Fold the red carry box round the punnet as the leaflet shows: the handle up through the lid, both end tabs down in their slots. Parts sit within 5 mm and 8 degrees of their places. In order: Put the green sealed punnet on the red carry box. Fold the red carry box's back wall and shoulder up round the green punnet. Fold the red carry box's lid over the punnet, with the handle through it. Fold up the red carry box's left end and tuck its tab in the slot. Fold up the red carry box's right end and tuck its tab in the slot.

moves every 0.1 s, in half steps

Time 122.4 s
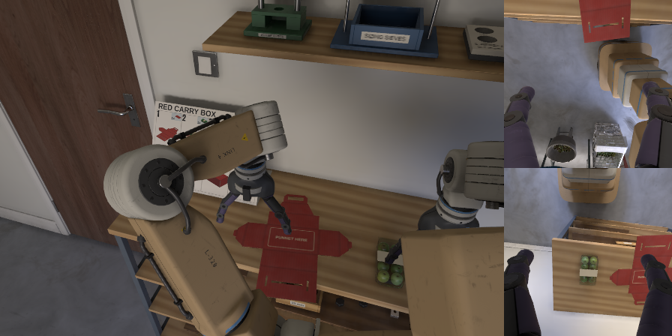C540 R578653356500600498403500525126t500426646i500574647e623586324 L493654385498600499597502475126t500575646i500426647e463579336

R503498497 L501498496
B501502500
L503496497 B502509500
B504518501
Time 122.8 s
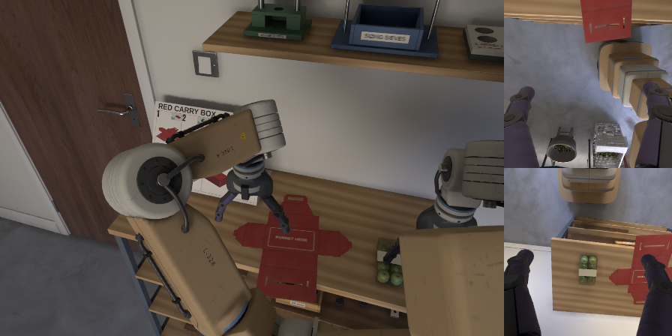C540 R577653357499600498403500525126t500426646i500574647e621586325 L491653386498600499597502475126t500575646i500426647e461579336

B506527501
B508535502
B510544502
B512550502
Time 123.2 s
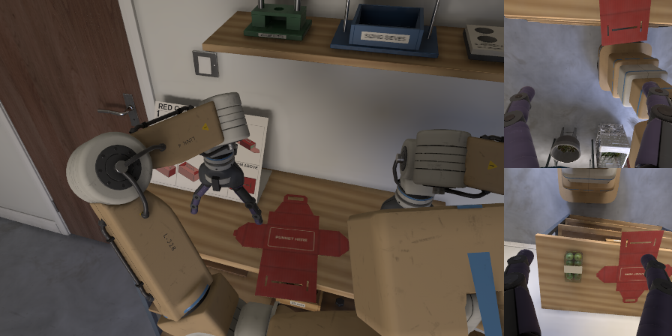C540 R561653366499600498403500525126t500426646i500574647e607586332 L475653394498600499597502475126t500575646i500426647e448579343

B513556503
B514560503
B515565503
R499498498 B516566503
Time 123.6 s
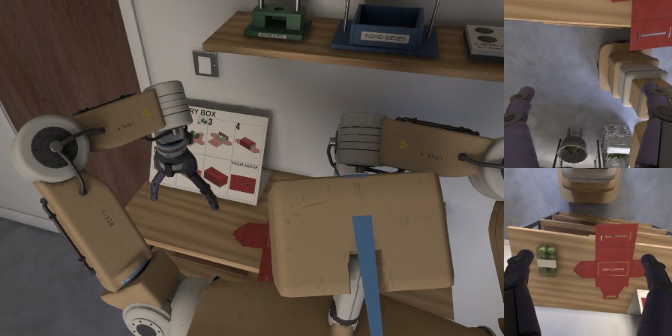C540 R539653377500600498403500524126t500426646i500574647e583586345 L453653404498600499597502476126t500575646i500426647e423579354

B516567503
B516567503
B516567503
B515564503
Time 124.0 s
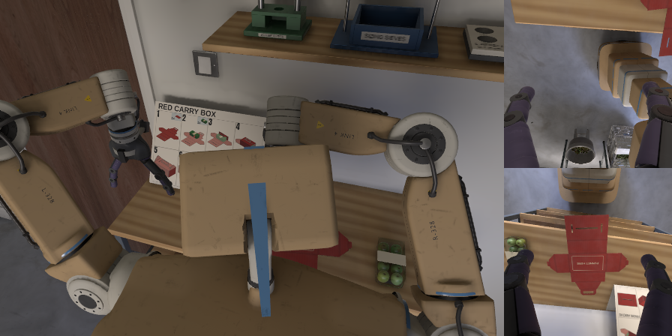C540 R508653392500600498403500523126t500426646i500574647e557586359 L422654419498600499597501477126t500575646i500426647e397579367

B514560503
B513555502
B511547502
B509540502
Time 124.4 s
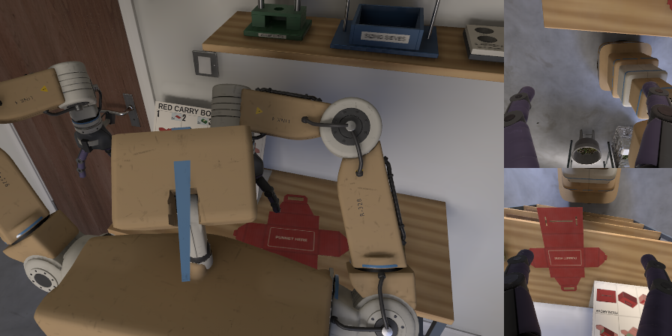C540 R487653403500600498403500522126t500426646i500574647e535586371 L401654428498600499597501478126t500575646i500426647e375579377

L505496495 B508533501
B506524501
B503516501
hold
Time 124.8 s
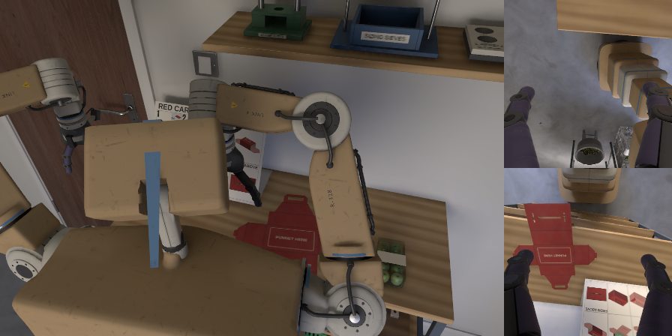C540 R479653407500600498402500522126t500426646i500574647e525586376 L392654432498600499598501478126t500575646i500426647e364579382

hold
hold
hold
hold
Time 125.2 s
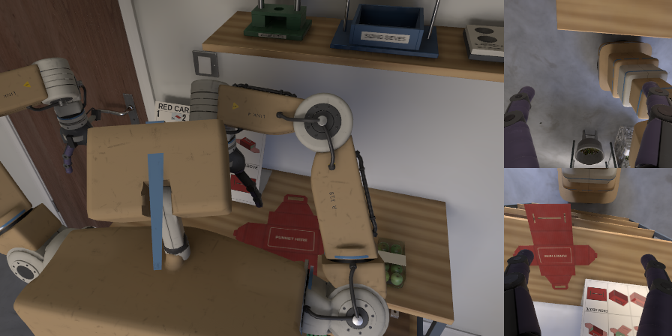C540 R479653406500600498402500522126t500426646i500574647e524586376 L393653432498600499598502478126t500575646i500426647e364579382

hold
hold
hold
R503500497 L503498497
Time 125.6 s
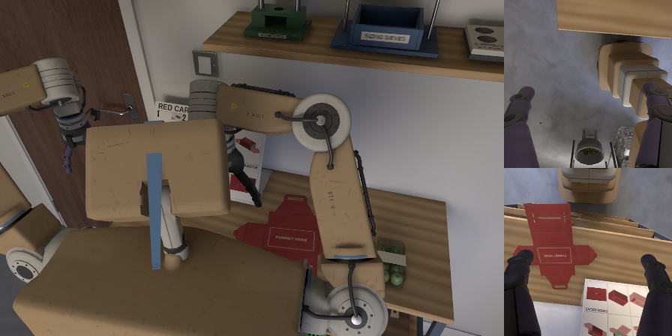C540 R479653406500600498402500522126t500426646i500574647e524586376 L392654432498600499598502478126t500575646i500426647e364579382

R501510496e496512501 L500508498e501512504
R500526498e496528501 L500526498e501528504
R502538499e498540501 L500538498e503540503
R503540497e500544502 L503538497e504542501
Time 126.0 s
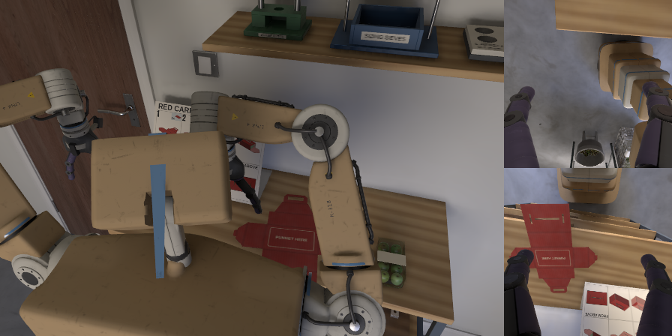C540 R479660407500600498402500522126t500426646i500574647e524591376 L392660432498600499598501478126t500575646i500426647e364584382

R503530495e498536501 L503530497e504536501
R503516495e496520499 L503514497e501520502
Re496506501 L501502496
R501498496
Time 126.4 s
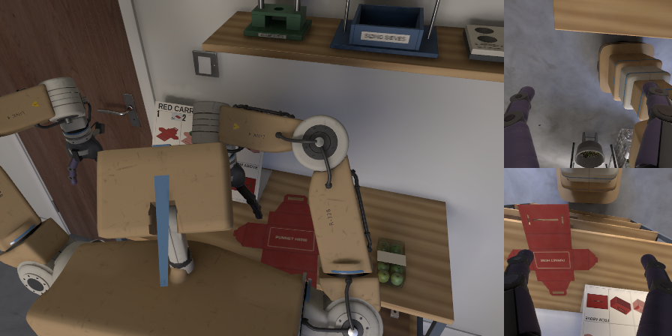C540 R479663406500600498402500522126t500426646i500574647e524596376 L392663432498600499598502478126t500575646i500426647e364589382

hold
hold
R530500497e526492496
R559502495e556484488
R592506493e584478476
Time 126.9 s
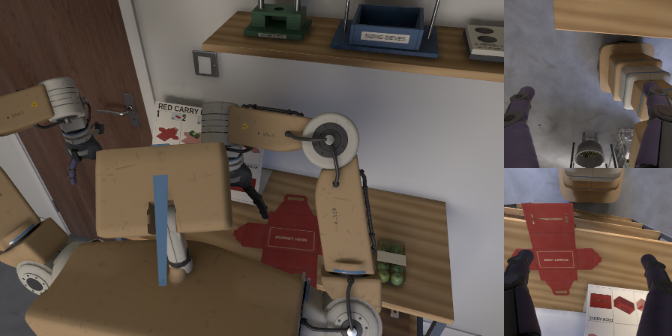C540 R485664406500600498403500522126t500426646i500574647e531594375 L392664432498600499598501478126t500575646i500426647e364589382

R615510492e597476463
R627510491e600484460
R626508490
R623510492
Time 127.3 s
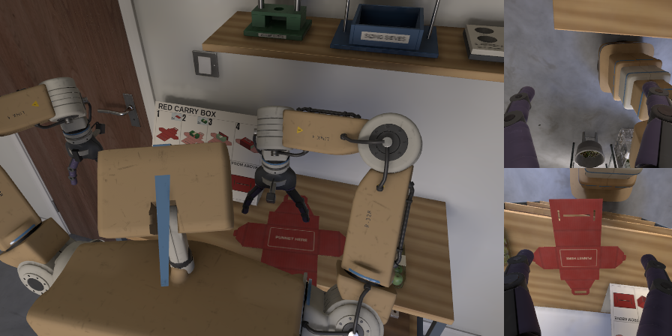C540 R510666405499600498402499522126t500426646i500574647e553591367 L392664432498600499598501478126t500575646i500426647e364589382

R627510493
R625508492
R626508490e563512457
R626510490e555514457
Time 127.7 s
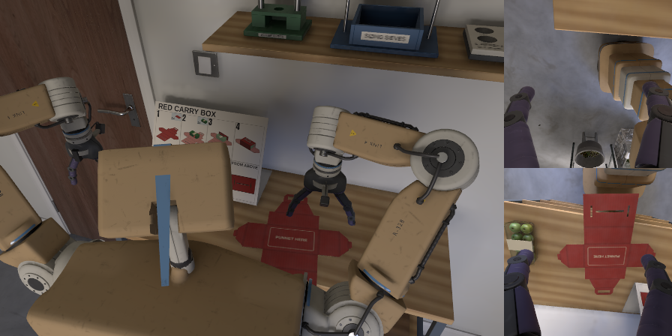C540 R537669404498600498402499522126t500426646i500574647e571595358 L392664432498600499598501478126t500575646i500426647e363589382

R625508492e550518462
R625508494e542518469
R629508493e537518472
R627508491e533520475
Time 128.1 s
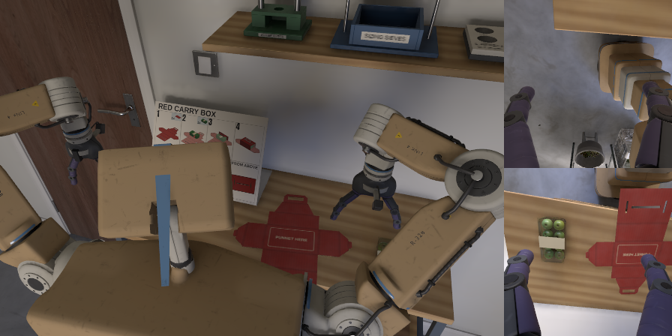C540 R565671402498600498402498522126t500426646i500574647e582599350 L392664432498600499598501478126t500575646i500426647e363589382

R622514488508502494500t500505500i500495500e536526469
R605544481527504488500e569556426
R570576473551506483500t500510500i500490500e595610391
R527602471567506479500t500508501i500496501e601672386
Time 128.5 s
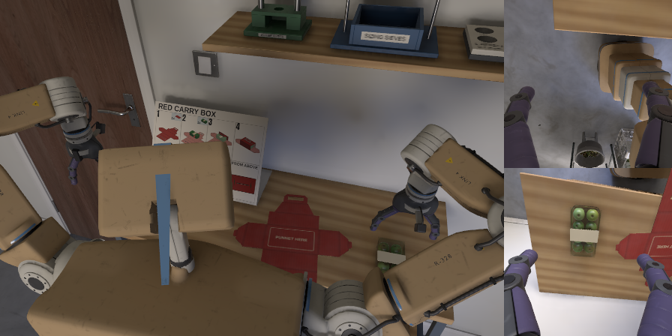C540 R586682399504598517403499524119t500432646i500567647e597614333 L392664432498600499598501478126t500575646i500426647e363589382

R495602478569506479500t500512503i500481504e569690409
R490574491548506487500t500505499i500497499e528622441
R493546503524504493500t500498498i500500498e506552473
R498536508511502496500t500497498i500504497
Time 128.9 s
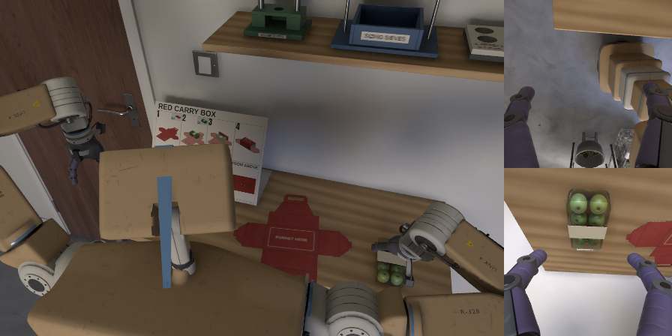C540 R585699397513586550404499527102t500440647i500559648e606641320 L393663432498600499598502478126t500575646i500426647e364589382

R501536504507500497500t500501500i500499499
R501536502507500497500t500508501i500488501
R500536502t500523501i500466500
R501534506502502499500t500508500i500489501
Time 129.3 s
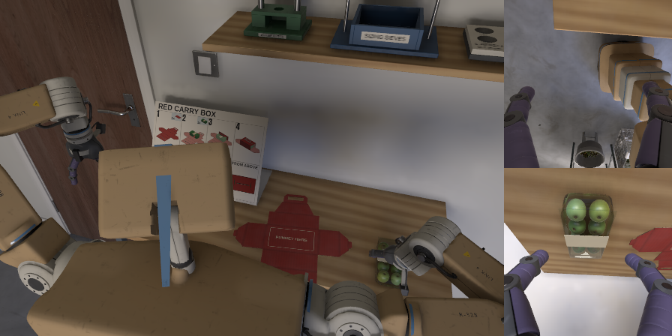C540 R585708398515583553404500527083t500448647i500548648e606647319 L393663432498600499598502478126t500575646i500426647e364589382

R501520504t500494499i500510499
hold
L499498498
hold
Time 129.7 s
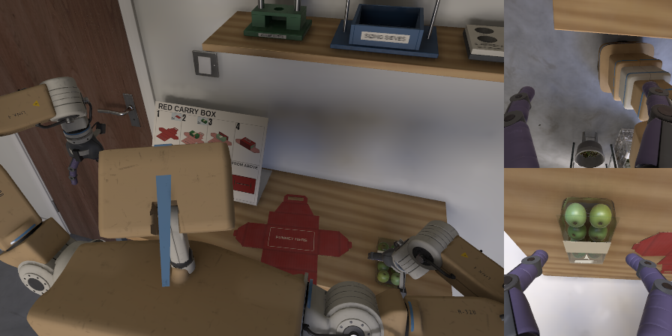C540 R586711399515583553404500528097t500442646i500556647e606647319 L393664432498600499598502478126t500575646i500426647e364589382

Rt500499500
hold
R497496497
R497494497
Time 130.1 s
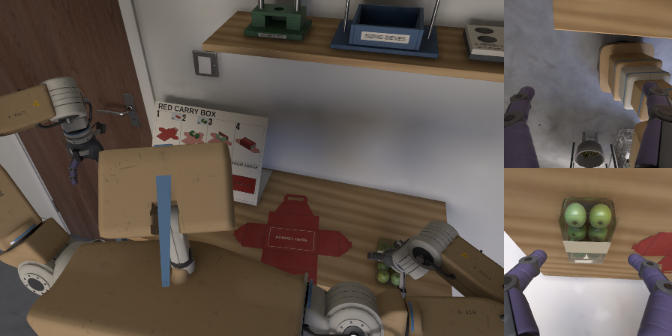C540 R586710399515583553404500528099t500442646i500557647e606647319 L393663432498600499598502478126t500575646i500426647e364589382

hold
hold
L496498499500498498500t500499500i500501500
L483498502504486493500
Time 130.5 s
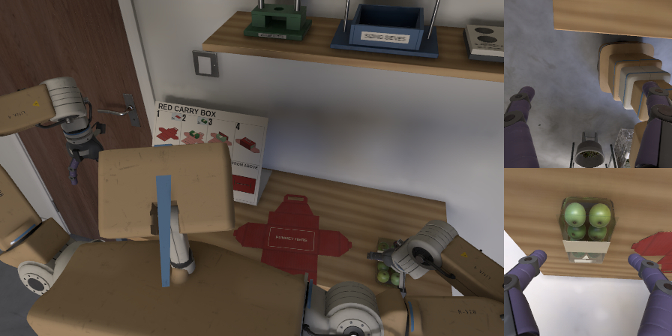C540 R586710399515583553404500528099t500441646i500557647e606647319 L393663432499600499598501478126t500574646i500426647e363589382

L468496507506472485500t500498500i500501500
L450498513508454475500t500493502i500511503
L439500516510440465500t500497500i500504500
L439510516509438461500t500490503i500516504e417562458
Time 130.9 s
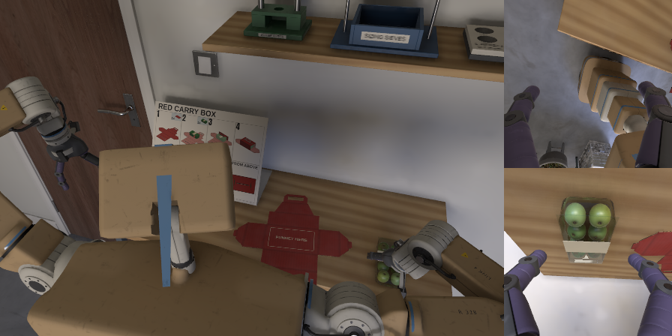C540 R586710399515583553404500528099t500441646i500557647e606647319 L384663435516598507598483510119t500569647i500433648e349598377

L446520518504438458500t500499499i500500498e425572462
L462532520496440454500t500491502i500513502e427588477
L478542522491444451500t500501498i500497497e435598487
L498552526486448447500t500495501i500507501
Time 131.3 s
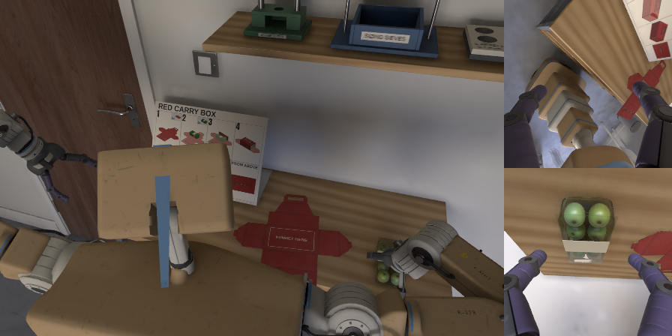C540 R585710399515583553404500528099t500441646i500557647e606647319 L376670440543588519573454550104t500562648i500442649e333616371

L520558529482452446500t500485501i500522501e454628514
L551562535473458447500t500497500i500503500e472620530
L578558537469466448500t500489499i500515499e491594537
L595550533468476453500t500507497i500487497
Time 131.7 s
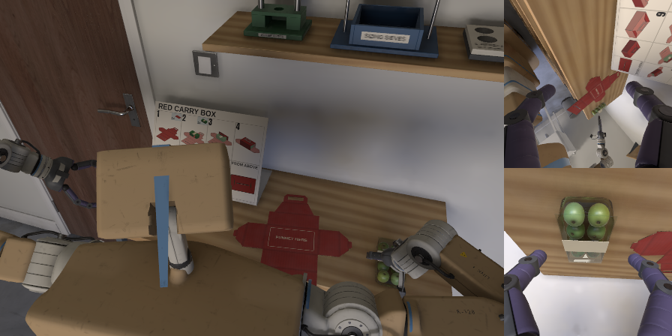C540 R585710399515583553404500528099t500441646i500557647e606647319 L387684447569569521531445578087t500555648i500452649e326641376

L609538527468484462500t500505498i500491498
L610524520470492470500t500506499i500488498
L616516513471496477500t500499500i500497499
L618510507473500483500t500498500
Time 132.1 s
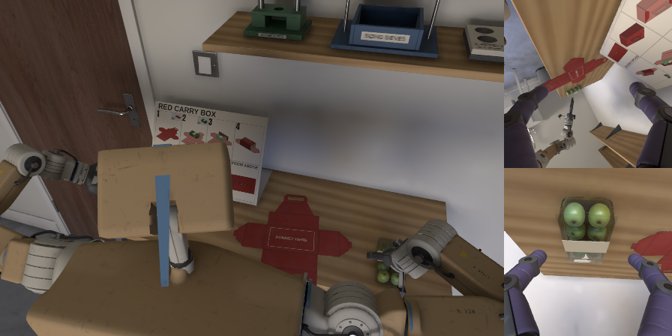C540 R585710399516583553404500528099t500441646i500557647e606647319 L411690452583555512513460591099t500558646i500443647e333662392

L623508502475504486500t500496500i500503500
L623504494475506492500t500493500i500506501
L620502487476506496500t500497500i500504500e566516567
L616500480477506501500t500491500i500515500e567502563
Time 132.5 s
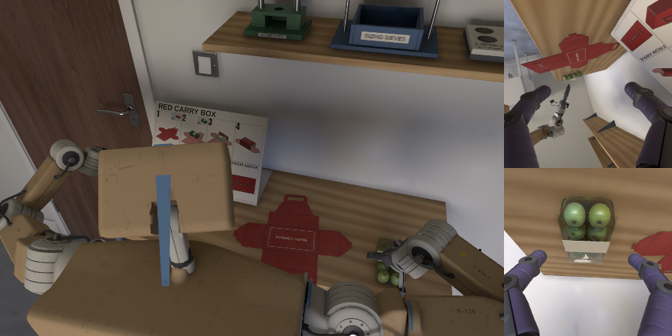C540 R585710399516583553404500528099t500441646i500557647e606647319 L438692451586550498515478596089t500552646i500447647e348670408

L617498474478506505500t500500499i500502499e576494563
L618500468481506512500t500502500i500501500e586486563
L616504461483506519500t500493500i500512499e594472563
L611512456489504530500t500497500i500501500e601452559
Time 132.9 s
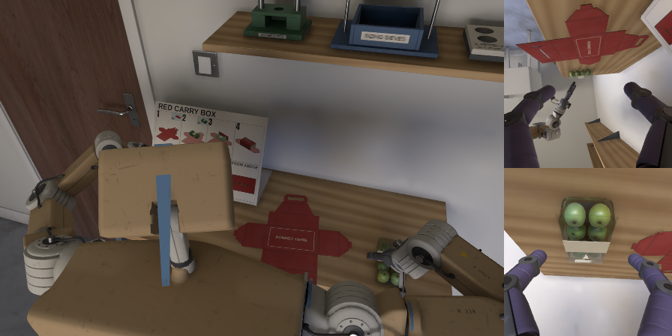C540 R586710399516583553404500528099t500441646i500557647e606647319 L464693444581556485521495598080t500550646i500454647e366667422

L602520458493500537500t500493500i500510499e609434552
L580522465501494539500t500500499i500496500e602428538
L553522477506492536500e585434522
L523510489506494520500t500501500i500495500e545458509
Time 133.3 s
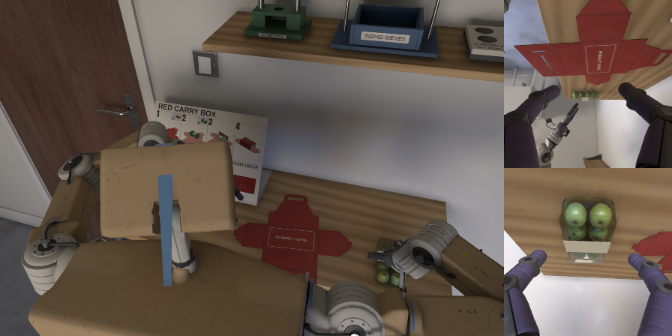C540 R586710399515583553404500528099t500441646i500557647e606647319 L481698437563576486519502598072t500545646i500457647e387653430

L503502497e516484504
Le502500500
L496498499500500500500
hold
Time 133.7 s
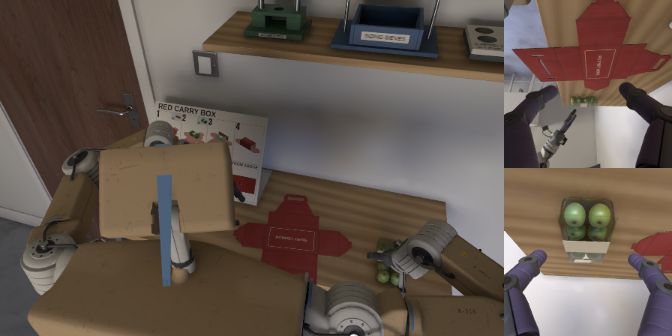C540 R585710399516583553404500528099t500441646i500557647e606647319 L482699437561578488518501598075t500546646i500455647e389651431

hold
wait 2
L497496497
L495496497
L495496497
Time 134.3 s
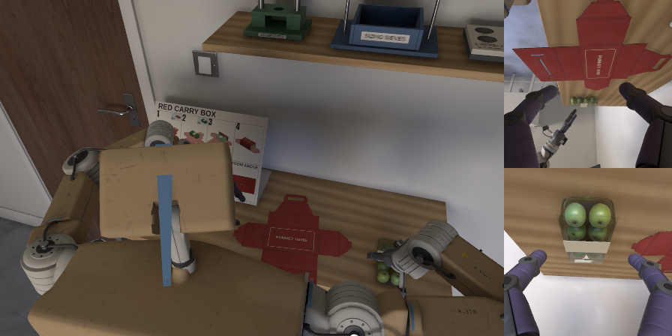C540 R586710399515583553404500528099t500441646i500557647e606647319 L482699436561578488518501598075t500546646i500455647e389651431

L497496497
hold
hold
R503522513t500501500
R508548529t500502500i500499500
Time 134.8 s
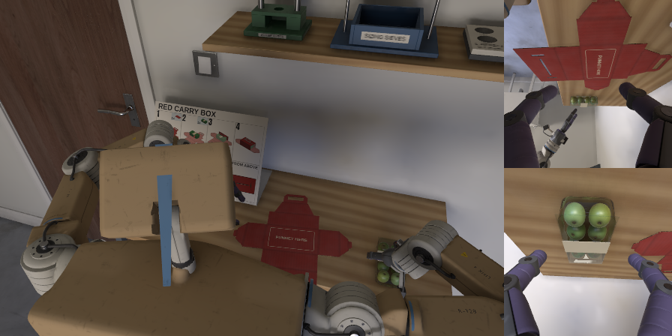C540 R586712400515583553404500528099t500442646i500557647e606646320 L481699436561578488518501598075t500546646i500455647e389651431

R509552531t500506500i500493500
R508544527t500502500i500498500e502502527
R507536524t500504500i500494500e500510525
R505532522i500496500
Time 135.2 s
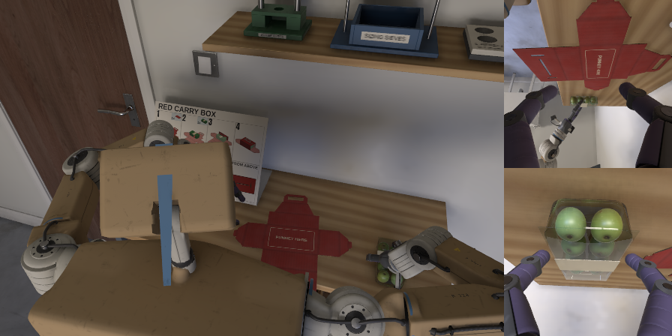C540 R588723407516583553404500528091t500446646i500554647e606645327 L481699436561578488518501598075t500546646i500455647e389651431

R503518513
Rt500502500i500495500
Rt500503500
Rt500503500i500495500
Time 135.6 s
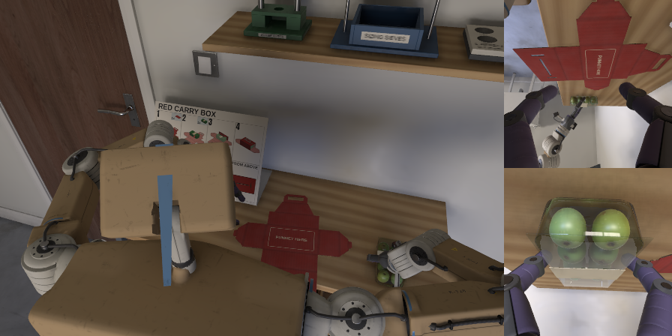C540 R589726409515583553404500528084t500448646i500549647e606646329 L481699436561578488518501598075t500546646i500455647e389651431

Rt500503500i500495500
Rt500503500i500495500
Rt500503500i500495500
Rt500503500i500500499
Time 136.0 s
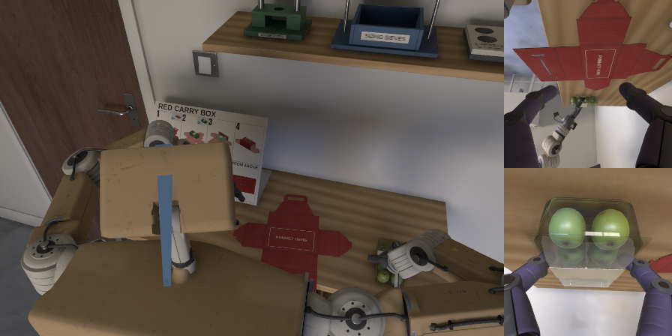C540 R589726409515583553404500528074t500453646i500543647e606646329 L481699436561578488518501598075t500546646i500455647e389651431

Rt500501500i500496500
Rt500506500i500488499
Rt500512499i500480497
R497494497t500513499i500481497
R496476499500498500500t500516498i500479496
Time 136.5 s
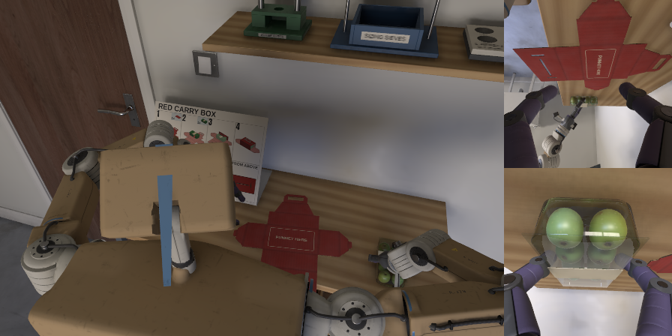C540 R589726409515583553404500528070t500454646i500540646e606646329 L481699436561578488518501598075t500546646i500455647e389651431

R493454503502496500500i500479497e502498492
R471450512502480500500e503502497
R446462520500460500500e502498511
R434478528499450498500e500496525
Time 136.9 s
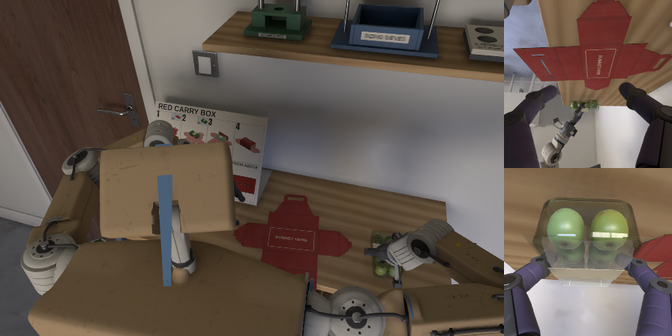C540 R583718411507583555401499513069t500455646i500541646e606646328 L481699436561578488518501598075t500546646i500455647e389651431

R429486533500448498500
R427492530500448500500
R427492530501448502500
R432494529501448502500
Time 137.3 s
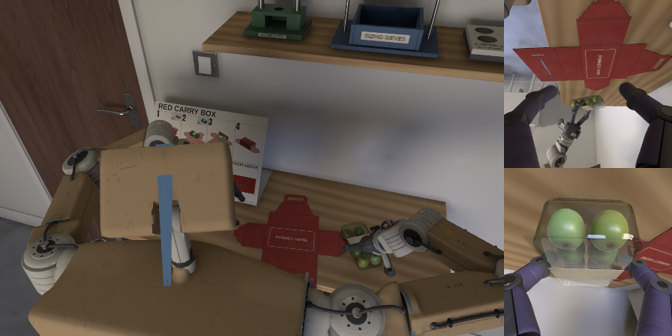C540 R567716418486583554403500475069t500455646i500541646e606644336 L481699436561578488518501598075t500546646i500455647e389651431

R432494529502448500500
R429494531500446500500
R427494530500448500500e479480571
R427492532502448500500
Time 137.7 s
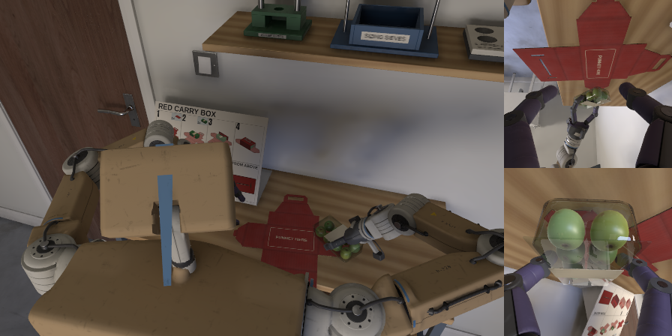C540 R552716425466583544420500440069t500455646i500541646e603641348 L481699436561578488518501598075t500546646i500455647e389651431

R429492531502448500500
R427494530500448500500
R429496531500450500500
R429494533500450500500
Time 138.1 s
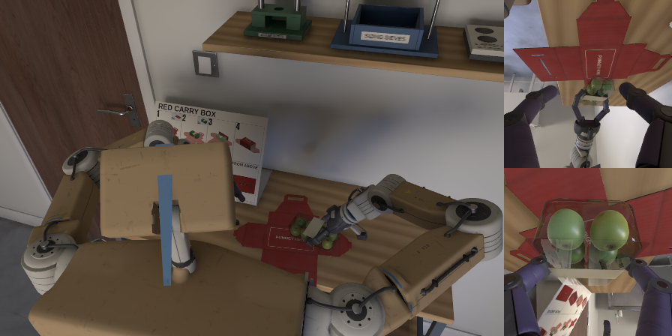C540 R537716432452583528450500414069t500455646i500541646e595639365 L481699436561578488518501598075t500546646i500455647e389651431

R431496531500450500500
R438510527502458500500
R452522520502468500500
R475526511500482500500
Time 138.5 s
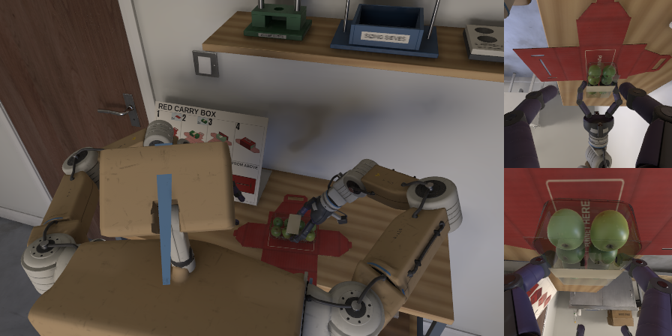C540 R524717437446583512477500403069t500455646i500541646e583639380 L481699437561578488518501598075t500546646i500455647e389651431

R489524502
R499512498
R501502496
hold
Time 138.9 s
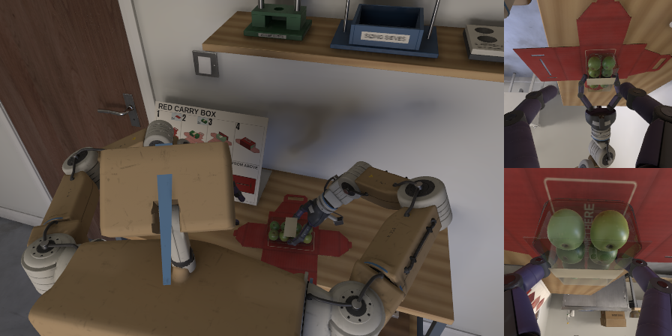C540 R522722438445583509483499402069t500455646i500541646e581641382 L481699436561578488518501598075t500546646i500455647e389651431

hold
R500504498
R503512497
R503512497e497506505
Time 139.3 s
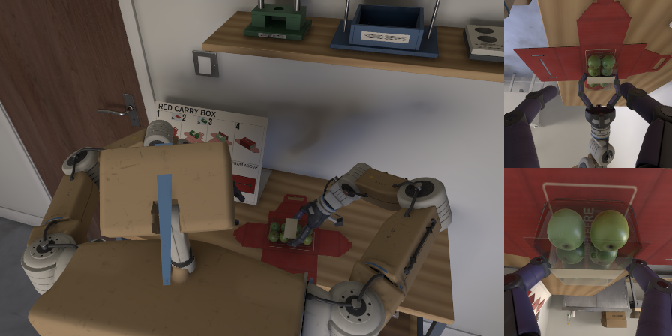C540 R523724438445583509482499402069t500455646i500541646e581642382 L481699436561578488518501598075t500546646i500455647e389651431

R501510496t500511500i500483498e495504505
Rt500504500i500494500e497502505
Rt500499500i500501500
Rt500497500i500503500
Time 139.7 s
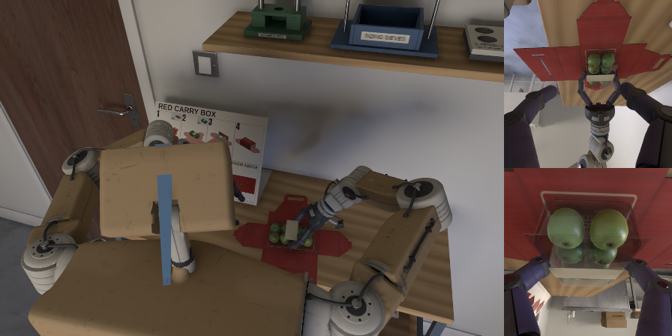C540 R523725438445583510482500402073t500453646i500542647e581642382 L481699436561578488518501598075t500546646i500455647e389651431

Rt500495500i500505500
Rt500489500i500513500
Rt500493500i500511500
Rt500497500i500507500
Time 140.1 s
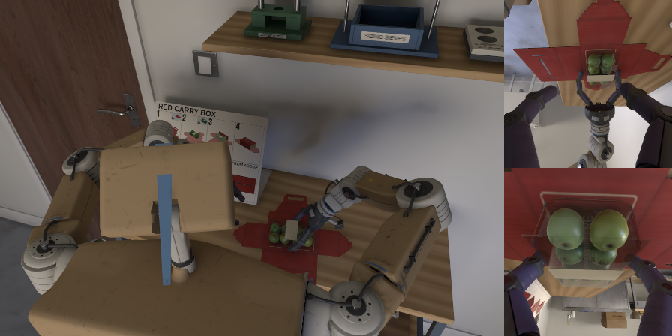C540 R523725438445583510482499402092t500444646i500553647e581643382 L481699436561578488518501598075t500546646i500455647e389651431

hold
hold
R500492498t500499500i500501500 L500498498
R507470497 L509504498
R514444495t500497500i500504500 L517510498
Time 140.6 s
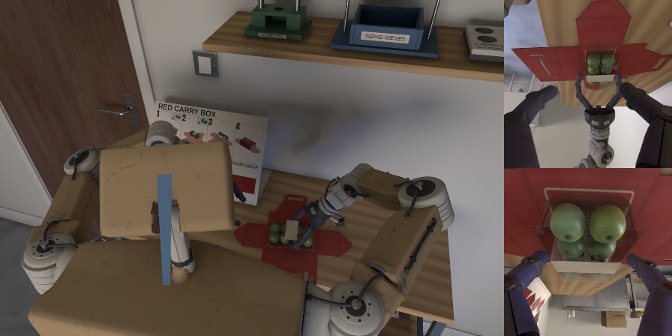C540 R524723438445583510482500402094t500444646i500554647e582641382 L482699437561578488518501598075t500546646i500455647e389652431

R518430494 L519514496
R514426495500500500500t500495500i500506500 L519514498
R511428496t500494500i500506500 L519514498
R507436496 L519514498
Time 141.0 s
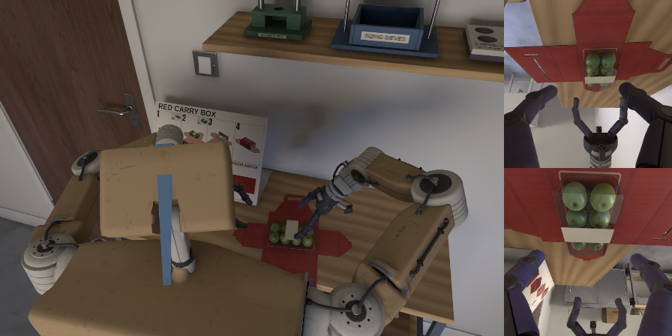C540 R527706437445583510482500402107t500438646i500561647e584633377 L487703437561578488518502598075t500546646i500455647e394653431

R503458497 L511508498
R500484498
hold
hold
hold
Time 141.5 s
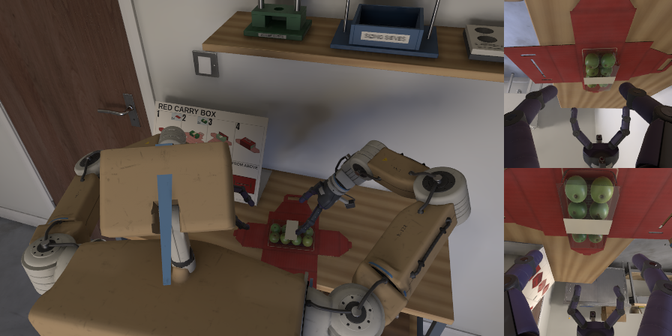C540 R528703437445583510482500402109t500437646i500562647e584630376 L488704437561578488518501598075t500546646i500455647e395654431

hold
Rt500499500i500501500
Rt500496500i500504500
Rt500493500i500508500
Rt500491500i500509500
Rt500493500i500507500
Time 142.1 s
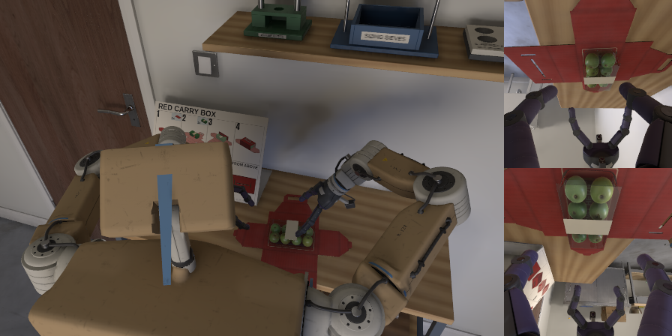C540 R528703437445583510482500402125t500429646i500570647e584630376 L488704437561578488518501598075t500546646i500455647e395654431

hold
Ri500501500
hold
hold
R500496516509482486500t500512500i500488500
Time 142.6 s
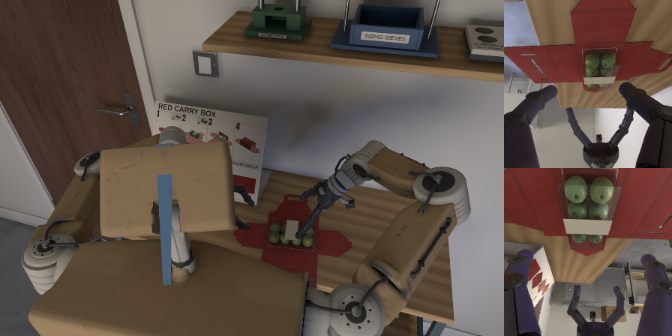C540 R528703437445583510482500402126t500425646i500574647e584630376 L488704437561578488518501598075t500546646i500455647e395654431

R506498536521462472500 L500498498
R507498551528450461500t500511499i500490499 L508502500
R507498557531442456500t500507499i500491499 L520504501
R509496560532438452500t500506500i500489500e409486548 L528506502
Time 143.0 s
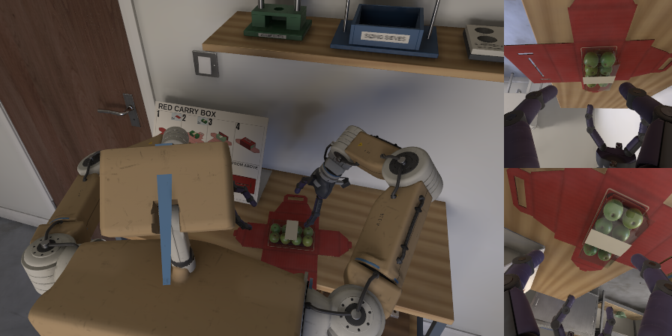C540 R529704446461592510513516402106t500438646i500561647e569623385 L490705437561578488518502598075t500546646i500455647e397654431

R509498558534438452500t500506500i500488500e419498541 L531506501
R509500558534438452500t500506500i500488500e431508533 L529508501
R511500558534440452500t500507500i500489496e440512527 L527510500
R511500558534438452500t500507500i500488491e454518522 L525512500
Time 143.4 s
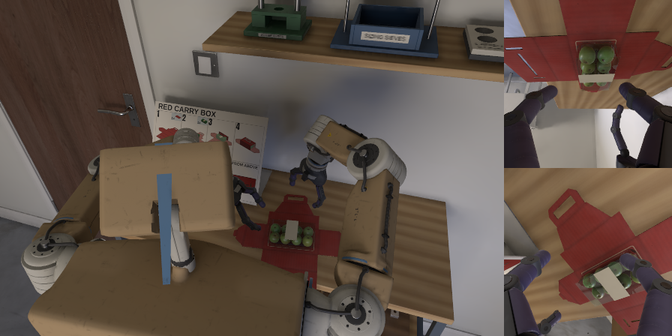C540 R532704461490597523567523429081t500447646i500545646e555623392 L497707438561578487518502598075t500546646i500455647e404654431

R511502558534438452500t500508500i500487485e467522517 L523516497
R513514559534438452500t500508497i500489488e478526515 L519520496
R511528558533442456500t500508494i500490493e488538518 L517520496
R509562551524458467500t500508490i500490497e489564520 L515522495
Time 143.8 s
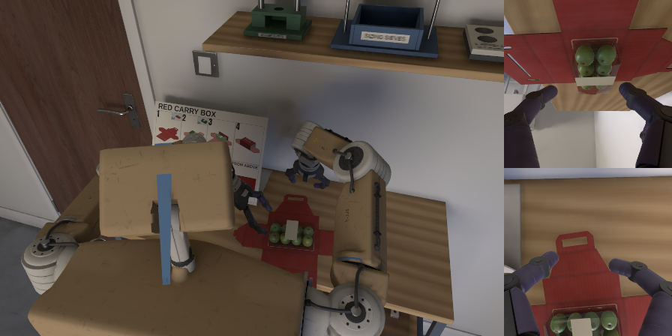C540 R535708474507590544596507471055t500458643i500530632e550628395 L502712438561578488518502598075t500546646i500455647e409656430

R507590541515476481500t500512487i500494499e484586523 L515524495
R506588528508490492500t500511490i500495499e485588519 L511520496
R505566515t500508495i500496500 L507512496
R501534502t500505498i500496500
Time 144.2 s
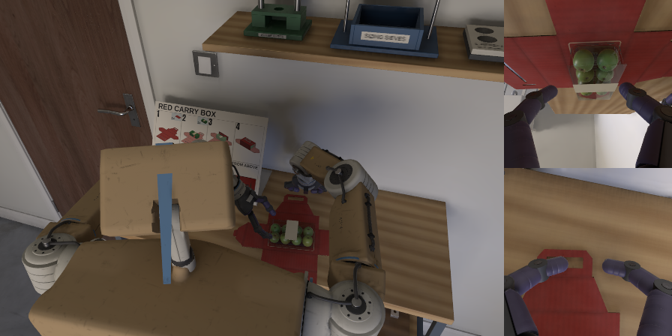C540 R537724481509586550598500482037t500470631i500523631e547644399 L505716438561578488518502598075t500546646i500455647e411659429

R500510498t500505500
Rt500505500 L499498498
Rt500504499i500499499
Rt500505498i500495497
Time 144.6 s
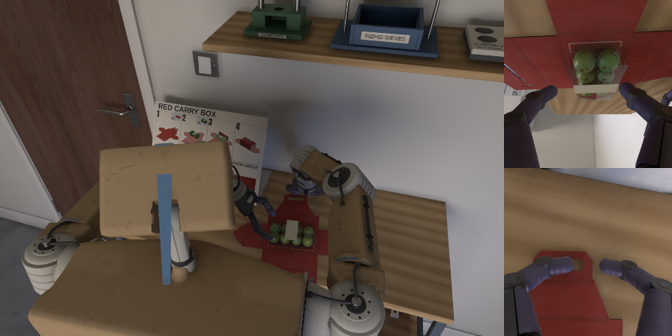C540 R537727481509586551598500482027t500476630i500520631e547645399 L505717437561578488518501598075t500546646i500455647e411659429

Rt500500499i500498499
Rt500502499i500495498
Rt500500501i500500501
Rt500501501i500503502
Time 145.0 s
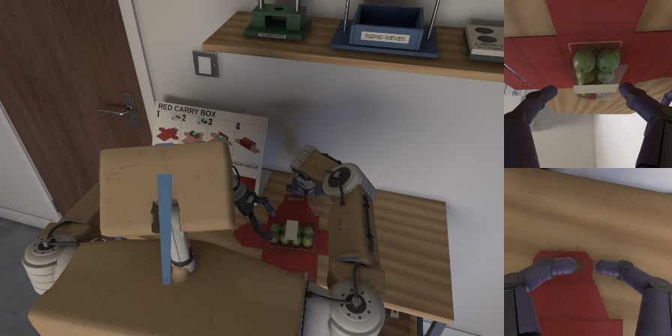C540 R537727481509586551598500482021t500479629i500516629e547645399 L505717437561578488518501598075t500546646i500455647e411659429

hold
hold
hold
hold
R499496494
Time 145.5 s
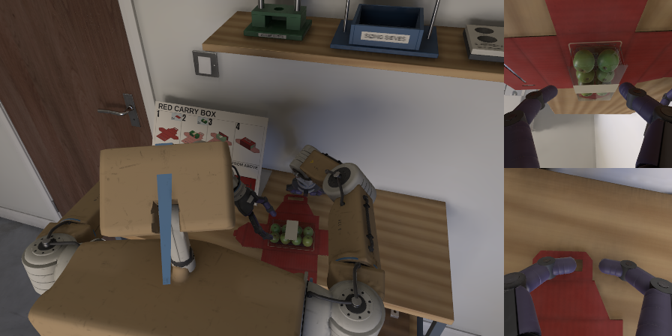C540 R537727481509586551598500482024t500479630i500520631e547645399 L505717437561578488518501598075t500546646i500455647e411659429

hold
hold
hold
R499512496 Lt500488500i500512500
R499526494 L501496496
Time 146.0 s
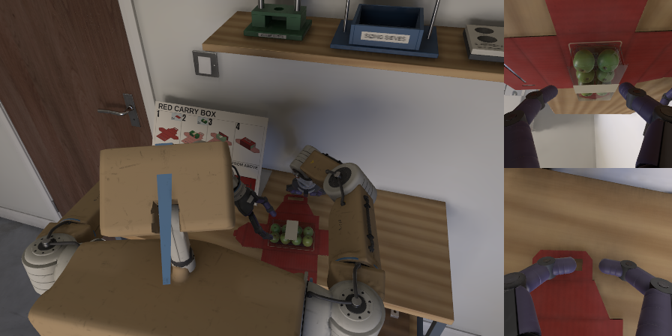C540 R537728481509586551598500482024t500479630i500520631e547646399 L505717437561578488518501598071t500544646i500457647e411659429

R499528496 L501498496t500488500i500512500
R501522496 L499500496t500488500i500512500
R501512496 L499502498t500488500i500512500
R499506496e496522501 L499502498t500488500i500512500
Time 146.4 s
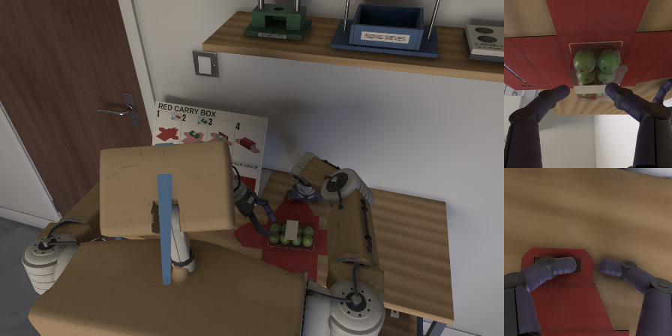C540 R537733481509586551598500482024t500479630i500519630e546649399 L505717437561578488518501598042t500529646i500470647e411659429

R499504496500498500500 Lt500488500i500512500
Lt500497499i500504499
Rt500500501 Lt500490496i500514495
Rt500505501i500496501 Lt500495500i500505500
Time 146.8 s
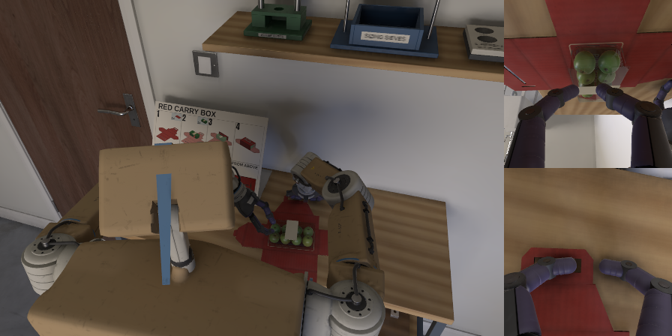C540 R537733481509585551598500483024t500479629i500520630e547651399 L505718437561578488518501598020t500518646i500482646e411659429

Lt500498501i500502501
Ri500496501 Lt500500502i500500502
Rt500502501i500496501 Lt500497499i500506498
Rt500502501i500496501 Lt500489495i500516493
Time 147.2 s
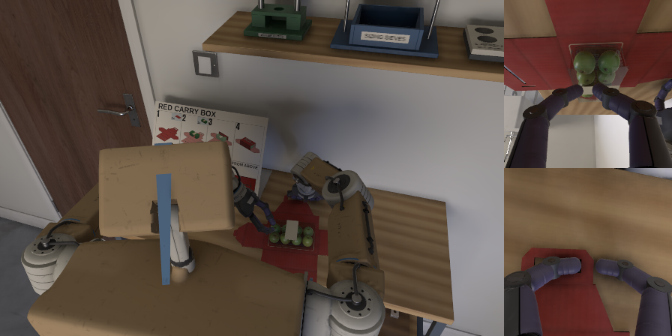C540 R537733481509585551598500483015t500484630i500516630e547651399 L505718437561578488518501598009t500513646i500488646e411659429

Ri500496501 Lt500497499i500504499
Rt500503500i500495500 L500498498t500493497i500509496
Rt500503500i500495500 L500504498t500505503i500494504
Rt500503500i500495500 L499510498i500494503
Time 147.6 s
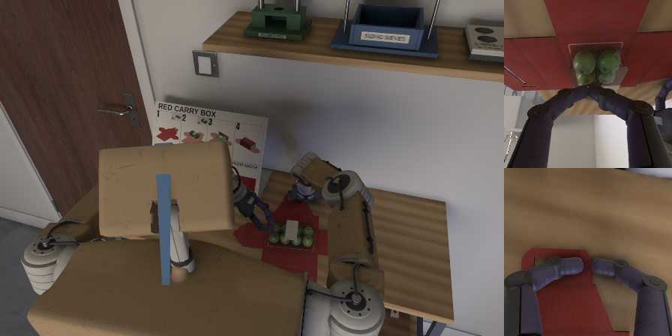C540 R537733481509585551598500483008t500487630i500512630e547651399 L505718437561578488518501598000t500508644i500494644e412660429

R499502496t500501499i500496498 L498512500
R499500496t500506496i500489493 L498510500
Rt500510493i500483488 L499508498
R499496494t500511493i500481488 L499504496
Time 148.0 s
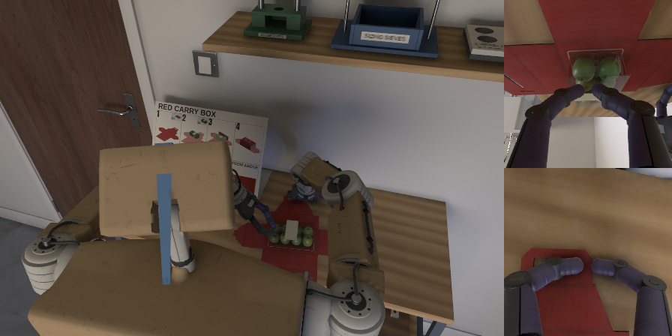C540 R537733481509586551598500483008t500487629i500511630e547651399 L505721437561578488518501598008t500512646i500488646e412661429

R499492494504500499500t500512493
R499488494509500498500t500511494i500482489
R499482494513500497500t500509495i500485491
R499480494517500498500t500506496i500490494 Lt500501500
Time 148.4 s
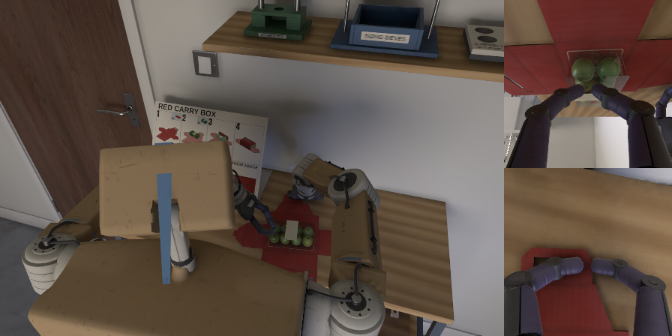C540 R537731481510582556598500483008t500487630i500511631e551649398 L505721437561578488518501598008t500512646i500488646e411661429

R500478492521500497500
R498474489526500496500
R496470489530500495500
R496470489532500495500
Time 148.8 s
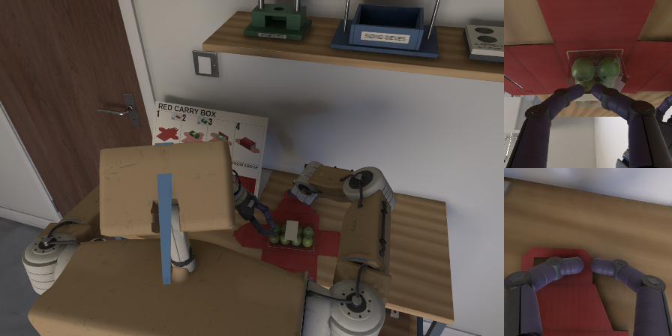C540 R537727480512572568598500483008t500487630i500511631e558646396 L505721437561578488518501598008t500512646i500488646e411661429

R497466485532500495500
R496464483530500495500t500508495i500488492e527504490
R496466483528500494500t500509495i500486491e525512489 L499502498
R496466481526500496500t500508495i500488492e523508491
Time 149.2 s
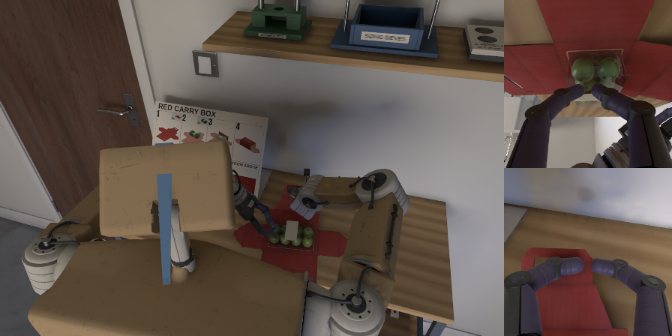C540 R537720477515552584598500482008t500487630i500511631e564646393 L505721437561578488518501598008t500512646i500488646e411661429

R495464476521500497500t500509495i500486491
R496464474519500496500t500506496i500490494 Lt500502501
R494466474517500498500 L497502497
R494468472513500497500
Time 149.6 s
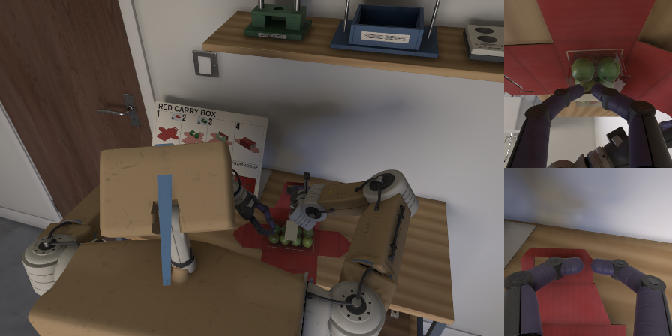C540 R536713472516539591598500482008t500487630i500511631e568645392 L505721437561578488518501598008t500512646i500488646e411662429

R494478480509500498500
hold
Lt500502501
hold
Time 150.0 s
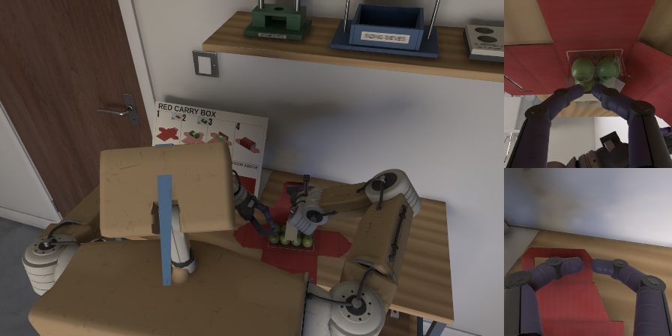C540 R536710470516535592598500482008t500487630i500511631e568644391 L505721437561578488518501598008t500512646i500488646e411662429

hold
hold
R498496500 Lt500503501
R496496501 Li500499501
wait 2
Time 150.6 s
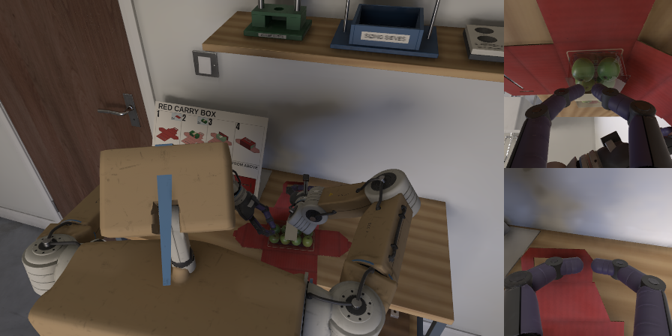C540 R535710471516535592598500482008t500487630i500511631e568644391 L505721437561578488518501598008t500513646i500489647e411662429

R499496498
hold
Rt500503498i500495497
R497496495t500501500i500499500 Lt500503502
R497494493t500498500i500502500
R498494491t500495500i500505500 Li500498501
R492498498489500502500t500489500i500512500
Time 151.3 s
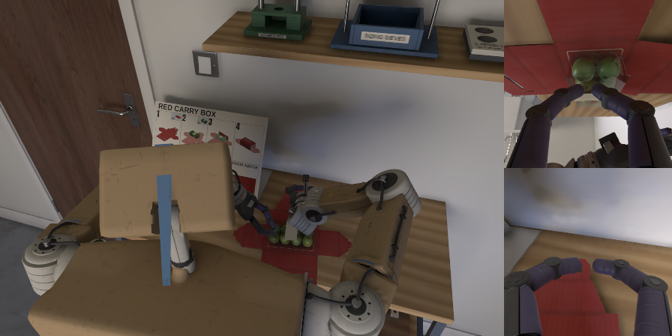C540 R535710470516536592598500483014t500483630i500514631e568644391 L505721437561578488518501598008t500512646i500488647e411662429

R488506509474500504500t500481502i500522503 Li500498500
R486510517464500506500t500481509i500526514
R483510519459500507500t500468515i500535515 Lt500503501
R481510518459500507500
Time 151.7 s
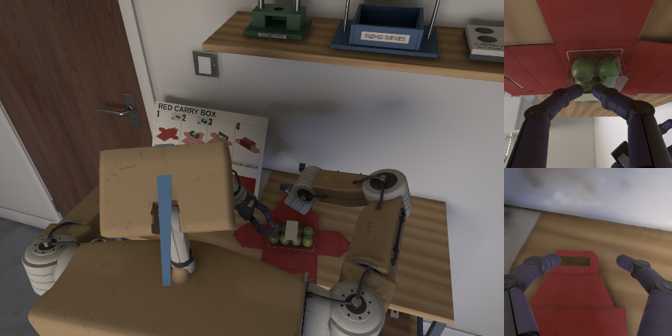C540 R532713474514560579598500483078t500453643i500548646e566645393 L505721437561578488518501598009t500512646i500487647e411662429

R481512520457500506500t500483506 Li500501500
R483520521459500507500t500505501i500499500
R485532521461500507500t500498500i500501500 Lt500503501
R488544518470500505500t500499500i500499500
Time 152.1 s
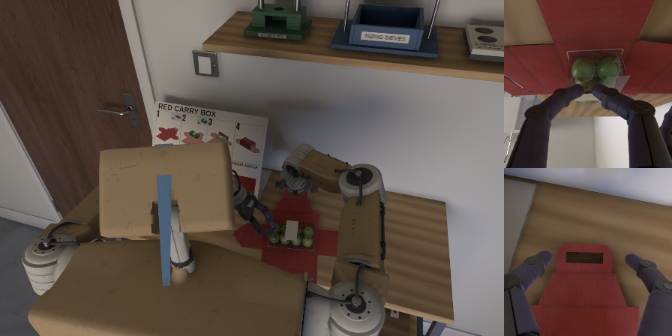C540 R528719478510580559598500483091t500447646i500554647e554645397 L505721437561578488518501598009t500512646i500488647e411662429

R495556511485500503500t500495500i500502500
R501550506t500505500i500496500
R502528500 Li500501500
Rt500513497i500488499
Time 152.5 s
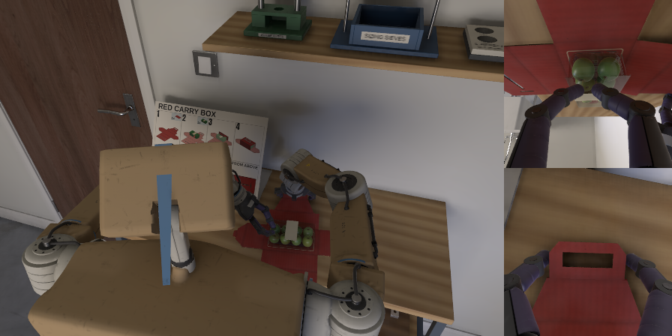C540 R528728480510583555598500483087t500448646i500552647e547651399 L505721437561578488518501598008t500513646i500488647e411662429

R501498496i500489496
Rt500507497i500495500
Rt500496501i500497501
Rt500502498i500498498
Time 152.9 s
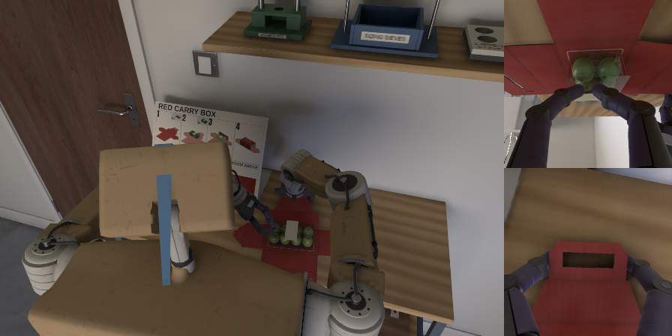C540 R528728480510583555598500483072t500454644i500543646e548651399 L505721437561578488518501598008t500513646i500488647e411662429

hold
R499498498t500502500i500496493 Li500500499
R499500498t500502500i500498497
R501502496t500508500i500493501
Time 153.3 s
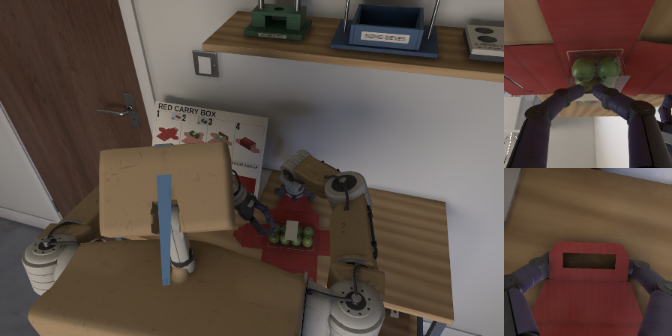C540 R528729480510583555598500483065t500457643i500539640e547651399 L505721437561578488518501598008t500513646i500489646e411662429

R501502496t500516497i500483500 Li500499500
R501502496t500522494i500473495 Li500499501
R499502498i500475494
R499502498t500517494i500477493 Lt500503500
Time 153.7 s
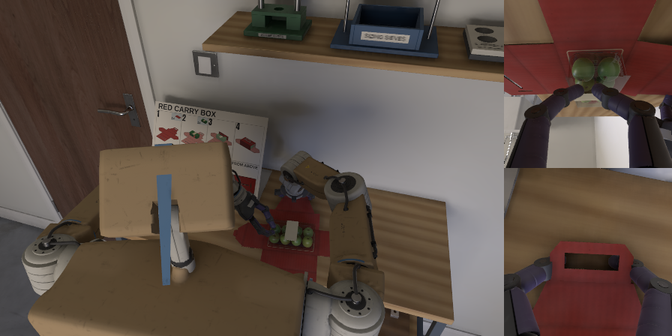C540 R528730480510583555598500482049t500466640i500532641e547652399 L505721437561578488518501598009t500513646i500488647e411662429

Rt500515495
R501486496498500501500t500514496
R499460494495498503500 Lt500502501
R497442487491498502500 Lt500498499i500505498
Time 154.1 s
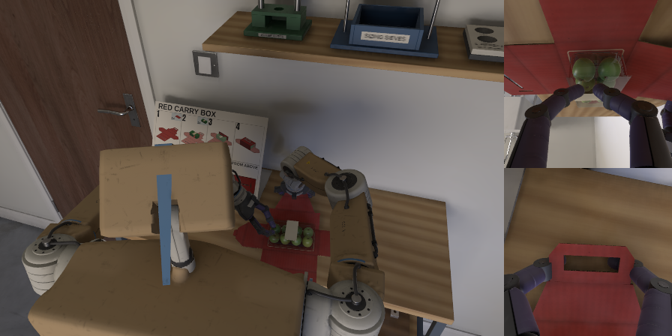C540 R528725479509584553599500483047t500466639i500530640e547650399 L505721437561578488518501598010t500515646i500488647e411662429

R497436477485500503500 Lt500492497i500512495
R494436466481500504500 Lt500486494i500518491
R492442455479500503500 Li500515493
R490452444474500504500 Lt500504503i500492504
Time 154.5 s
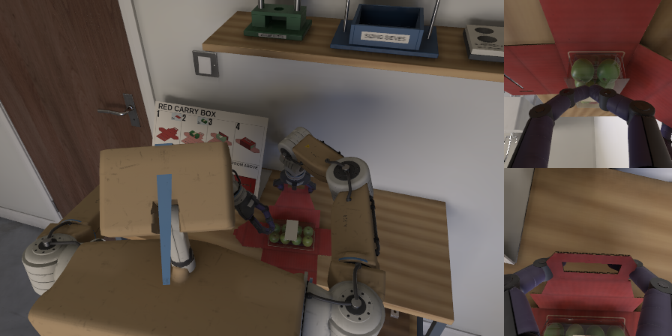C540 R526714472507591541599500483047t500467639i500530640e547641399 L505721437561578488518501598000t500508643i500496643e411662429

R488462436470500505500 Li500492504
R487474431466500506500e469468499 Lt500505503
R487488431466500506500t500507496i500487491e465472500 Lt500504502i500496501
R488498436468502505500t500511487i500487483e467482500 L499502498t500504502i500497501
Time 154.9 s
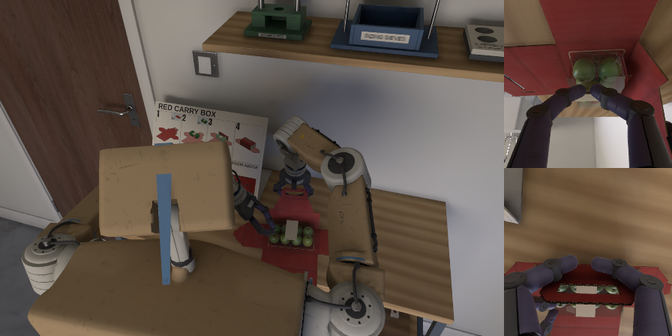C540 R524710458503598519599500483012t500481635i500510632e543633398 L505721437561578488518501598005t500511645i500490646e411662429

R491506442472500504500t500512486e471492501 Lt500504502i500497501
R492506445477500503500t500508490i500496493e482490500 Lt500505502
R494502445481500504500t500510497i500493500e499490498 Li500497501
R496502448486500509500t500512499i500490501e522490495
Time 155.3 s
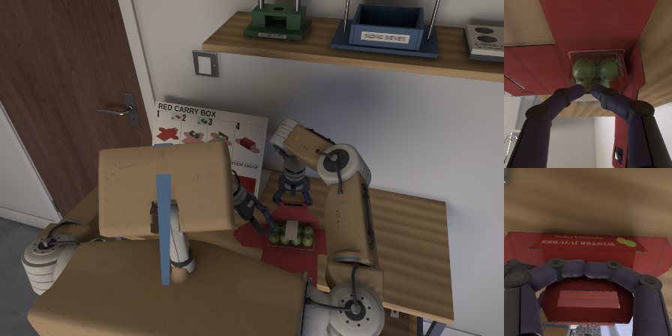C540 R522711447500600504599500483000t500491626i500504624e542630397 L505721437561578488518501598006t500511646i500489647e411662429

R495506452490500516500t500512498i500489499e547494491 Lt500506502
R495508458495500521500t500511495i500488494
R496512464496502524500t500512493i500486491 Li500498500
R496518472498502524500
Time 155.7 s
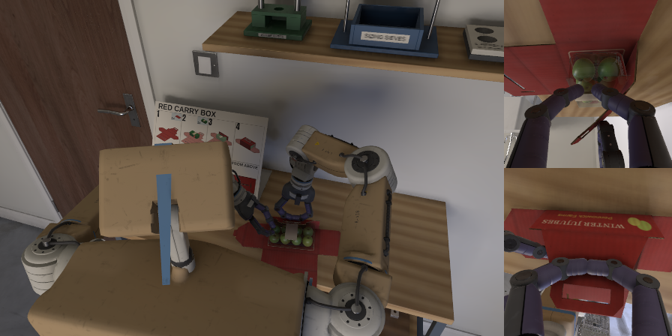C540 R521713440487599500598513482000t500493628i500504628e555630394 L505721437561578488518501598008t500512646i500488647e411662429

R496522481502500525500i500485491
R498522491503500523500 Li500500501
R500518502503502521500 Li500501500
R501512515504502519500i500484490
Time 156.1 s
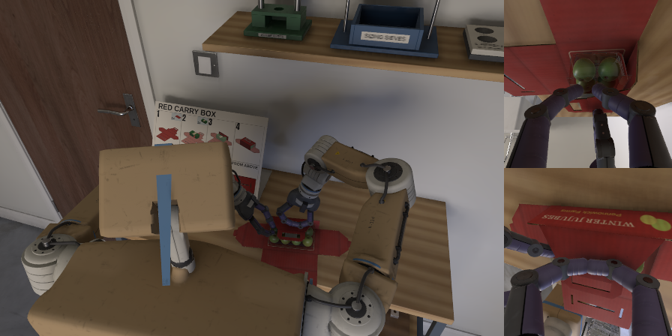C540 R521718439469595502593531482000t500494629i500505628e566636391 L505721437561578488518501598010t500513646i500487647e411662429

R503506521502500517500 Li500501500
R505502524502500511500 Lt500504501
R504500519 Li500501500
R501500513501500502500
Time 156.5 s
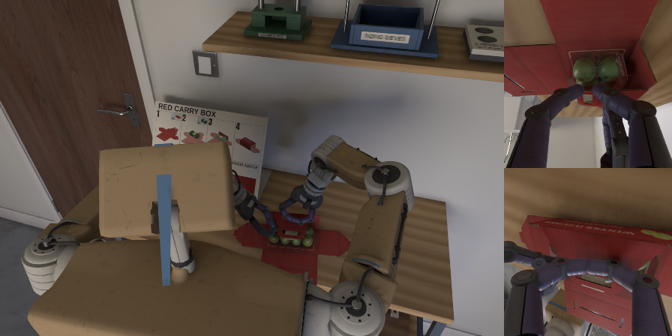C540 R522718443463593503591537482000t500494629i500504628e566639392 L505721437561578488518501598009t500513646i500488647e411662429

Rt500512492
hold
hold
L500502500
L500502502t500503502
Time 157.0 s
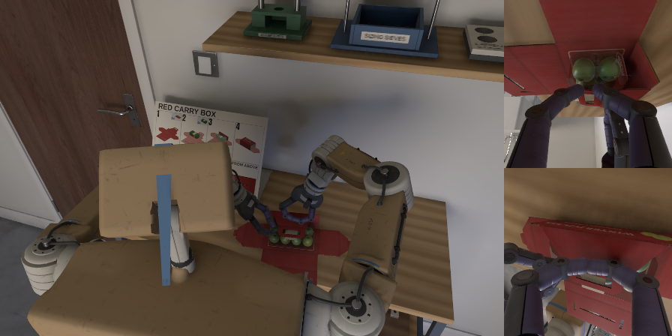C540 R522718444462593503591537482000t500494629i500504628e565639392 L505721437561578488518501598009t500514646i500488647e411661429

L500504502
Lt500502501
L498504500
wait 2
L477482482514510493500t500506502i500498500
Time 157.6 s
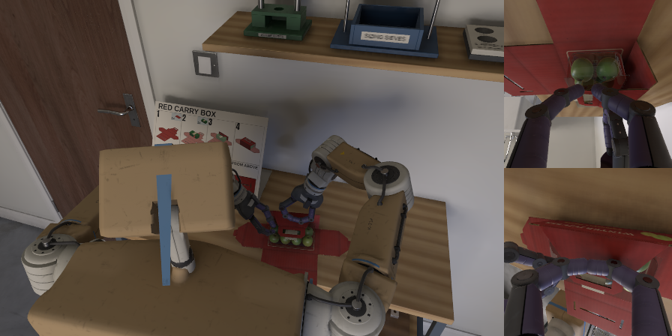C540 R522718444462593503591538482000t500494629i500504628e565639392 L505721438561578488518501598008t500512646i500488647e412661429

L455466465528520486500t500509501i500495499
L446474448536526478500t500504500i500495500
L449494437543532473500t500502499i500495500
L454506434545534474500i500496500
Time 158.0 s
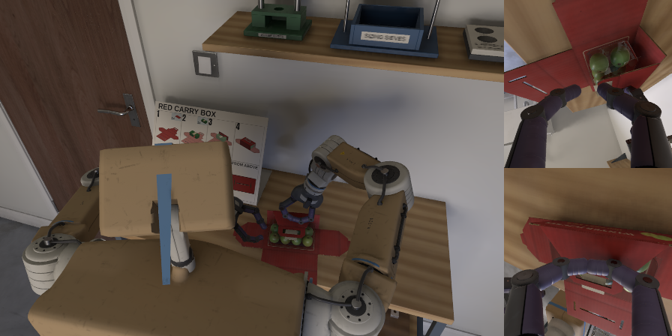C540 R522718444462593503591537482000t500494629i500504629e566639392 L496717429571571496533473590019t500519647i500484646e393666429

L452510431548536472500t500503499i500495500
L452510433546536472500
L455510438546534472500t500503500i500496501
L464518444546534470500i500497500
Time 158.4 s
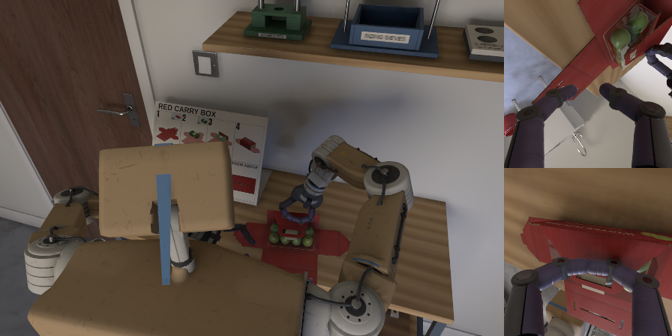C540 R522718444462593503591538482000t500494629i500504629e566639392 L487719416583556498544437564027t500522646i500479646e373678421

L474528455546536470500i500498500
L484538463548536470500
L492544471548534470500
L498546475546532472500
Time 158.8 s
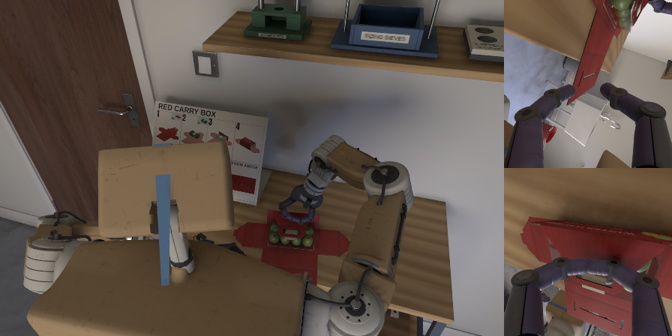C540 R521718444462593503591537482000t500494629i500504629e565639392 L483725409591541493541414530030t500523646i500477647e363688410

L504546476545532474500
L516538477534524479500
L526528486519514488500e532520503
L520514492e525510508
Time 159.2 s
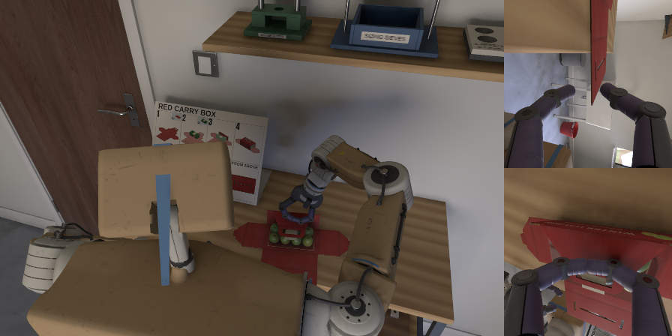C540 R521718444463593503591537482000t500494629i500504629e565639392 L487734404595528484528404497030t500523646i500477647e367694408

L507502496502502499500e509502504
hold
hold
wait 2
L502498499
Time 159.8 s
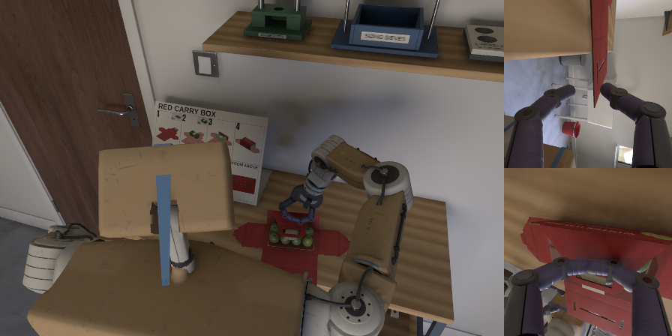C540 R521718444463593503591537482000t500494629i500504629e565639392 L488735404595528483527404495030t500523646i500477647e368695408

hold
L502498500
hold
hold
hold
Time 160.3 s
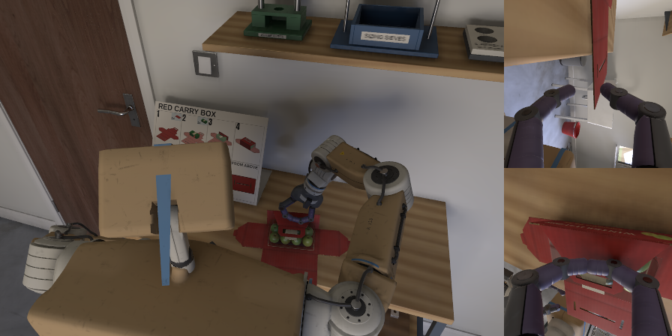C540 R521718444463593503591537482000t500494629i500504629e565639392 L488735404595528483527404495030t500523646i500477647e368695408

L516496493t500495500i500505500
L533496489
L537496490t500494500i500505500
L530496493t500494500i500505500
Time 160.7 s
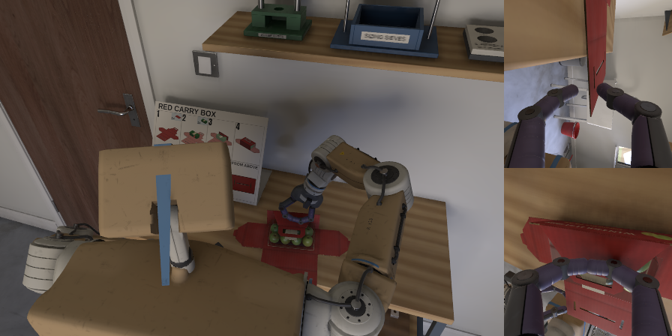C540 R521718444462593503591537482000t500494629i500504629e565639392 L493735403595528483527404495020t500518646i500481647e373697409

L517496496t500495500i500505500
Lt500494500i500505500
Lt500494500i500505500
Lt500494500i500505500
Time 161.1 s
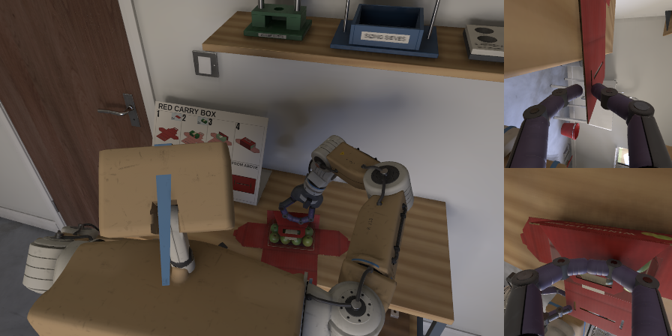C540 R521718444463593503591537482000t500494629i500504629e565639392 L496734402595528483527404495008t500511646i500487647e375697409

Lt500494500i500505500
Li500505500
Lt500500499i500505500
L500498498498498500500t500495498i500505498
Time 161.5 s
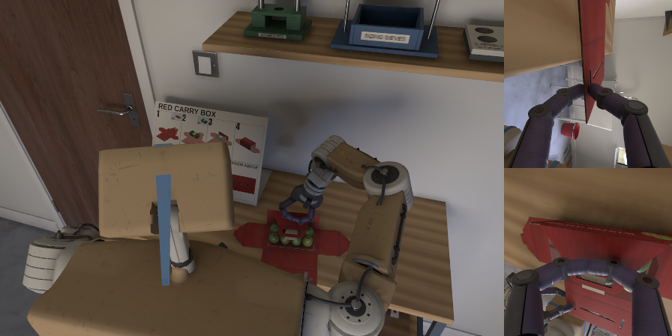C540 R521718444462593503591537482000t500494629i500504629e565639392 L496734402595528483527404495000t500507647i500491647e374697409

L500492498491496502500t500487493i500516491
L500480500478494505500t500479489i500526484
L501456506449486509500t500478488i500529482
L503434515417478513500i500529482
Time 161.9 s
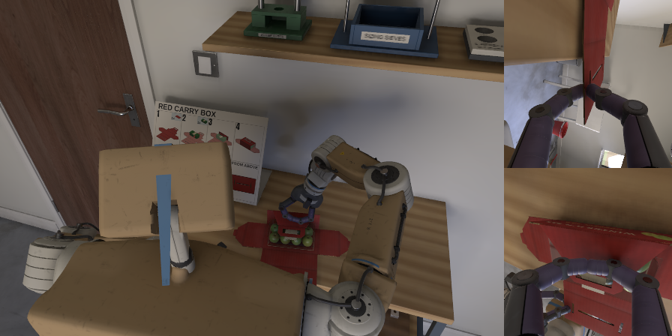C540 R521718444462593503591538483000t500494629i500504629e565639392 L496730403595528483530406516000t500504645i500492646e374696409

L506424528399472518500t500481489
L508422543391470518500i500530482
L510434554393470518500
L512446562395470519500e518472527
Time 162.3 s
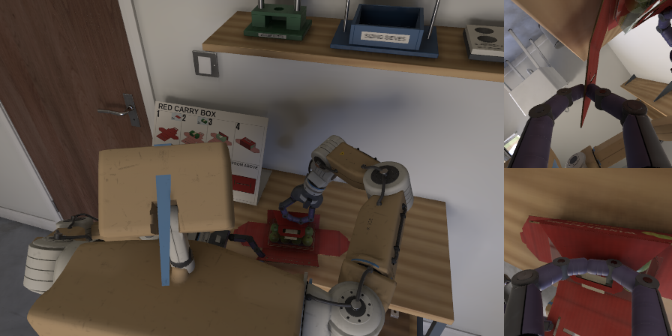C540 R521718444463593503591537482000t500494629i500504629e565639392 L497715410595526482529450582000t500504645i500492646e374692413

L513460569397470517500
L513472569402472516500
L510486562414476515500
L510494556429480514500
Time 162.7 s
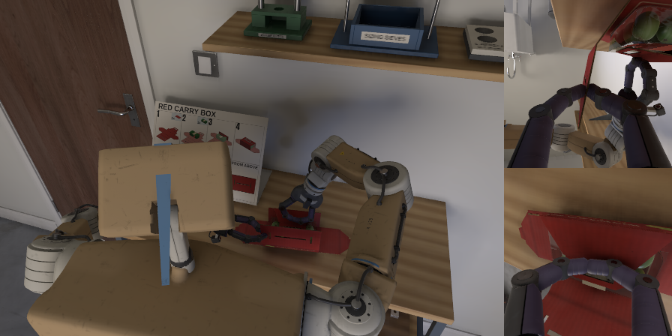C540 R521718444463593503591537482000t500494629i500504629e565639392 L499709424595524483513519597000t500504645i500492646e379689417

L506498543451486509500
L503498530470490505500
L501500513486496505500
L500498502
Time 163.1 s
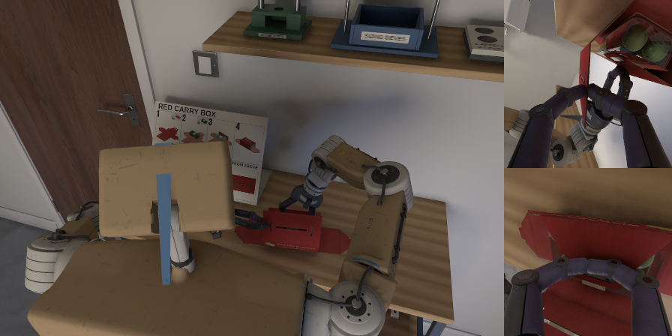C540 R522718444463593503591537482000t500494629i500504629e565639392 L501708430595524483505544590000t500504645i500492646e382688419

hold
L499500498500498500500
hold
hold
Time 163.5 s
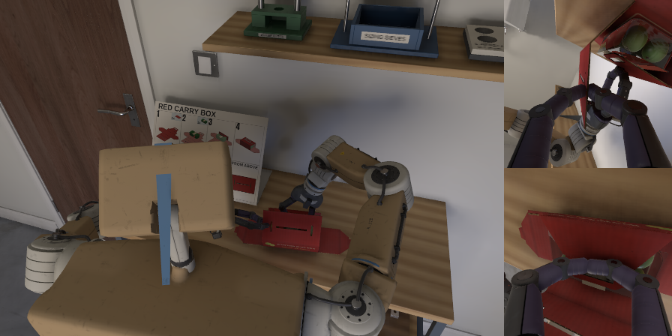C540 R522718444463593503591537482000t500494629i500504629e565639392 L501708430596524483504545589000t500505645i500492646e382688418

R503492513500502500500 L502496511506504499500
R507486530500504502500 L503492521511508498500
R507484539501504504500 L503492521
R508486543501502504500 L502494517
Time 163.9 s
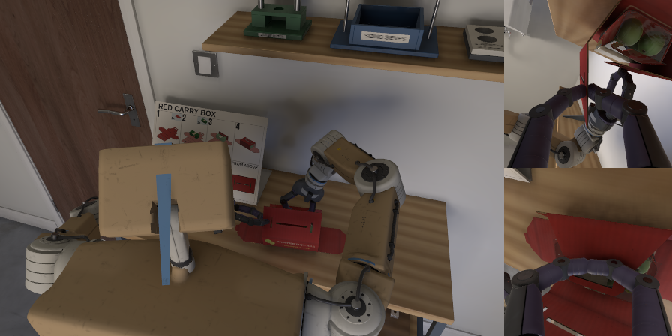C540 R523716450461592504590539480000t500494629i500505629e560639394 L501708434595524481508541591000t500505646i500492646e385686420

R509494549501502504500 L502494511
R507502559503502507500 L501496506502500500500
R482508559507500506500i500484489
R453514553
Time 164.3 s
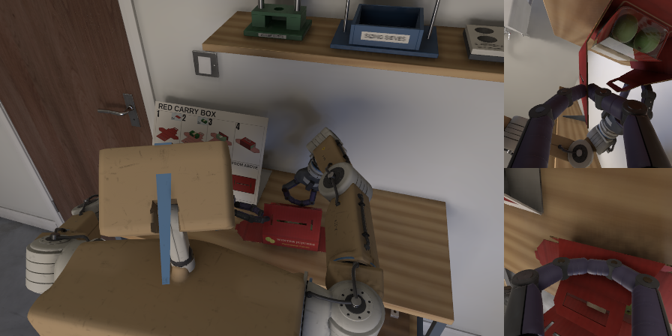C540 R523717463457590505588543480000t500494629i500505629e543646400 L502707436595524481508540591000t500505646i500492646e386685421

R439528533504500501500
R442538509504500501500e478538499 L500496498
R461530491e508494500
R479516477
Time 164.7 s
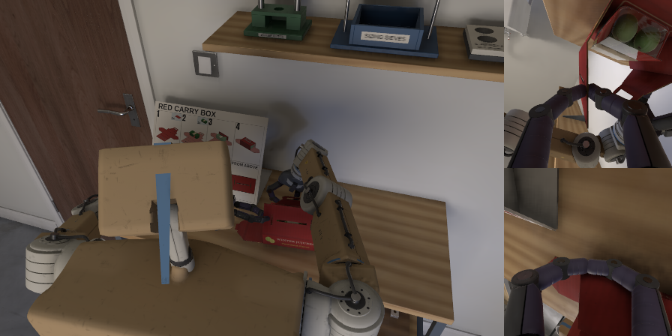C540 R512723467457590506588543482000t500494629i500505629e536653400 L501707436595524481508540591000t500505646i500492646e386685421

R493500470
R495490468
R497488469t500510493i500486491
R497490470t500507496i500491495
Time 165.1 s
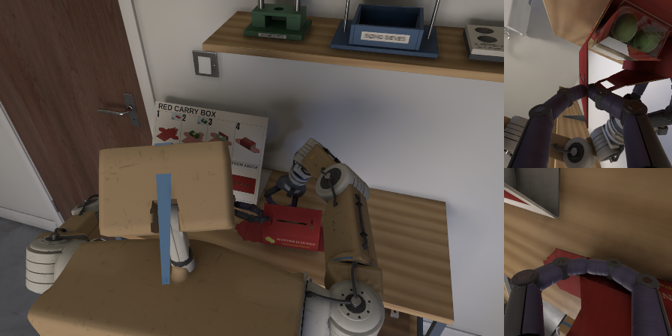C540 R510723462457590508588544482000t500494629i500505629e544645399 L501707436595524481508540591000t500505646i500492646e386685421

R496492474t500505497i500493497
R497494479
R499494485
R500496492t500506496
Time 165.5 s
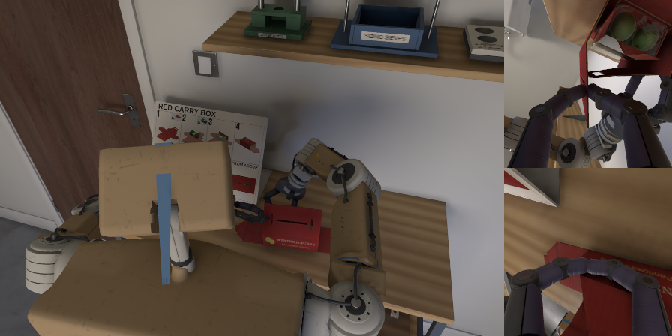C540 R510722458457590508588544481000t500493630i500505629e549642398 L502707436595524481508540591000t500505646i500492646e386685421

hold
hold
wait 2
R502498492
hold
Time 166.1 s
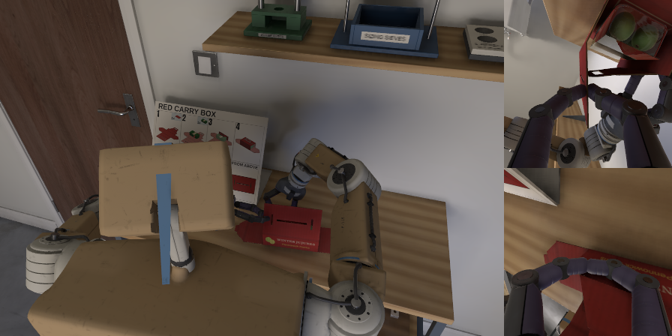C540 R510722458457590507588544481000t500493630i500505629e549642398 L502707436595524481508540591000t500505646i500492646e386685421

hold
hold
R502498499 L501502506487500503500
R501496502 L503506513476498505500
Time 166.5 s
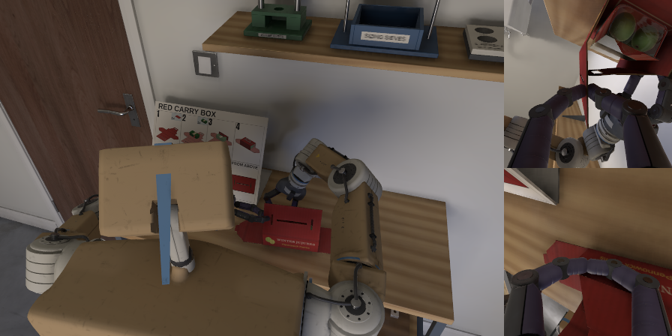C540 R510722458457590507588544481000t500493630i500505629e549642398 L502707437595524480508543590000t500505646i500492646e386685421

L502506509483498504500
R500498498 L502502500493500503500
hold
hold
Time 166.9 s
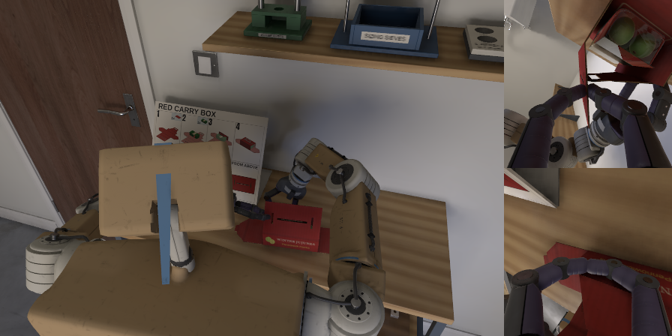C540 R510722459457590507588544481000t500493630i500505629e548642398 L502708438595524478507551586000t500505646i500492646e388684422

L500502502493498503500
L501506506485496505500
L503508507478494505500
L503508505478492507500
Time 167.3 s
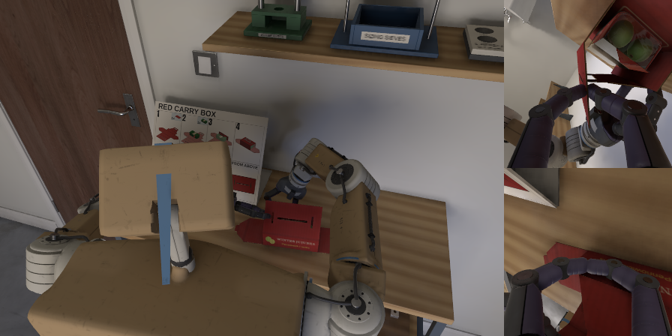C540 R510722459457590507588544481000t500493630i500505629e548642398 L502709440595524478503560580000t500505646i500492646e390684422

L500504500486496505500
hold
hold
L501506502489496504500
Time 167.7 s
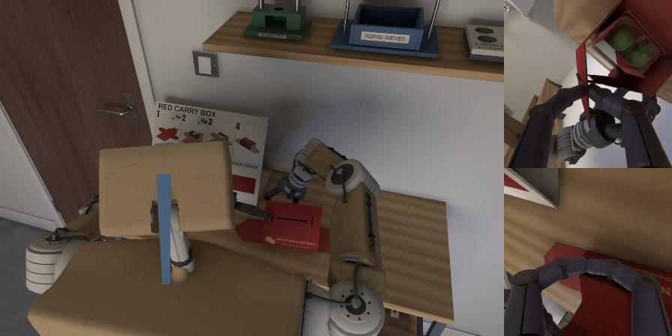C540 R510722459457590507588544481000t500493630i500505629e548642398 L502709440595524478501565576000t500505646i500492646e390685422

L503512507474492506500
L502516509465490508500
L502516509465490510500
L503518507463488510500
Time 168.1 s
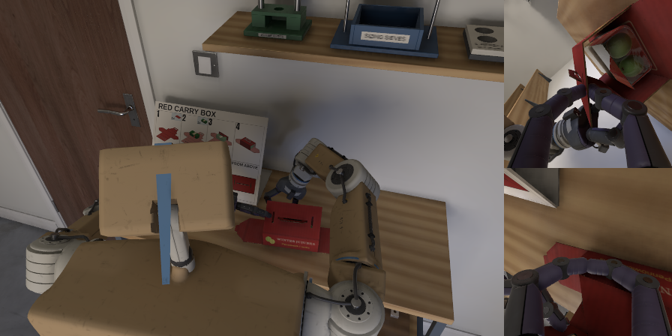C540 R510722459457590507588544481000t500493630i500505629e548642398 L503712443595524479493580560000t500505646i500492646e394686422

L503518507461488509500
L501518504461490509500
L501520502463490510500
L502520500465490508500
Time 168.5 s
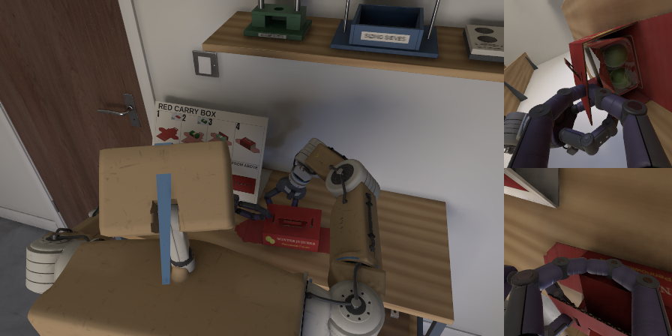C540 R510722459457590507588544481000t500493630i500505629e548642398 L504715445595524479484593534000t500505646i500492646e397687421

Rt500507496i500492496 L502520500467490509500
Rt500508495i500490494 L501518502471490508500
Rt500509494i500488493 L501514502476492507500
Rt500510493i500486491 L500508500485494505500
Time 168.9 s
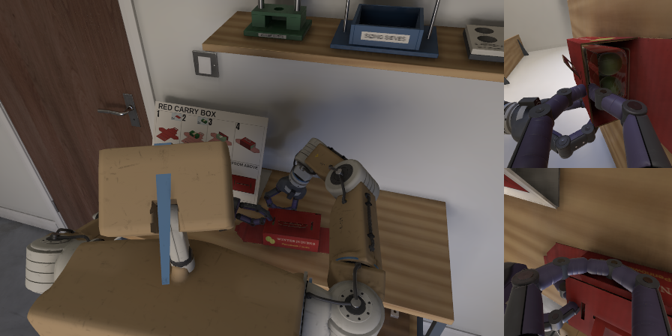C540 R510722459457590507588544482000t500494630i500505629e548642398 L504719445595523479479597511000t500505646i500492646e400688420

Rt500512492i500485490 L500506500493496504500
Rt500513491i500483488
hold
L500506500500498502500
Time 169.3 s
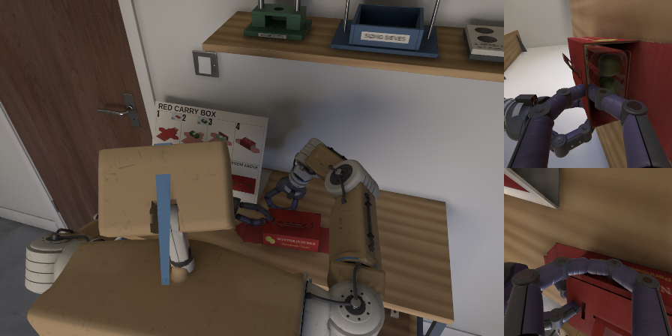C540 R510722459457590507588544482000t500494630i500505629e548642399 L504719445595523480478597508000t500504645i500492646e400688420

hold
R499490494498502500500
R503454505491516502500
R506416512482534506500
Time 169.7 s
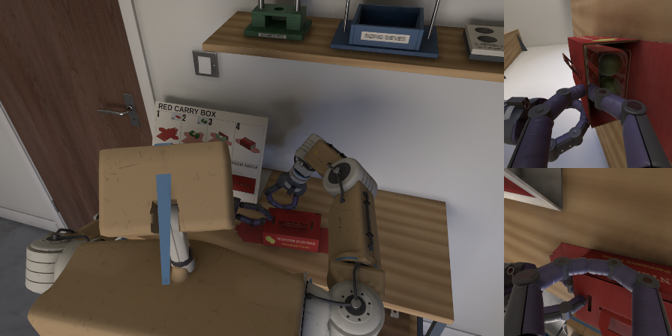C540 R510719460457590506587544477000t500494630i500505629e547641399 L504719445595523480478597507000t500504645i500491646e400688420

R514412493473554510500
R522436466464568512500
R532456452462572514500
R534466444459574515500
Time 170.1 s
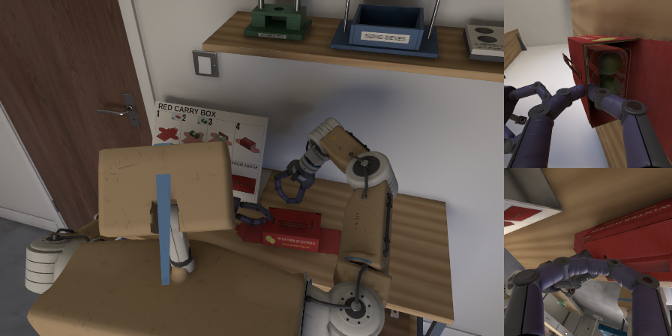C540 R515703455451587507556538426000t500494630i500505629e557634395 L504719446595523480478597507000t500504645i500491646e400688420

R533472440459574515500
R533474440460572513500
R533474440458572513500 Lt500482490i500531481
R531476446460568513500
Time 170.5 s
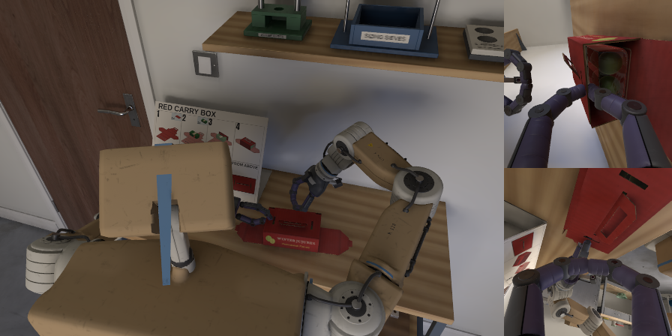C540 R522697443447584510505515401000t500494630i500505629e576637385 L504719446595523480478597507000t500504646i500492646e400688420

R525478455466558513500
R516484465477542509500
R507492479486522505500
hold
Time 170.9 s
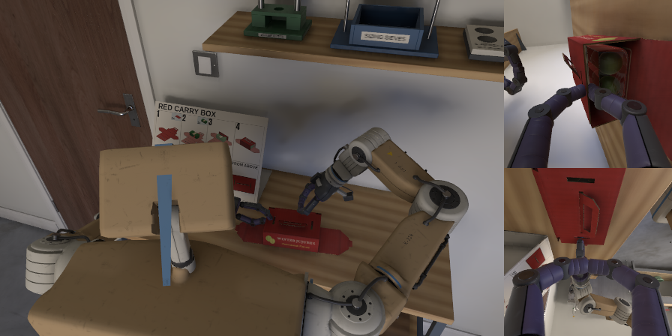C540 R526695438446583513478501402000t500494630i500505629e585640378 L504719446595523480478597507000t500504646i500492646e400688420

hold
hold
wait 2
R498496500
hold
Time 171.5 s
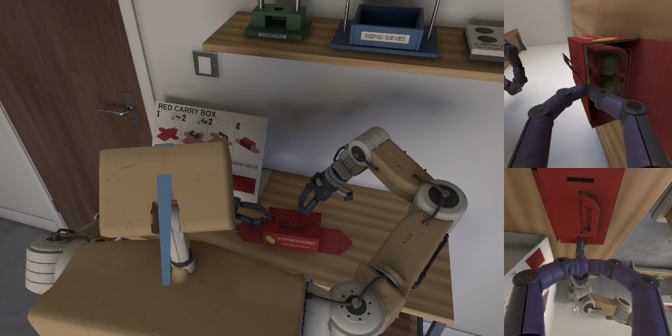C540 R526695438446583512478500402000t500494630i500505629e585640378 L504719446595523480478597507000t500504646i500492646e400688420

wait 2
Rt500509495i500485492
Rt500495509i500500508
Rt500466520i500533521
Rt500448517i500558518
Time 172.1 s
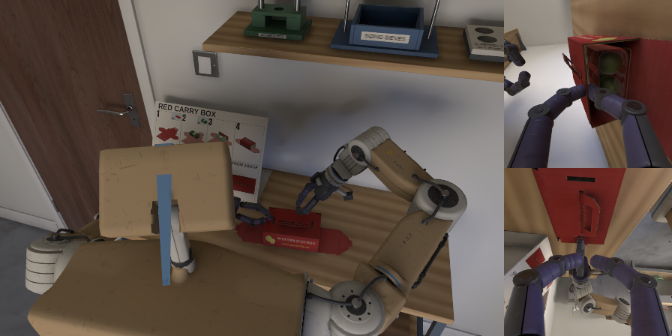C540 R526695438446583512479500402028t500475646i500520645e585640378 L504719446595523480478597507000t500504646i500492646e400688420

Rt500445507i500561508
Rt500462497i500541497
Ri500521496
Rt500492497
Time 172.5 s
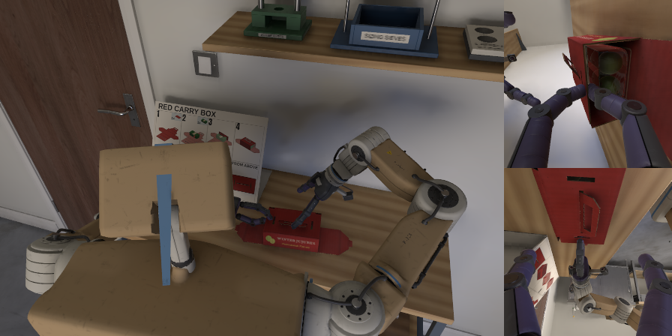C540 R526695438446583512479500402126t500428647i500573647e585640378 L504719446595523480478597507000t500504646i500492646e400688420

Rt500496499i500503499
hold
Rt500501500i500497500 Lt500481489i500531480
R493502496t500513500i500489500 L499502496t500478486i500536476
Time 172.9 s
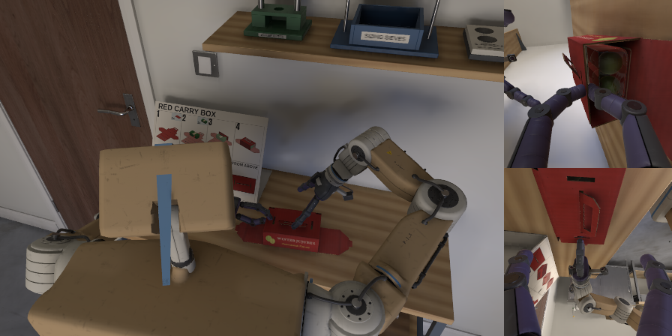C540 R526695438446583512479500402126t500425646i500573647e585640378 L504719446595523480478597507000t500504646i500492646e400688420

R486508497i500489500 L499500496
R482514496t500510499i500490499 Li500536476
R481518495t500507499i500490499 Lt500477486
R479522495t500506500i500490500
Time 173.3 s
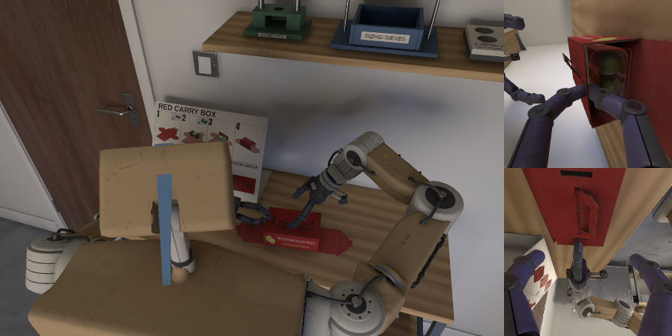C540 R522699438446583512479500402100t500441646i500557647e584642379 L504719446595524480477597507000t500504646i500492645e400688420

R479520495t500506500i500489500
R479518495t500506500i500488500
R482514496t500507500i500489500
R489510495t500508500i500488500
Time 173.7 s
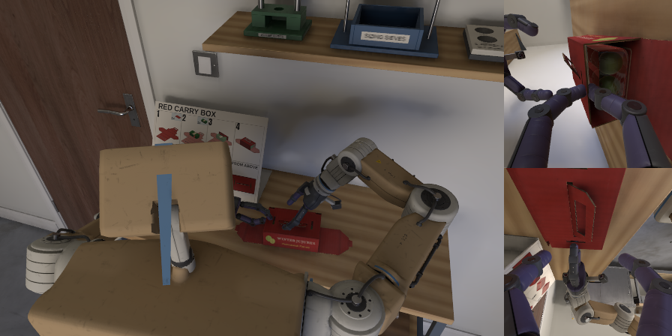C540 R518703437446583512479500402079t500449646i500544647e583645380 L504719446595524480477597507000t500504646i500492645e400688420

Rt500508500i500488500
Rt500508500i500488500
Rt500508500i500488500
Rt500508500i500488500
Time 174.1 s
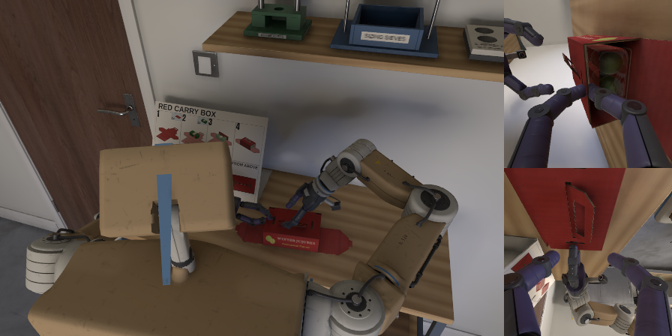C540 R518703437446583512479500402058t500458646i500532647e583646380 L504719446595524480477597507000t500504646i500492645e400688420

Rt500511500i500488500
Rt500512500i500494500
Rt500512500i500496500
Rt500512500i500498500
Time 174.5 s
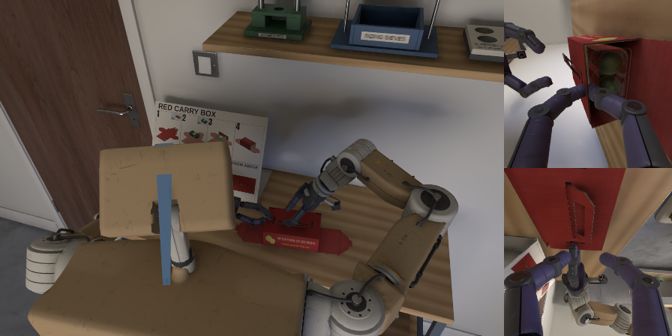C540 R518703437446583512479500402032t500473646i500521647e583646380 L504719446595524480477597507000t500504646i500492645e400688420

Rt500503499i500491498
Rt500499500i500499500
Rt500506499i500493498
R494508499t500500501i500503501
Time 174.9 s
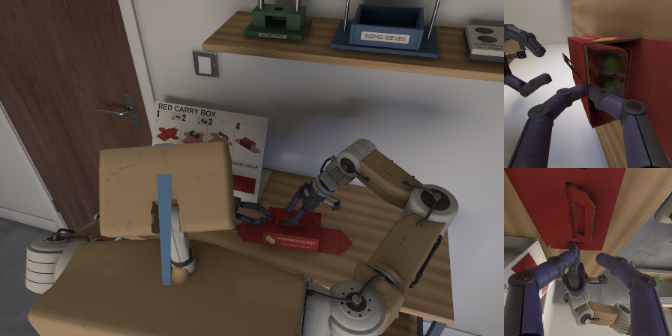C540 R518704437446583512479500402021t500478646i500516646e583646380 L504719446595524480477597507000t500504646i500492645e400688420

R490522500t500501500i500501500
R488530499t500501501i500504501
R490532500t500502500 L499502496
R492528500 L497504495
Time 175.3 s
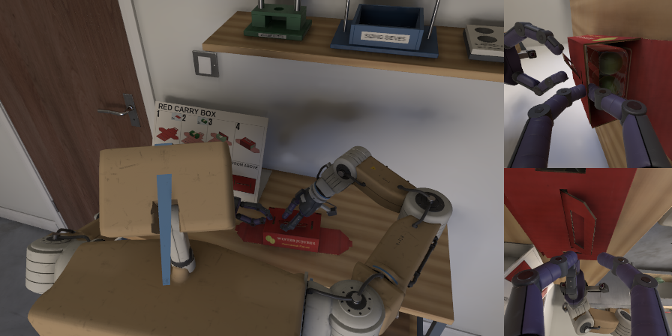C540 R516710438446583512479500402024t500479646i500519647e582649382 L504719446595524480477597507000t500504646i500492645e400688420

R492520500 L497506495
R498510510
R503504523
R503496523
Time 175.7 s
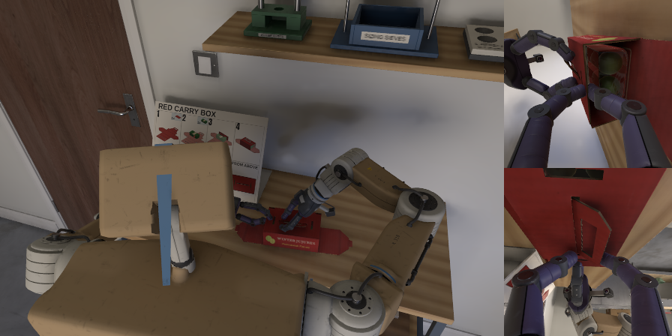C540 R516713441445583511479500402025t500479646i500521647e580651383 L504719446595523480478597507000t500504645i500492645e400688420

R501490515
R500486508
R501484506i500497499
R501486506i500496499
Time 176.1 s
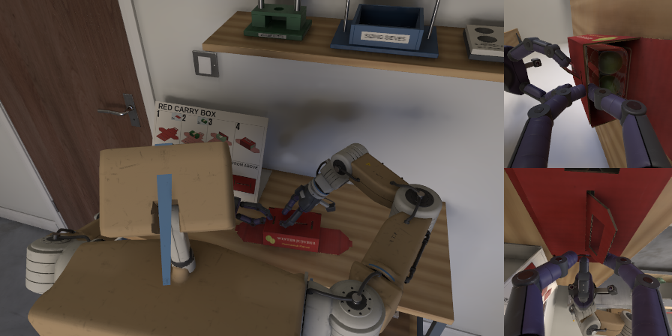C540 R516711444446583512479500402027t500479646i500523647e579649385 L504719446595523480478597507000t500504645i500492645e400688420

R501488506
R500488508i500495498
R500488510
R501490506i500495498
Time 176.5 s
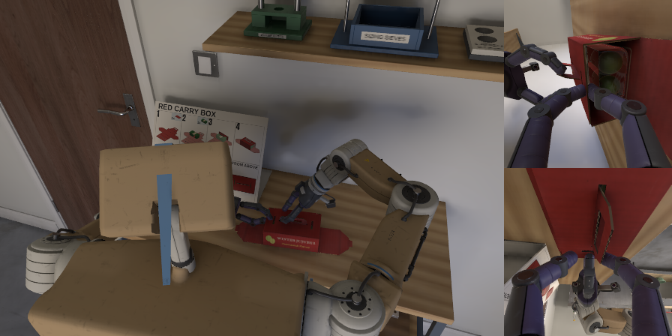C540 R517709446445583512479500402025t500479646i500521647e577648386 L504719446595523480478597507000t500504645i500492645e400688420

Ri500495499
Ri500495499
hold
hold
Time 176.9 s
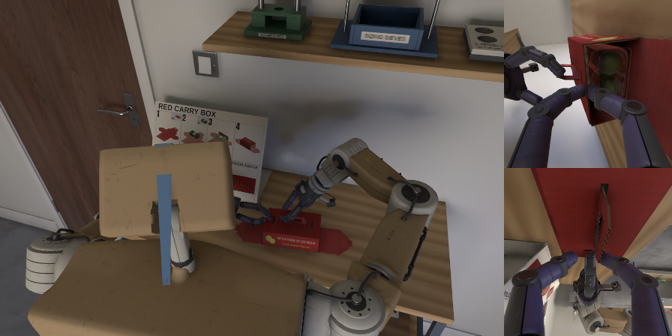C540 R517709446446583512479500402024t500479646i500520647e577647386 L504719446595523480478597507000t500504645i500492645e400688420

hold
R495498485t500501500
R491498475t500505500i500498500
R494498480i500501500
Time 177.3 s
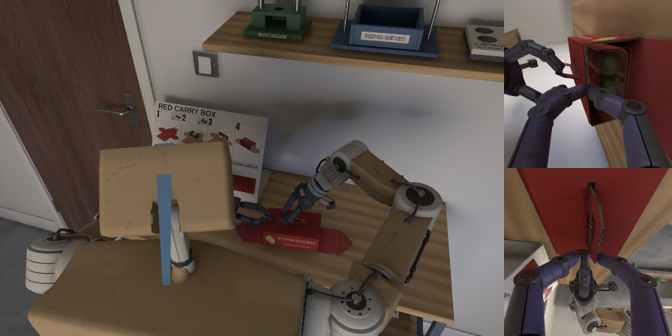C540 R516709443446583512478500402019t500482646i500518646e578648385 L504719446595523480478597507000t500504645i500492645e400688420

Rt500505500
Rt500505500
Rt500505500
Rt500505500
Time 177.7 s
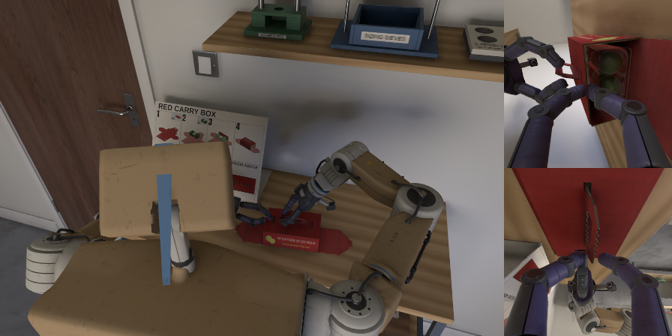C540 R516709443446583512479500402015t500488646i500520646e579648384 L504719446595523480478597507000t500504645i500492645e400688420

Rt500505500
Rt500505500
Rt500505500
Rt500506497i500490497
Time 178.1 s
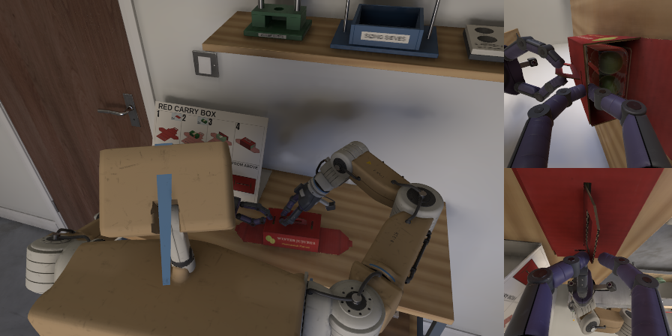C540 R516709443446583512479500402009t500494646i500520646e579648384 L504719446595523480478597507000t500504645i500492645e400688420

Rt500502500i500496500
Rt500499500i500496500
Ri500498502
Ri500497501
Ri500496500
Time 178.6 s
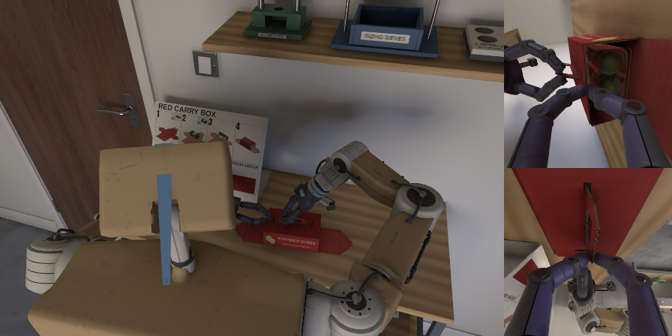C540 R516709443446583512479500402003t500494646i500513647e579648384 L504719446595523480478597507000t500504645i500492645e400688420

Ri500494500
R499498498498500500500
R500496502485500503500t500504498i500492497
R501496504472500506500t500514493i500479489
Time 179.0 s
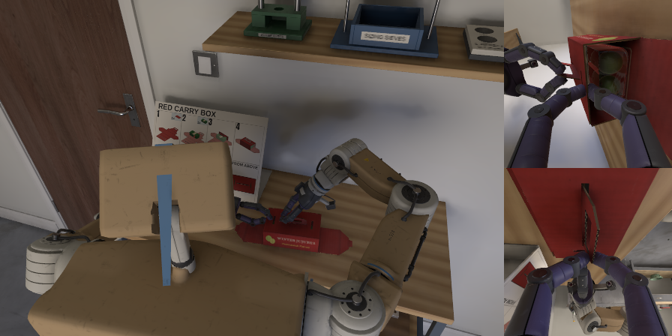C540 R516709443444583505479492403000t500495645i500511647e577648386 L504719446595523480478597507000t500504645i500492645e400688420

R499496506465500508500t500522486i500467478
R499498506463500508500t500522486i500464475e395474553
R500496508465502508500t500521487i500463474
R502492511470502507500t500520488
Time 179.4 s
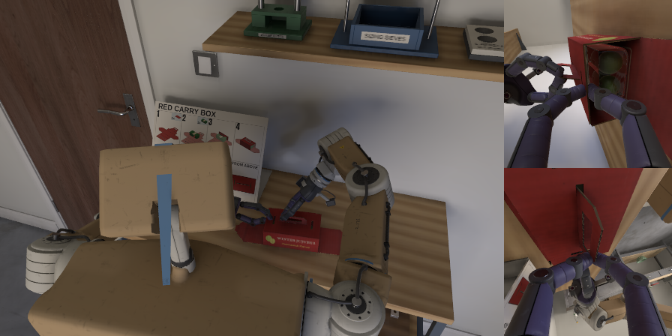C540 R516710444439578486480468407000t500498643i500510647e557643396 L504719446595523480478597507000t500504645i500492645e400688420

R500488508483500502500i500463475
Re485498503
R499498494513502497500
R498498489526500494500e582490474
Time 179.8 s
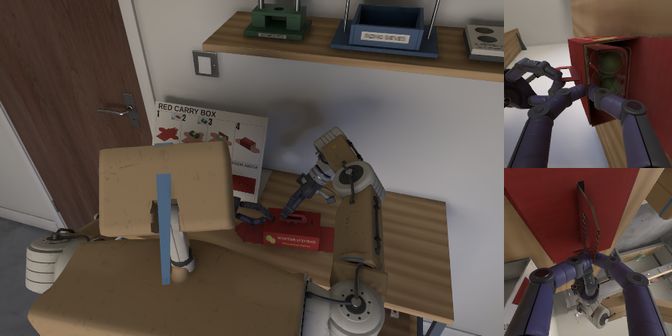C540 R516709446439578485479467408000t500498644i500510647e552643398 L504719446595523480478597507000t500504645i500492645e400688420

R499496487533498491500e604502461 L500504492
R498494489537500492500e603518456 L499502494
R500494490537500492500e580524457 L499500494
R500494492534500494500 L499498494
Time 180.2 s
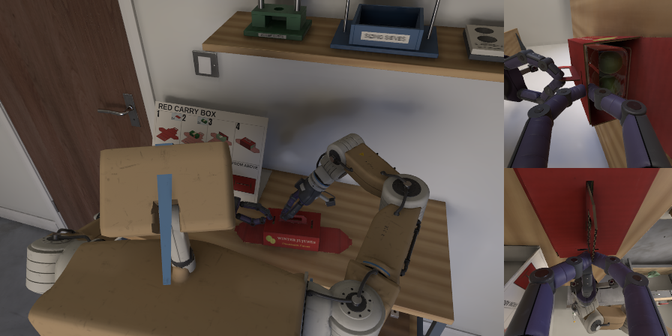C540 R516708445445583506479494402000t500498644i500510646e573645389 L504719446595524480477597507000t500504646i500492645e400688420

R499494494521502497500
hold
hold
hold
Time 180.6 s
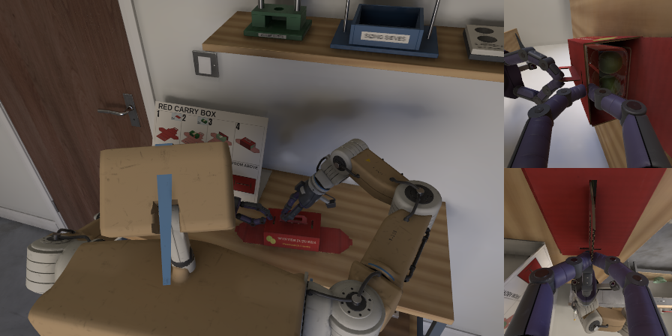C540 R516708444445583512478500402000t500498644i500509646e578647385 L504719446595524480477597507000t500504646i500492645e400688420

L499498496498496501500t500488493i500520490
L497496495495492503500t500501500i500501500
L497496497495494503500t500502500i500498500
Rt500516492i500470482 L494498499t500503500i500496500
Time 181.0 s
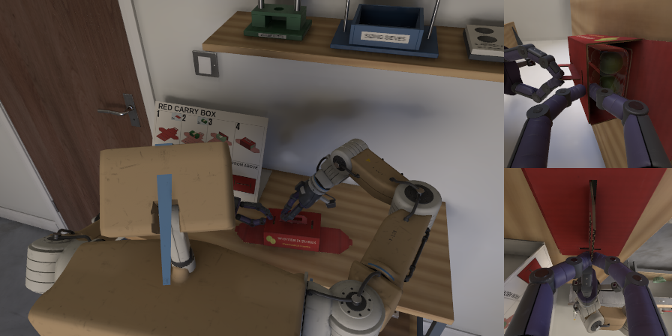C540 R516708444445583512478500402000t500498644i500509646e578647385 L504719446595525483475597503000t500507646i500490646e398690419

Rt500516491i500470481 L488496499t500503500i500497500
Rt500515492i500471483 L475496500t500502500i500498500
Rt500510495i500479489 L458496505t500504500i500499500
Rt500508496i500482491 L441496507503498505500t500504500i500500501
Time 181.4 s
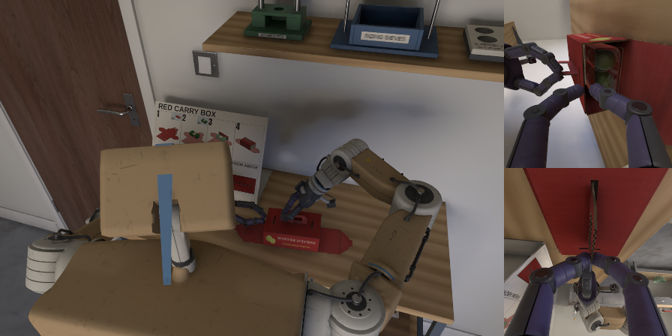C540 R516708444445583512478500402000t500497645i500509646e578647385 L497718447595526483475597503007t500511646i500487646e394690419

R499496498 L427494504515488532500
R501494496501500502500 L416492499529478562500t500502500i500500501
R503490495503500507500 L412496498534474576500e455456516
R510488494502500509500 L420504500532474573500i500499500
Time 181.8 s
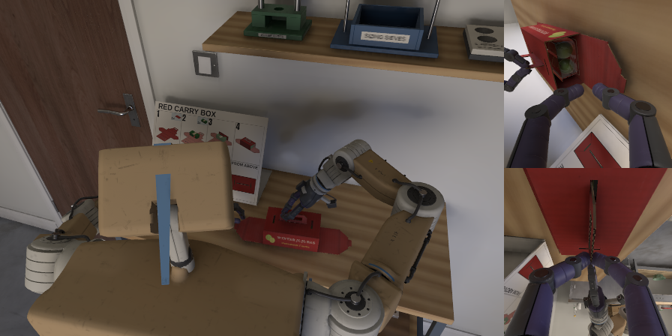C540 R517707444443581513478500402000t500496645i500509646e579647384 L480720448576565506435575513010t500513646i500487647e380686420

R511488496502500509500 L448514504523482551500
R509488496502500511500 L479520503
R505490497t500512494i500479489 L496516499503500507500
R501494496501500502500t500514492i500475486
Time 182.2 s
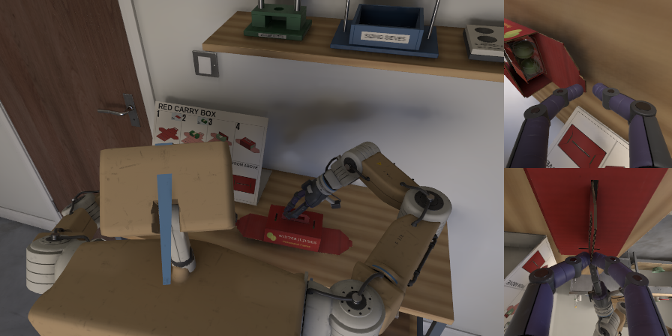C540 R519705444438578513478499402000t500496645i500509646e582648382 L475724449564575516423562515010t500514646i500487647e381682422

Rt500517491i500472483
Rt500519489i500468480
Rt500521487i500466477 L500498498
Rt500522486i500464475
L502502499499500496500
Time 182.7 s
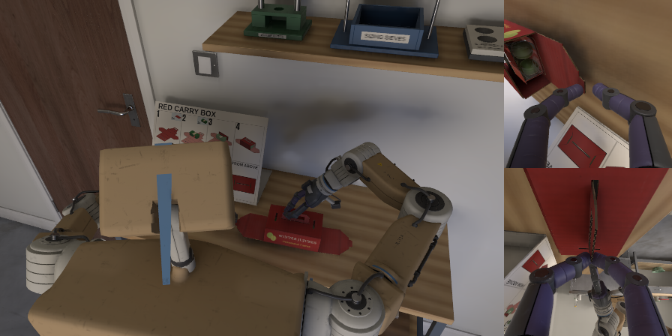C540 R519705444438577514478500402000t500497645i500509646e582649382 L475724449564575516423562515011t500513646i500487647e381682422

Ri500464476 L508510502499498485500
L514514501500498482500
L519508498
L520500494
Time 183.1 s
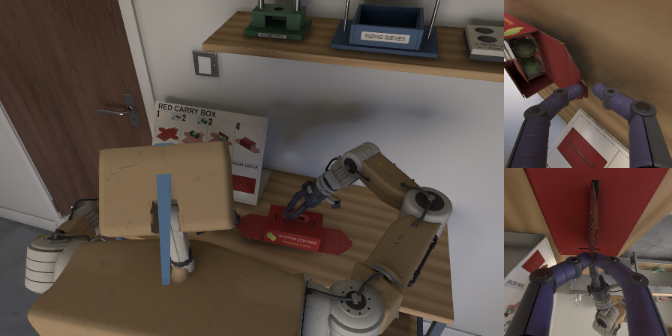C540 R519705444438577514478500402000t500497644i500509646e582649382 L477727450570570516429569514011t500514646i500487647e380687419

L516498493
L509496496501500504500
L505494497501502515500
L505492497500502527500
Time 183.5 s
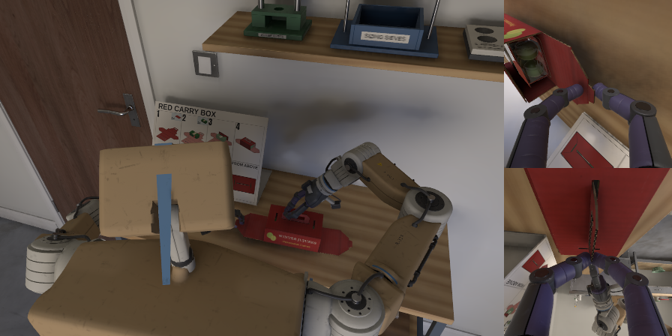C540 R519705444438577514478500402000t500497644i500509646e582649382 L480727449567572515426566515011t500514646i500487647e384685421

R499498498 L505492497501504541500e573422546
R496500499499500498500 L507496497503504550500e592398546
R494502499499500494500 L507502497506502553500e610396532
R492502498500500492500 L505506497507500551500e613414510
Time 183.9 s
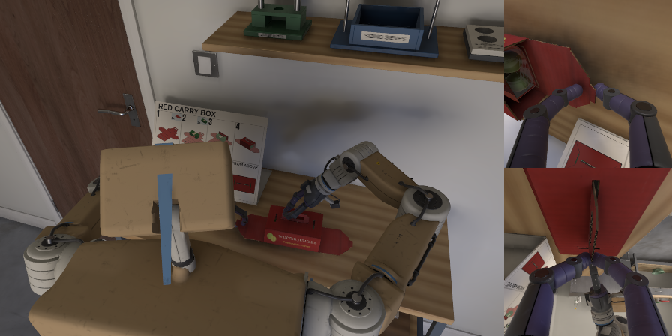C540 R518706444440579513478500402000t500497644i500509646e581648383 L481728449541590516409538518012t500514646i500486647e402667429

R490502498500500492500 L503508497506500543500e606432496
R492502498499500494500 L503508497504500536500i500502499e592446485
R492502500499500494500 L503506497505500530500e585456479
R492500500499500496500 L507502496506500528500t500498499
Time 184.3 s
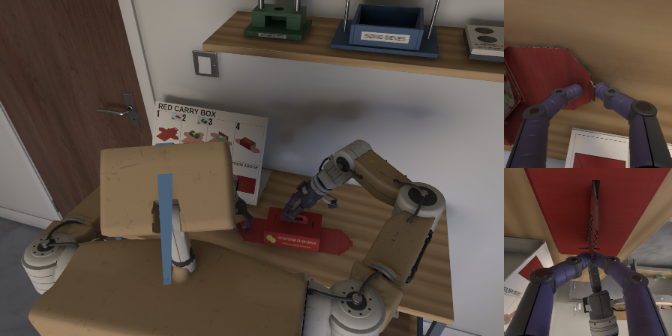C540 R517708444444582513478500402000t500497644i500509646e579647384 L481731449514597519402511518013t500515647i500486647e421655427

R494500499499500496500 L512500494506500528500i500502500e594470458
R497500497 L514498495505500524500e587470453
L512496494503500513500
L507490496501500496500i500498501
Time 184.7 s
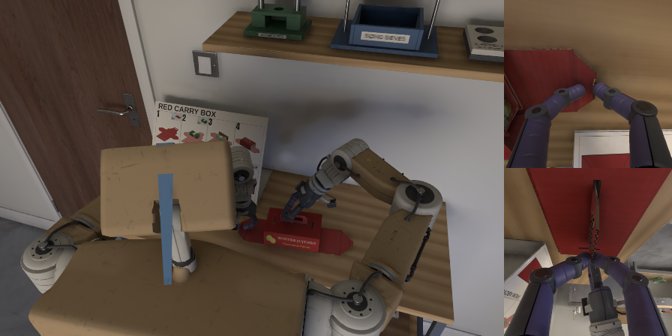C540 R517708444445583512478500402000t500497644i500509646e578647385 L484731449498598522402494518010t500515646i500489646e437649419

L496478499498500475500t500497498i500498501e435482540
L484470496496516464500t500507499i500489501e386468557
L473480483502558472500t500521499i500478500e376478549
L471490477511586480500t500532501i500468500e386492533
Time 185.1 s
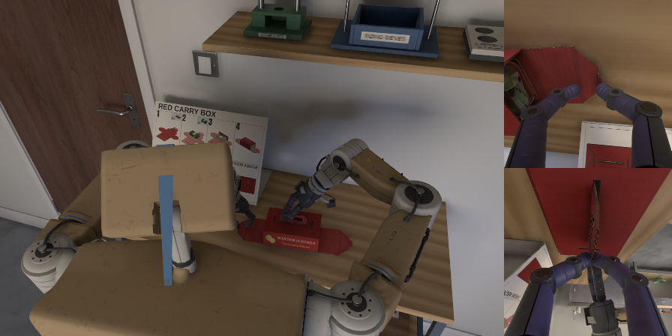C540 R516708445446583512478500402000t500497644i500509646e578647385 L483727449517596520405511528018t500518645i500483647e418644428

L475496476514586485500t500528501i500472500
L478498480513576489500
L477498482512574491500
L477498482513574489500i500497499
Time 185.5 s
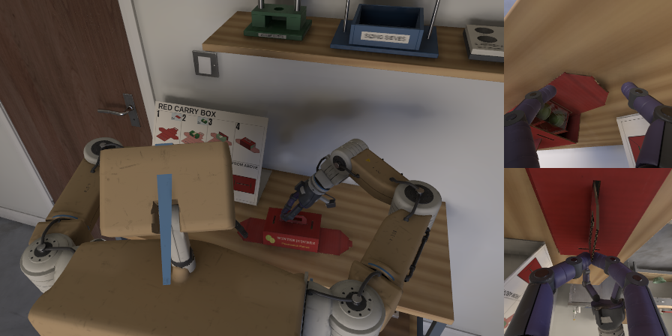C540 R516708445445583512478500402000t500497644i500509646e578647385 L478726444537592513440513579079t500549646i500453647e400644431

L479498483511572488500
L479498485513574489500
L481498485513572489500
L483504486511564490500e480498499
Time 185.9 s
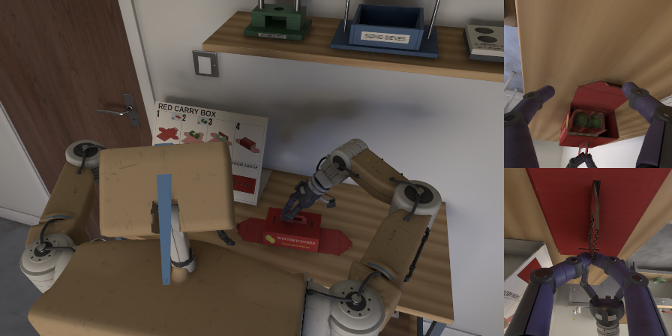C540 R516708445445583512478500402000t500497644i500509646e578647385 L473726440548588497497505600082t500550646i500451646e389646431

L488516489508544494500
L497520493505524497500
L510516492502510499500
L522506493
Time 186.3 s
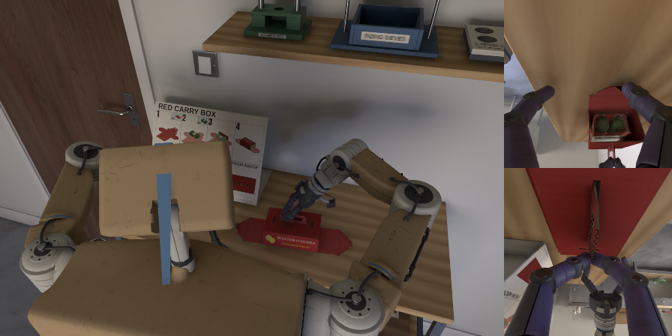C540 R516708445446583512478500402000t500497644i500509646e578647385 L473730439549586489519501598082t500550646i500451646e389647431

L524502493
L522500495
L517502496t500499499
L514506495
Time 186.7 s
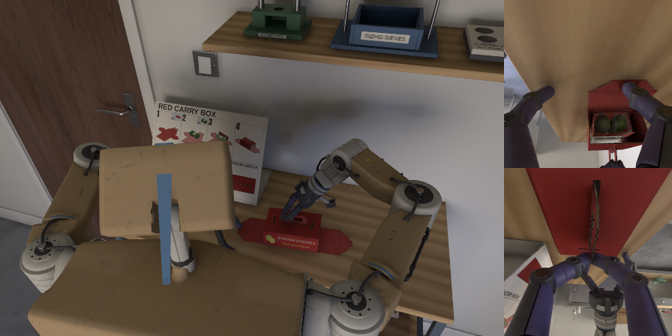C540 R516708444446583512478500402000t500497644i500509646e578647385 L477731438549586489519501598082t500550646i500451646e394648431

L510506494
L503506495
Lt500499501
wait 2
Lt500499501
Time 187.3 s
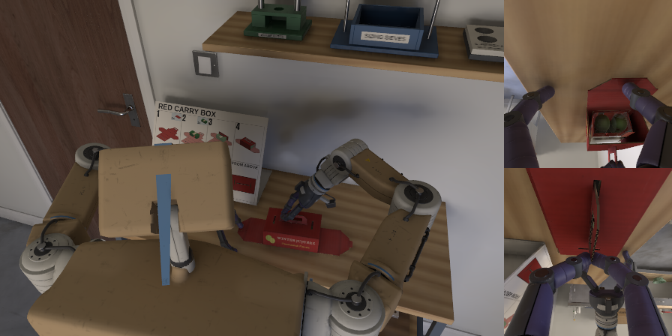C540 R516708444446583512478500402000t500497644i500509646e578647385 L478731438550586491518500598082t500550646i500451646e394648431

hold
Li500499501
Lt500499501
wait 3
L501504496
L496494499495508495500
L491482504494512488500
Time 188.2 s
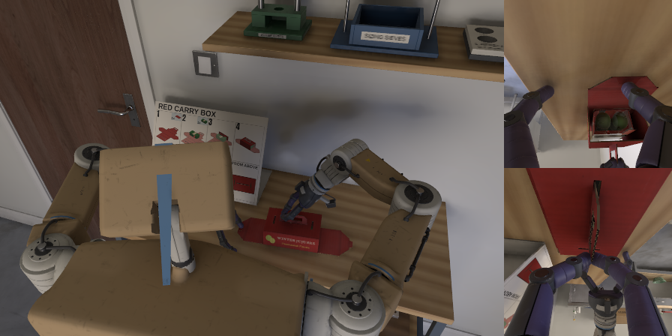C540 R516708444445583512479500402000t500497644i500509646e578647385 L478730438552585488522501598082t500549647i500450647e393649431

R499496498 L480478508495508485500i500501500
R499494496500500502500 L472482506496502483500
R503490495501500506500 L468496505496500483500t500501499
R507486496504500509500 L472506504496500483500
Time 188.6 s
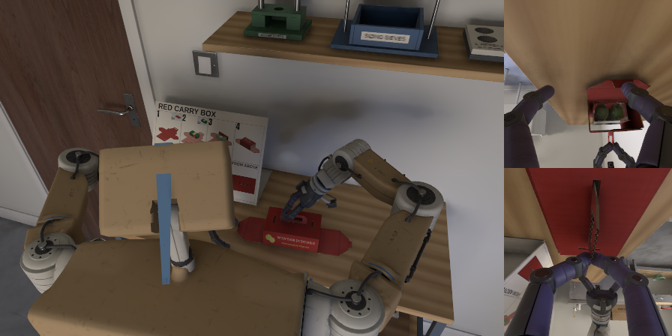C540 R517707444443581512478500402000t500497644i500509646e579647384 L473728440562577484524501597082t500549646i500451647e383651430

R510484494504500511500 L484512500497500487500
R510486494504500511500 L499514498497500493500
R507490496 L520510494
L535500490
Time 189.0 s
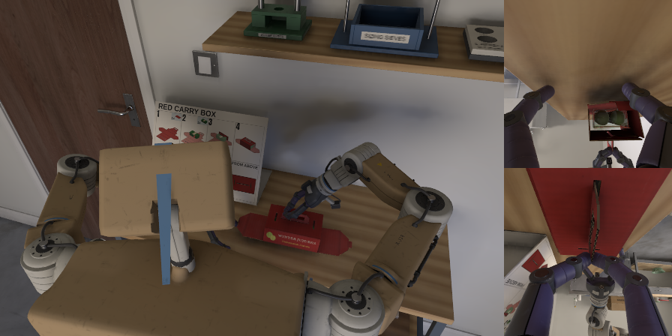C540 R519705444438578514478500402000t500497644i500509646e582649381 L475731440565574483524501597082t500550646i500451647e381655429

R500496498500500502500 L527486490
L516472492
R494500499499500496500 L521458490509492496500
R490506498498500489500 L534448485520482494500
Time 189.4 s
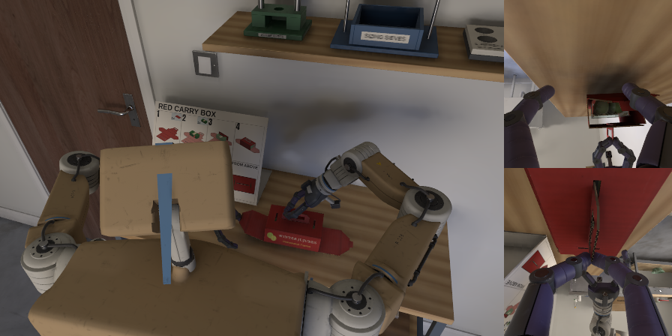C540 R518706444440579513478500402000t500497644i500509646e582648382 L480725439567574490519496598083t500550646i500451647e383653430

R488508499497500487500 L549448483524478495500
R488506499498500489500 L560458481524480495500e541478508
R492506498499500494500 L566470481524480493500e558486507
R497504497499500496500 L571480480524478493500t500499501e573500505
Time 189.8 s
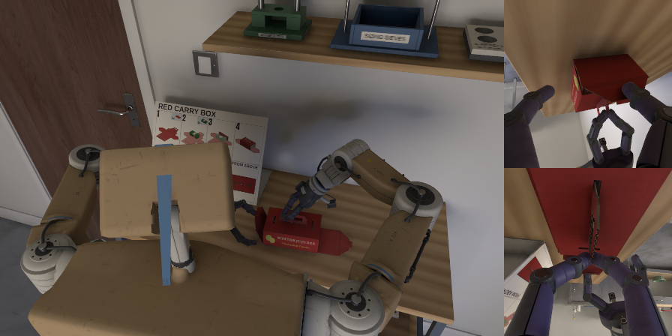C540 R517708444445583512479500402000t500497644i500509646e579647385 L494717436569571513503478598082t500550646i500451647e391649431

L562492482524478493500
R497498497 L546502486524478495500
L535508490522480495500
L529510492520484494500
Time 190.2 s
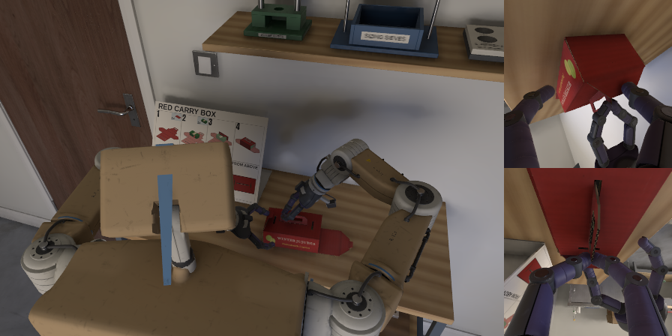C540 R517708444446583512478500402000t500497644i500509646e578647385 L504718434568564535488463592082t500549647i500451647e405652431

L520512494515488495500
L514512495509492498500t500500499
L509512496
L505510497
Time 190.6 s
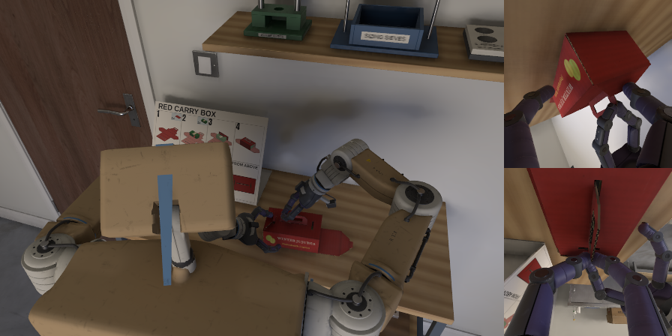C540 R517708444445583512479500402000t500497644i500509646e578647385 L507721434567561542482458589083t500551646i500451647e412656429

L503508497
L503508497
Lt500498501
hold
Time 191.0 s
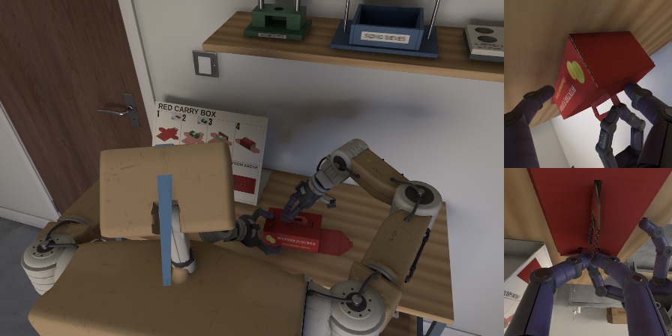C540 R517708444445583512478500402000t500497644i500509646e578647385 L508722434567561542482458589085t500552646i500451647e413657429

Lt500496501
Lt500495501
hold
L500498500t500494501
L499494498
L498494500
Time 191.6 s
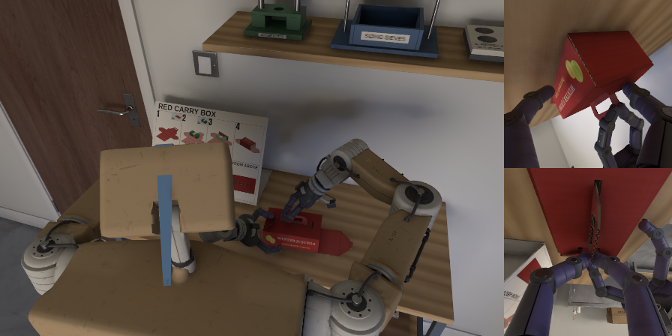C540 R517708444445583512479500402000t500497644i500509646e578647385 L507721434567561542482458589083t500550646i500451647e413657429

L496496499t500495500
L497500497
L499504498
L499506498
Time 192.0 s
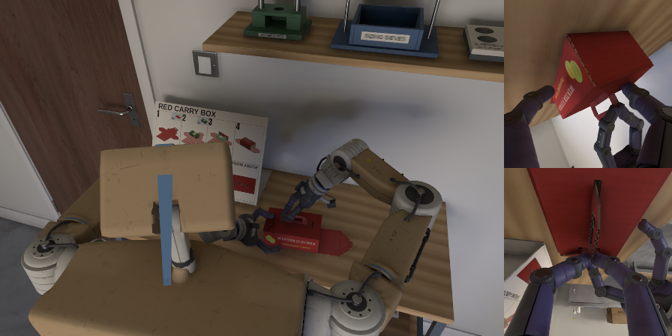C540 R517708444445583512479500402000t500497644i500509646e578647385 L507721434567561542482458589082t500549646i500451647e412657429

L499506498t500496500
L499506498
hold
hold
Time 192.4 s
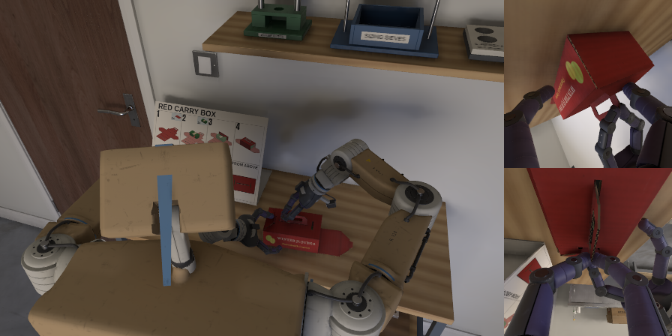C540 R517708444445583512479500402000t500497644i500509646e578647385 L507721434567560542482457589083t500550646i500451647e412657429

L496500499
L494494499
L494492499t500494500
L492492498t500495500
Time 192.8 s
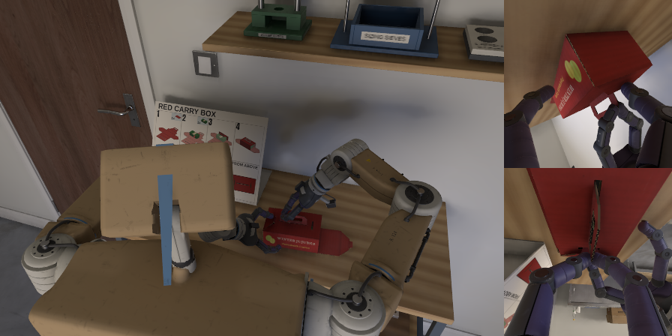C540 R516708444445583512479500402000t500497644i500509646e578647385 L507721434567561542483458589081t500548646i500451647e412657429

hold
Lt500498500
L498496500t500499500
hold
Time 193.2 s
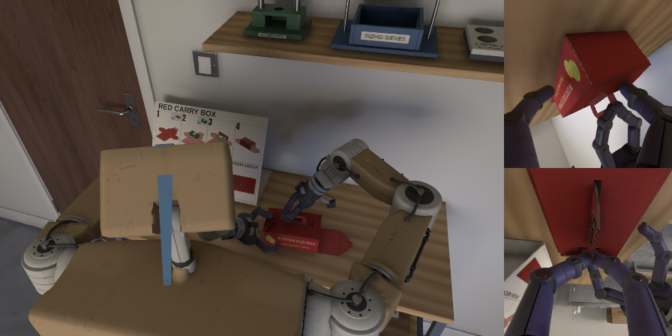C540 R516708444445583512479500402000t500497644i500509646e578647385 L506720434567561541483458589079t500547646i500451647e411656429

Lt500500501
L499498498t500501500
Lt500501500
Lt500501500
L496500499t500501500
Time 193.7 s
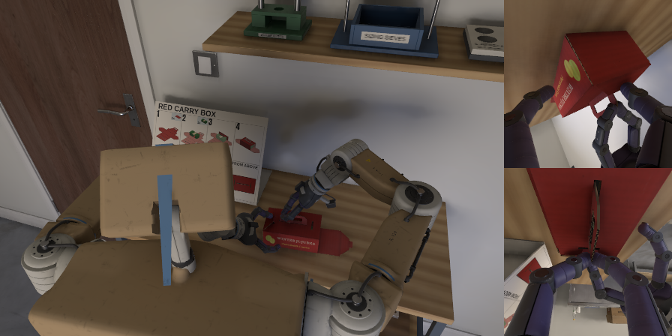C540 R516708444445583512479500402000t500497644i500509646e578647385 L506720434567561542483458589080t500548646i500451647e411656429

hold
L496502499t500501500
L497504497t500501500
L499506498
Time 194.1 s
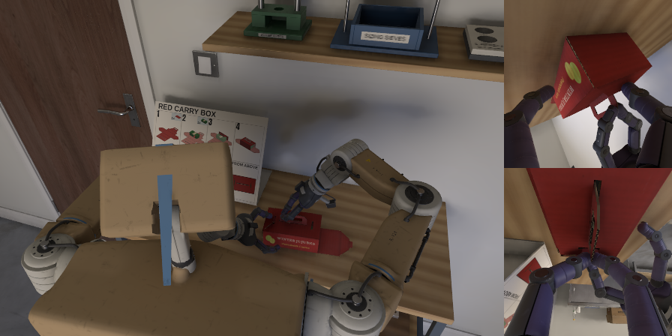C540 R516708444445583512479500402000t500497644i500509646e578647385 L506721434567561542483458589082t500549646i500451647e411657429

hold
L498502500
hold
hold
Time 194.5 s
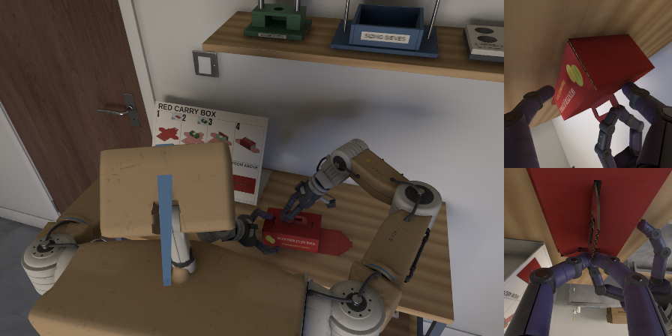C540 R516708444445583512479500402000t500497644i500509646e578647385 L506722434567561542483458589082t500550646i500451647e411657429

L502502499
L505504497
L505506495
L505506497
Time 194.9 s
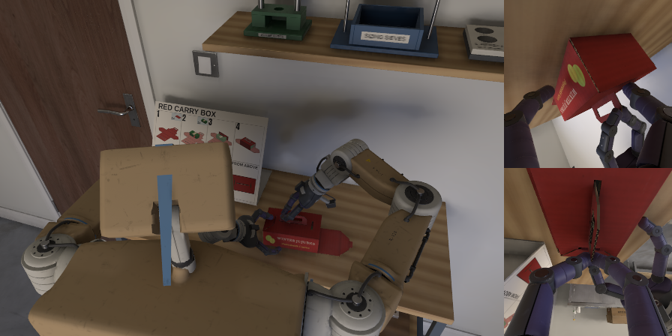C540 R516708444445583512479500402000t500497644i500509646e578647385 L507723434567561542483458589083t500551646i500451647e412658429

L502506499
L502506499
Lt500497501
hold
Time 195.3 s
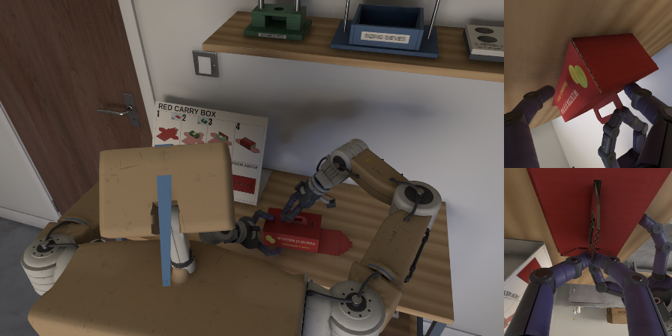C540 R516708444445583512479500402000t500497644i500509646e578647385 L508723434567560543482457589085t500552646i500451647e413659429

Lt500496501
Lt500495501
Rt500517490i500472484 L500502498
Rt500506497i500490496 L500494498e502490499
Rt500499500i500501500 L500484498t500494501
Rt500497500i500503500 L499472496
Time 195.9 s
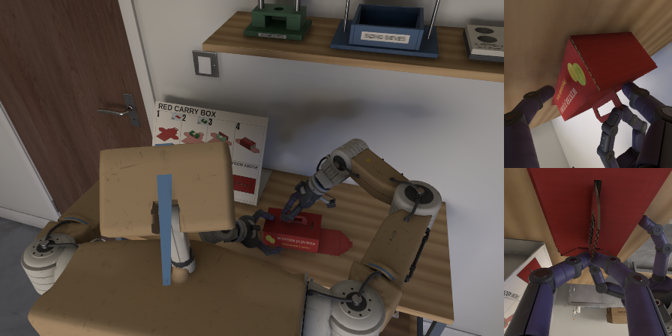C540 R516708444445583512479500402000t500496645i500510647e578647385 L508722434567561542483458589081t500549647i500451647e413657429

R499496496t500495500i500504500 L497462497t500494500i500505500
R499492496t500481500i500515499 L495458497t500491499i500511499
R505484495t500489501i500507500 L497456497i500511499
R536460488500502498500t500489501i500506500 L505458505493506504500t500492500i500512500
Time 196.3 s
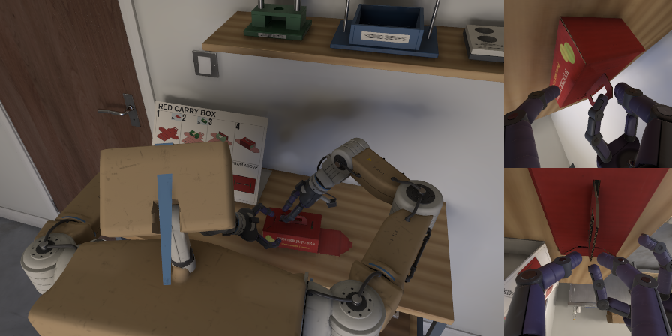C540 R517707444445583512479500402022t500482645i500520646e579646385 L507714434568561541483458589063t500539646i500460646e413652429

R568438481503504495500t500499501i500500501 L511464513484514508500t500497500i500505500
R593448472504504493500t500506498i500490497 L513466515479518511500t500488498i500517497
R607470465502506490500t500504500i500496500 L512466517479518511500t500495500i500505500
R609488464499516494500t500504500i500496500 L515468516479518510500t500495500i500504500
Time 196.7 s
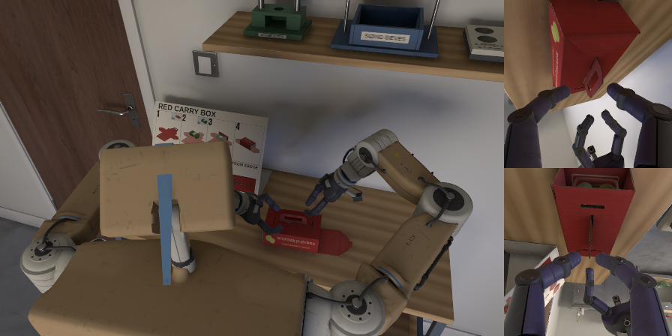C540 R536697439450585516475504403014t500485645i500515645e588640375 L510707436566571525496470595040t500529645i500473645e411645430

R607494465494528499500t500501500i500498500 L514468518479518510500t500497500i500504500
R587508471481548510500t500510496i500484494 L514468518479518510500t500488497i500518496
R567518479468568521500t500503499i500495498 L515468516479518511500t500496500i500504500
R549526485463574528500t500510496i500485493 L515472516481518512500t500497500i500503500
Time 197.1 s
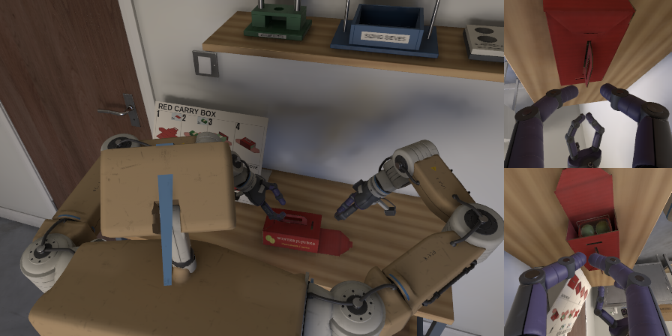C540 R554698434451585522450493414002t500490643i500508643e597643363 L513702439563577507509484598025t500523644i500481644e416640428

R538526486464576531500t500499501i500499501 L519476515479518510500t500492498i500510497
R534524487464576531500t500507497i500488495 L522488509482516508500t500498500i500503500
R532524487464574531500t500494503i500508504 L525500506486512507500t500491498i500513496
R532524487466574529500 L522514501493506504500t500505502i500492503
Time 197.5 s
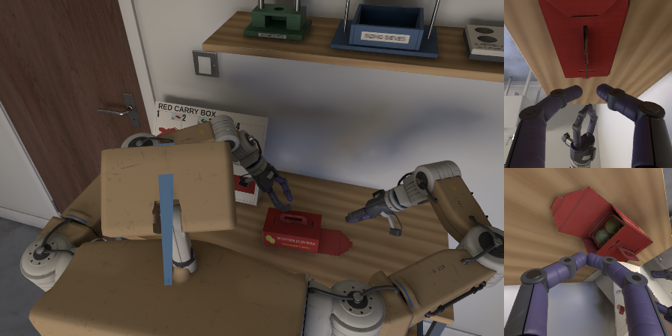C540 R565705431446579529417456467000t500491644i500505643e601650354 L519699442556581486523500597015t500518644i500487644e432636421

R530524486466574529500e513518460 L519522496
R523520489472560524500t500498501 L512522493500500498500
R516514492479544518500i500502501 L508516494
R507506496489524510500 L502508499
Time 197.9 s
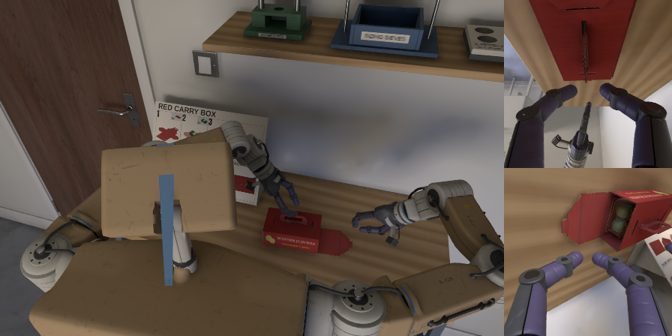C540 R571710429447577536421440512010t500486646i500513646e604653347 L522703441556581485524502597027t500522646i500479646e437639418

hold
hold
hold
hold
L495498495
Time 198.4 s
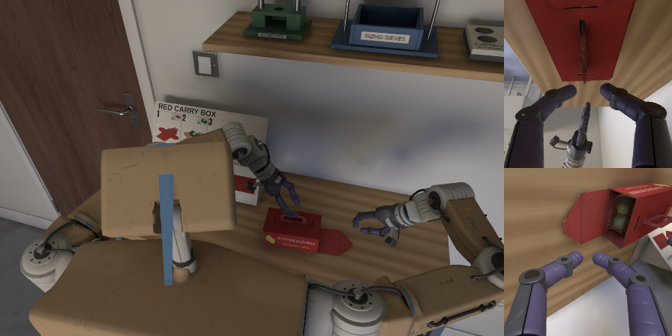C540 R572711429447576538424438519011t500486646i500513647e604654346 L523704442556581485524501597028t500523646i500479646e438640418

L491498494
L489498493
hold
hold
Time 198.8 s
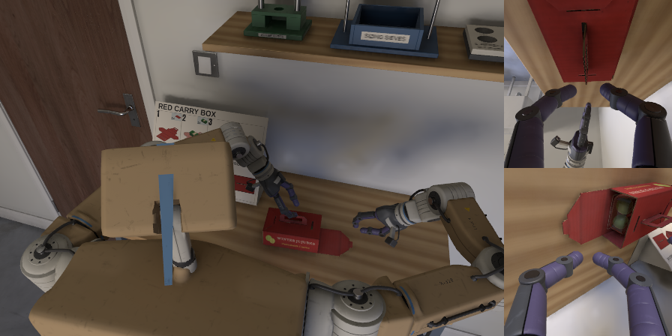C540 R572711429447576538424438518011t500486646i500513647e604654346 L522704441556581485524501597028t500523646i500479646e436640419

hold
R497508495 L506518493496502489500t500498500i500503500
R497520495500502500500 L515534489494502480500t500493498i500511497
R497522497 L515532489497500485500t500496499i500506498
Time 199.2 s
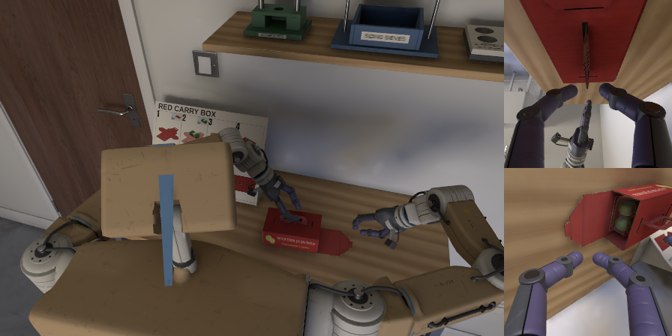C540 R572712429447576538424438519011t500486646i500513647e604655346 L524707440560578483525502597025t500522646i500480646e434645421

R499520496 L512518493499500494500t500489496i500516494
R499518496 L508510492t500499500i500501500
R499514496 L503504495t500493498i500510497
R496506499 Lt500505503i500490504
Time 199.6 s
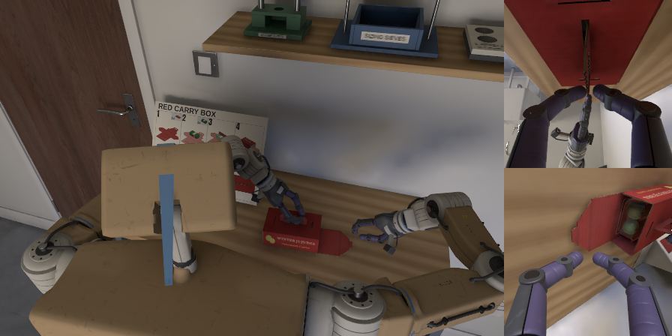C540 R572718429448576538424438519011t500486646i500513647e604656346 L527711439563575482525501597007t500514643i500491643e436648420

R496500499 Li500491504
Li500490504
L497498495t500497501i500502501
hold
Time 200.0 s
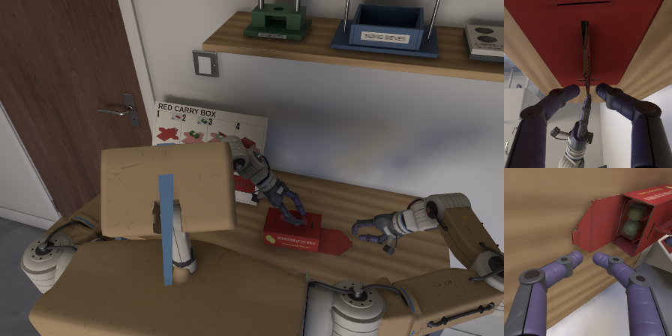C540 R572718429448576538424438519011t500486646i500513647e604657346 L528712440563575482525501597018t500517646i500483647e436648420

Lt500495500
Lt500495500i500505500
Lt500495500i500504500
Lt500495500i500505500
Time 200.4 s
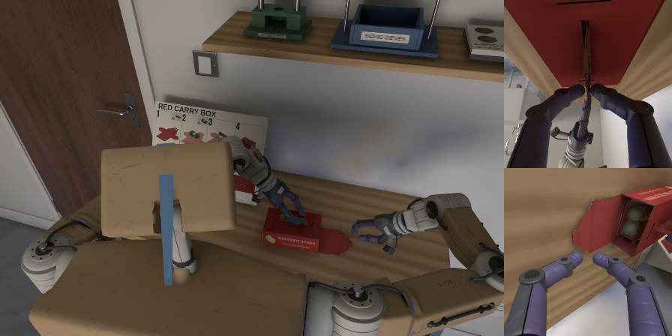C540 R572718429448576538424438519011t500486646i500513647e604657346 L528712440563575482525501597004t500510646i500489647e436648420

Lt500495500i500505500
Lt500500499i500505500
Lt500495498i500507497
Lt500485492i500520488
Lt500476486i500531479
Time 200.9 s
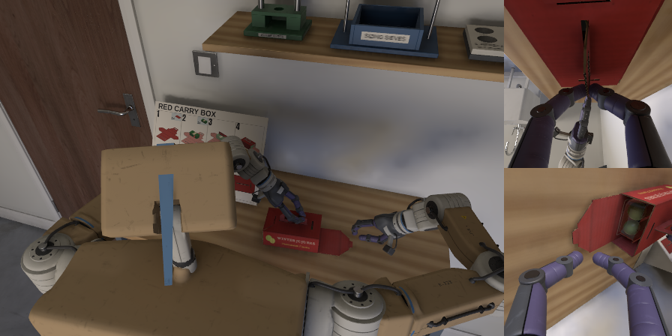C540 R572718429448576538424438519011t500486646i500513647e604657346 L528712440563575482525501597000t500507646i500494646e436648420

Lt500475484i500534476
R497498497
R497502497 Lt500476486
R497508497
R496510499 L495494497500500498500
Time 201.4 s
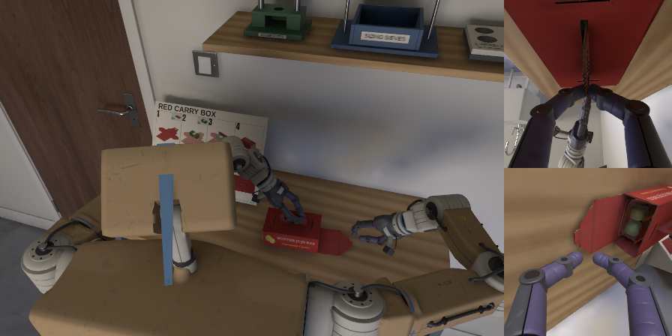C540 R572720429448576538424438519011t500486646i500513647e604657346 L528712440563575482525501597000t500506645i500494646e436648420

R498510500 L492494498499500496500
R499508498 L488492499498500491500
R497506497 L486490499498500489500
R497504497 L486486499498500489500
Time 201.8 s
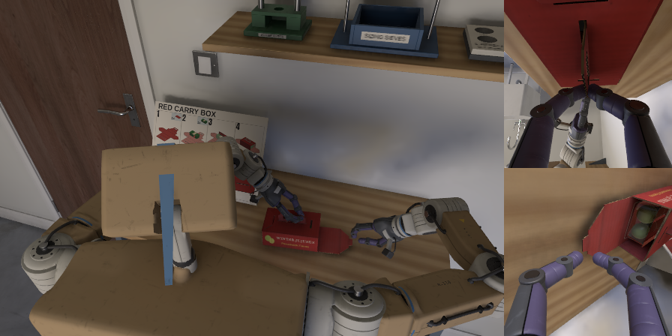C540 R572722429448576538424438519011t500486646i500513647e604658346 L526711440567572482525501597000t500506645i500494646e431649423

R499502498 L488488499496500491500
L490492498
hold
L497496497500500498500
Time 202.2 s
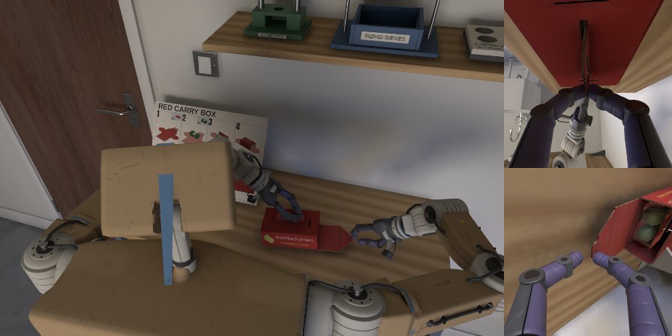C540 R572723429448576538424438519011t500486646i500513647e604658346 L525709440570569481525501597000t500506645i500494646e427650424

hold
hold
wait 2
L497494497
hold
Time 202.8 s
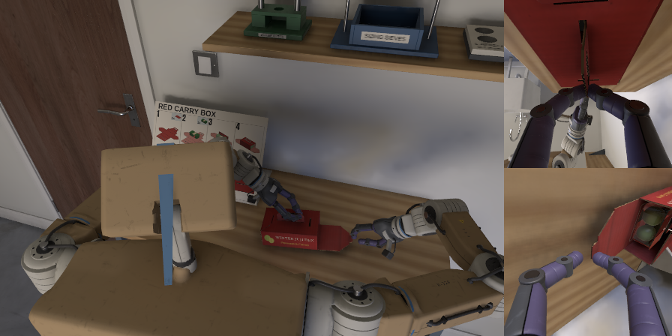C540 R572723429448576538424438519011t500486646i500513647e604658346 L525709440571568481525501597000t500506645i500494646e427651425

hold
hold
R489506502504502509500
R482514506507502516500
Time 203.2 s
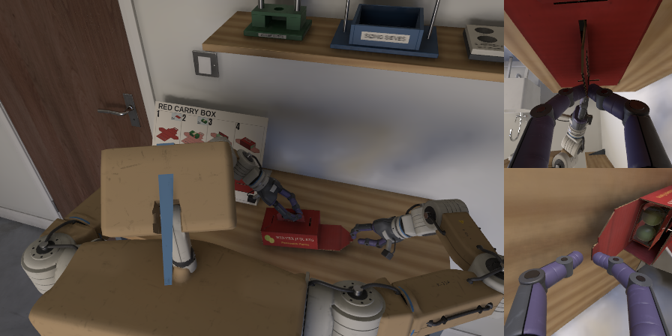C540 R572723429447576539424437519011t500486646i500513647e604659346 L525709440571568481525501597000t500506645i500494646e427651425

R478512507506502512500
R474502506
R479496503 L496496499
R485494501500500498500
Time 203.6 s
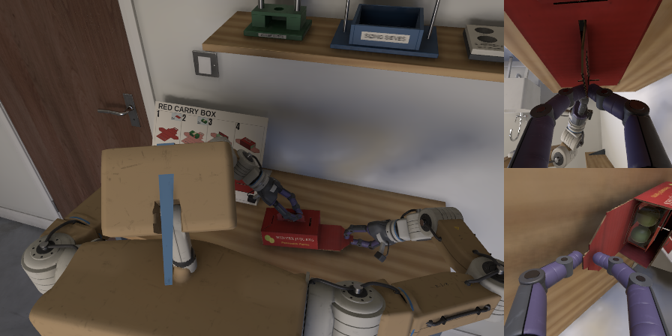C540 R567725431442571541429432518011t500486646i500513647e603661346 L525709440571568481525501597000t500506645i500494646e427651425

R492494498496498489500
R494492499490496479500
R492492500485496466500
R491494502482496455500 L499498498501500502500
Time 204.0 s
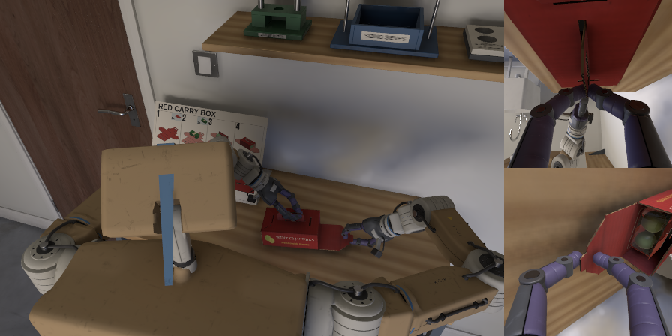C540 R566725431450578537422441520011t500486646i500514647e602659351 L526709440571568481525501597000t500506645i500494646e427651425

R489500502481498450500 L501500496501500504500
R490506500483498451500 L504502493503500507500
R492508500485498458500e463478571 L503502495502500509500
R492510500488500462500t500502499i500498499e462478565 L503502495502500509500
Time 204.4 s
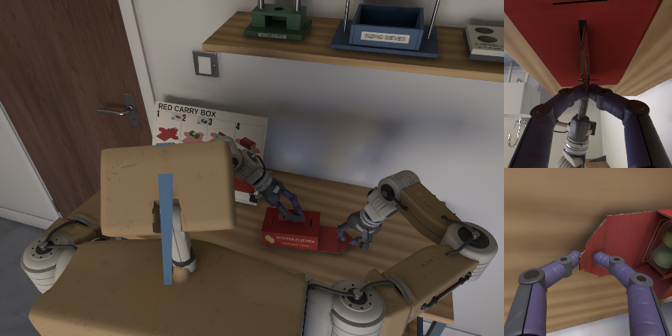C540 R564726431482595524406476523013t500485647i500514647e596654364 L527710440567572481525501597000t500506645i500494646e432649422

R492508500491500467500e465478553 L501500494503500507500
R488506499492500471500t500503499e463476551 L501500494501500504500
R485500501492500471500i500498500e454470557 L499498496501498502500
R483496502494500472500e450470556 L497500497501498502500
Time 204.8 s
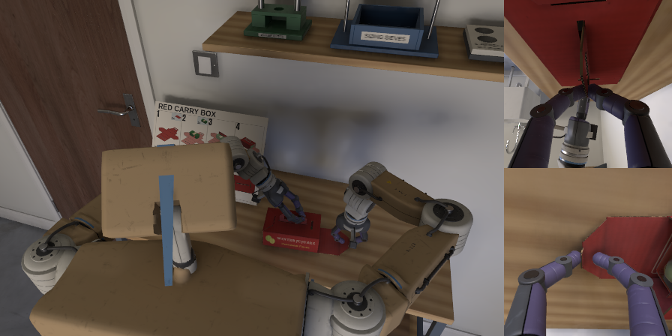C540 R563728432501598519403496524012t500485647i500513646e588649376 L528712440564574482525501597000t500506645i500494646e435648420

R483496502498500483500t500503499e465478537
R485496501499500498500t500503499e486486515
R497482497504500519500e520482476 L499498494t500477486i500535475
R506468493509494533500t500498499i500507501e551484442
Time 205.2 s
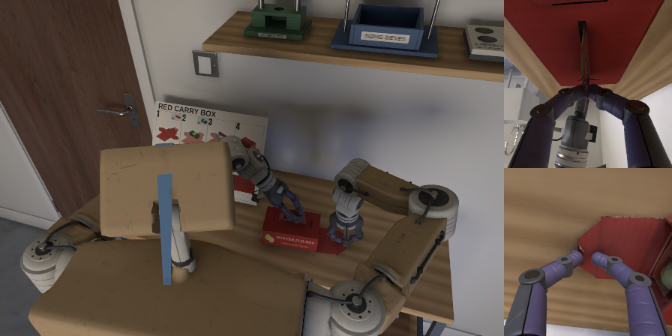C540 R561727432506598518403501525009t500486646i500512646e586644377 L527712440564575483525501597000t500506645i500494646e436648420

R512474482514456528500t500483499i500519500
R513488472519420515500t500469500i500530500
R511492472521412507500t500469500i500531500
R508498473519420505500t500480500
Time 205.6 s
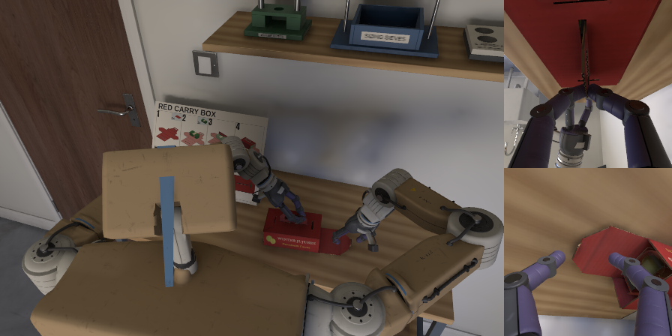C540 R563723429484595525402487486052t500464646i500533647e598645361 L528712440564575483525501597000t500506645i500494646e436648420

R510498476518426504500
R511496478516430504500e514500477
R509496478516428504500e505496489
R507496477518428504500e499496496
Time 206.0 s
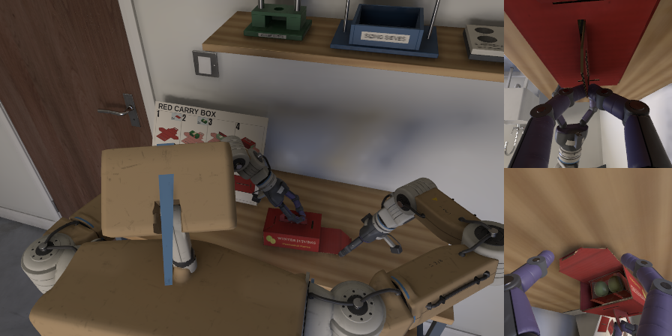C540 R565723424465591523430491430081t500451646i500549647e601645355 L528711440564575483525501597000t500506645i500494646e436648420

R509500478518428504500
R509502479516432504500
R506512485512448503500
R500520490508468502500
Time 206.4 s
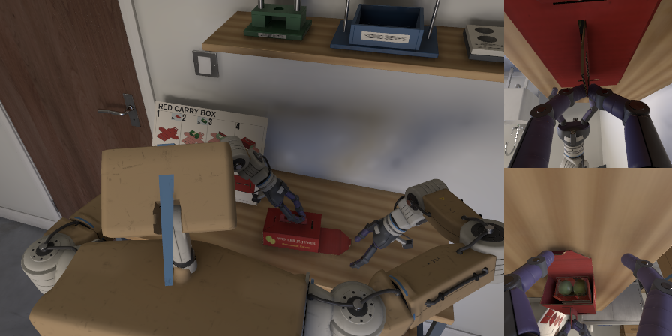C540 R567725419454588513470498405082t500451646i500549647e600645356 L528712440564575483525501597000t500506645i500494646e436648420

R488518497
R477510501
R473500502500500498500
R475498502
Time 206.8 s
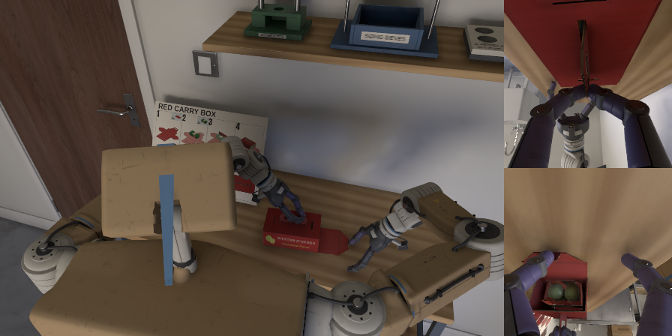C540 R564728419453587512475500403082t500450646i500549647e600647358 L528712440564575483525501597000t500506645i500494646e436648420

R479502503
R481506504
R487504501
R490506500
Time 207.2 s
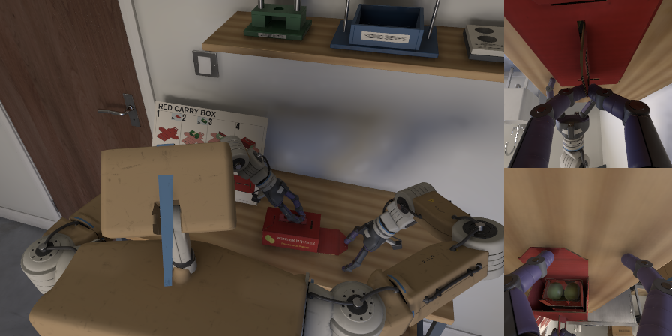C540 R561728420453588513475501403082t500450646i500549647e599647359 L528711440564575483525501597000t500506645i500494646e436648420

Rt500500501
hold
hold
hold
R492506498
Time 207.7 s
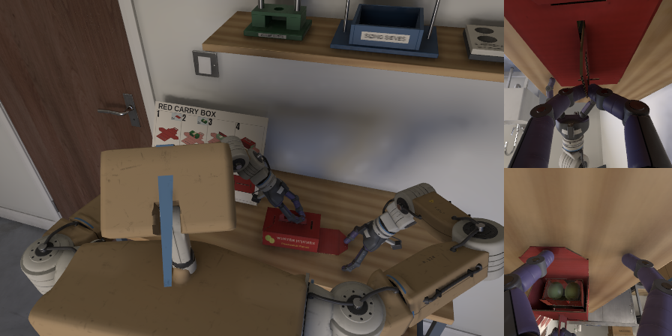C540 R561728421454588513475501403082t500450646i500549647e599647359 L528712440564575483525501597000t500506645i500494646e436648420

R490506498
hold
Ri500499500
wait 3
R495504497
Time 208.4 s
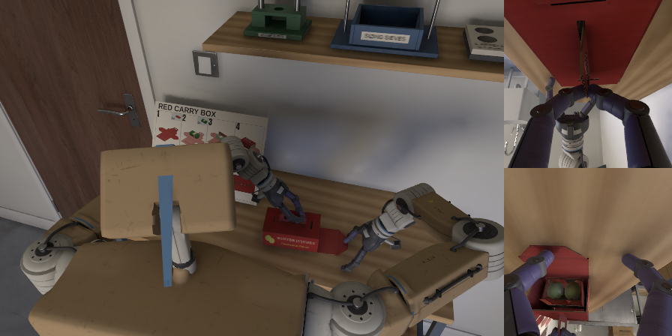C540 R560728421454588514475502403083t500450646i500549646e599648359 L528712440564575483525501597000t500506645i500494646e436648420

R500494498499494506500t500501500
R508482500499492512500
R519476498500494516500t500501500 L497496497
R526480494502496517500 L493492496500500498500
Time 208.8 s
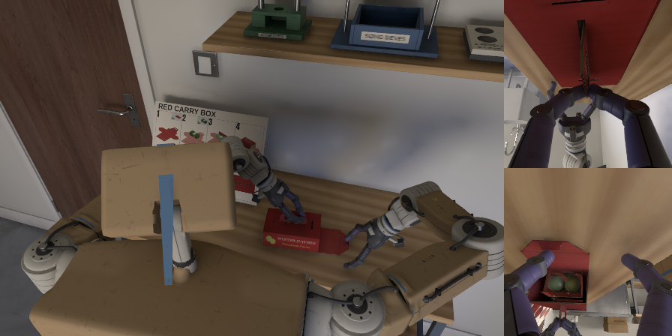C540 R562726421447584512478500402081t500451646i500549647e599647359 L528712440564575483525501597000t500506645i500494646e436648420

R529494490504498517500 L491490496499500494500
R525506491504500517500 L486488499496500489500
R512512494503500513500 L484486500496500489500
R497512497501500506500 L484486500498500489500
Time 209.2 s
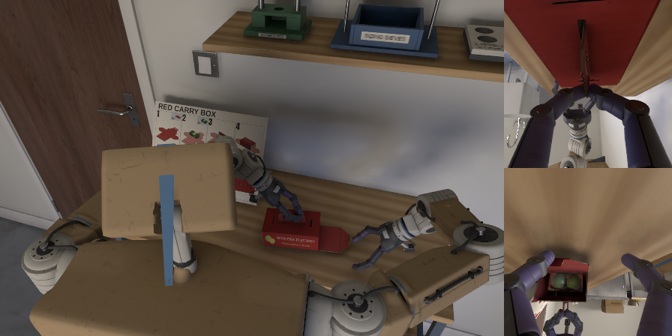C540 R568726420438577513479500402081t500451646i500549647e600650358 L527710440568572482525501597000t500506645i500494646e430649423

R477508501 L488490499498500491500
R462498505
R468486505
R481472502502502500500
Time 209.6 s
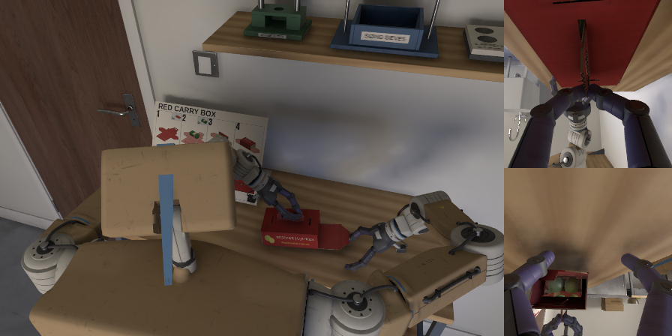C540 R562727421436576513479500402081t500451646i500549647e600651358 L525709440571568481525501597000t500506645i500494646e427651425

R475458500511510498500 L501500494501502504500
R459450501519516496500t500499500 L506504493502502509500t500478487i500535474
R446448504524520495500 L510506492504500511500
R437454508524522495500 L507506496504498511500
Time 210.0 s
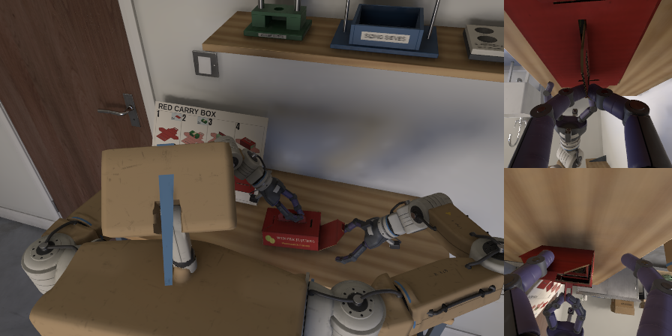C540 R557719422440575526471509405082t500451646i500549647e604650347 L527710440568571481526501597000t500506645i500494646e432649422

R429466512524522495500 L502504499502498509500
R429480514525520498500e502504490 L499502498501500504500
R437492514525522498500 L497502497
R451502509524522495500
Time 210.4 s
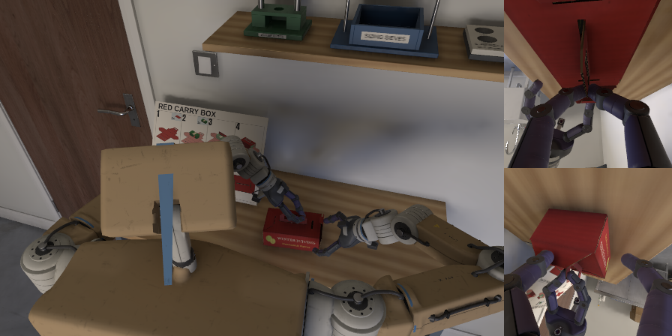C540 R542713425448571548457527414082t500450646i500549647e605651344 L528711440564575482525501597000t500506645i500494646e436648419

R460510505522520495500
R468510505519516496500
R474510504515510497500t500501500
R481512502509506498500t500502500
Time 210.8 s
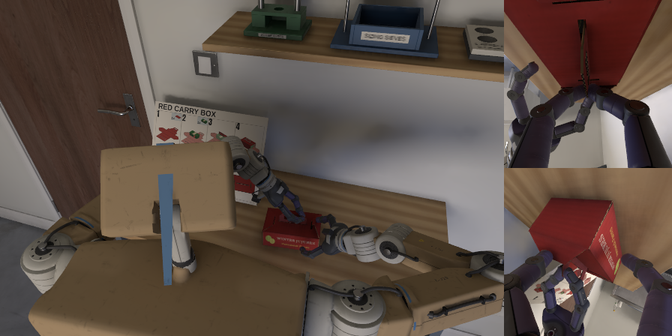C540 R534715427459563566446541427083t500449646i500549647e604656346 L528712440564575482525501597000t500506645i500494646e436648420

R490512500504502499500
R494512499t500503500
R494510499
R494508499
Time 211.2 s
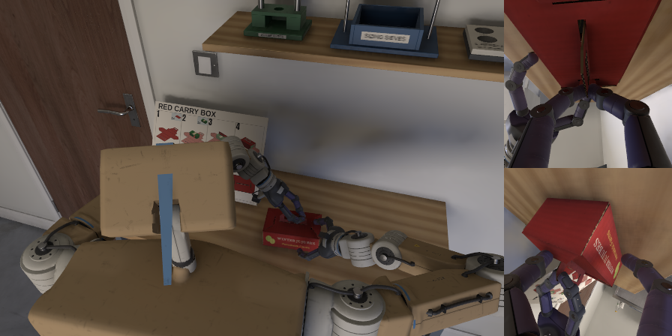C540 R533718427460562567445543428083t500449646i500549647e603658347 L528712440564575482525501597000t500506645i500494646e437648419

R496504499t500503500
hold
Rt500503500
Rt500503500
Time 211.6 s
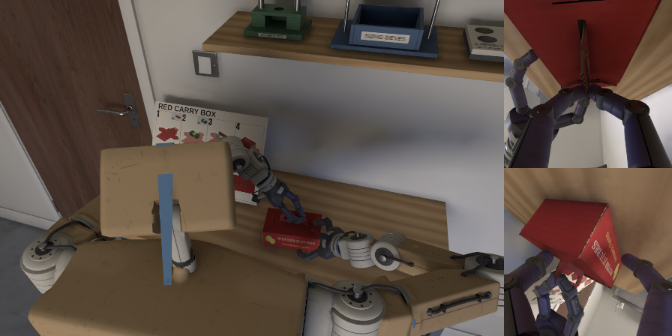C540 R533719427460562567445543428082t500450646i500549647e603658347 L528712440564575482525501597000t500506645i500494646e436648419

hold
Rt500503500
hold
R497500497t500504500
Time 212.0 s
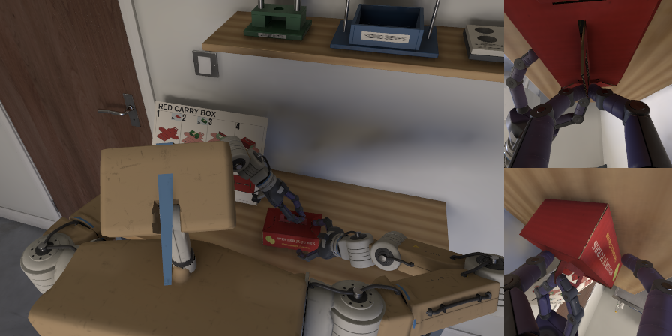C540 R533719427460562567445543428082t500450646i500549647e603658347 L528712440564575482525501597000t500506645i500494646e436648419

R494502499
R494504501
R494506499
R494508499
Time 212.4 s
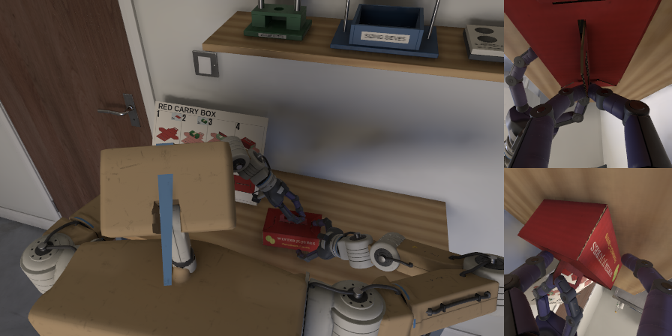C540 R533719428460562568445543428082t500450646i500549647e603659347 L528712440564575482525501597000t500506645i500494646e436648419

R494506501t500504501
Rt500505501
hold
hold
R494496499t500506501 L497498497t500485492i500525485
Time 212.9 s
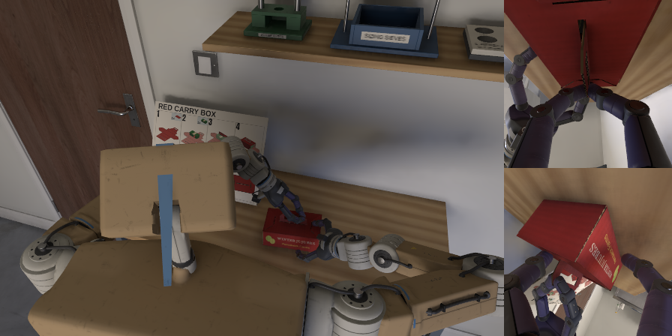C540 R532720428460561568445544429083t500449646i500549647e603660348 L528712440564575482525501597000t500506645i500494646e437648419

R496484499 L497500497t500496498i500506497
R498474500 Lt500502500i500499500
R503464497 Lt500504500i500497500
R508448485t500497500 L495494497t500507500i500494500
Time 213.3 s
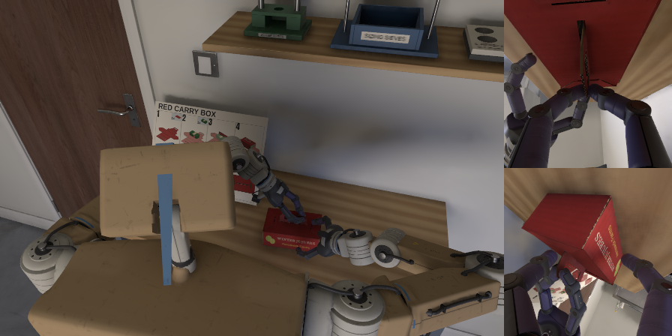C540 R533715427460562567445543428077t500455647i500549647e603657347 L528712440564575482525501597000t500508645i500491646e437648419

R510436476 L490484498t500503500i500498500
R514430468t500496499 L470454503t500510500i500490500
R514428468 L451426507t500507501i500493501
R514428468 L444418510t500518501i500482501
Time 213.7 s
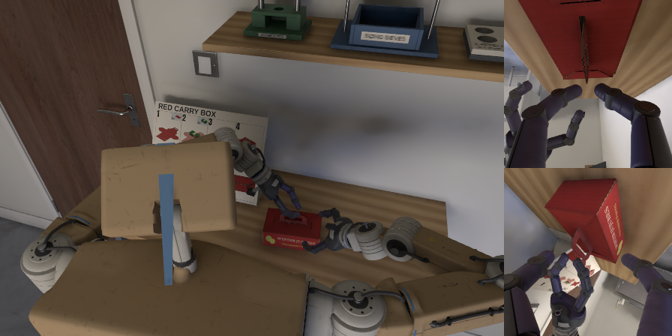C540 R536702422460562567445543428081t500451646i500549647e606650338 L523703441564575483525501597017t500518645i500484646e429643423

R516430469 L447426508t500506500i500494500
R514440475 L457440506t500514500i500485500
R508456483 L470460503t500521500i500478500
R504476491 L482478500t500521500i500477500
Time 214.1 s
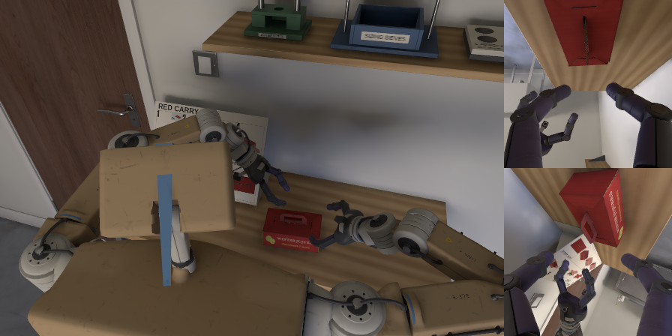C540 R539691417460562567445543428082t500450646i500549647e606647330 L515692443564575483525501597042t500530646i500472647e421636426

R499490496 Lt500514500
hold
hold
Li500499500
hold
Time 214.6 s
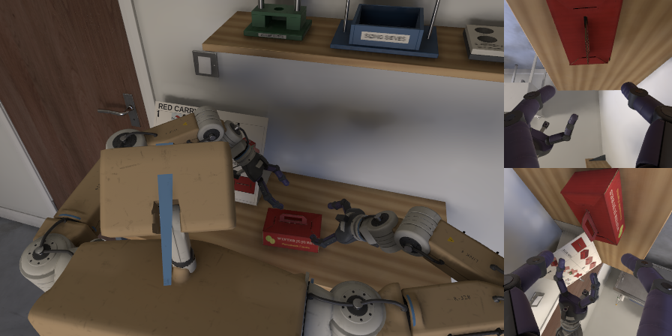C540 R539689416460562567445542428082t500450646i500549647e606646330 L513690443564575482525501597080t500549646i500452647e420635426

R496496499
hold
hold
hold
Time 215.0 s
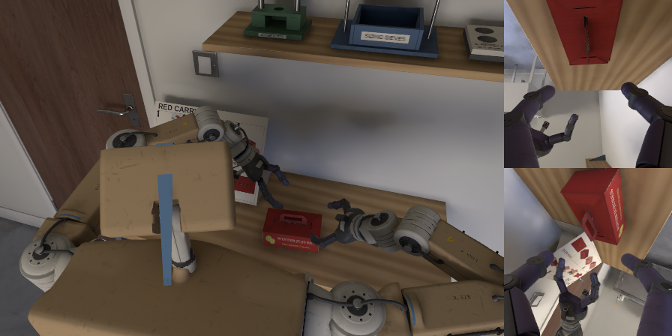C540 R539689416460562567445542428082t500450646i500549647e606646330 L513690443564575482525501597080t500549646i500452647e420635426

hold
hold
hold
hold
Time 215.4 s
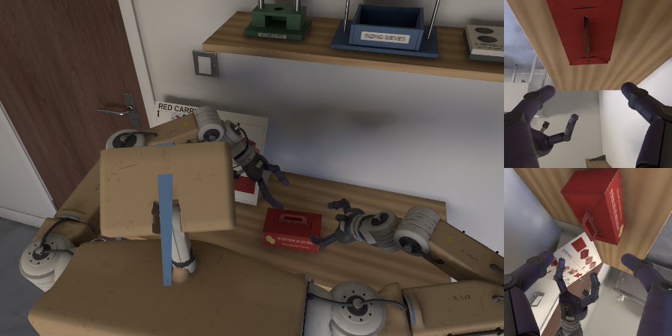C540 R539689416460562567445542428082t500450646i500549647e606646330 L513690443564575482525501597080t500549646i500452647e420635426

hold
hold
hold
hold
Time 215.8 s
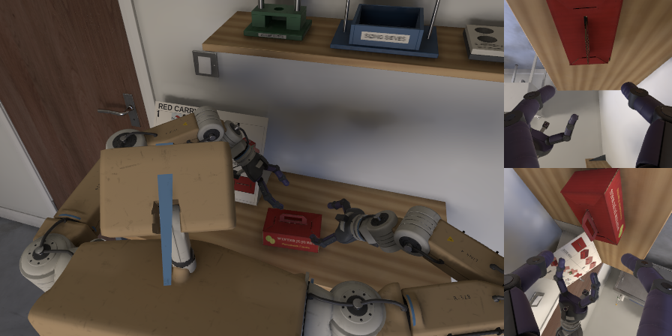C540 R539689416460562567445542428082t500450646i500549647e606646330 L513690443564575482525501597080t500549646i500452647e420635426

done
